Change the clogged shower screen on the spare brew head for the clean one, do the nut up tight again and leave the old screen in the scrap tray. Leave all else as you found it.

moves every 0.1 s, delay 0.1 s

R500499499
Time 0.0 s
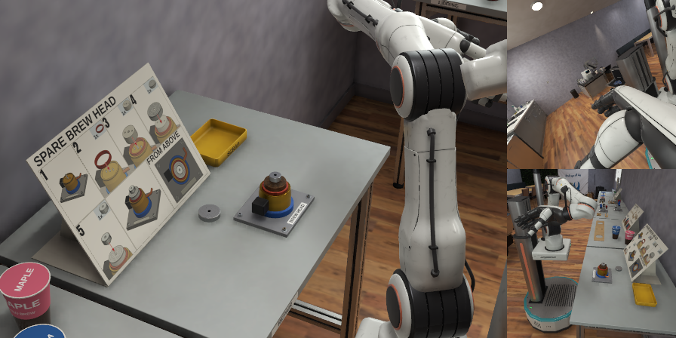C536 R611688595588543522526495404136t521485675i530648677m506649678r482650673l460647646e561652511

hold
Ri501500500m501500500r500485502l500497502
Ri503500500m502500500r501441491l502469509
Rm503500500r502416458l509424494
Ri503501500r503428424l511413455
Rr501466433l506444432
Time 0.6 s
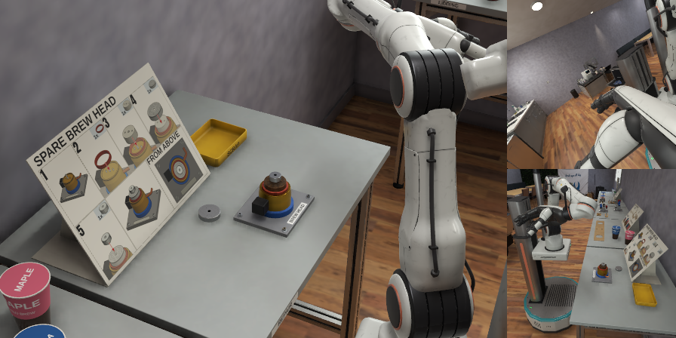C536 R611688595588543522526495404136t521485675i533649677m508649678r484563631l468571640e561652511

Rr501493464l502483451
Rr501500491l501500480
Ri500499500r501501497l501501494
R495502499499498501500t500506502i500494501m500494500l501502495
R489505499497496502500t500511502i500489501m500488500l500502496
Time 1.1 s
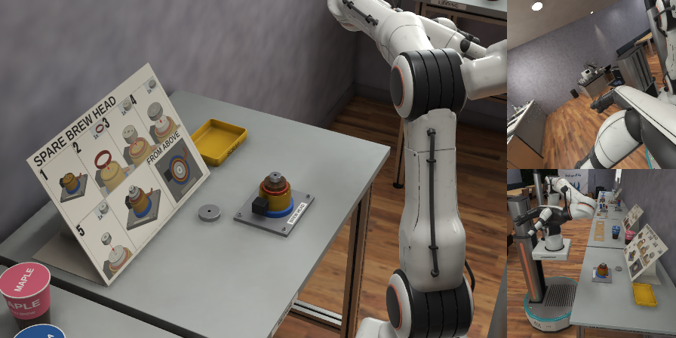C536 R611689595587544523528495404136t521485675i534643679m509648678r486557594l470555586e561652510

R481508498495494503500t500511501i500492499m500488500
R475511498493492504500t500511500i500496498m500488500
R469513498492489505500t500509499i500495498m500488500
R464516499490488506500t500511500i500490500m500488500
R463517499489487507500t500512500i500488500m500488500
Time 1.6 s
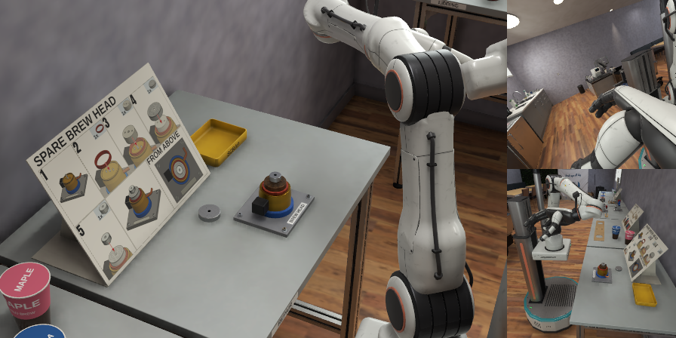C536 R598695595580552529542486410108t522502677i533632678m509629678r486557594l469556585e559651507

R462517499489487507500t500512500i500487500m500488500
R463517498490487507500t500511500i500488500m500488500
R463517499489487508500t500510500i500488500m500488500
R463517500489487508500t500510500i500488500m500488500
R462517500489486508500t500509500i500489500m500495500
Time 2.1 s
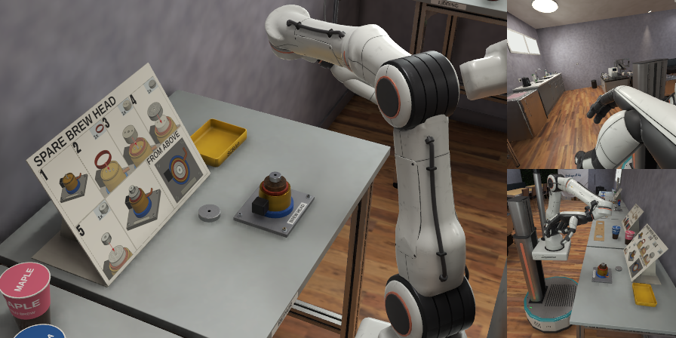C536 R574707596563570535567475430068t522520677i533610678m509609678r486557594l469556585e554650503

R463517500489486507500t500509500i500495500m500495500
R463517500490486507500t500499500i500499500m500499500
R463518501490487508500t501512498i500493499m500490498r500500498l501500498
R463518501489487508500t500501500i500498500m500498500r500499500l501500500
R463517501489486508500t500508499i500496499m500497499r500500499l501500499
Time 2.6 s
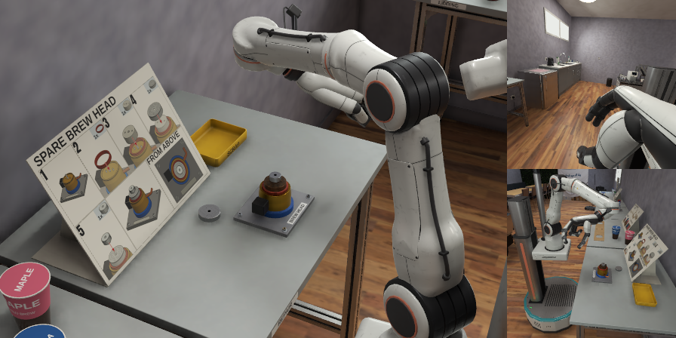C536 R554717596546583533583473452049t522530676i533601678m509601677r486557593l470556584e551651502

R463517501490486508500t499498501i500503501m500504501r500500501l500500501
R464517501490486508500
R463517501489486508500r500500501
R463517502489487508500
R463518502490486508500
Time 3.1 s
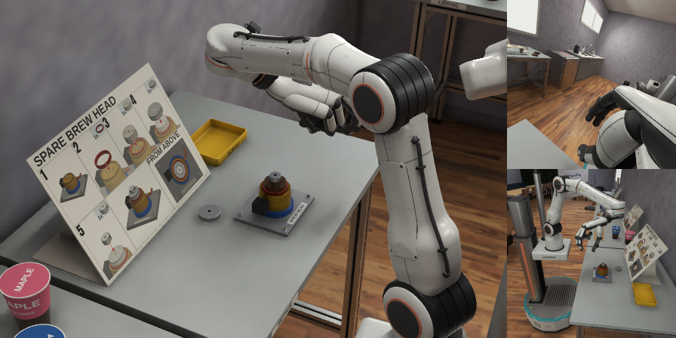C536 R532727596527593523595477480052t521530677i534603678m509603678r486557593l470556585e546652504

R463518502490486508500
R463517502490486508500
R467518503490487507500
R472520502491488507500
R481521502493491506500
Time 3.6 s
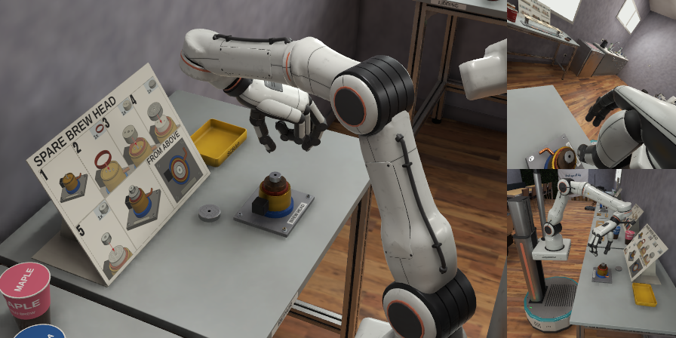C536 R510740597511599507599489510052t521530677i533603679m509603678r486557594l470556585e539656509

R491522501495493505500
R498520501497495504500
R501515501498497503500
R502508500499498502500
hold
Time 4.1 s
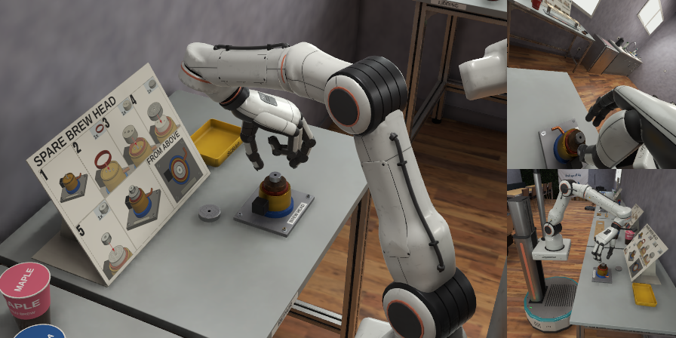C536 R507750597505600501598495518052t521530677i533603679m509603678r486557594l470556585e538657510

hold
R501499500
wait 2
R501499499
hold
R501499499
R501499499
hold
R501499499
R501500499t500504500i500495500m500497500
R500505500t500506500i500493500m500495500
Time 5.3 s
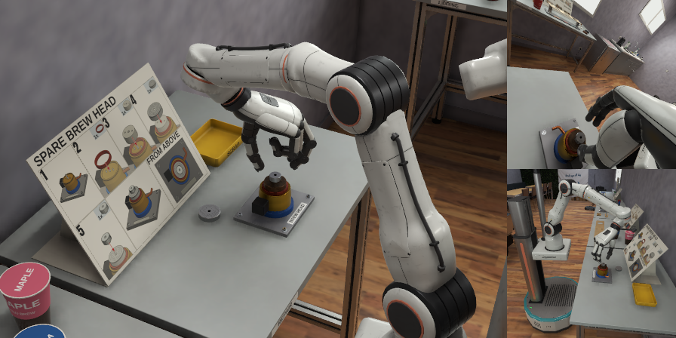C536 R508750597504600501598495519052t521530677i533603679m509603678r486557594l470556585e539656510

R500511500t500506500i500493500
R500514500t500505500i500493500m500495500
R500513500t500504500i500493500m500495500
R500510500t500504500i500493500m500495500
R501508500t500505500i500493500m500495500
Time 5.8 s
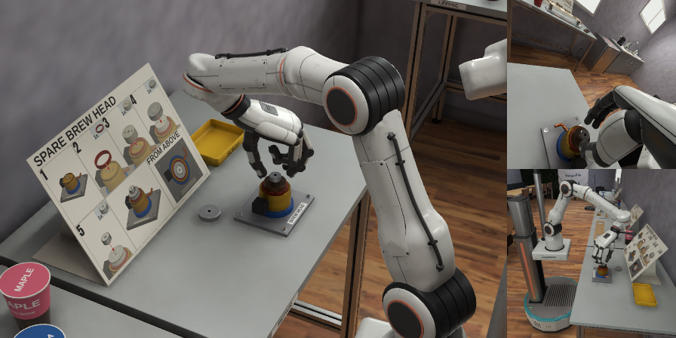C536 R507756597505600501598495519034t522538677i534592679m509595678r486557594l470556585e537658512

R501504499t500505500i500493500m500495500
R501501499t500505500i500493499m500495500
Rt500505500i500493499m500495500
Rt500502500i500498500m500495500
Rt500500499m500495500
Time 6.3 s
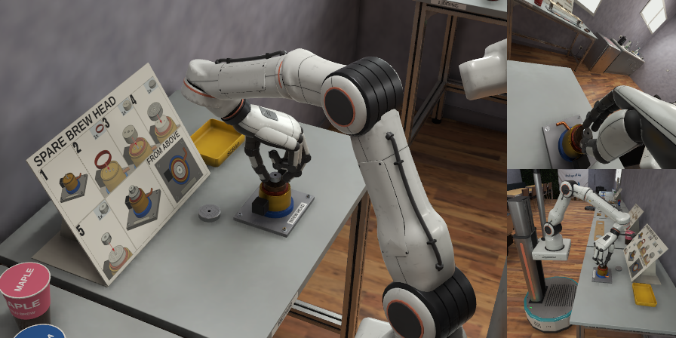C536 R507758597505600501598495519021t522544677i534584678m508589678r486557594l470556585e537658512

Rm500495500
Ri500499499m500495500
R500500499500498500500m500499500
R500499499500493500500t501519495i498488496m500492496r500500498l501500498
R500499499500485500500t503533489i497482494m499487493r500500496l501500496
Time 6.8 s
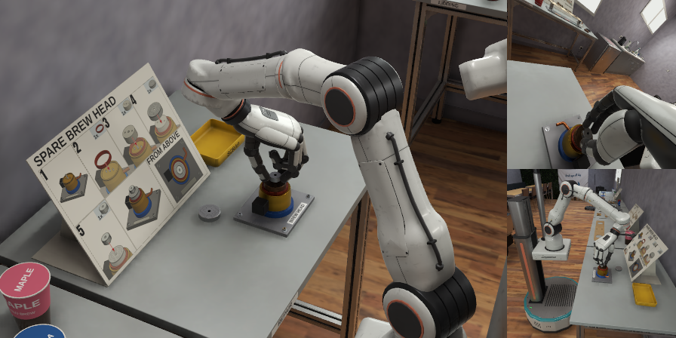C536 R507758597505600501598495520019t522543676i534584678m508583678r486557594l470556585e537658512

R500499499500476500500t503534488i496481493m499485492r500500496
R501498499500468500500t504535487i496481493m499484492r500500496l501501496
R502498499501460500500t506537484i495478491m500483491r500500496l501501496
R502498498501455501500t507542481i495476490m500481490r500501496
R501498498501454501500t508544480i494476490r500501496l500501497
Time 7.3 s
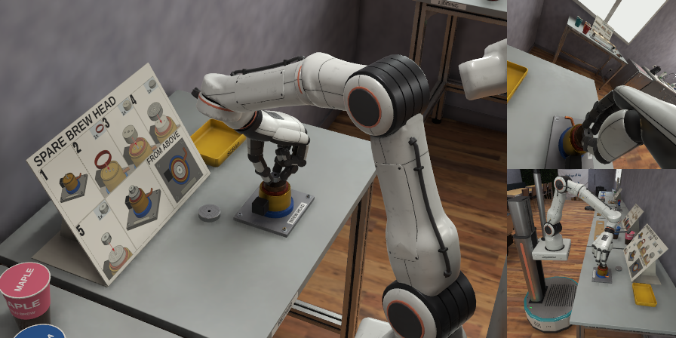C536 R507758597504600503569496572012t520548675i535581678m508581677r486557587l470557579e550649497

R501498499501456500500m499480489r500501496l500501497
R501498499501461500500r500501496l500501497
R501499499501467501500
R501499498500470501500t509542481i494474489m498479489r499501497l500501497
R500499499500477501500
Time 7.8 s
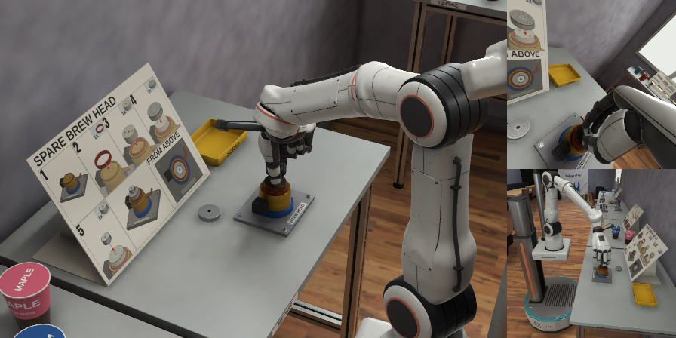C536 R508758597500600504502496600012t520549675i534582678m510582677r486558582l470558574e563646484

R500499499501484501500r499502498l500501498
R500499498501487500500
R500499499500488500500
R500499499500488500500
R500499499500488500500
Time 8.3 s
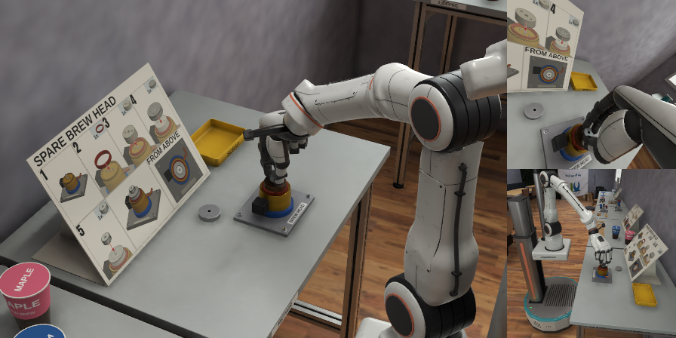C536 R507758597499600504474496596013t520549675i533583679m509582677r486560580l469559572e564646483

R500499499500488500500
R500499499500490501500
hold
hold
Rt510542481i495473488r500502499
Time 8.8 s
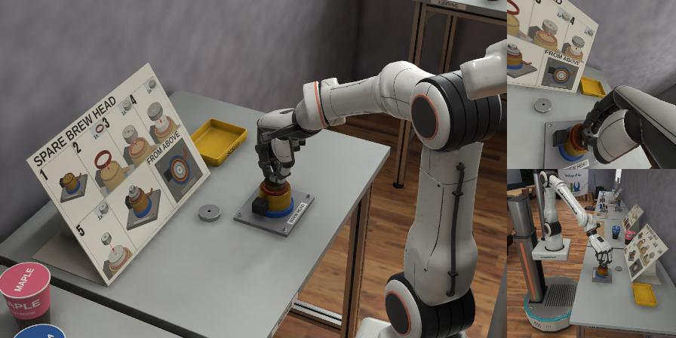C536 R508758597498600504457495590013t520548675i533583679m509582677r486560580l469559572e564646483

hold
Rt506527491i498483494m499487494r500501500
Rt501505499i500497499m500498499r500499500
R500500499t499499500i501500500m500501500
Rt499499500i499502500m501502500r500499500
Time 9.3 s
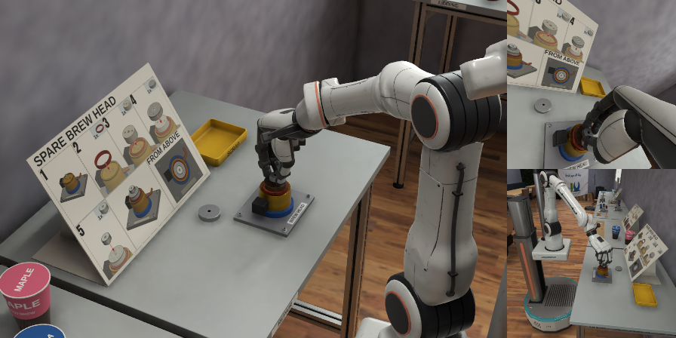C536 R508758598498600504457495590014t520548676i534583679m508582677r486561579l469559572e564646483

Rt500499500i499502500m500502500
R500498499t500498500i499502500m500502500
R500497499500501500500t501493500i500509499m500508500r500499502l501498503
R499497499500506500500t501488500i500514498m500514500r500499505l500498504
R499498499499511500500t501492501i500512499m500514500r500498510l501497508
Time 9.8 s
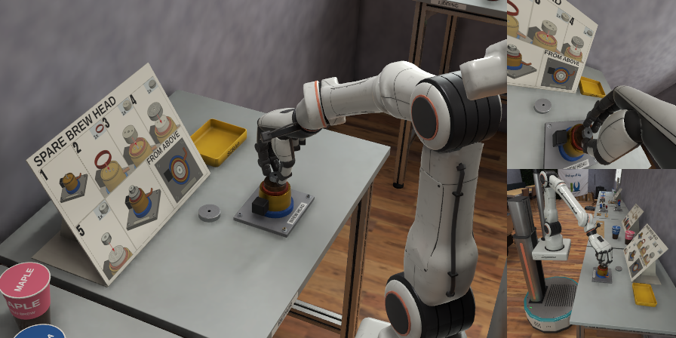C536 R508757597498600504458495591027t520542676i533590678m509589677r486559581l469558573e564646483

R500499500500513500500i500505500m500506500r500498509l500499506
R500499500500513499500i500499500r500500505l501499503
R500499500500513499500m500498500r500500503l501500502
R500498501500513500500r500500503l501500502
R500499500500512500500
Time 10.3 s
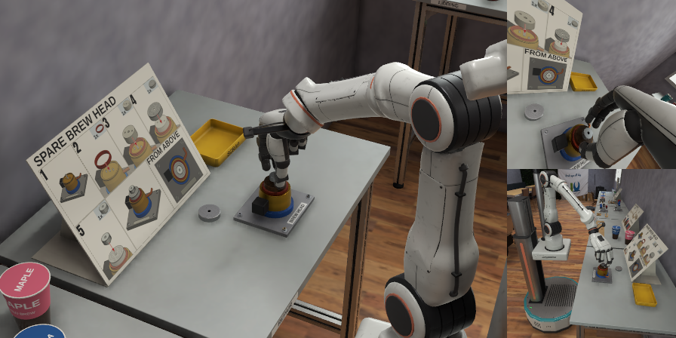C536 R507757597499600504482496598041t521536677i533598678m509598678r486558591l470556581e564646483

R500499499500517499500r500500502l500500503
R500500500500525499500
R500499501501530500500
R500500500500535500500
R499500500499541499500
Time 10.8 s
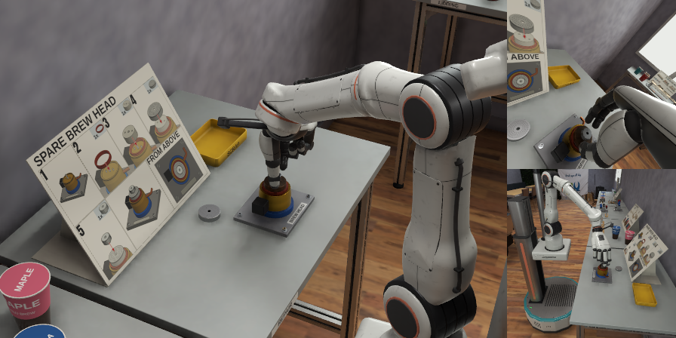C536 R508757598500600505526496597041t521536677i533597678m509598678r486557593l470556584e559647488

R499500500499545499500
R499501499499546499500
R499501499499548499500
R499502500498547499500
R499502499498536500500
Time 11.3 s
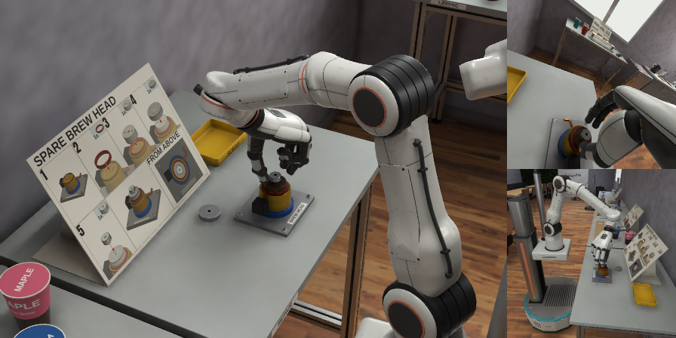C536 R507756598503600504591495542041t521536677i533597678m509598678r486557593l470556584e540655508

R500502499498518500500
hold
hold
hold
hold
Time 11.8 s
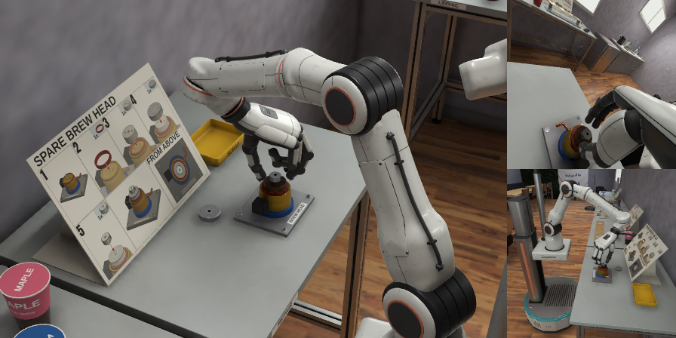C536 R507757597504600501598495519041t521536677i533597678m509598678r486557593l470556584e537658512

R512501493
R524502489
R527501493
R524499502t501502499
R517499512t503504499
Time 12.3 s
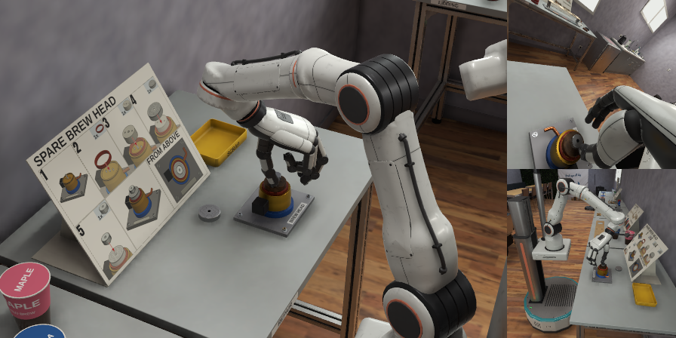C536 R516758594504600501598496519044t519532677i533597678m509597678r486557593l470556584e542655508

R509499518t504505499
R498499520t506504500
R489499519t510502500
R481499511t511496502
R478500499t506493502
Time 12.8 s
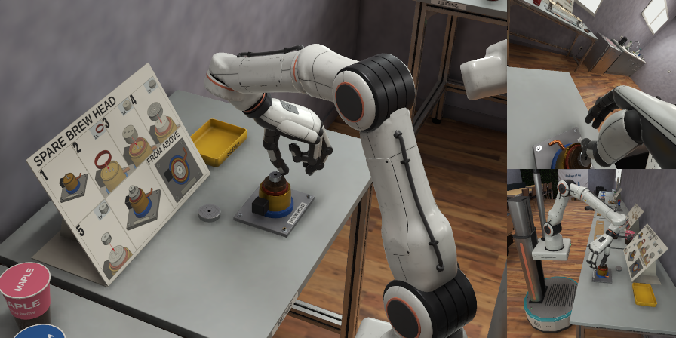C536 R516758603504600500598496519032t524544675i533597678m509597678r486557593l470556584e540658514

R482500488t502490502
R490500480t497491501
R502500478t494492501
R511500481t491496500
R519500490t491501500
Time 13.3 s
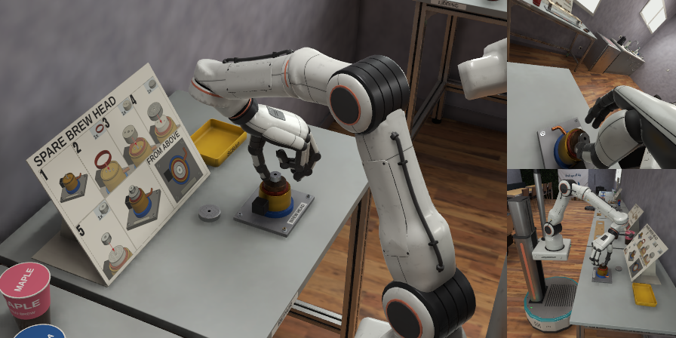C536 R512758595504600501598496519048t525528677i533597678m509597678r486557593l470556584e540656509

R522499500t494506499
R517499511t497508499
R510499518t501510499
R499499521t505509500
R489499519t510506500
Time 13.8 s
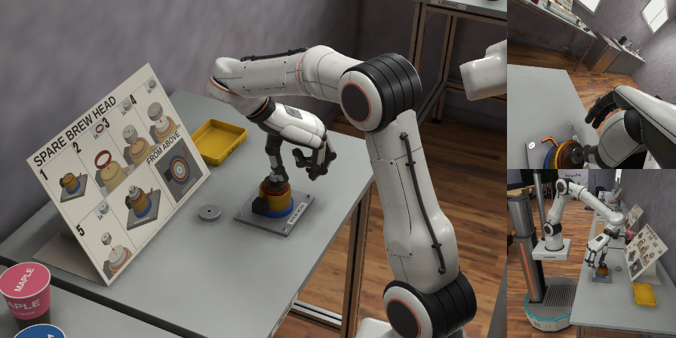C536 R519758600504600500598496519035t513541675i533597678m509597678r486557593l470556584e542656511

R481500510t511498501
R478500499t508493502
R482500488t504489502
R490500480t499488502
R501500478t495489502
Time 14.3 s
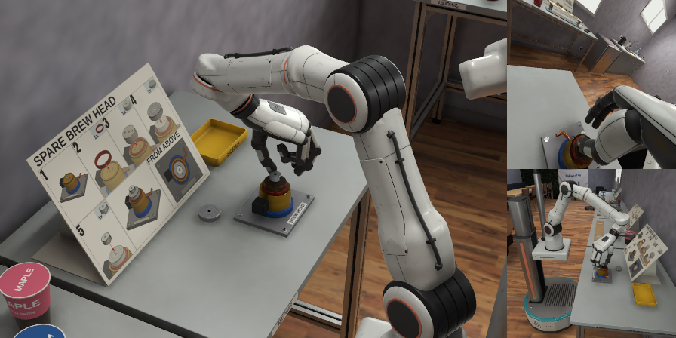C536 R511757600505600501598495519038t531538676i533597678m509597678r486557593l470556584e538658513

R511500480t490493501
R519500489t490500500
R522499500t492505499
R517499511t497508499
R510499518t501509499
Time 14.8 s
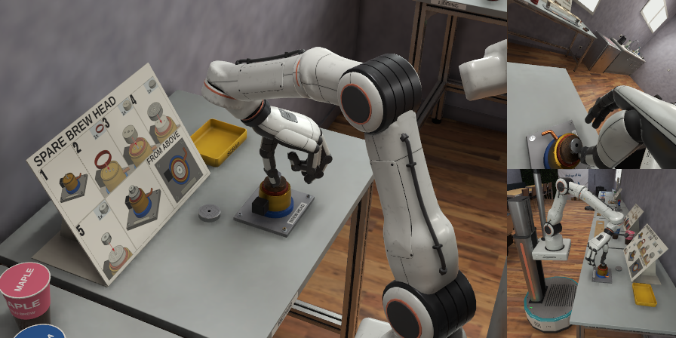C536 R518758596504600501598496519048t514528677i533597678m509597678r486557593l470556584e543654509

R499499520t506509499
R489499519t510507500
R481499511t513500501
R478500499t510494502
R482500488t505489502
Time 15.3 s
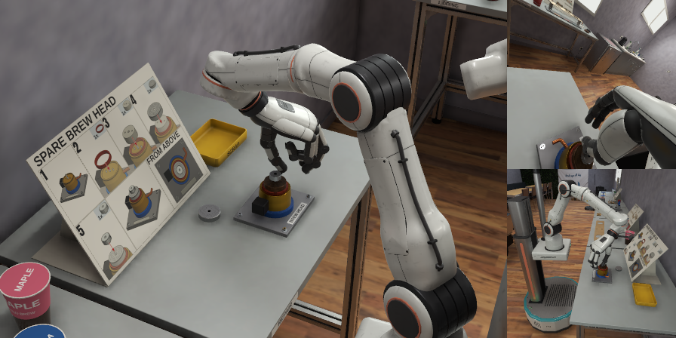C536 R514757603504600501598495519030t526546675i533597678m509597678r486557593l470556584e539658514

R489500480t500487502
R501500478t495487502
R511500480t490491501
R519500489t489499500
R521500500t492505499
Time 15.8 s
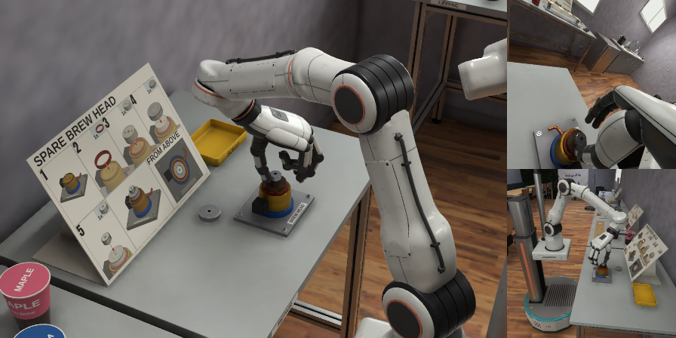C536 R513757595504600501598496519050t525526678i533597678m509597678r486557593l470556584e540656509

R517499511t496508499
R510499518t500510499
R500499520t505511500
R489498519t511508500
R481498512t516502501
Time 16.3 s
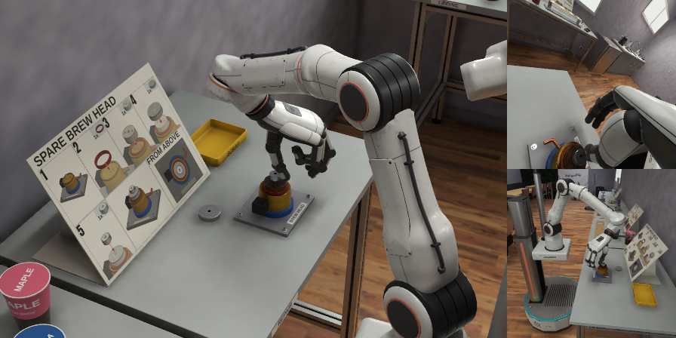C536 R518757602504600500598496520031t512545674i533597678m509597678r486557593l470556584e541657512

R476498501t514494502
R476499487t507489503
R478498479t501487503
R487498484t497488502
Rt495495500
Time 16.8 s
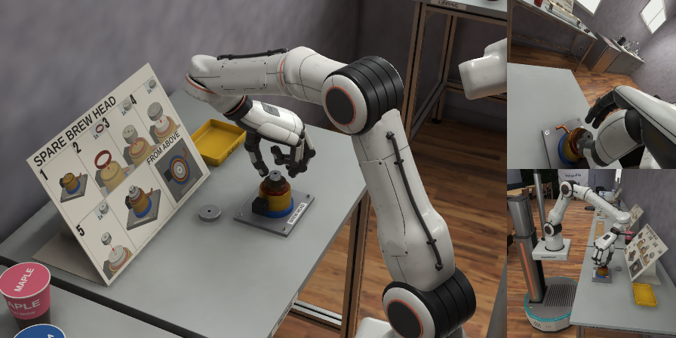C536 R507756598505600501598495519041t527535677i533597678m509597678r486557593l470556584e537658512

R500499499t495500499
Rt496502499
R502499498
R513500494t499501500
R523501489
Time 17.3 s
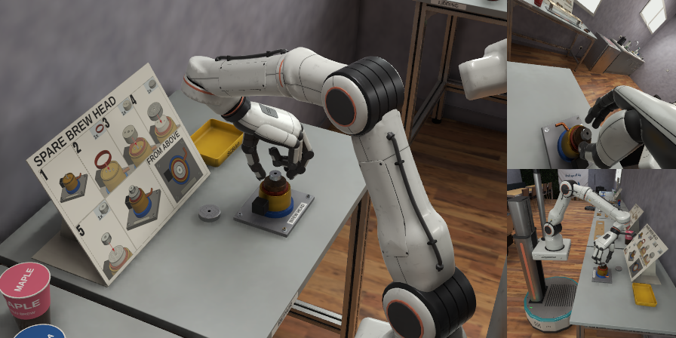C536 R509757596505600501598495519041t522535676i533597678m509597678r486557593l470556584e538657511

R525501493
R520499498
R503499496t501505499
R485499493t502506499
R476498503t502504500
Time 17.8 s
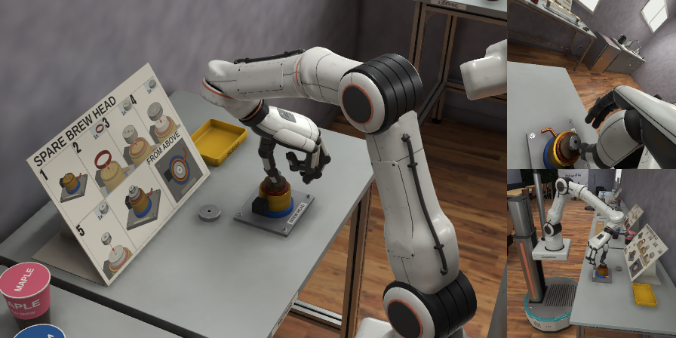C536 R513757593504600501598496519040t521536676i533597678m509597678r486557593l470556584e542654507

R478497515t501501500
R487498513t500499500
R496499505
Rt500499500
hold
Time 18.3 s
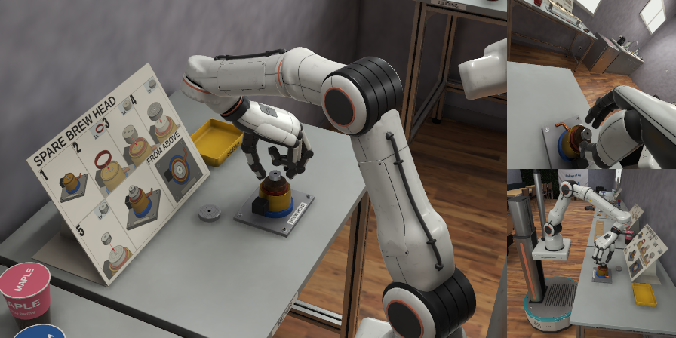C536 R507756598505600501598495519040t521536676i533597678m509597678r486557593l470556584e537658512

R501499499500503500500t500501500i501499500m500498500
R501500499500519500500t500503500i501497500m500496500
R500501500500532501500m500496500
R500503501500524500500t500503500i500497500m500496500
R501503500t500503500i500497500m500496500
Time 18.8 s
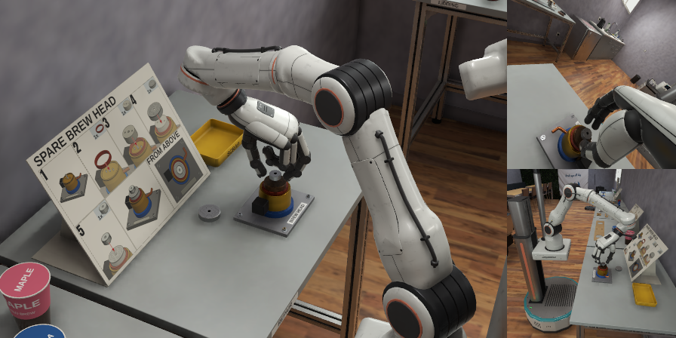C536 R507757598505600500599495486034t522539676i534594678m509593678r486557593l470556584e533663520

Ri500497500m500496500
Rt500503500i500497500m500496500
Ri500497500m500496500
Rt500503500i500497500m500496500
Rt499503500i500497500m500496500
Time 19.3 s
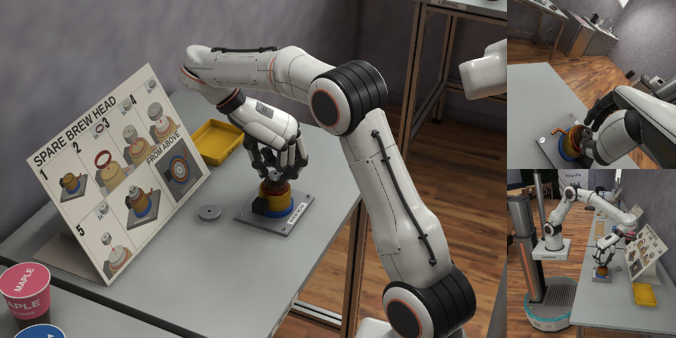C536 R507757598505600499599495486024t522543676i534590678m509587678r486557593l470556584e533664520

R501499499500497501500i500496500m500496500
R501499499500478500500t500503500m500496500
R501498499500458500500t500503500i500496500m500495500
R501498498501450500500t500499500i500496500m500501500
R501498498501450500500
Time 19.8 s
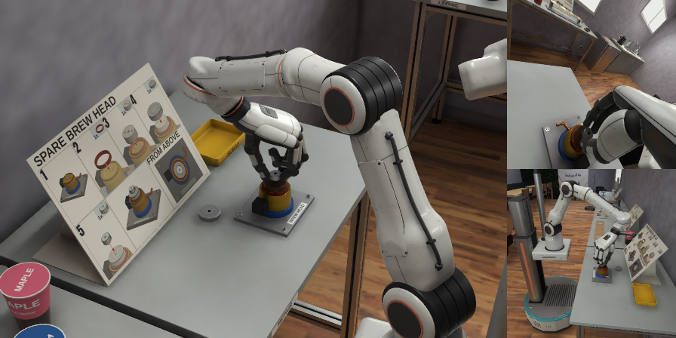C536 R507757598504600500596496528018t522544677i534585678m509583678r486557593l470556584e537658513

R500498498501451500500i500496501
R500498499501452500500t500503499i499500500m500498499
R501499498501453501500t501510498i499497498m500495498r500500498l501500498
R501499498501456501500t501516496i498494497m500492497r500500496l501501496
R501498498501461501500t501517495i498492497m500492497
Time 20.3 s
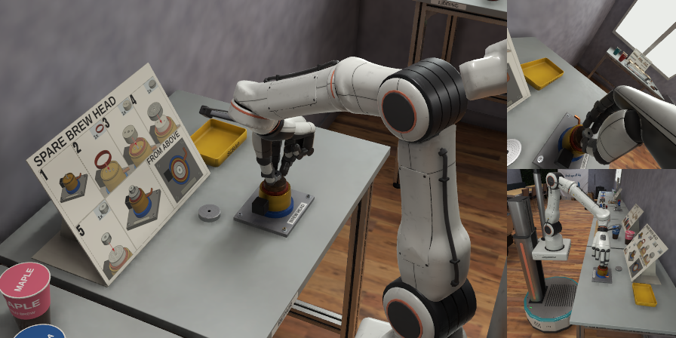C536 R507757598502600503536497593016t522546676i534584678m508583677r486557592l470556583e555648492

R501498499501471501500t500515496r500500496l501501496
R501498499501480501500r500500496l501501497
R501498499501483501500r499500496l500501497
R501498499501484501500r499501496l500500497
R501498499500484501500r500501496l500500497
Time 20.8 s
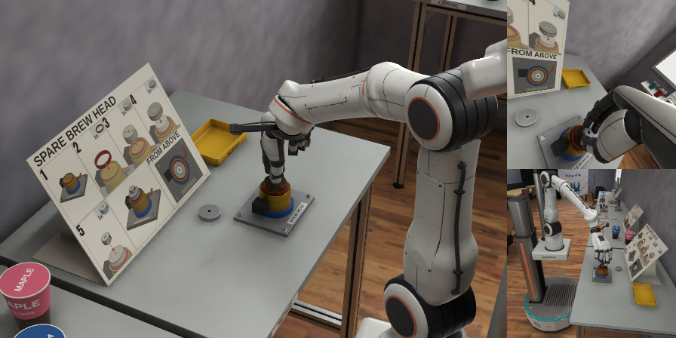C536 R507757597500600504489496599015t522547676i533584678m509583677r486557586l470558577e563646484

R500499499500484501500t499514496r500501496l500501497
R500499500500485501500
R501498500500487501500m500491496r499501497l500501498
R501499499500487501500
R501499499500487500500
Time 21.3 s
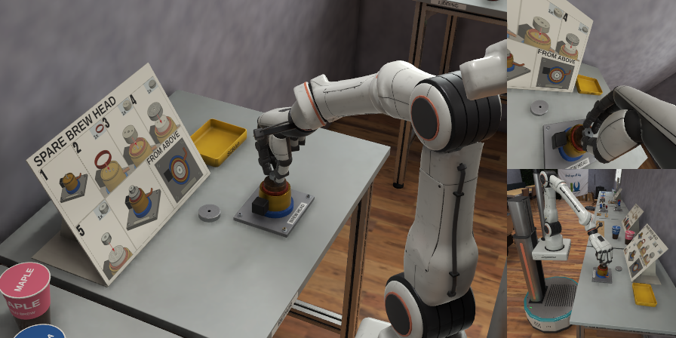C536 R507757598499600503461496592015t522547676i533584678m509583678r486559581l469559573e564646483

R501499500500488500500r500502499l500500499
R500499500500488501500
R501499499500487501500
R501499499500486500500
R500499500500484500500
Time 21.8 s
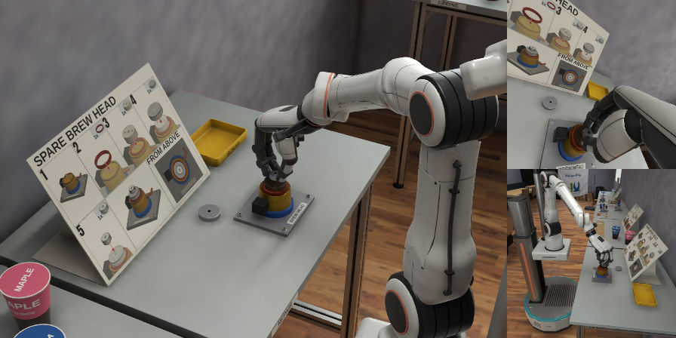C536 R507757598498600504438496578015t522547676i533584678m509583677r486560580l469559572e564646485

R500499500499481501500
R501499500499479501500
R501499500500479501500
R500499500500477500500t499514496i499493498r500501499
R500499500499469500500
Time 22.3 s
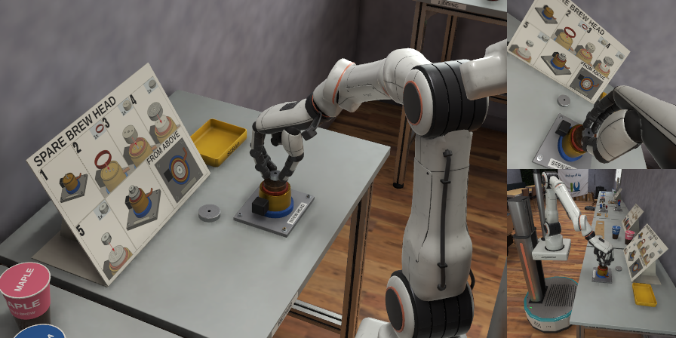C536 R507757598496600503415495552015t522547676i533583678m509583677r486560580l469559572e563647492

R500499500498462500500
R500499500498456500500
R500499500498452500500
R500499500498451499500
R500499500498451499500
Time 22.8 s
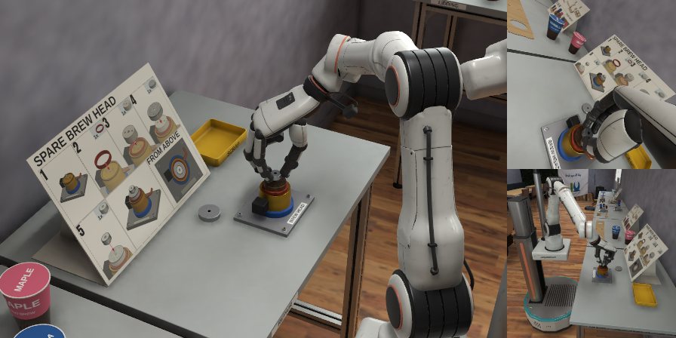C536 R507757598496600500406496466015t522547676i534583678m509583677r486561579l469559572e558656519

R500498500498461499500
R500497500498480499500
R500496499
hold
hold
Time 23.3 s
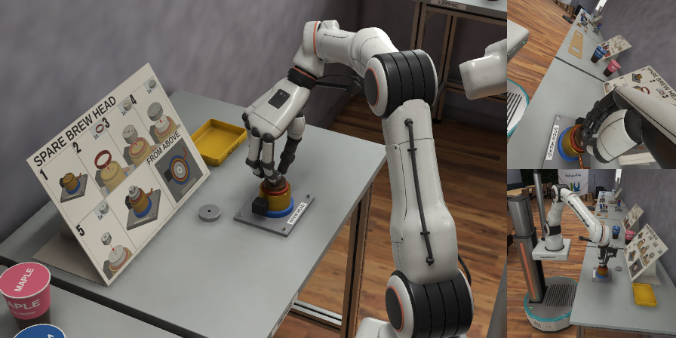C536 R507757598496600498425496434015t522547676i534583678m509583677r486561579l469559572e554662529

hold
R500497499t499508498i500497499m499495498
Rt500501500i500499500m500499500
R500498499t500499500i500501500m500501500
Rt500499500i499502500m501502500
R501498498t500498500i499502500m500502500
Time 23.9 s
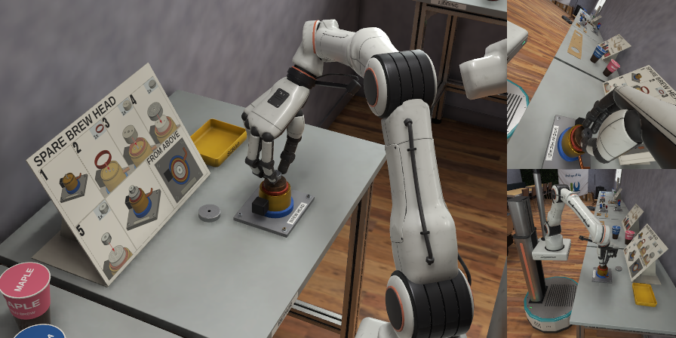C536 R507756598496600497424496435019t522545677i534585678m509584678r486561579l469559572e554663529

R501498498500503500500t500498500i500503500m500503500
R501498499500521500500t500492500i500509500m500511500r500499502l500499502
R501499499500541500500t500491500i500511500m500512500r500497509l501497508
R501498497500549501500t500494500r500499507l501499506
R501498497501549501500r500499504l501499504
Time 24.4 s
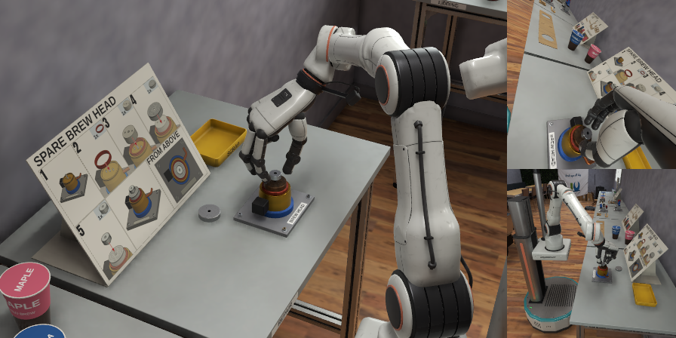C536 R507756598496600497402496480039t522536677i533596678m509596678r486559586l469557578e559655517

R501498498502546501500r500497505l501498504
R501498498503543501500r500497505l501498506
R501499497503539500500r500499506l501498504
R500499498502531500500r500500503l501500502
R500499498502524500500r500501502l500501501
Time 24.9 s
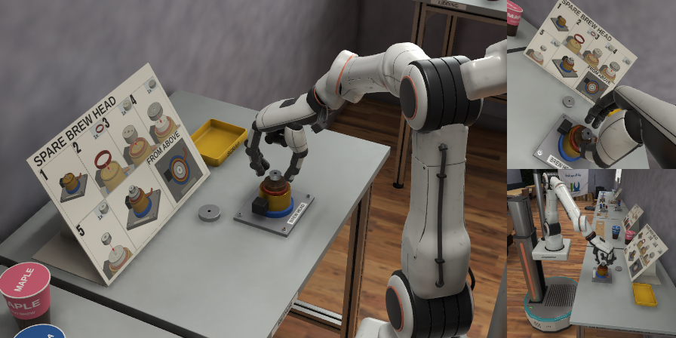C536 R507756598496600500413497549040t522536677i533597678m509597678r486557592l470555584e562648497

R500499499502520500500
R500499498502520500500
R500499499501520499500
R500499499501517499500
R499499499501514500500
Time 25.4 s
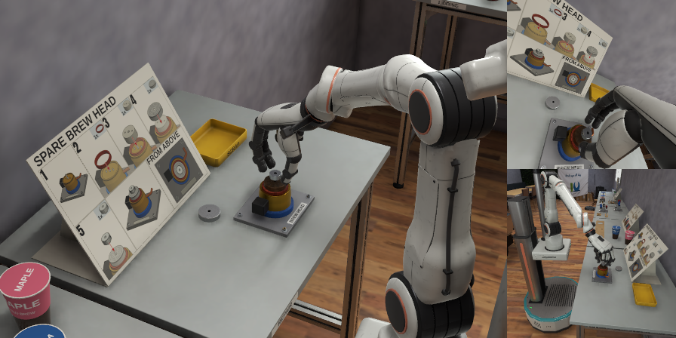C536 R508756598497600503441496581040t522536677i533597678m509597678r486557594l469556585e564646485

R499499499501513500500
R500500499501513499500
R500500499500513499500
R500499499500513500500
R500499500500512500500
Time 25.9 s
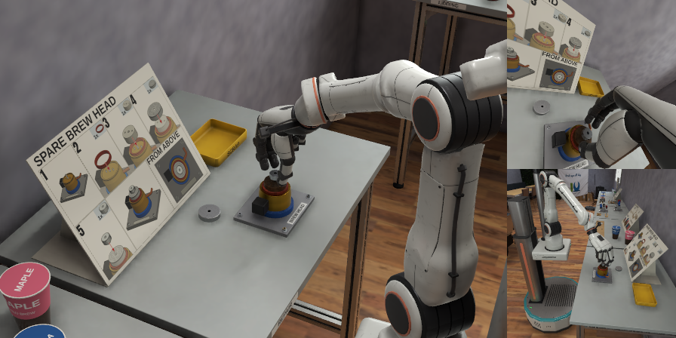C536 R507756597498600503461496592040t522536677i533597678m509597678r486557594l469556585e565646482

R500500500500512499500
R499500499500515499500
R500499499501517499500
R500499500501518499500
R500500500500519500500
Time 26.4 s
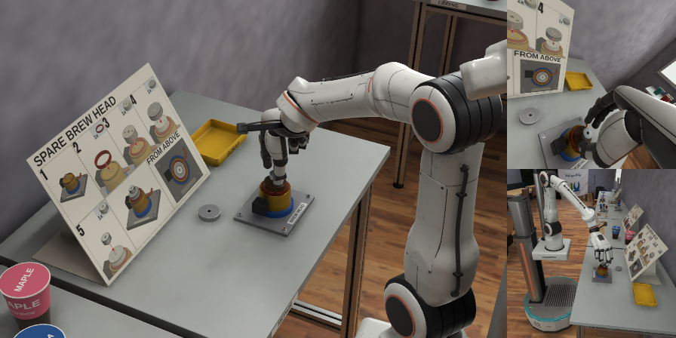C536 R507756597499600504488496599040t522536677i533597678m509597678r486557594l469556585e564646482

R500500500500519500500
R500500500500521499500
R500500500499531499500
R499500500499540500500
R499501500500544499500
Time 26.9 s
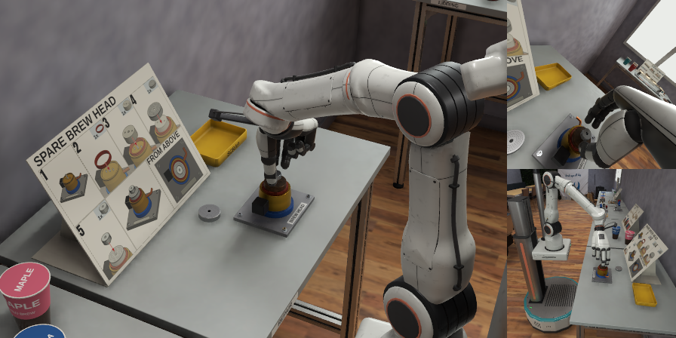C536 R507755598500600504544496590040t522536677i533597678m509597678r486557594l469556585e557647490

R499501500499546499500
R499501500498548499500
R500502499498549499500
R500502499498541500500
R499502499498522500500
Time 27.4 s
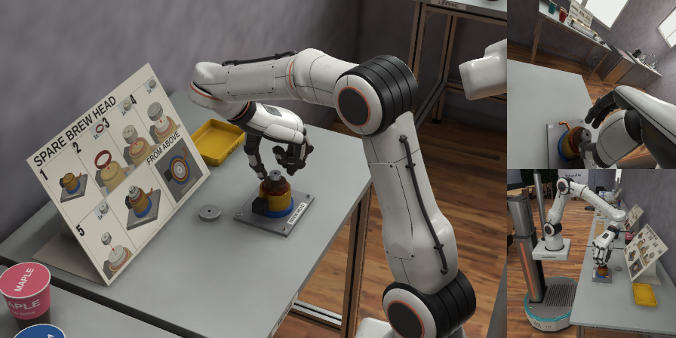C536 R507756598504600503597496524040t522536677i533597678m509597678r486557594l469556585e539656510

R500501498
hold
R501500498499500500500
hold
hold
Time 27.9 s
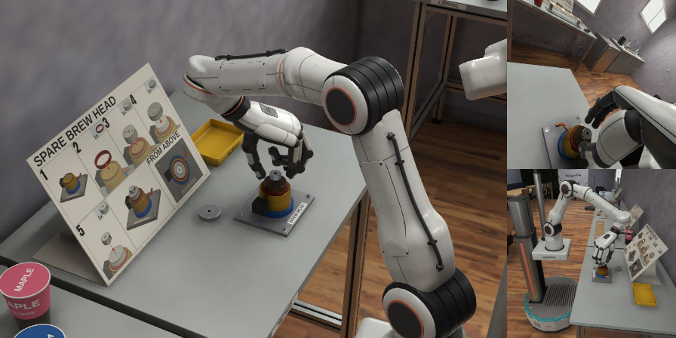C536 R507756597504600501598496519040t522536677i533597678m509597678r486557594l469556585e537658512

R501500500t500505500i500495500m500495500
R501501500
Rt500505500i500494500m500495500
R500501499t499505500i500494500m500495500
Ri500494500m500495500
R501500499t500504500i500494500m500495500
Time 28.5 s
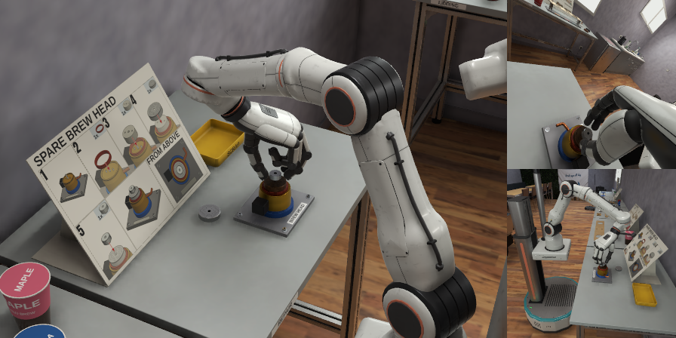C536 R507757598504600501598496519026t521543677i533589678m509590678r486557594l469556585e537658512

Rt500505500i500494500m500495500
Rt500500499i500494500m500495500
Ri500497500m500495500
R501500499500496500500t500505499i500497499m500499499
R500499499500478500500t501513498i499495498m500497498r500500497l501500498
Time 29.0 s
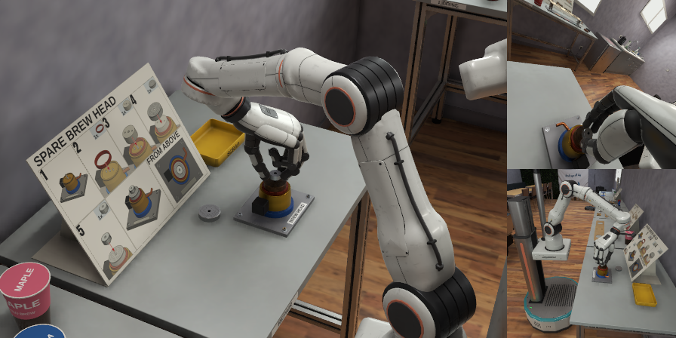C536 R507757598504600501598496519019t521543676i534583679m509584679r486557594l469556585e537658512

R500498499500460500500t501516497i499494498m500496498r500500496l501501496
R501498498501453500500t501516495i498492497m499494497r500500496
R502498498501453500500t501517495i498491497m499492497r500500496l501501496
R502498499501454500500t501518494i498490496m499492496r500500496l501501497
R502498499501455501500t501518495r500500496l501501497
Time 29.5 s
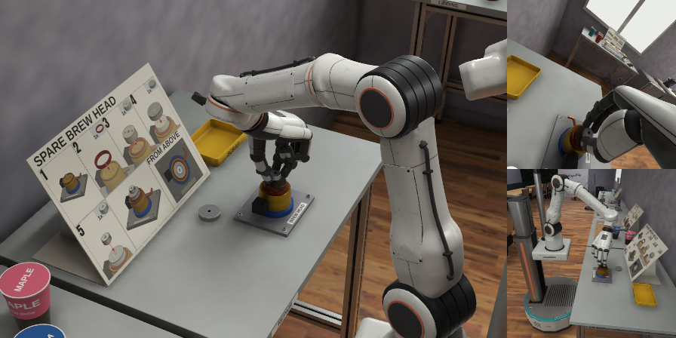C536 R507757598503600502564496577016t522546676i534583678m509584678r486557589l470557580e550649497

R502498499501458501500r500501496l500501497
R502498499501469501500i498491497r499501496l500500497
R502499499501478501500t503518495r499501496l500501497
R501499499501481501500
R501499499501482501500r500501497l500501497
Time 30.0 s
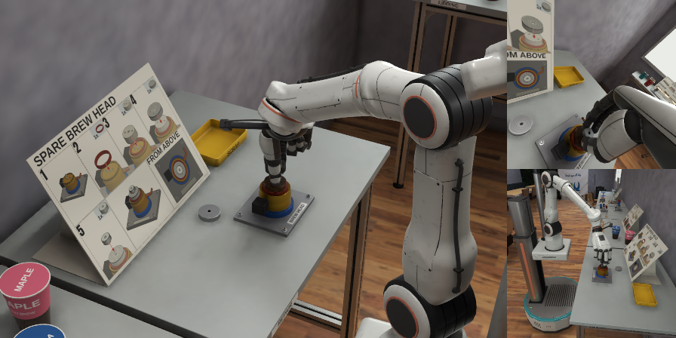C536 R507757597501600504498497600016t521547676i534583678m508585678r486558582l469558575e563646484

R502499500500482501500
R502499500500483501500r500502498l500501498
R501499500501486501500
R501499500501487500500
R501499500500487500500
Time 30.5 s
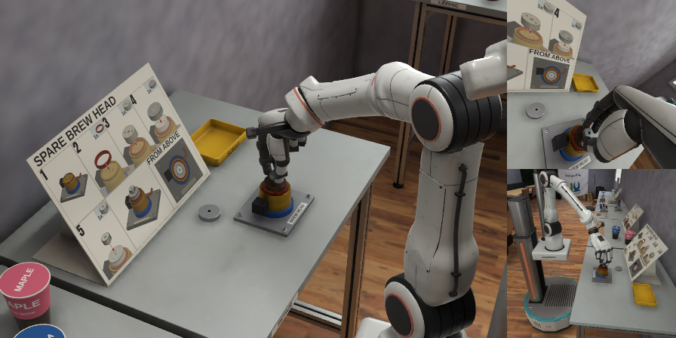C536 R507757597499600504468496595016t521547676i534583678m508585678r486560580l469560572e564646482

R501499501500487501500
R501499500500488501500
R501499500500488500500
R501499500500487500500
R501499500499486501500
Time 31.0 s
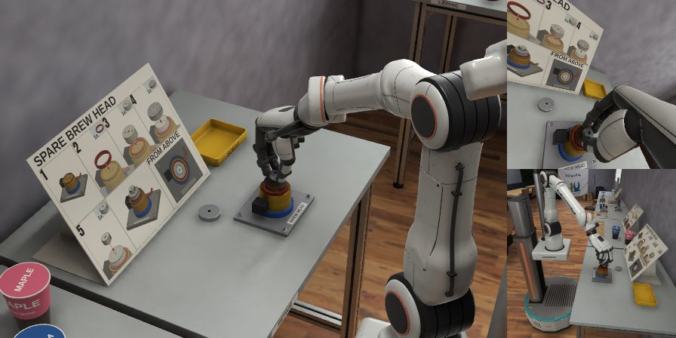C536 R507757597498600504446496584016t521547676i534583678m508585678r486560579l469560572e564646484

R501499501499484501500
R501499501500481500500
R501499500500480500500
R501499500499480501500
R500499501499479501500
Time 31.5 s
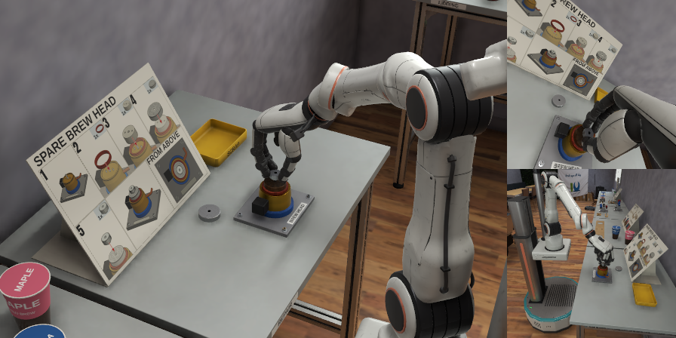C536 R507757597497600503421496561016t521547676i534583678m508585678r486560579l469560572e563647491

R500500501499472500500
R500500500499464500500
R501500501499459500500
R500500501499455500500
R500500501498452500500
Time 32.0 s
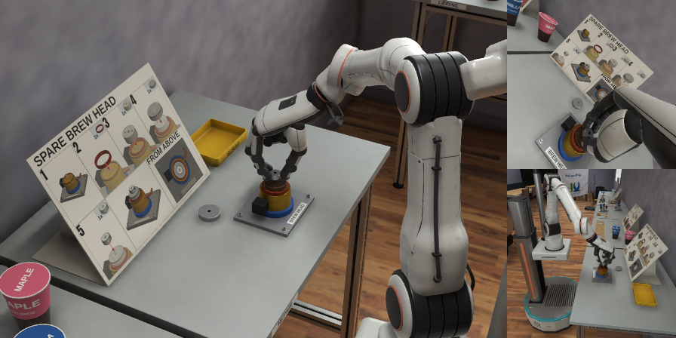C536 R507757598496600502401496510016t521547676i534583678m508585678r486560579l469560572e561650506

R500500501497451500500
R499500501497454499500
R499499500498472499500
R499498499498490499500
R500497499
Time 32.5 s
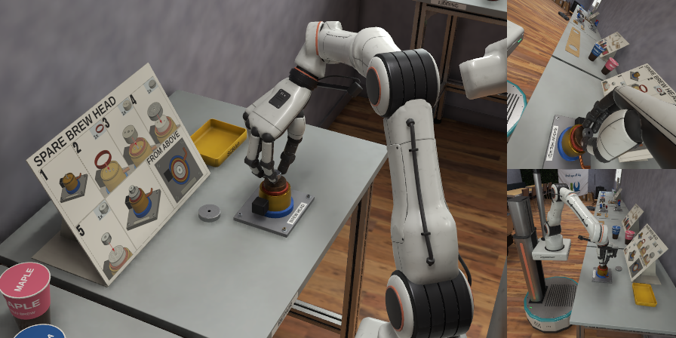C536 R507756598496600498424496435016t521547677i534583678m508584677r486560579l469560572e554662528

hold
hold
hold
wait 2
R500499498
hold
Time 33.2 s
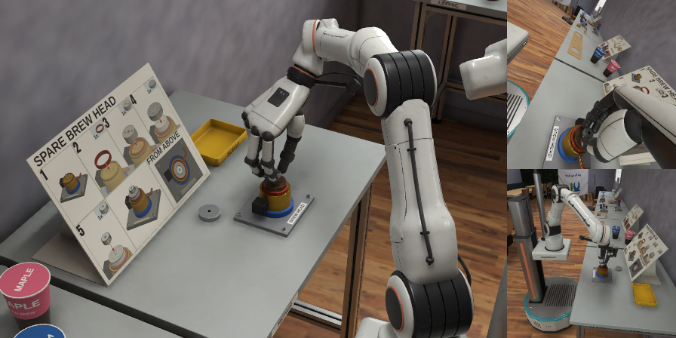C536 R507756598497600497425495434016t521547676i534583678m508585677r486560580l469560572e554663529

hold
hold
R500491498500503500500
R499485496500506500500
R497487490500510500500
R495495482500512500500
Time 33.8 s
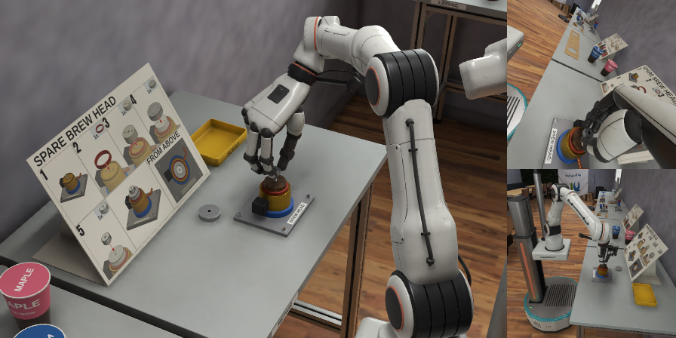C536 R507752597497600497420495440016t521547676i534583678m508585677r486560579l469560572e555660525

R492500475501514500500
R490504470501516501500
R489505467501517501500
R488505467500517501500
R488506467500516501500
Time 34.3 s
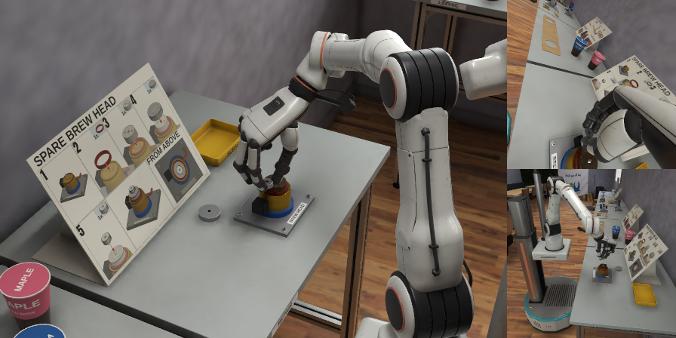C536 R501754582497600498406496466016t521547676i534583678m508585677r486560579l469560572e559650505

R490508469501516501500
R491513472501515501500
R492520476500514501500
R494528483500512501500
R496532488501510501500
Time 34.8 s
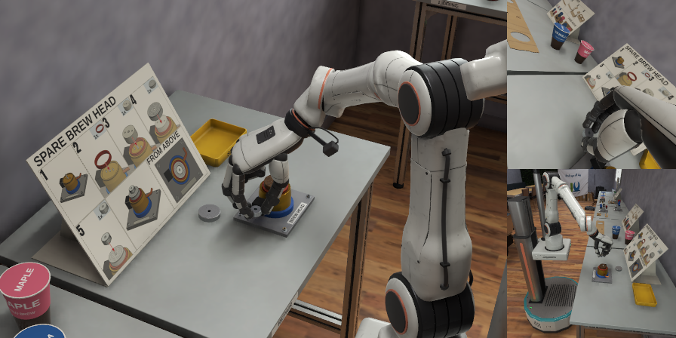C536 R496762568496600499400496494016t521547676i534583678m508585677r486560579l469560572e562647491

R497531492501508500500
R499526495501506500500
R499519496501504501500
R499513497501502501500
R500509498
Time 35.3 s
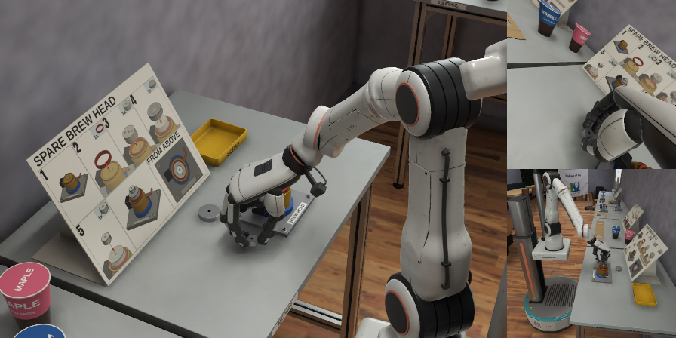C536 R495777564496600500400496507016t521547676i534583678m508585677r486560580l469560572e560647494

R500507500
hold
R501502499500500500500
hold
R500502500
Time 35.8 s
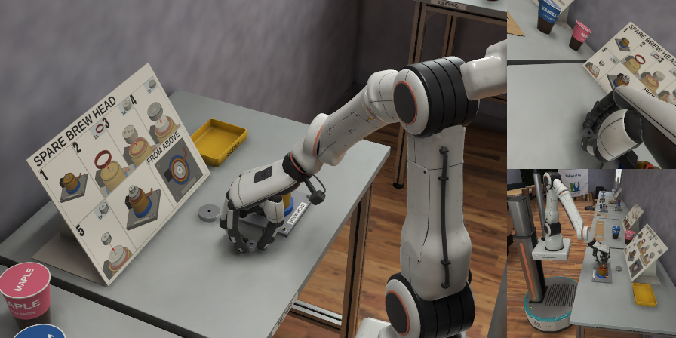C536 R495778564496600500400496507016t521547676i534583678m508584677r486560580l469560572e560648495

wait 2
Rt502513496i498492497m500494498r500501500
R500501499t501504499i499497499m500498499
Rt500499500i500501500m500501500r500499500
R501500500t500499500i500502500r500499500
R501494500t500498500i500502500m500502500
R500487500500501500500t500498500i500502500m500502500
R500480500499503501500t500495500i500507500m500506500r500500502l500499502
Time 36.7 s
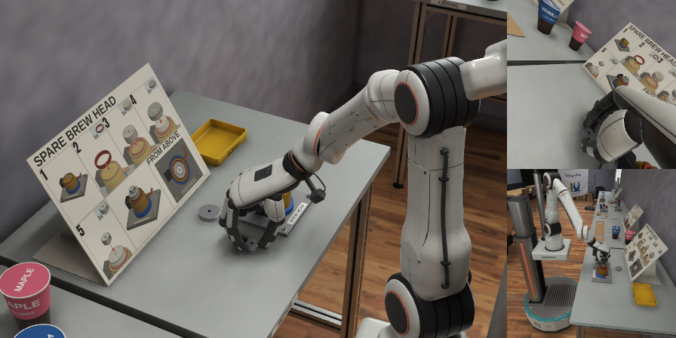C536 R495776565496600500400496508021t521544677i534585678m508587677r486559580l469560572e561647493

R501478501498504502500t501490500i500513500m500511500r500497504
R502482502498505502500t501486500i500516500m500516500r500498508l501497507
R502488503498506502500t500486500i500516500m501515500r500499506l501498504
R501494502499504501500t500491500r500500504l501498508
Rr500500503l501499506
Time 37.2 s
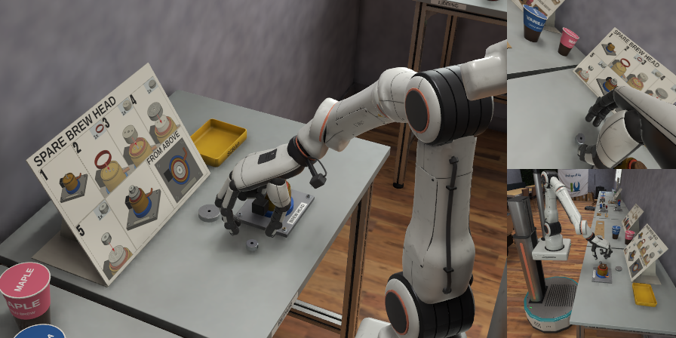C536 R495768565492600498402492517057t521527677i534606678m509606677r486557587l469556579e563646487

Rl501499506
Rr499500503
Rr499500503
Rr500500503
Rr500500503
R500500500
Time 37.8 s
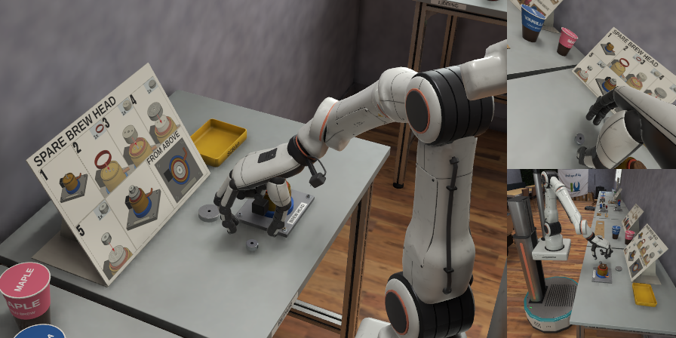C536 R495768565492600498402493517060t521526677i534607678m509607677r486557594l470555585e563646487

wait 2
R501500500
hold
Rt500499500i500502500m500499500
Rt500490502i498512503m499487495
Rt500476502i494526502m498465471
Rt500466500i490534499m499457442
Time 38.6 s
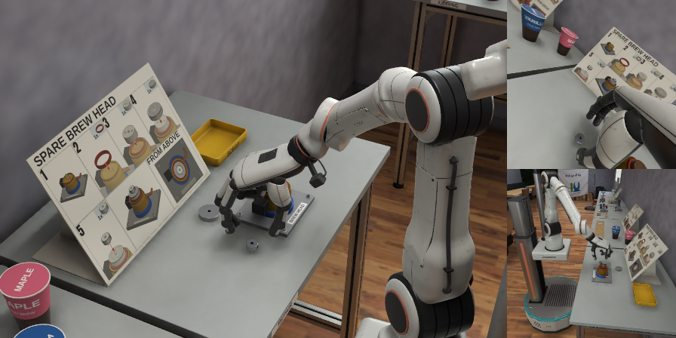C536 R495768566492600498402493517069t521515679i532621681m508591669r486557594l470555585e563646487

Rt501469497i492528496m500471443
Rt500481496i493515496
Ri497505498m501499484
Rm501500492
hold
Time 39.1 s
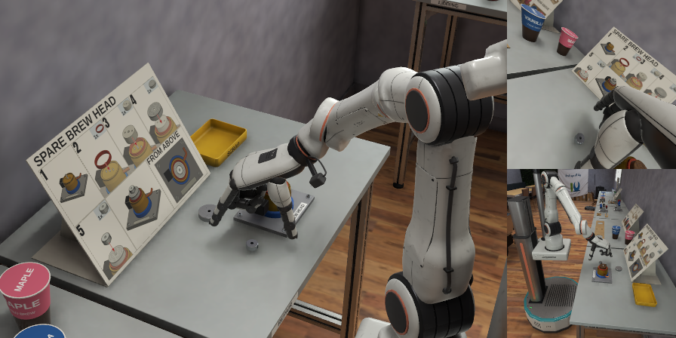C536 R495768566492600498402493517099t521484675i522648676m509562608r486557594l470555585e563646487

Rm500500497
Rm500500499
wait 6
R501498503499503501500t500511502i499489502
R503497506498507502500t500517502i499483502
R505496509497510503500t500516501i500484501
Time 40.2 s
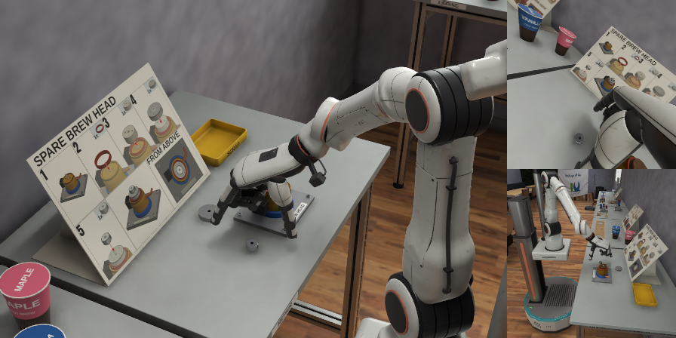C536 R496767567491600497403492522085t521494677i521637678m509562606r486557594l470555585e563646487

R506496510496512504500t500511500i500489500
R506495513496515505500t500510500i500490500
R507494514495516506500t500512500i500489500
R508494515495517506500t500511500i500489500
R508494515495517506500t500510500i500490500
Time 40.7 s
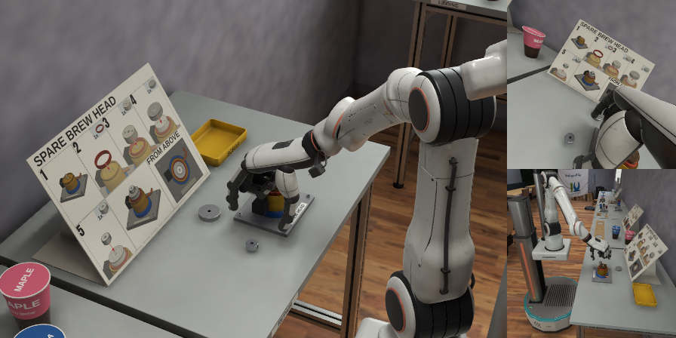C536 R499765574479597492414486549056t521513677i521619678m509562606r486557594l470555585e564646487

R508494515496517506500t500508500i500496500
R507494515496517505500t500502500i500496500
R507494514495517505500t500502500
R507494514495517505500i500497500
R508494514496518505500t500507499i501491499m500500497r500500497l500500498
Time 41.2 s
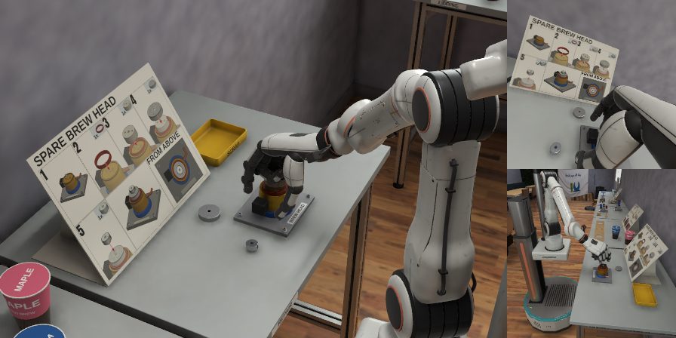C536 R502761582466594491436484575047t521519677i521612678m509562606r486557594l470555585e565646485

R508494514496517506500t500501500i500499500m499500500r500501500l501500500
R507494514496517506500i500502500m500500501r500500501l501500500
R507495514495517505500t500498500m500500502l500500501
R507495514495517505500
R507494514496517505500
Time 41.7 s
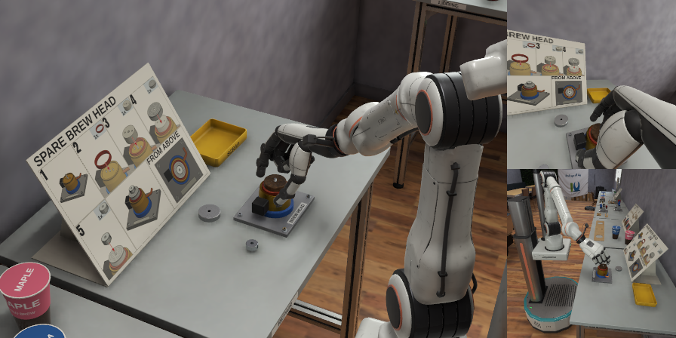C536 R505759590454589494463487592045t521521677i521611678m509562606r486557594l470555585e565646483

R507494513496517505500
R507494513495517505500
R506499511495517505500
R504504507497515504500
R501509503498512504500
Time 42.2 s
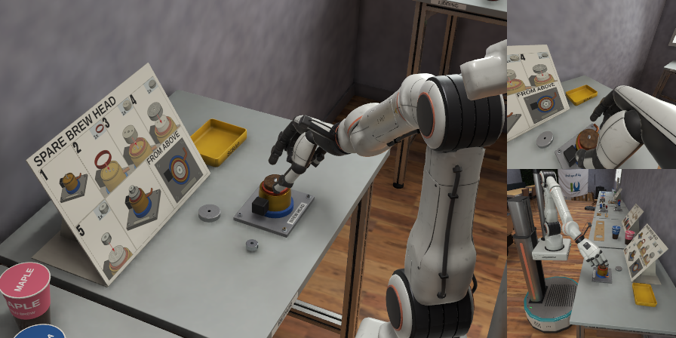C536 R509757598444583503498494600045t521521676i521612678m509562606r486557594l469555585e566646482

R500511501498509503500
R501510500498507502500
R500506499499505501500
R500503499
hold
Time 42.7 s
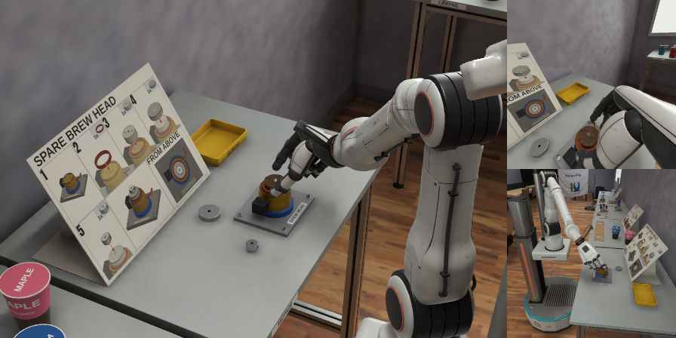C536 R509762598441581508509498600045t521521676i521612678m509562606r486557594l469555585e565646483

R500500500
hold
hold
R500501499t500504500i500497500
R500502499t500507500i500495500
R500502500i500495500
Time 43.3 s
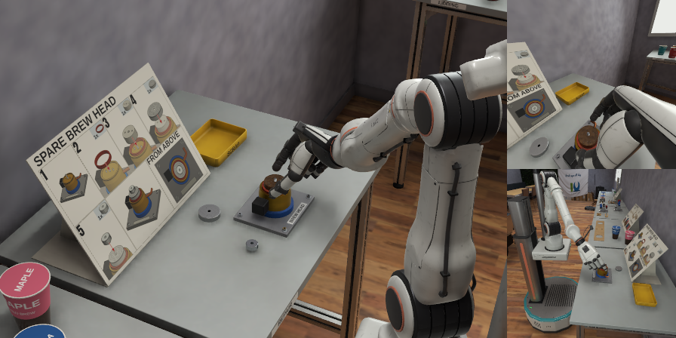C536 R509762598442581508509497600042t521522676i521610678m509562606r486557594l469555585e565646484

Rt500505500i500495500
Rt500504500i500495500
Rt500504500i500495500
Rt500504500i500495500
Rt500504500i500495500
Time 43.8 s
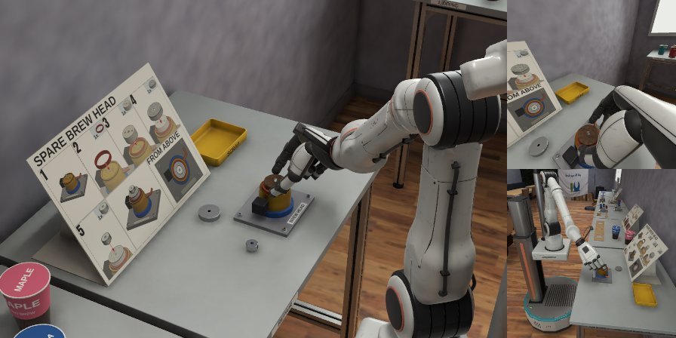C536 R509763598442581508509497600031t521530677i522603678m509562606r486557594l469555585e565646484

Rt500499500i500495500
Ri500495500
Ri500494500
Rt500504499i500497499m500500499r500500499
Rt500509499i500495498m500500497r500501497l501500497
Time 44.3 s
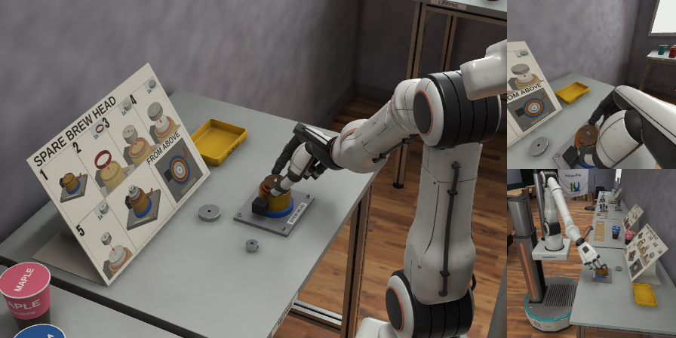C536 R509763598442581508509497600029t521529677i522597679m509562606r486557594l469555585e565646484

Rt501513498i501492498m500499495r500500496l501501496
Rm500500495r500500496
Rt501510498i501491498m500500495r500500496l501501496
Ri501490498m500500495r500500496
Rm500500496r500500496l501501497
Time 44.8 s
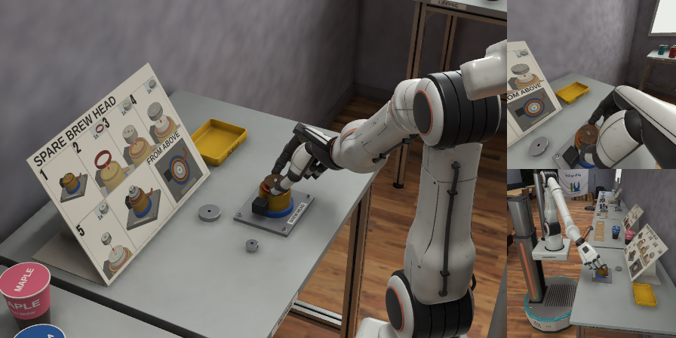C536 R509763598442581508509497600026t522532676i522598678m509562600r486557589l470556580e565646484

Rm500500496r500501496l500501497
Rm500500496r500501496l500501497
hold
Rm500501496r499501496l500501497
R500497499
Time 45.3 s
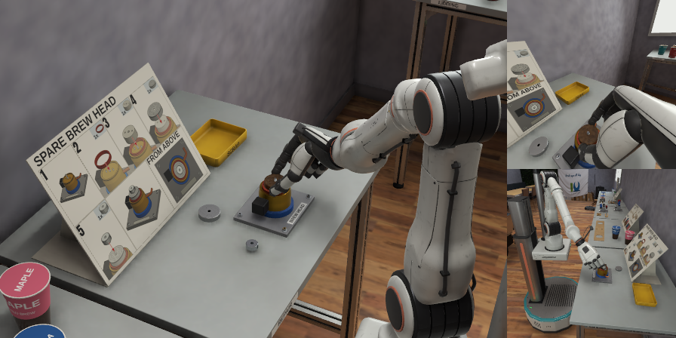C536 R509763598442581508509497600026t522532676i522597678m509562593r486558583l470558575e565646484

R501494499
R501491499m500502498r500502498l500501499
R500489500
R500487500
R499486500
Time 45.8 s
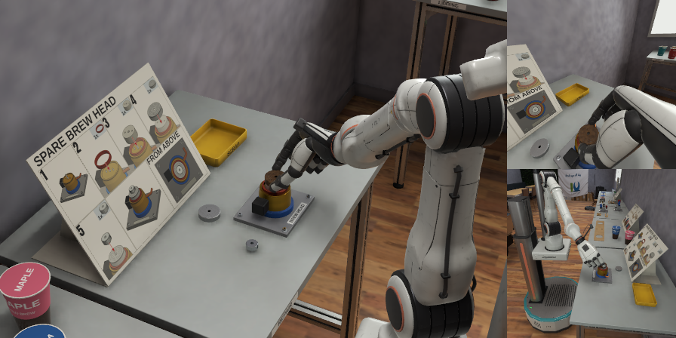C536 R509758598442581508509497600028t522532676i522597678m509564589r486560580l469560573e566646480

R497486503
R494488509499500499500
R486496522499500498500
R478503534500500498500
R473507542500500498500
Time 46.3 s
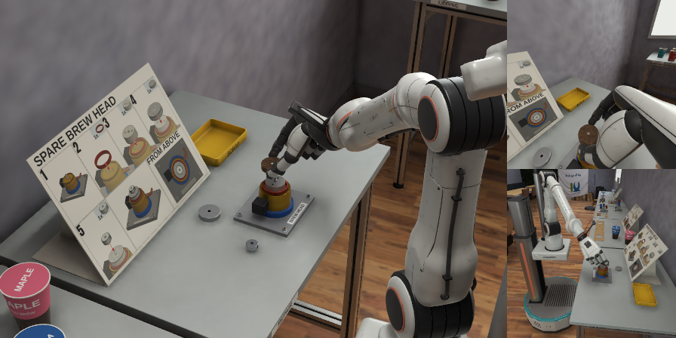C536 R504754605443582507509498600028t522532676i522597678m509564589r486560580l469560573e564646487

R472506544500500498500
R472505543501500497500
R473504541
R474502539501501498500
R475502538501501498500
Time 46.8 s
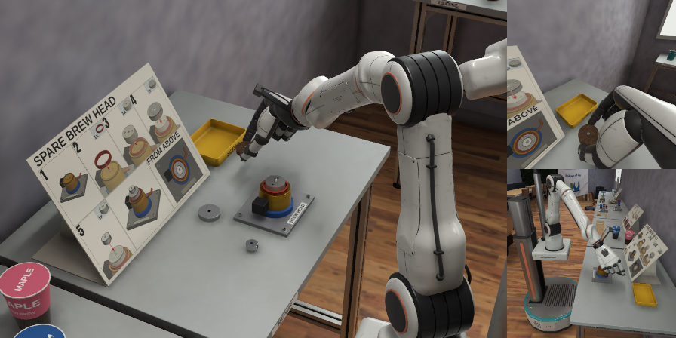C536 R491759626447585505508499600028t522532676i522597678m509564589r486560580l469560573e556651507

R473502540502500498500
R474505539501500498500
R474503538501501498500
R474504537
R477505535502501499500
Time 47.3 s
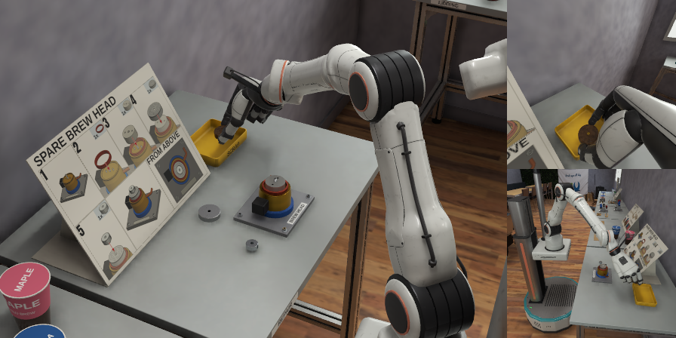C536 R476762650451587504507499600028t522532676i522597678m509564589r486560580l469560573e545665529

R482506529502500499500
R486506521502500499500
R493508511
R498509503501501500500t500509499r499501499
R500505499
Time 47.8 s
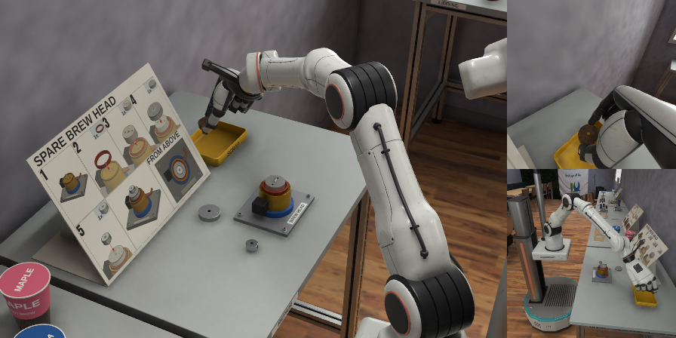C536 R469766662453588505507498600028t522532676i522597678m509564589r486560580l469560573e540673537

R500501499
hold
hold
hold
hold
R501498498
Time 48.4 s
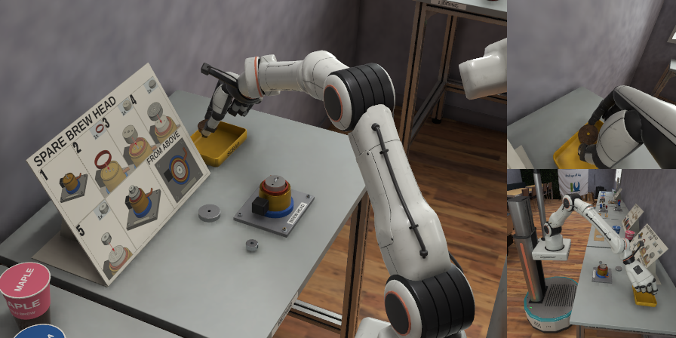C536 R468768663453588506508498600028t521532677i522597678m509564589r485561579l469560573e540674538

R501497497
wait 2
R501499499
hold
R501503499
R501512498
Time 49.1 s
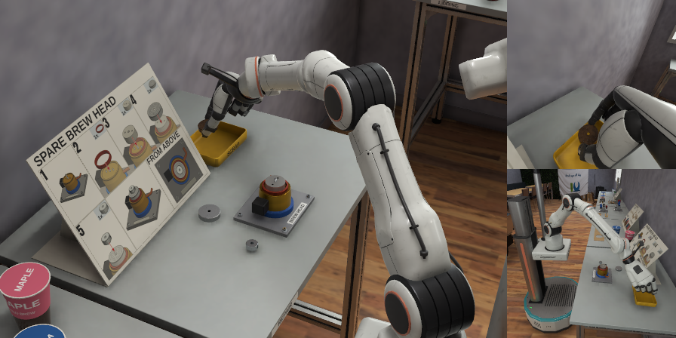C536 R469768662453588506508498600028t521532677i522597678m509564589r485561579l469560573e540674538

R501519498
R500518499
R500513499
R501509498
R501505498
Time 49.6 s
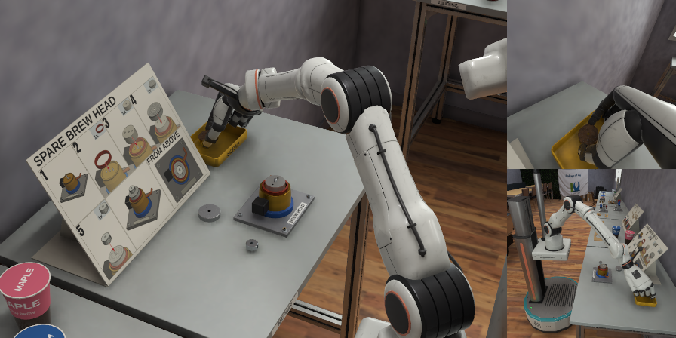C536 R469777662453588505508498600028t521532677i522597678m509564589r485561579l469560573e539677540

R501500499
hold
hold
Rt500505499i500495499
R501500499t499500500i500500501
Rt500499500i500501500
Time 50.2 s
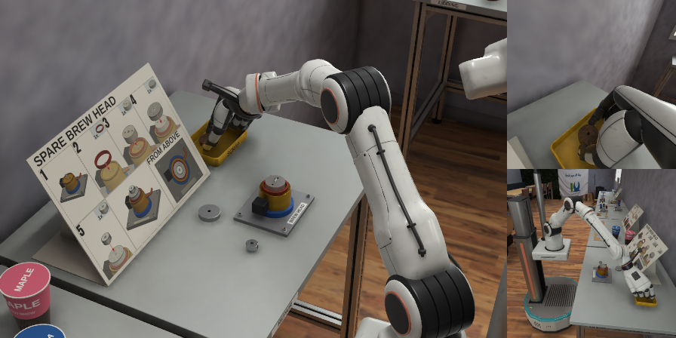C536 R469778662453588506508498600029t522531677i521598678m509564589r485561579l469560573e539677540

R500499499t500498500i501501500
R500493499t499497500i500502499
R500485498t499496500i500502500
R501475497501499500500t500496500i500505500m500499502r500499501l500499501
R501471495500497499500t500499500i500504500m500499507r500498506l501497504
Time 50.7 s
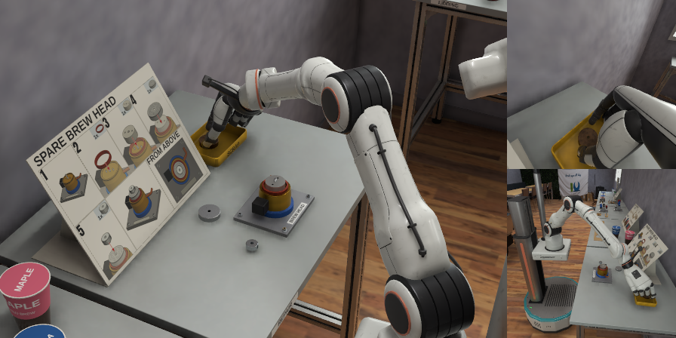C536 R469773662453588506507497600034t521527677i522601678m509564589r485560579l469560573e539675539

R501465493500495499500m500497510r500498505l502496506
R501462491500493499500m500498511r500498509l501498505
R501467491500494500500m500500508
R500477493499495500500m500500506r500499506l500500502
R500489496i500501500l501500502
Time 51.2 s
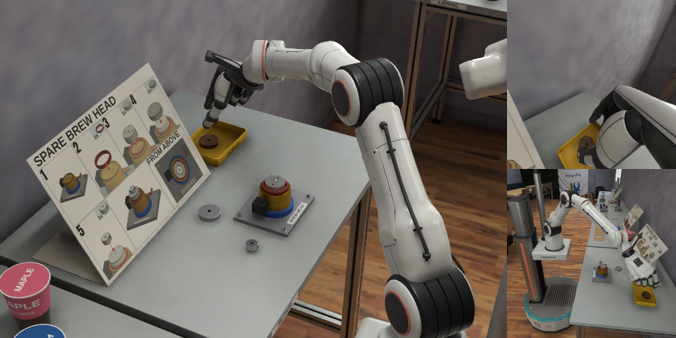C536 R469756658454589501497498600035t521527677i522604678m509562603r486557590l469556579e543669534

R501496498500499500500m500500502r500500503l501500502
Rr500500503l501500502
R500498499l500500502
Rl500500502
Rt500496501i499506501
Rt500483502i499520502
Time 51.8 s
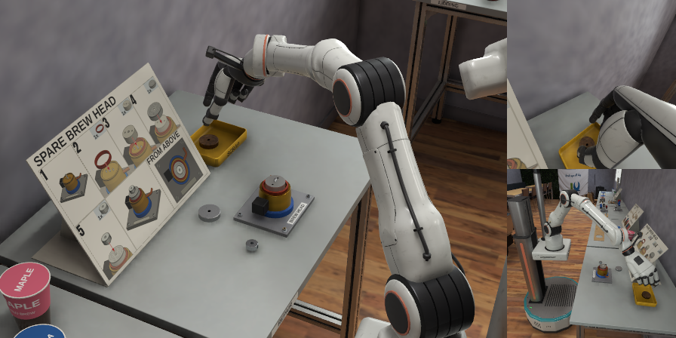C536 R469756658454589500496498600036t521527677i522606678m509562605r486557594l469556583e543669534

Rt500468501i499534500l501500501
Rt500465499i500534498
Rt500473496i501523496l501499501
Rt500487497
hold
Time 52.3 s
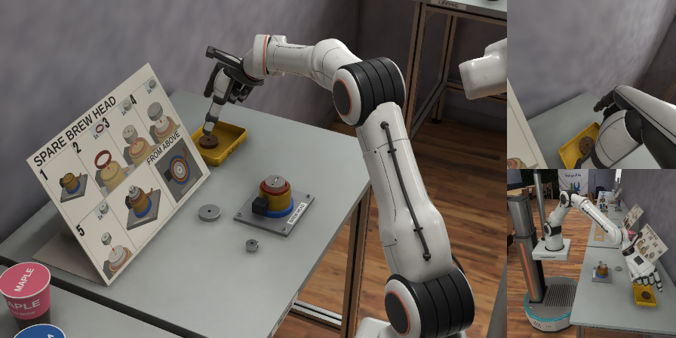C536 R469756658454589500496498600098t521486675i521648676m509562605r486557594l470555584e543669534

hold
hold
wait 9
R504500490500498500500t500507501i500490502
R507501481500496499500t500513501i500484502
R510502474500495499500t500515501i500483501
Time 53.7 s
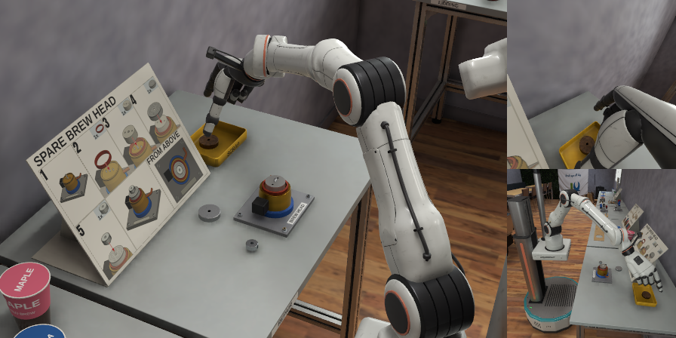C536 R470756655454589499494498600092t521489676i522643677m509562605r486557594l470555584e544667531

R511503471500494500500t500512500i500488500
R511503470500493499500t500512500i500488500
R511503470499493499500t500513500i500487500
R511503470499493499500t500513500i500488500
R511504470499493499500t500511500i500488493
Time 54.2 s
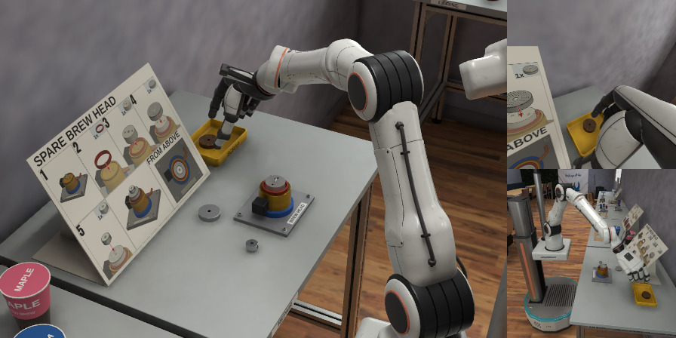C536 R475758640456590495483497599059t521510677i522619678m509562605r486557594l470555584e549659522

R509504470499493499500t500509497i500489487
R507505470499493499500t500509492i500495492
R505505470499493499500t501507492i499500500
R503506471499493499500t500502503i500497501m500500499r500500498l500501499
R499508472499493500500t499494507i500498497m500500501r500501500l500500501
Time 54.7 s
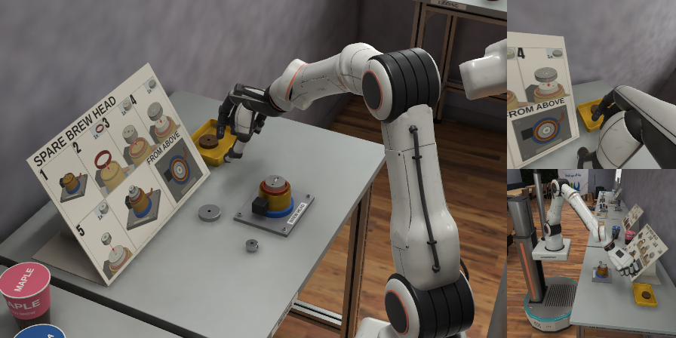C536 R479761625458590490472497596039t522524670i521608669m509562605r486557594l470555584e552655515

R496509471499493500500t499497504r500501500l500500501
R494509471499493499500t500504491i500501497m500500501r500500501
R492509472499493499500t500505491
R491511471499493499500t500504493i500499500
R490511471499493499500t500503499i501496499m500500498r500500498l501500498
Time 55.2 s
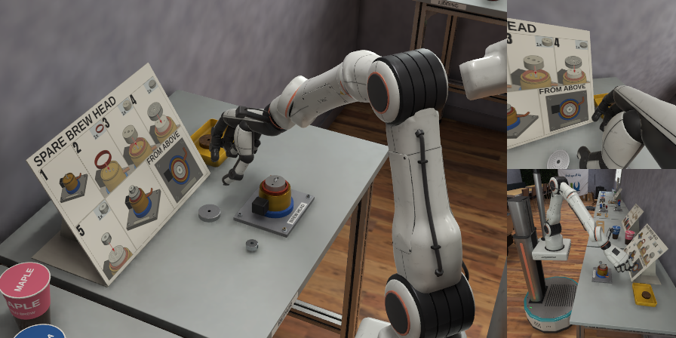C536 R476766608461591484459499591037t522526668i522606665m509562606r486557594l469555585e553653510

R490510472499493499500t500500498i500501500m499500500r500500499l501500500
R491511474499494500500t500499498
R493515479499494500500m500500501r500500501l500500501
R495518485500495500500t500500498
R498517492500497500500
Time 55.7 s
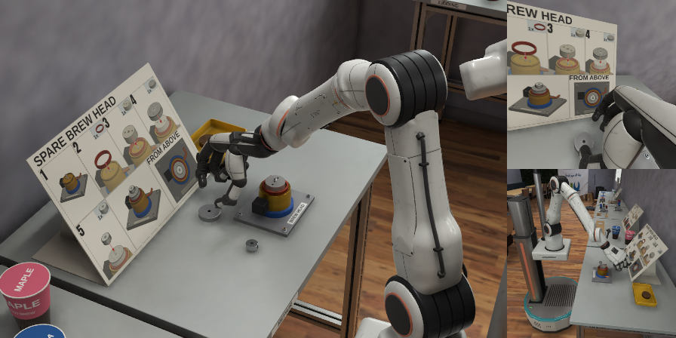C536 R471774594465591479449500586037t522526665i522606665m508562606r486557594l470555585e551653509

R500512497500498500500
R501506499
hold
R500499500
hold
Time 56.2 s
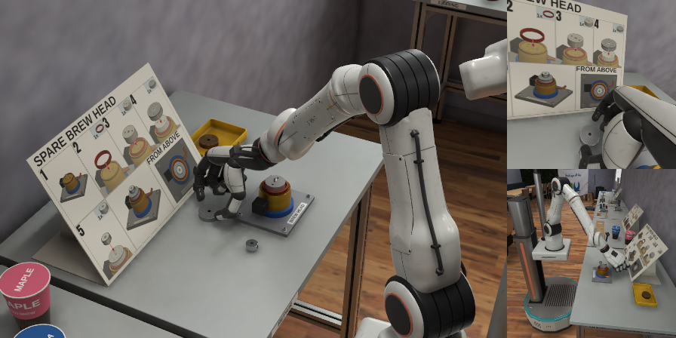C536 R471779593466591479447500585036t522527664i522606665m509562606r486557594l470555585e550654511

R500500499
R500503499
R500506500
R500507500
R501506500
hold
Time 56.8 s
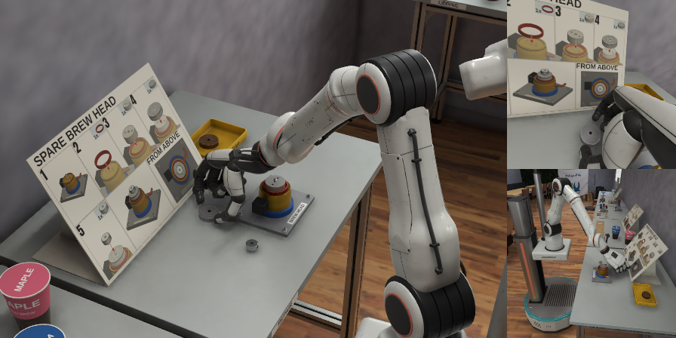C536 R471782593466591478447500585036t522527664i522606665m509562606r486557594l470555585e549655513

hold
R500500499500500500500
Rt499500500
Rt500502496i501497495
R500501500t501505491i501495491
R500503500i501495492
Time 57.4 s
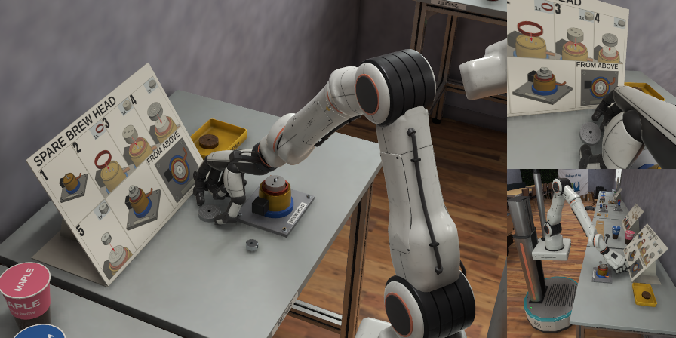C536 R471782593466591478447500585035t522527663i522606664m509562606r486557594l470555585e549655513

Rt501504495i501496496
Rt501503498i501495499
Rt501503500i501495500
Ri501495500
Rt500502500i500495500
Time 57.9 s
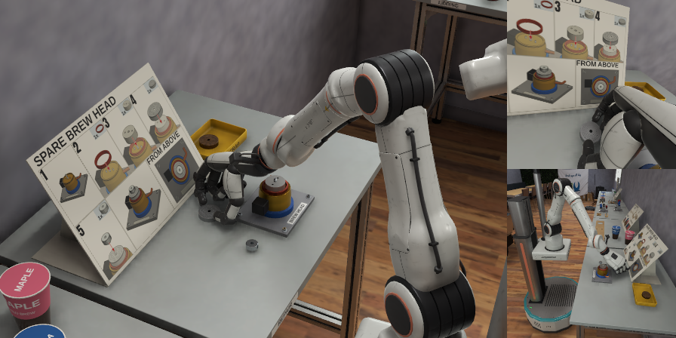C536 R471783593466591478447500585024t524534655i524597656m509562606r486557594l470555585e549655514

Rt500501499i500497499m500500499
Rt500504498i501495498m500500497r500500497l501501497
Rt500507498i501493498m500499495r500500496l501501496
Rr500500496
Rt501508498i501493498m500500495r500500496l501501496
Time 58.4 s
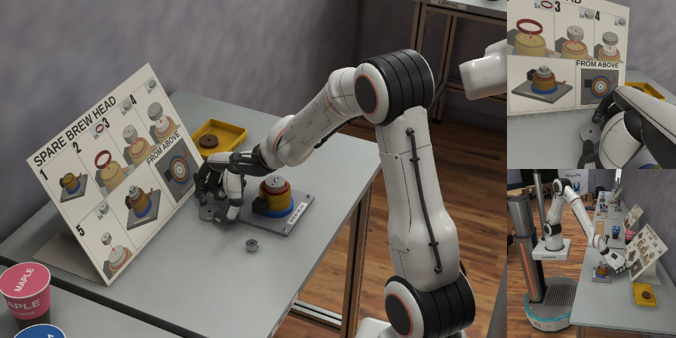C536 R471783593466591478447500585024t523533655i524595657m509561601r486557590l470556581e549655514

Rt501507498m500500495r500500496
Rt501505499i501495499r500500496l501501497
R500500499t500504499i500496499m500500496r500501496l500501497
R500501500m500501497
Rr499502498
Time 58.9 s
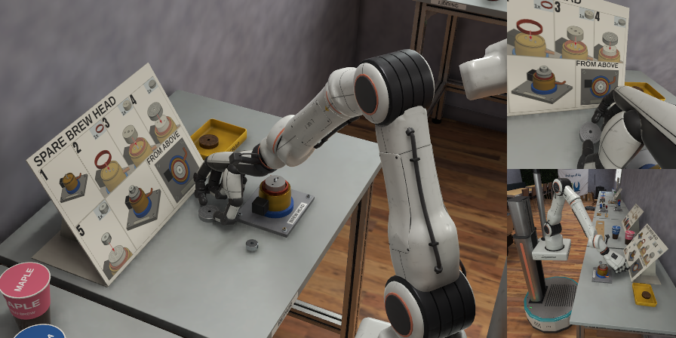C536 R471783593466591478447500585024t524533655i524595657m509562594r486558584l470558576e549655514

Rt500505498
Rt500506498i501495498m500501499r499502498l500500499
Rt500507498m500501498r500502498l500501498
R500498499t500508498i501494498m500501497r500501497
R501493499500501500500i501493498m500501497r500501497l500501498
R501486499500502500500
R502480499500503500500i501493497m500500498r500501498l500500499
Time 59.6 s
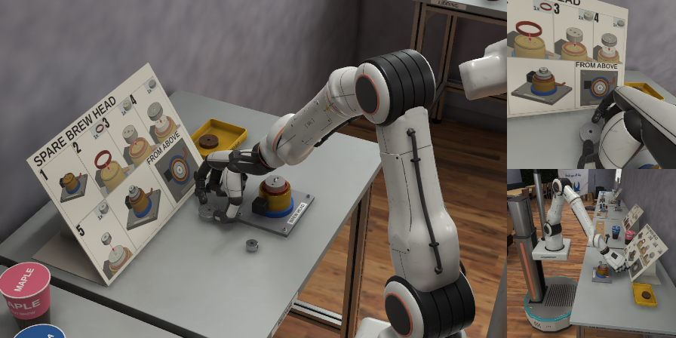C536 R471781593465591479448500585025t523533655i524595657m509564590r486560581l469559573e549655513

R504476499500505500500
R507472500500506500500
R513469500500508500500
R520465502500510500500
R526467502500510499500
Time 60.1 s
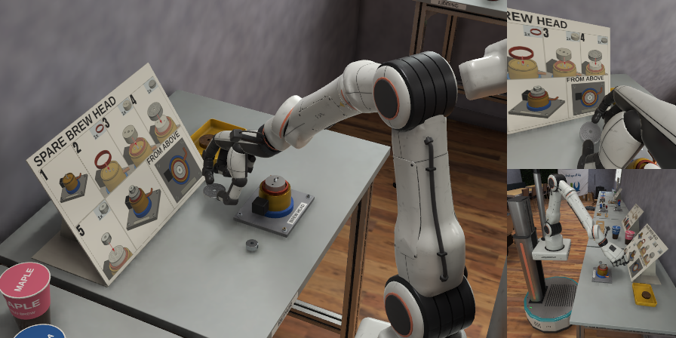C536 R476764594462591484461500592025t523533655i524595657m509564589r486561580l468559573e556649499

R531472503500511499500
R537481504499512499500
R543490505499512499500
R544497505500511499500
R543500505500510499500
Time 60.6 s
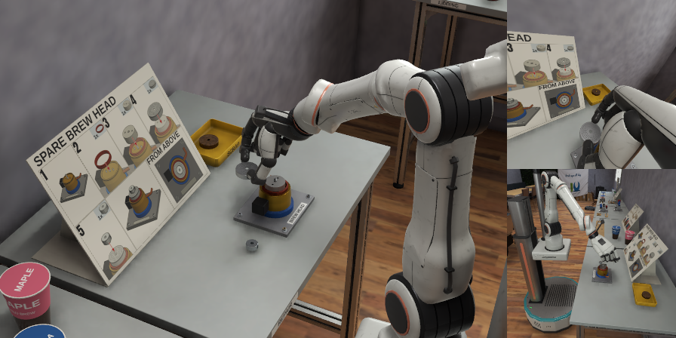C536 R497755597459591493482500598025t523533655i524595657m509564589r486561580l468559573e564646485

R534505504500509499500
R521512502499507499500
R510515501499504499500
R504514501500502499500
R502510500
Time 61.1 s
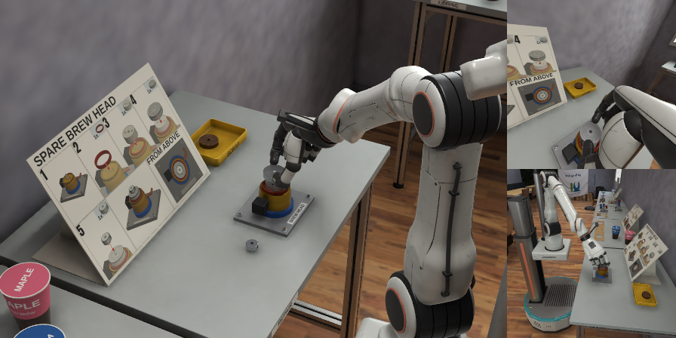C536 R507759598459591497493500600025t523533655i524595657m509564589r486561580l468559573e565646484

R501505499500501499500
hold
hold
hold
R500501500501500500500
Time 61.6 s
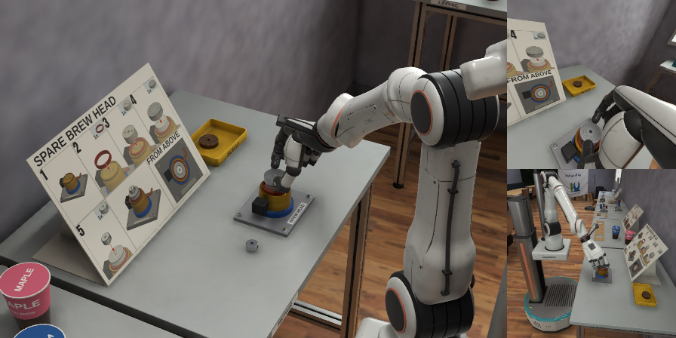C536 R507762598460591497494501600025t523533655i524595657m509564589r486561580l468559573e564646485

R501502500
R501502500500500501500
R500501500
R500502500
R500502499
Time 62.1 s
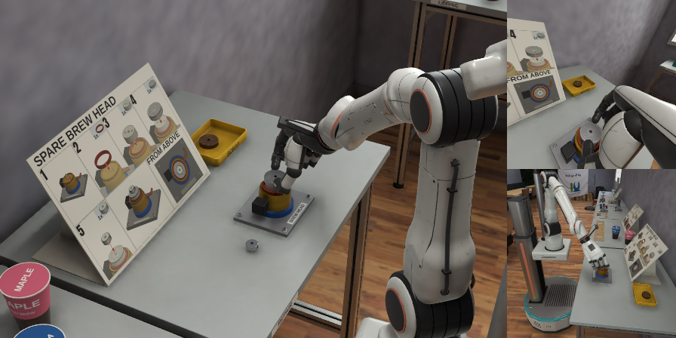C536 R507763598459591498494500600025t523533655i524595657m509564589r486561580l468559573e564646486

R500502499
R500502500
R500501500
hold
hold
R500500499
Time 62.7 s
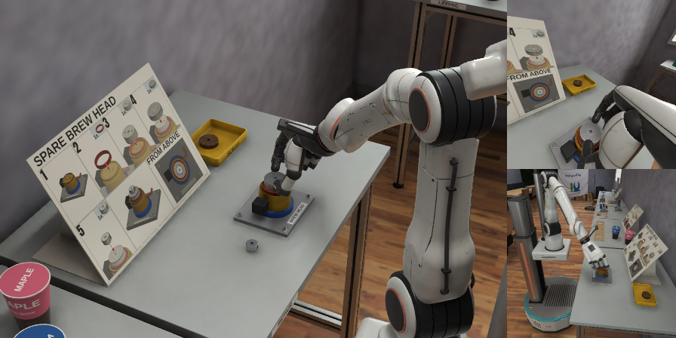C536 R507764598459591498494500600025t523533655i524595657m509564589r486561580l468559573e564646486

R500501499
R500502499
R500503500
R500503500
R500503500
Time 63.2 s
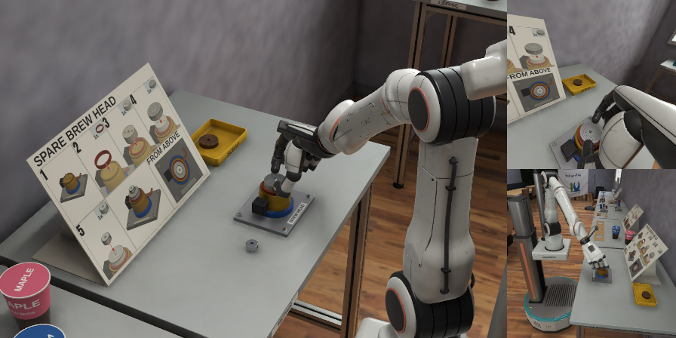C536 R507765598459591498494500600025t523533655i524595657m509564589r486561580l468559573e564646487

hold
R500501499
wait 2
R500501500
R501502501
R500501500
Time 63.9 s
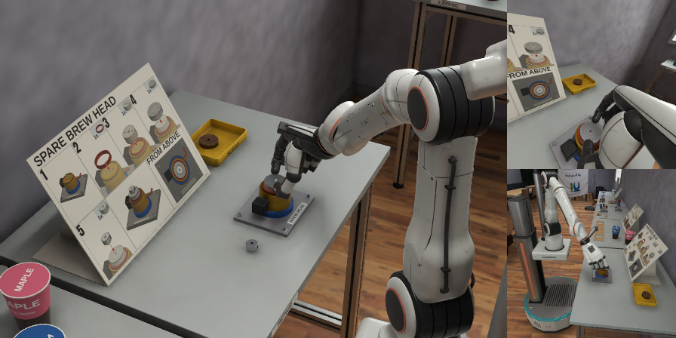C536 R507766598459591498494500600025t524533655i524595657m509564589r486561580l468559573e564646488

R498501499
R498501498
hold
R500501498
R502501498
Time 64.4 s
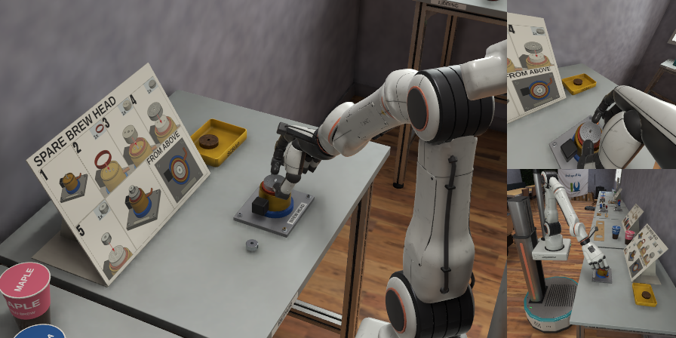C536 R507766598459591498494500600025t524533655i524595656m509564589r486561580l468559573e564646488

hold
R502501500
R501501501
R500501501
R499501500
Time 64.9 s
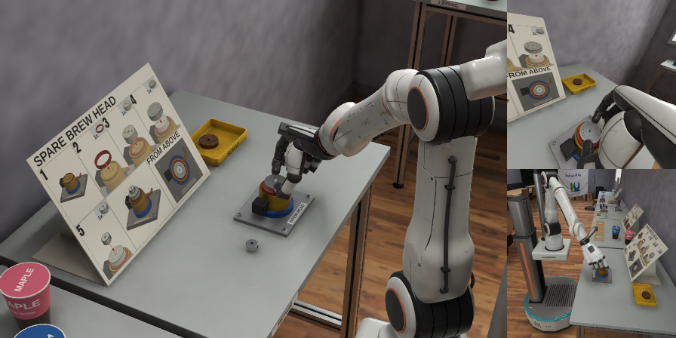C536 R508766599459591498494500600025t524533655i524595656m509564589r486561580l468559573e564646488

R499501499
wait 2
Rt500504499i501496499
Rt501500500i500499500
R499502499t500499500i500501500
R499501499t500498500i500502500
R500498499t499497500i499503500
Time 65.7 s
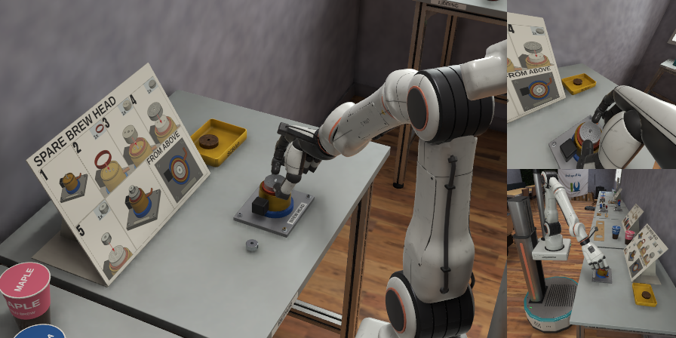C536 R507766598459591498494500600027t524532655i524596656m509564589r486561580l468559573e564647488

R500494499t499497501i500503500
R500489500i499504500m500500502r500499501l500499501
R500486500t500501500m500499508r500500505l501497504
R500483499t500503499m500499508r500498505l501499504
R501482499m500500509r500496506l501498508
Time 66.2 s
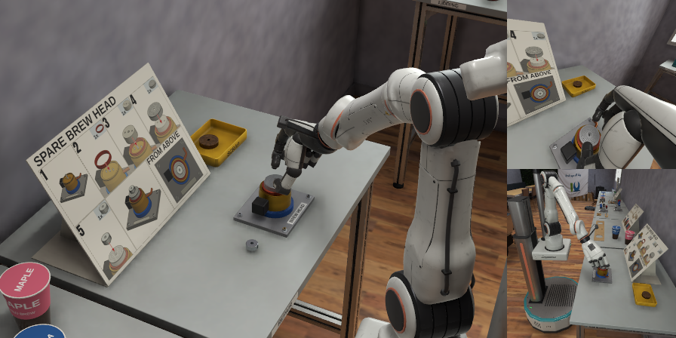C536 R507760598459591498494500600030t524530655i523601656m509563596r486560584l469557576e565646484

R501488500m500500508r500498508
R500496500m500499507l500500504
Rm500499505r500501505l501500502
Rr500500503l501500502
hold
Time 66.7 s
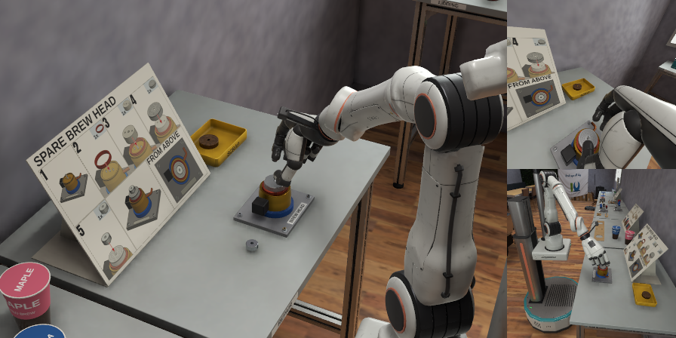C536 R507757598459591498494500600028t524532654i523601656m509562605r486557593l470556584e565646482

Rl501500502
hold
R499499500
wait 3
Rt500500502i500502503m500500502
Rt500493511i500511513m499501516
Rt501476521i504529521m498518547
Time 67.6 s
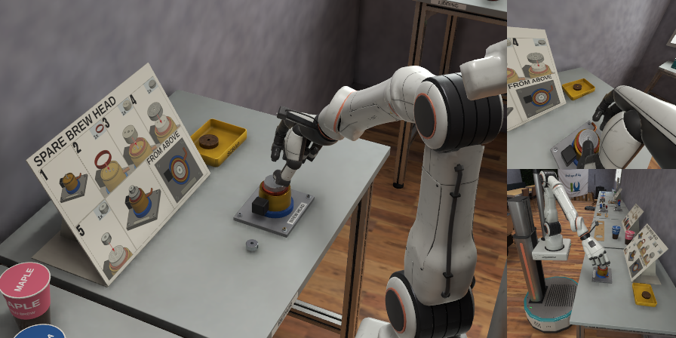C536 R507757599459591498494500600029t523532656i523602658m509562607r486557593l470556584e565646482

Rt499461519i504540516m499561566
Rt498461509i507533507m501580554
Ri508517500m502561523
Ri506506499m502534503
Rm501513499
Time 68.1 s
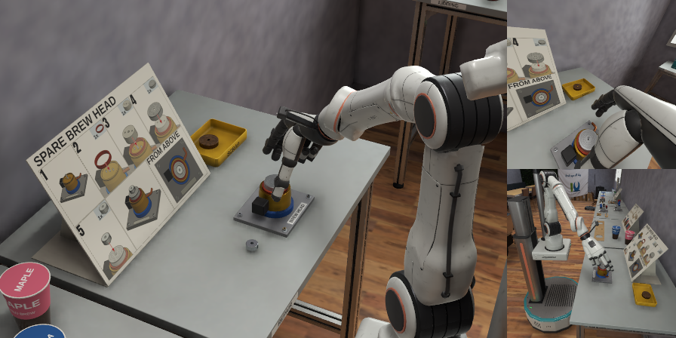C536 R507757599459591498494500600136t522485675i533648677m509641678r486557593l470556584e565646482

Rm500508500
hold
hold
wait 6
R499499496501497499500t500507501i500493501m500497500
R498499493502494498500t500512501i500487501m500491500
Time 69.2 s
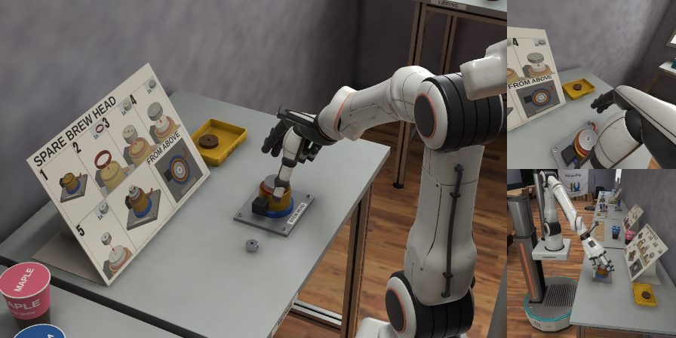C536 R507757598459591498493500600136t522485675i533649677m509649678r486557593l470556584e565646482

R496499490502491498500t500515501i500485501m500488500
R495499488503488498500t499512500i500487500m500488500
R495498486504485497500t499512500i500487500m500488500
R494498483504484497500t499513500i500488500m500488500
R493498483504483497500t500513500i500487500m500488500
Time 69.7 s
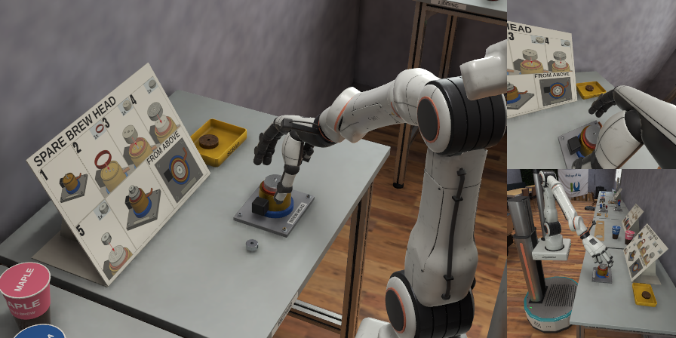C536 R505757591466594495468494595098t521508677i533624678m509630678r486557593l470556584e566646479

R493498483503483497500t500512500i500488500m500488500
R493499483503483497500t500510500i500488500m500488500
R493500483504483497500t500509500i500488500m500488500
R494502484504483497500t500509500i500495500m500488500
R494504484503483497500t500509500i500495500m500489500
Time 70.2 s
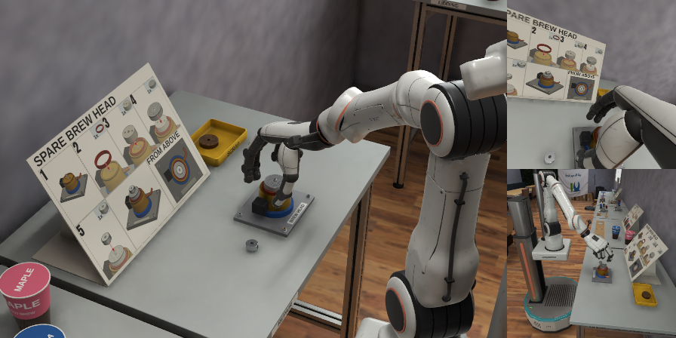C536 R501757582474596493439489579063t521524677i533606678m509611678r486557593l470556584e566646478

R494507485503483497500t500499500i500499500m500499500
R494508485503483497500t501503500i500494500m500499500r500500498l500500498
R494509485503483497500t500502500i500498500m500498500r500500501l500499500
R494509485503483496500i500499500m500497500r499500500
R494510486503484496500t500501500r500500501
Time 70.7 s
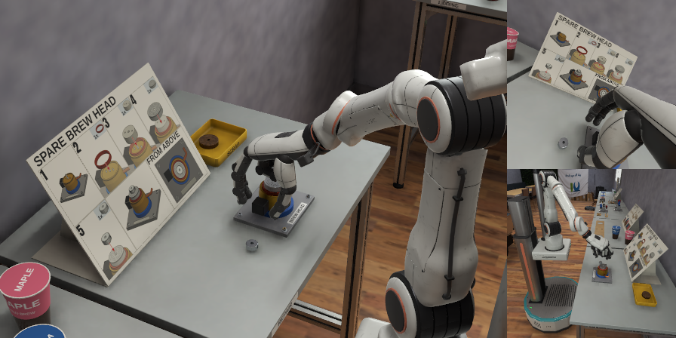C536 R498761573484598493416490554053t521529677i533603678m509604678r486557594l470555584e566646481

R494510486504484497500t500501500m500499500
R494510485504483497500
R495509485503483497500
R496511489503485497500
R497514492503486497500
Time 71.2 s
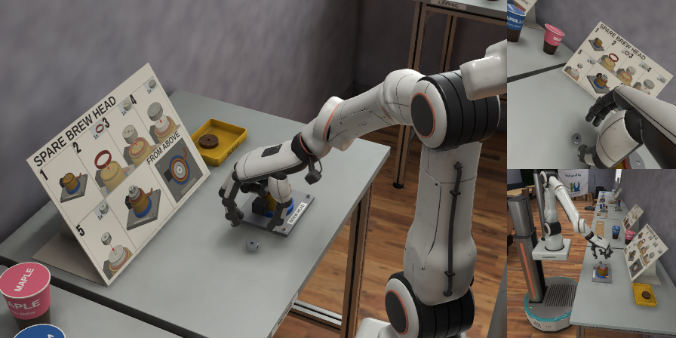C536 R496766567491600497404492527052t521530677i533603678m509603678r486557594l470555584e564646484

R498515495503488498500
R499514498502491499500
R500511499501493499500
R500508499500495499500
hold
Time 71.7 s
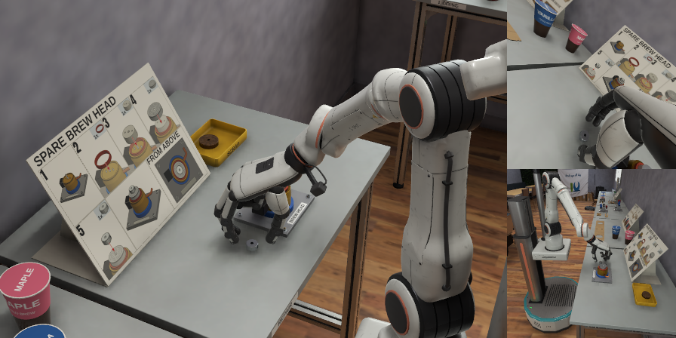C536 R495774565495600500400495507052t521530677i533603678m509603678r486557594l470555584e561647492

R500501500
hold
hold
R500503500t500503500i500497500m500498500
R499507501t500505500i500495500m500495500
R499509501t500505500
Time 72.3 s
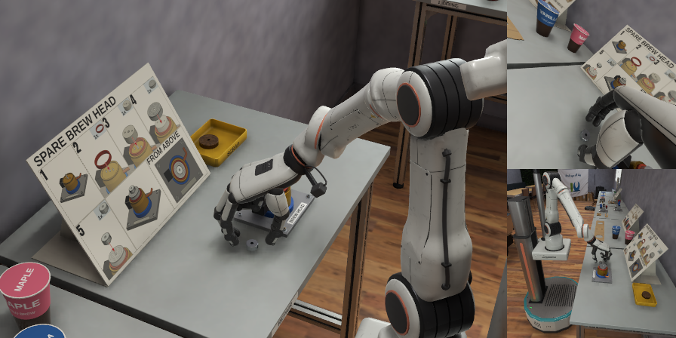C536 R495776565495600500400495507050t521531677i533602678m509602678r486557594l470555584e560647494

R499508500501500500500t500505500i500495500m500495500
R500505500t500504500i500495500m500495500
Rt500504500i500495500m500495500
R500501500t500505500i500495500m500495500
Rt500505500i500495500m500495500
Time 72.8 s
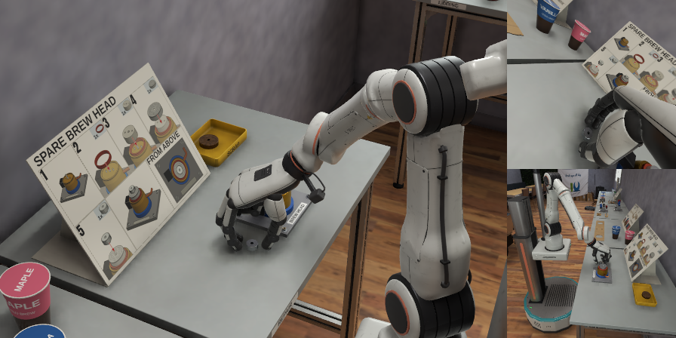C536 R495778566496600500400496507036t522537677i533594678m509594678r486557594l470555584e560648495

Rt500506500i500495500m500495500
Rt500506500i500495500m500495500
Rt500506499i500495500m500495500
Rt500506499i500495500m500495500
Rt500506500i500495500m500495500
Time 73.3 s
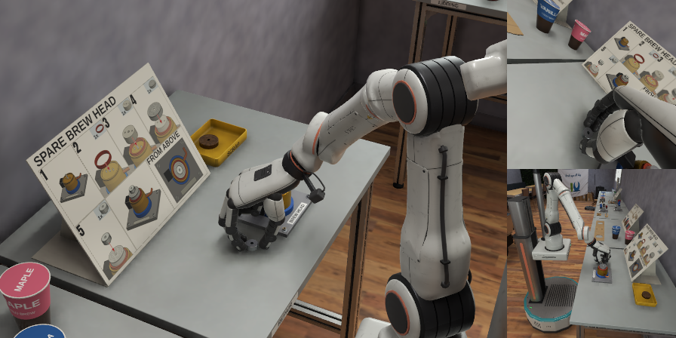C536 R495778566496600501400496507021t522544677i533586678m509586678r486557594l470555584e560648495

Rt499500500i500499500m500495500
Rm500495500
R500501499t500505498i500496499m500499499
R500500499t501513497i499493498m500497498r500500497l500501497
R500495499500498500500t502519495i499490497m500495497r500500496l501501496
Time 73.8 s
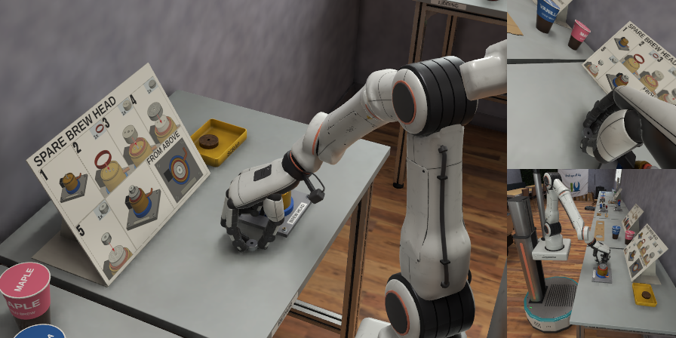C536 R494778566496600500400496507018t521544677i534584678m509582678r486557594l470555584e560648495

R500488500500496500500t502520495m500493497r500500496
R501480501500494500500t502518495i498490497r500500496l501501496
R502477502500492500500r500500496
R503476507499490500500m499492497r500500496l501501497
R505476513499488500500i498489496r499501496l500501497
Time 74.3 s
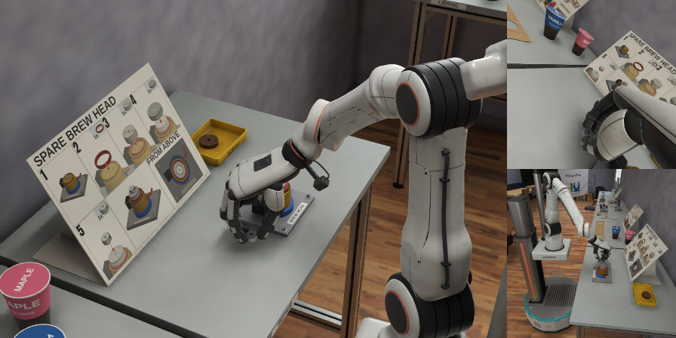C536 R495770566495600501400495496014t521547676i534584679m509582678r486557587l470557578e561647493

R509479521499485499500
R511483527499484499500t503517495r499501496l500501497
R512485531499484499500
R512485531499483499500r500501497l500501497
R512485531499483499500
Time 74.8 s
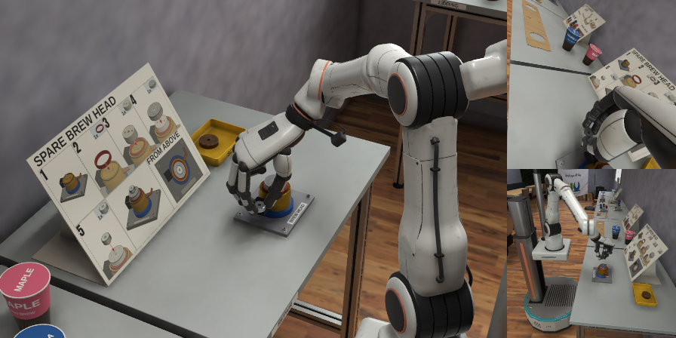C536 R500759579495600499406495468014t521547677i534583678m508581678r486558582l469558574e558651508

R512486531499484499500m500494497r500502498
R512487530500485499500
R510488527500486499500
R508493520499488499500r499502499
R506499514499491499500
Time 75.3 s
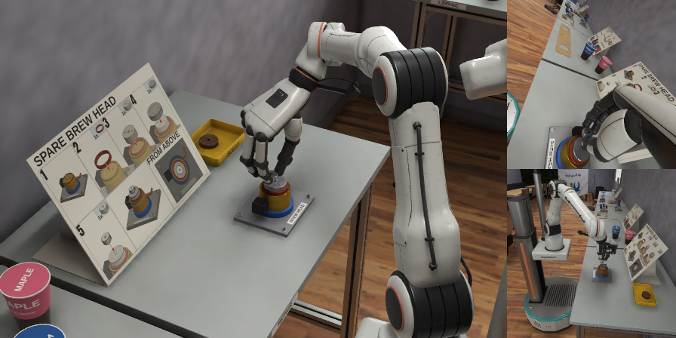C536 R506752595496600498419495442014t521547677i534583678m508581677r486560580l469559572e555660525

R503505507500494499500
R501508502501496499500
R501505500500498500500
R501500499
hold
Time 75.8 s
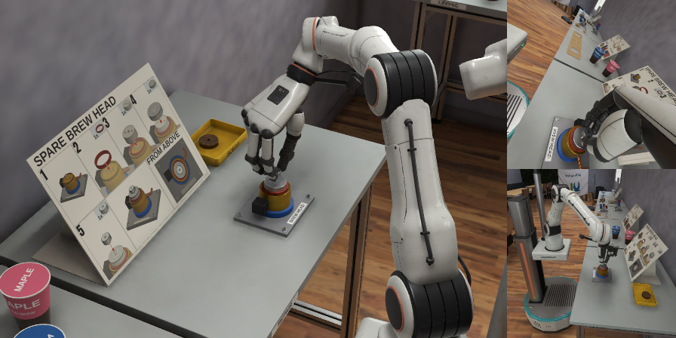C536 R507755598496600497424495435014t521547677i534583678m508581677r485561579l469559572e554662529

R500499499
hold
R500501500
R501502500
R501503499
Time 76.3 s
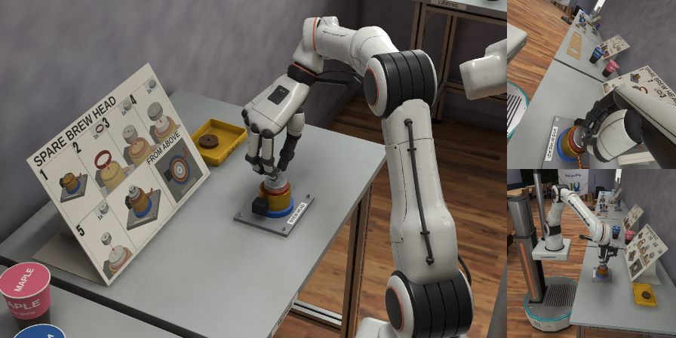C536 R507755598497600497424495435014t521547677i534583678m508581677r485561579l469559572e554663529

R501503499
R500502499
R500502499
Rt504517495i497489496
R501501499501503500500
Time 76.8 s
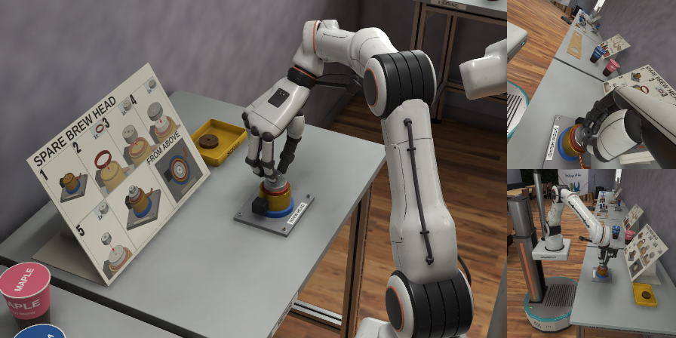C536 R507757598496600497424495435014t521547677i534583678m508581677r485561579l469559572e554663530

R501500499501521500500
R502500498500540500500
R502500498501548501500
R501500498502550501500
R501500497502548501500
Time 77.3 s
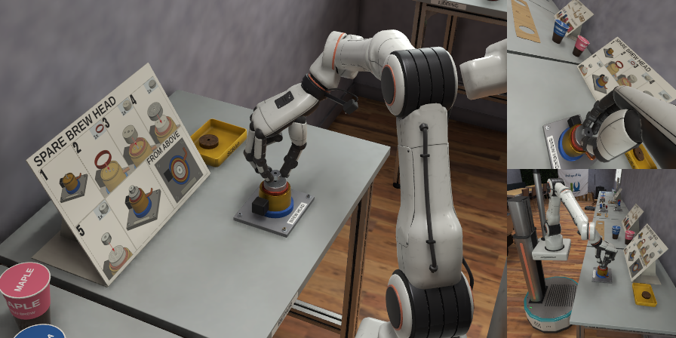C536 R507757598496600498401496489014t522547677i534584678m508581677r485561579l469559572e559655517

R501500497502544501500
R501500497502540500500
R500500497502531500500
R500500498502523500500
R500500498502520500500
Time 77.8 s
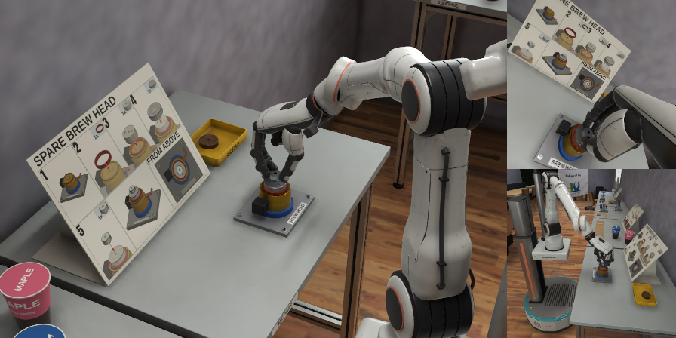C536 R508757598496600501419496558014t522547676i534584678m508581677r485561579l469559572e563647494

R500500498501519500500
R500500498501519499500
R500500498501517499500
R500500498501514500500
R500500498501513500500
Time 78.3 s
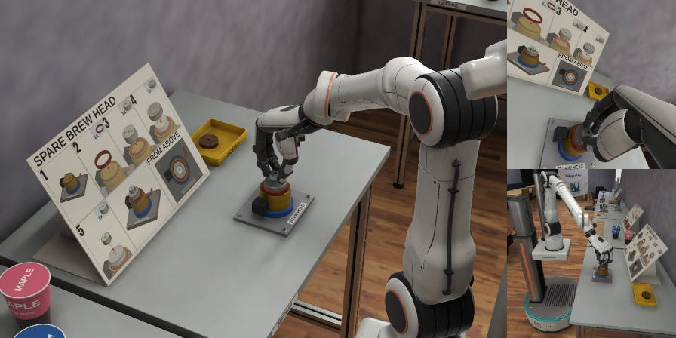C536 R508757598497600503446496584014t522548676i534584678m508581677r485561579l469559572e564646484

R499500499500512499500
R499500499500512499500
R499500498500512500500
R499500498501512500500
R499500499500512499500
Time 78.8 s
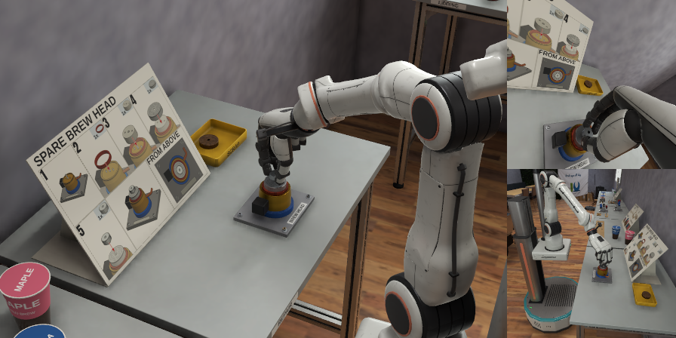C536 R508757598498600504467496594014t521548676i534584678m508582677r485561579l469559572e564646482

R499500499500514499500
R499500499500516500500
R499500499500518500500
R499500499500519499500
R499500499500519499500
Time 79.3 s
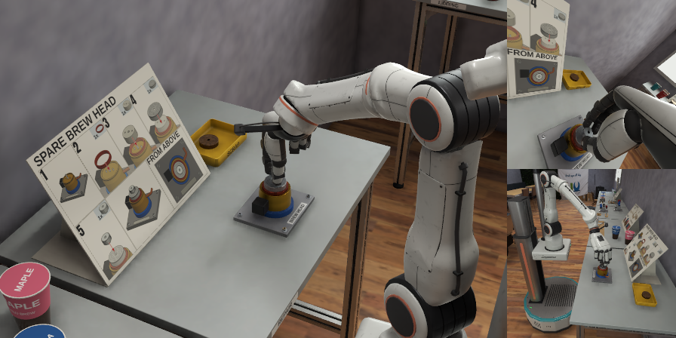C536 R508757597499600504497496600014t521548676i534584678m508582677r485561579l469559572e563646484

R499500499500519499500
R499500500500526499500
R498500500500536500500
R498500500500543500500
R498500500500546499500
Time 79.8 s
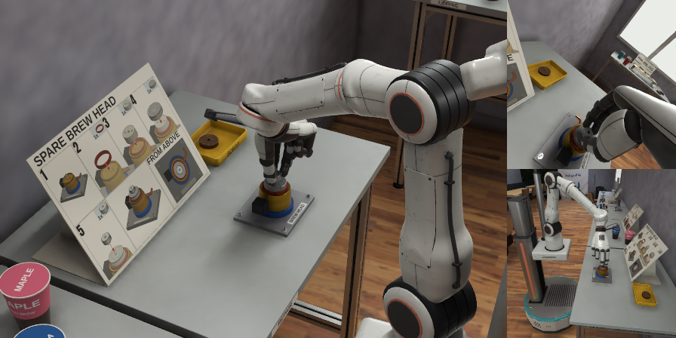C536 R507757597501600504553496585014t521547676i534584678m508581677r485561579l469559572e554648493

R498500501499546499500
R498500501499548499500
R499499501499548499500
R499498501499531500500
R500497501499512500500
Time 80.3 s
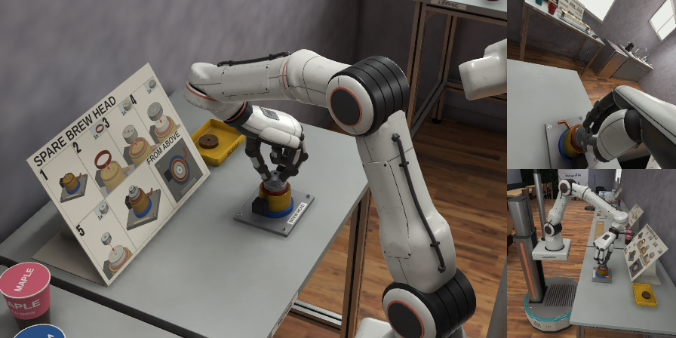C536 R507757597504600502598496520014t521548676i534584678m508582677r485561579l469559572e537657511

R500496500
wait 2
R500497500t502509498i498493498m500496499
Rt500501500i500499500m500499500
R500498500t500499500i500501500m500501500
Rt500499500i500501500m500502500
R500497500t500498499i500502499m500502499
R501497500t500498500i500503500m500502500
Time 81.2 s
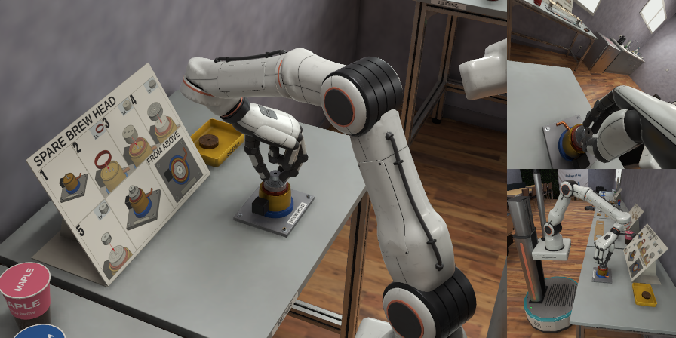C536 R507757597504600501598495518018t521545677i534586679m508584678r485561579l469559572e537658512

R501497500t501493500i500509500m500509500r500499502l500499502
R501498500t501491500i500511500m501515499r500497509l501497508
Ri500508500m501512500r500499507l500499506
Rt500496500m501505500r500499504l501499503
Rr501498505l501498504
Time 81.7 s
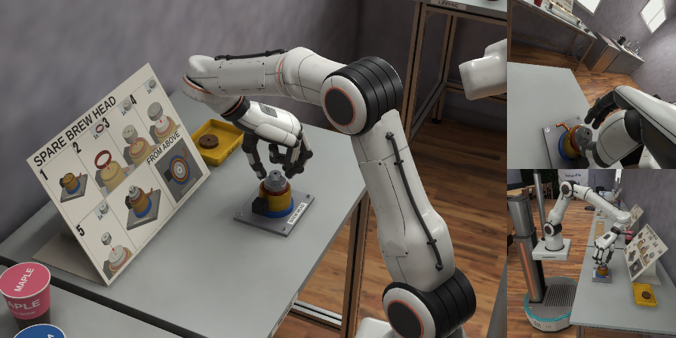C536 R507756598504600501598496519040t522536676i534597678m509599678r485559587l469557579e537658512

Rl502498504
Rr500499506l501498504
Rl501500502
R501499499l500501502
R502499499r500500501
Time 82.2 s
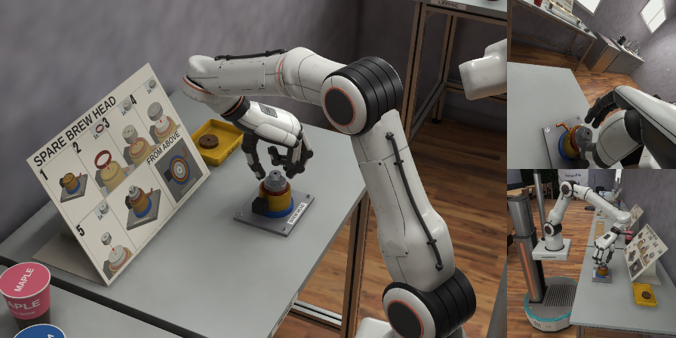C536 R507756598504600501598495519041t521535677i534597678m509598678r486557593l470555583e537658512

hold
R501499499
hold
hold
R509501509
R518502518
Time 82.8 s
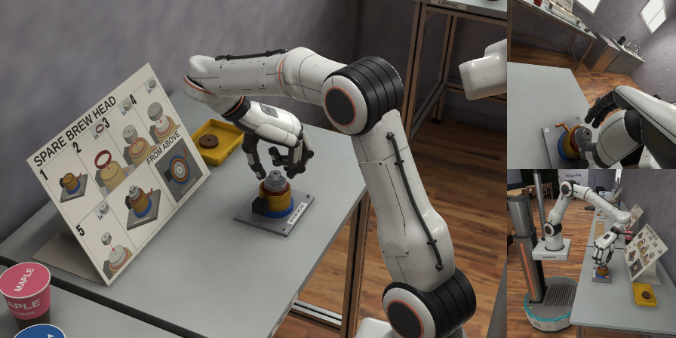C536 R509757599505600501598495519041t521535677i534597678m509598678r486557594l470556584e537658513

R523501516
R523500506
R521500494t498506499
R517500485t496507499
R507500478t492506499
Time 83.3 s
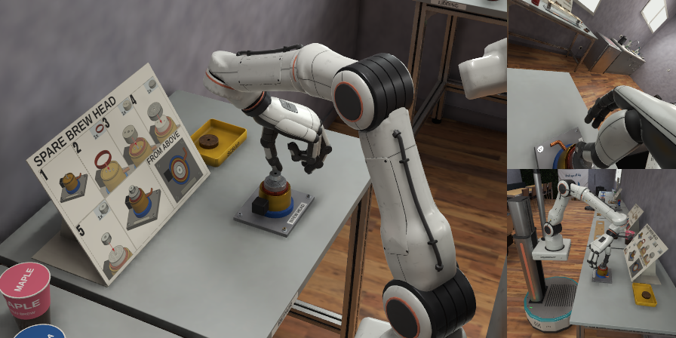C536 R519757602504600501598496518040t530537677i534597678m509598678r486557594l470556584e542656512

R497500475t488502499
R486500482t491497500
R480500492t494494501
R481500504t498494501
R485500513t502494501
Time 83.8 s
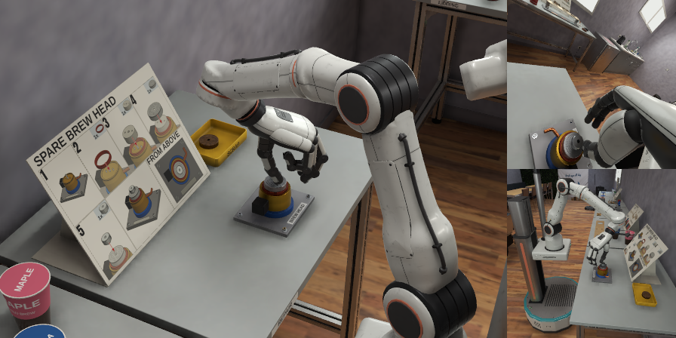C536 R514757595504600501598495518036t515540676i534597678m509598678r486557594l470556584e542655509

R494500519t505496501
R505500520t508499501
R515500515t509503500
R521500506t507507499
R521499495t503510499
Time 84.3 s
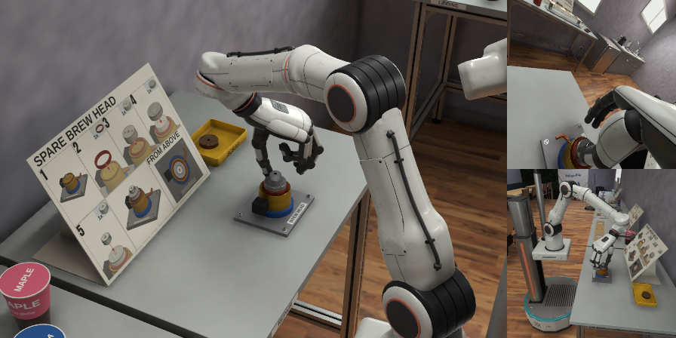C536 R515758604504600501598496519048t525529677i534597678m509598678r486557594l470556584e540658514

R517499485t498510499
R507500479t494508499
R497500477t492503499
R487500483t492497500
R480500491t494493501
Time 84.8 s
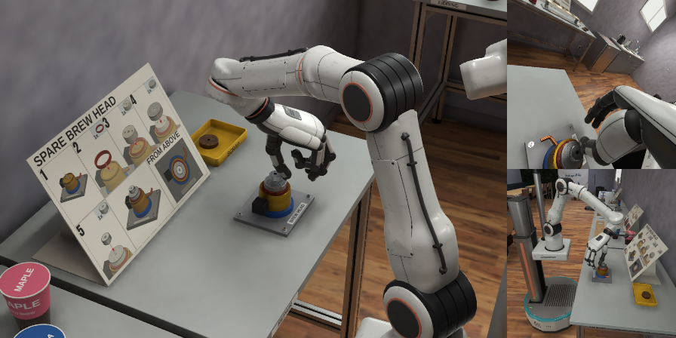C536 R517757595504600502598496518030t522546674i534597678m509598678r486557594l470556584e543654508

R480501503t497490502
R483501513t500488503
R493500520t505489502
R504500521t509495501
R515500515t509500500
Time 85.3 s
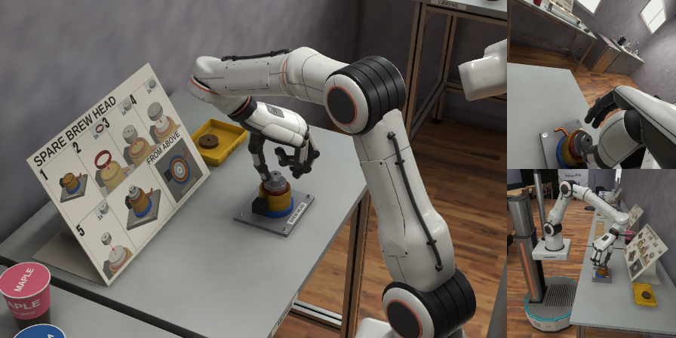C536 R511758600505600501598495519047t515529677i534597678m509598678r486557594l470556584e538658513

R521500506t507505500
R521499495t503509499
R517499485t499511499
R507500479t494510499
R497500477t490505499
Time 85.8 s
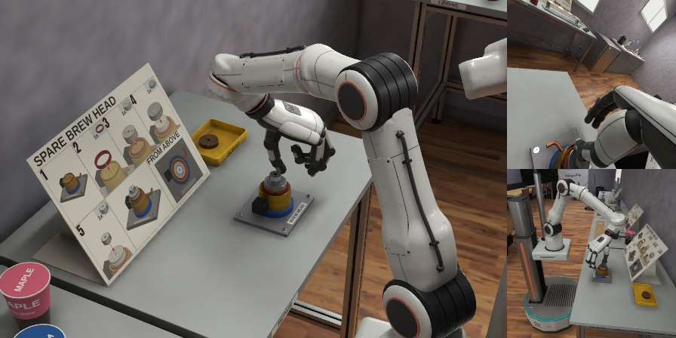C536 R520758599504600501598496518035t530541676i534597678m509598678r486557594l470556584e543655510

R486500482t490498500
R480501491t492493501
R480501503t495489502
R483500513t499487503
R493500519t505489502
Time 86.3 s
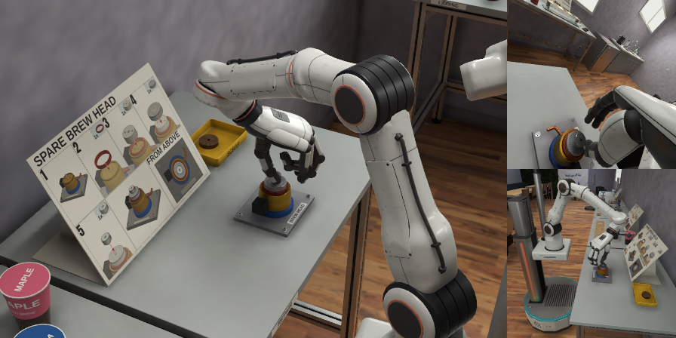C536 R511758597505600501598495519040t512536676i534597678m509598678r486557594l470556584e539657511

R504500520t509495501
R515500515t509500500
R521499507t507505500
R521499495t504509499
R517500485t499511499
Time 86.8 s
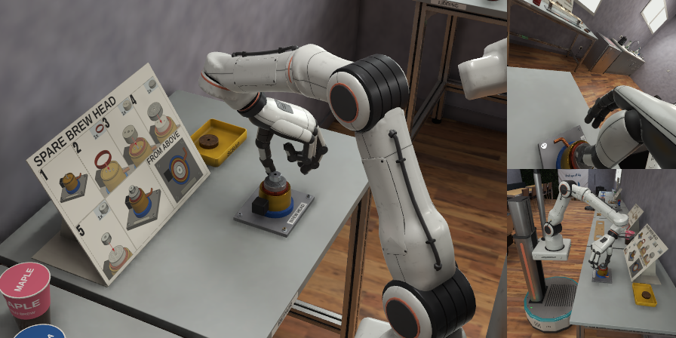C536 R517758603504600501598496518048t529528678i534597678m509598678r486557594l470556584e541657513

R508500479t494510499
R498500476t489508499
R487499481t487500500
R479500490t490494501
R473499502t494490502
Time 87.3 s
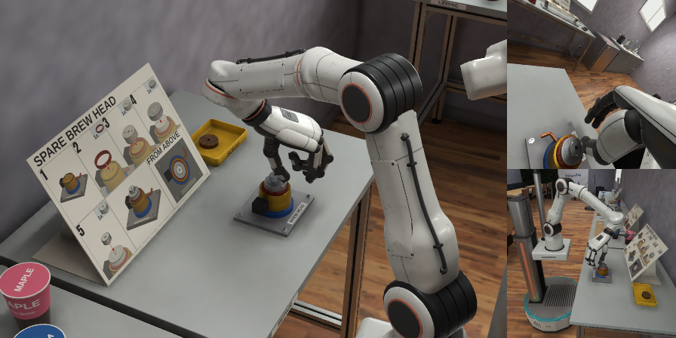C536 R516758595504600501598496518030t520546675i534597678m509598678r486557594l470556584e543655508

R473498509t498488502
R482499508t503490502
R494500503t504496501
Rt504500500
Rt504502500
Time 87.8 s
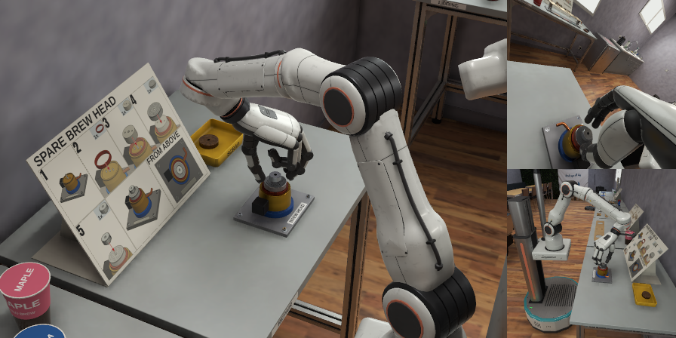C536 R507757598505600501598495518043t519534677i534597678m509598678r486557594l470556584e537658512

R502500501
R510500509t501501500
R518501517
R522501514
R523500506t500504499
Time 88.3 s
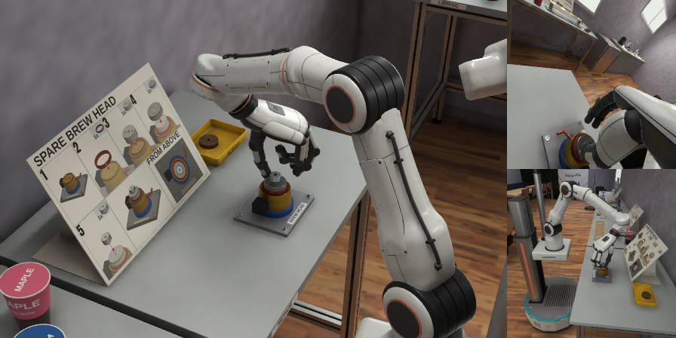C536 R512758603504600501598496519046t521531678i534597678m509598678r486557594l470556584e538658514

R521499494t499507499
R516499484t496508498
R506500477t492507498
R496499476t488503499
R486499483t491497500
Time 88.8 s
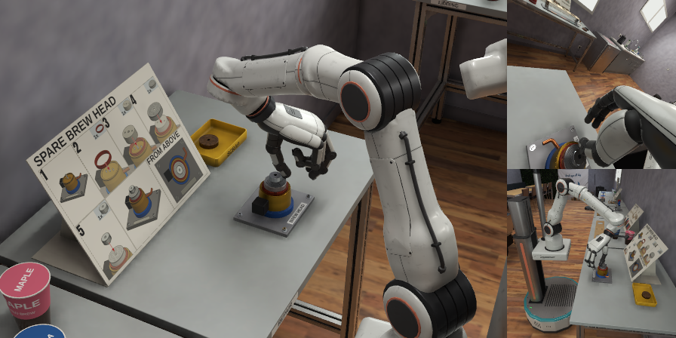C536 R519758597504600501598496518033t522543675i534597678m509598678r486557594l470556584e543655509

R479500493t495494501
R480500505t499494501
R484500513t502493502
R487499509t506495502
R488499501t508498501
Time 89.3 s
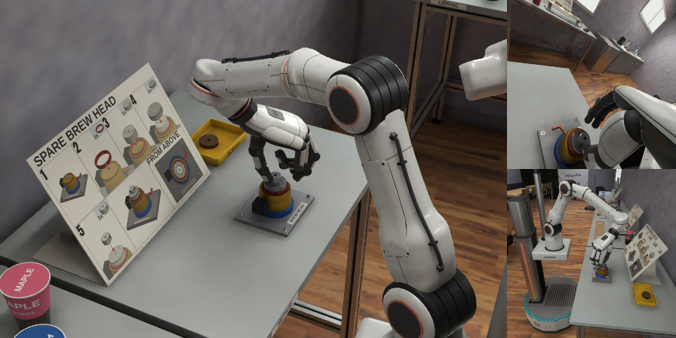C536 R510758598505600501598495519042t514534676i534597678m509598678r486557594l470556584e539657511

R492498497t505500500
Rt502502500
hold
hold
R501499499500478500500
R501499499500457500500
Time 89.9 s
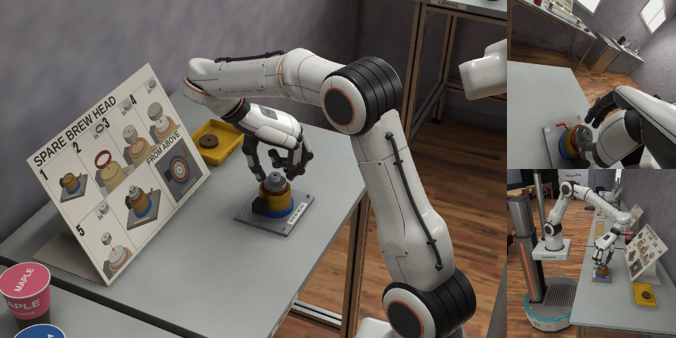C536 R507758598505600501597495523041t521536677i534597678m509598678r486557594l470556584e539656509

R501498497500451500500
R501498498501452500500
R501498498501453501500
R501498498501455501500
R502498498501460501500
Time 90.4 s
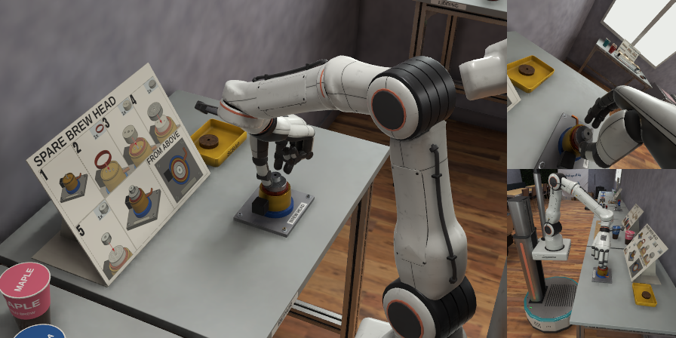C536 R507758598503600503541496591041t521536677i534597678m509598678r486557594l470556584e557647490

R501499499501469501500
R501499499501478501500
R501499499501481501500
R501498500501481501500
R501498500500481501500
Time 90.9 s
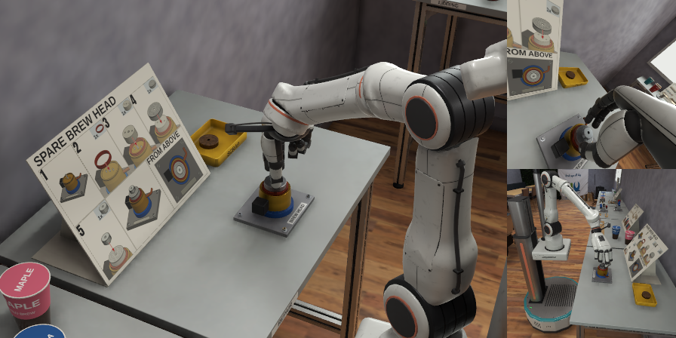C536 R507758597501600504491496599041t521536677i534597678m509598678r486557594l470556584e563646483

R501499500500483501500
R501499500501486501500
R501499500500488501500
R501499500500488500500
R501500501500488500500
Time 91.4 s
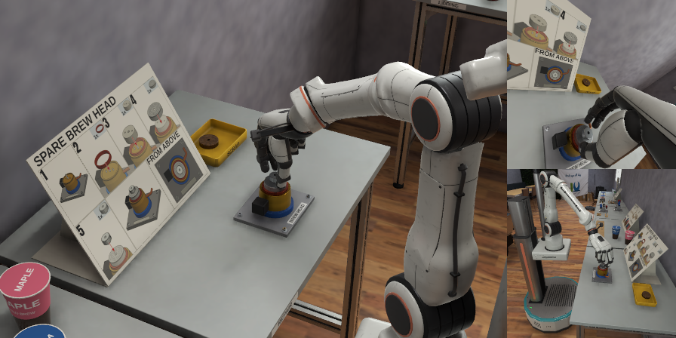C536 R507758597499600504463496593040t521536677i534597678m509598678r486557594l470556584e564646483

R501500500500488501500
R501500500500488501500
R500499500500488500500
R500499499499486500500
R500499500500483501500
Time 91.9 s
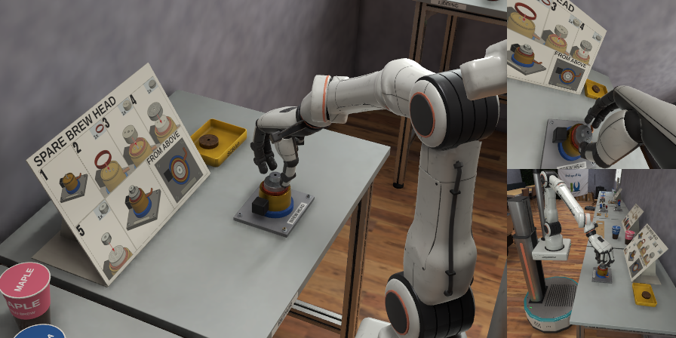C536 R508758598498600504442496581040t521536677i534597678m509598678r486557594l470556584e564646486

R500500500500481501500
R501500500500481500500
R501499500500481500500
R500499500499479501500
R500500500499471500500
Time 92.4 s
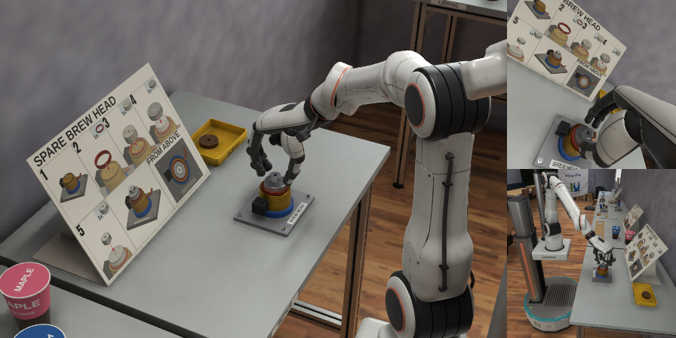C536 R507757598497600503417495555040t521536677i534597678m509598678r486557594l470556584e563647493

R501501500499463500500
R501500500498459500500
R501500501498455499500
R501501500498460499500
R501501500498477499500
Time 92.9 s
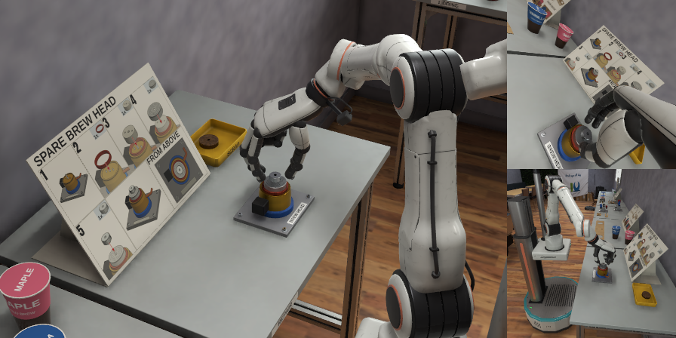C536 R507757598495600501400496492040t521536677i534597678m509598678r486557594l470556584e560652511

hold
hold
hold
R500500498499500500500
Rt500502500i500498500m500499500
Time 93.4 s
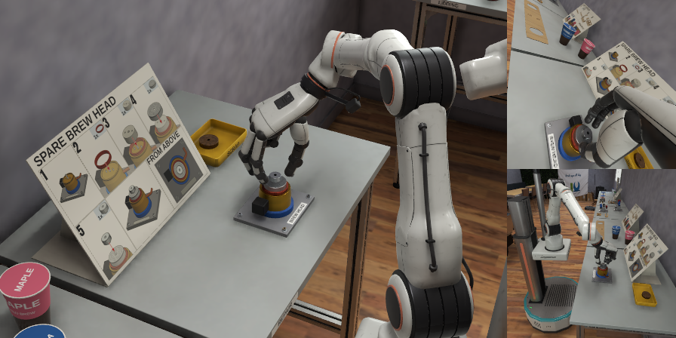C536 R507757598496600499404496472040t521536677i534597678m509598678r486557594l470556584e559656518

R500500499t500506500i500494500m500495500
R500500499
R500501499t500506500i500494500m500495500
R500501498t500505500i500494500m500495500
Rt500505500i500494500m500495500
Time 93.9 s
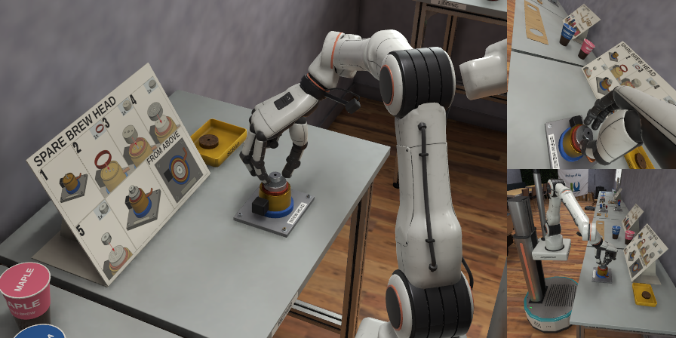C536 R507758598496600498404496472028t522542677i534590678m509592678r486557594l470556584e559656519

Rt500505500i500493500m500495500
Rt500500499i500493499m500495500
Rt500500499i500493499m500495500
Ri499498499m500499500
Rt501516496i498494498m499496497r500500499l500500499
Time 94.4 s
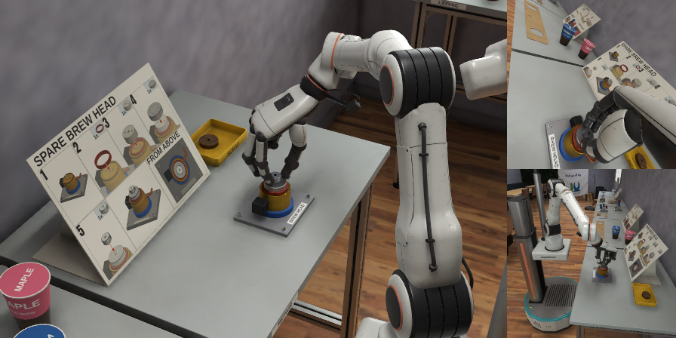C536 R507758597496600498404496472018t521544677i534581678m509585678r486557594l470556584e559656519

R501500500500506500500t503534489i497487495m499488494r500500496l501500496
R501500500500514500500t505548479i496478491m498480490
R500499499501525500500t505547478i495477490m499479490r500500496l501501496
R499499498501538500500t506546479i494476490r500500496l501501496
R499499498501543501500t507545479r500500496
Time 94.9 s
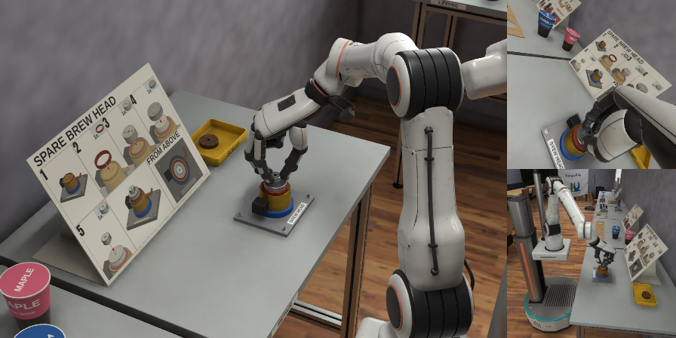C536 R508758598496600499400496509012t520549676i534581678m508583676r486557588l470557579e561651508

R499499499502542501500r500501496l500501497
R499499499502537500500r500501496l500501497
R499499499502528500500
R499499500502521500500r500501496l500501497
R500499500502519499500
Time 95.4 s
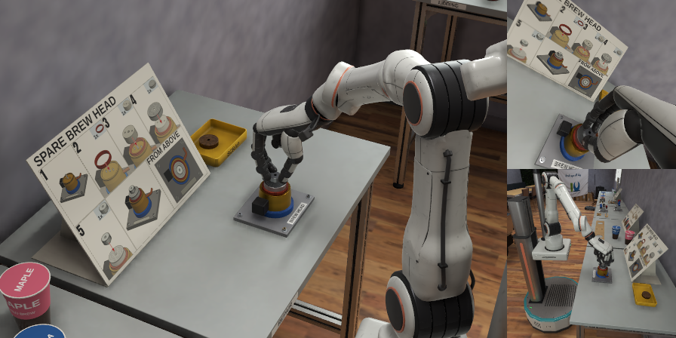C536 R507758597496600502425496565012t519549676i533581678m508584677r486558583l470558575e563647490

R500499500501519499500
R500500500501517499500t509545479i495475489r499502498l500501498
R500499500501514500500
R500499500501513500500
R500499500501513499500t510543481i496476490m499481491r499502499
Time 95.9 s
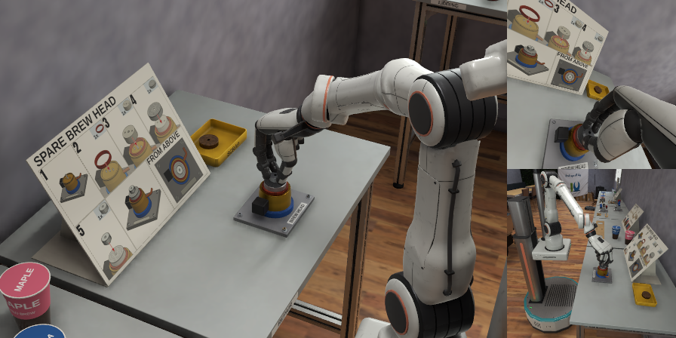C536 R507758597497600503448496585012t519549676i533581678m509584677r486560580l469559572e564646484

R501499500501512499500
R501499500500512500500t510545479i495476489m499480490
R500499500500512500500r500501500
R500499500500513500500t511544479
R500499500500514500500
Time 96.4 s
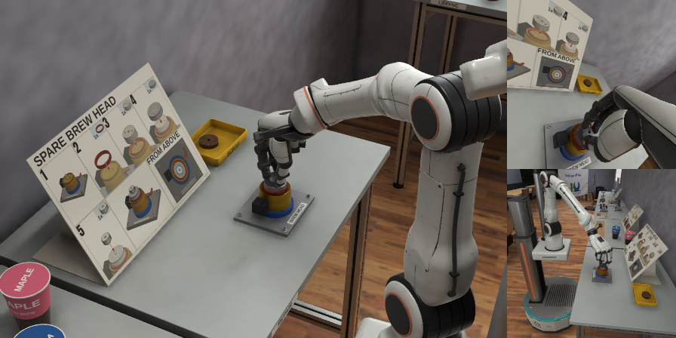C536 R507758597498600504467496594010t518550676i537579677m508584677r485561579l469560572e564646483

R500499500500516500500
R500499501500517500500t512540482i492480491m499481491
R500499501500517500500t513544479i491478489m499479489
R500499501500517499500i492477489
R501499501500518499500
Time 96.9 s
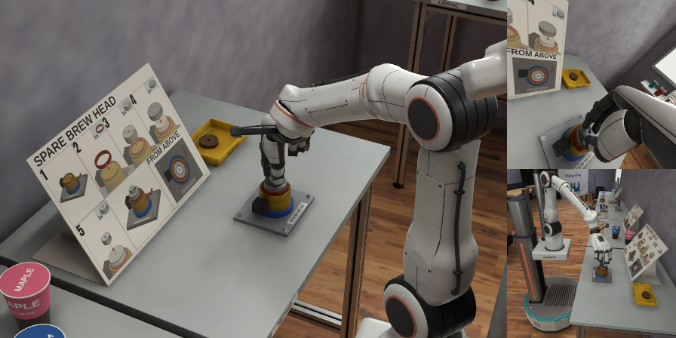C536 R507759597500600504499496600011t518550676i534581678m507584677r486561579l469560572e562646484

R501499501500525500500t513544479m500480490
R501499501500532500500
R501498501500535500500
R501499501499535499500t515545479i492476489
R501499501499535499500
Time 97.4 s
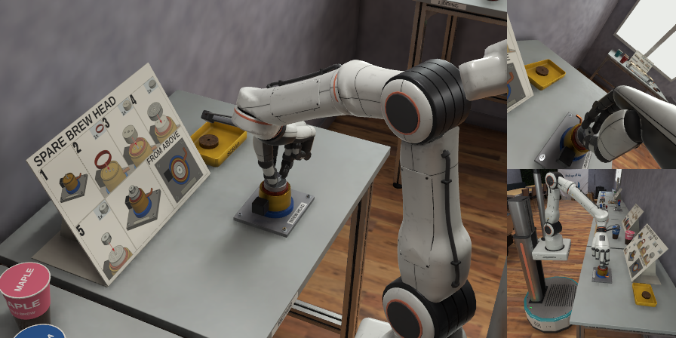C536 R507759597501600505547495588010t517550675i537579677m507584677r486561579l469560572e556647491

R502498500499536500500
R502498500499536500500
R503499500499536500500t519545479m500478489
R503499499499536500500
R503498498498532500500t523545478m501477488
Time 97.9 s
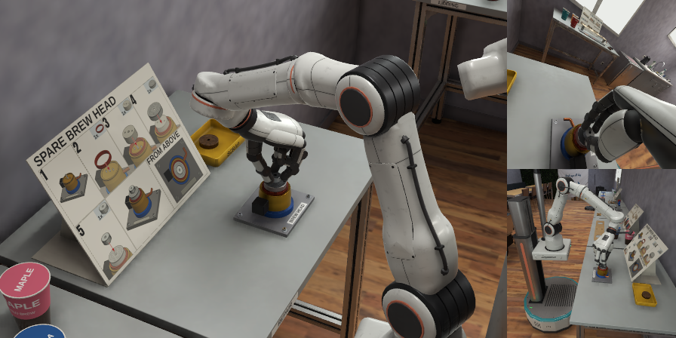C536 R506759598504600503593495536007t512552675i537576676m506584677r486561579l469560572e539655508

R504498498498520500500
R504498498t526543479i491477489m501477488
hold
Rt527543479i491476488m499477489
Rt520531488i494483492m500483493
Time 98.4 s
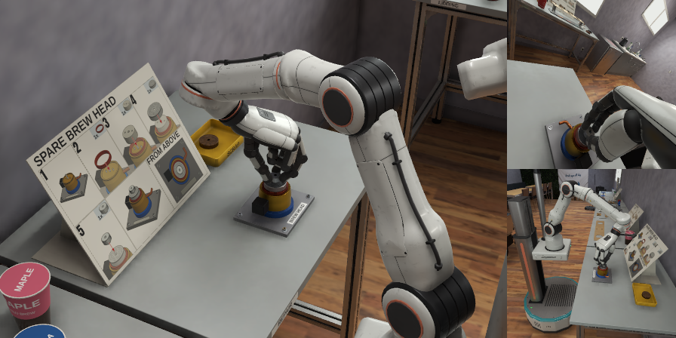C536 R506759598505600502598495521009t512552675i535577677m507587678r486561579l469560572e536658512

R505499496t506510498i499494498m501494498
R503501489t483492501i507503501m499500499
Rt482492501i504504501m500503500
R501503492t483493501i503505501m500503500
R502499493499500500500t487495500i502504500m500503500
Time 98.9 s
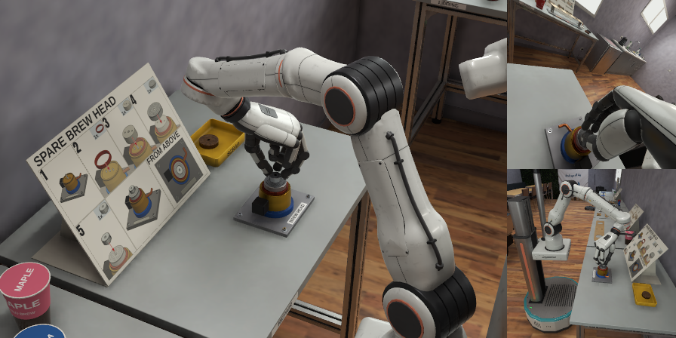C536 R507757599504600503598496519009t524553675i536578677m508588678r486561579l469560572e537658512

R503493492501498501500t487490500i501509500m500506500r500499502l500499502
R503485492503497502500t495485500i499515501m500511500r500496505l501498505
R502478492505496503500t504482501i500519501m500515500r501495507l502496506
R503478488506495504500t507483501i499520501m500517500r500498508l501498507
R504480483507494504500t507484501i498519500m501518500r500500506
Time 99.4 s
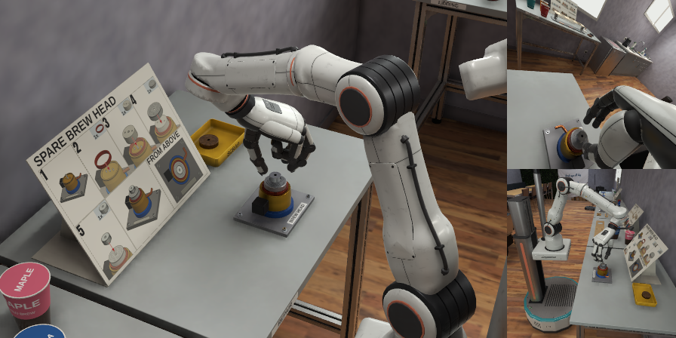C536 R508749595499599510597498526049t517532676i537599678m508604678r486557587l470556578e544652503

R504482480508494504500i497513500m501511500r500500503l500500504
R504484479508494503500m500504500r500500503
R505485479507494503500m500498500r500500503l501500502
R505484479507494504500m500497500r500500503l501500502
R506484480507494504500r500500502l501500502
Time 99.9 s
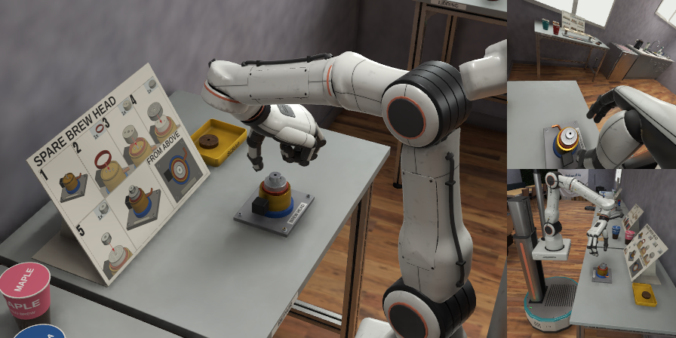C536 R509740585490596525593500537070t521521676i534612678m509613678r486557592l470556583e559646485

R505485480507494504500
R505485480507494503500r500500501
R505485480507494503500
R504486482507495504500
R504488484506495503500
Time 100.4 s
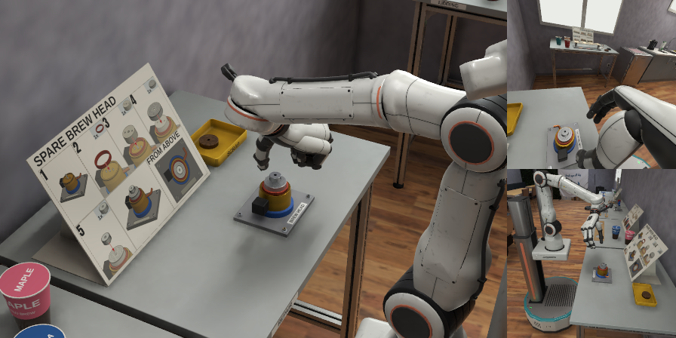C536 R511731575479591537588500548070t521521676i534612678m509612678r486557594l470556584e577647471

R503491488504496502500
R502494492502498502500
hold
R500499500500500500500
hold
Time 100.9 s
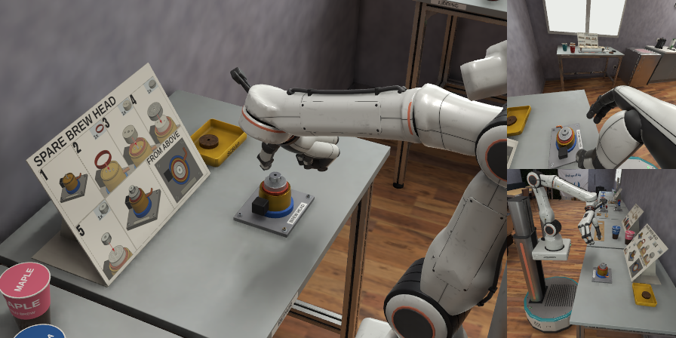C536 R512728571476588540586500551070t521521676i534612678m509612678r486557594l470556584e583649466

R500500500
hold
hold
hold
R500500501
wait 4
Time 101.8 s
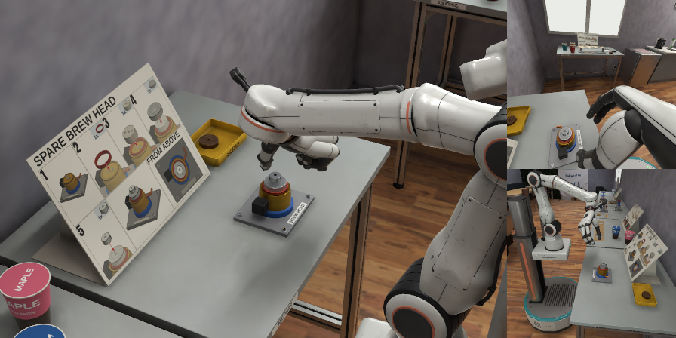C536 R512728572476588540586500551070t521521676i534612678m509612678r486557594l470556584e583648467

hold
hold
hold
hold
hold
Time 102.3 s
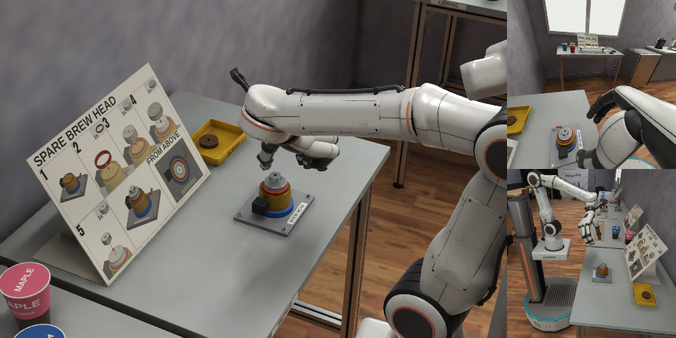C536 R512728571476588540586500551070t521521676i534612678m509612678r486557594l470556584e583648467

done
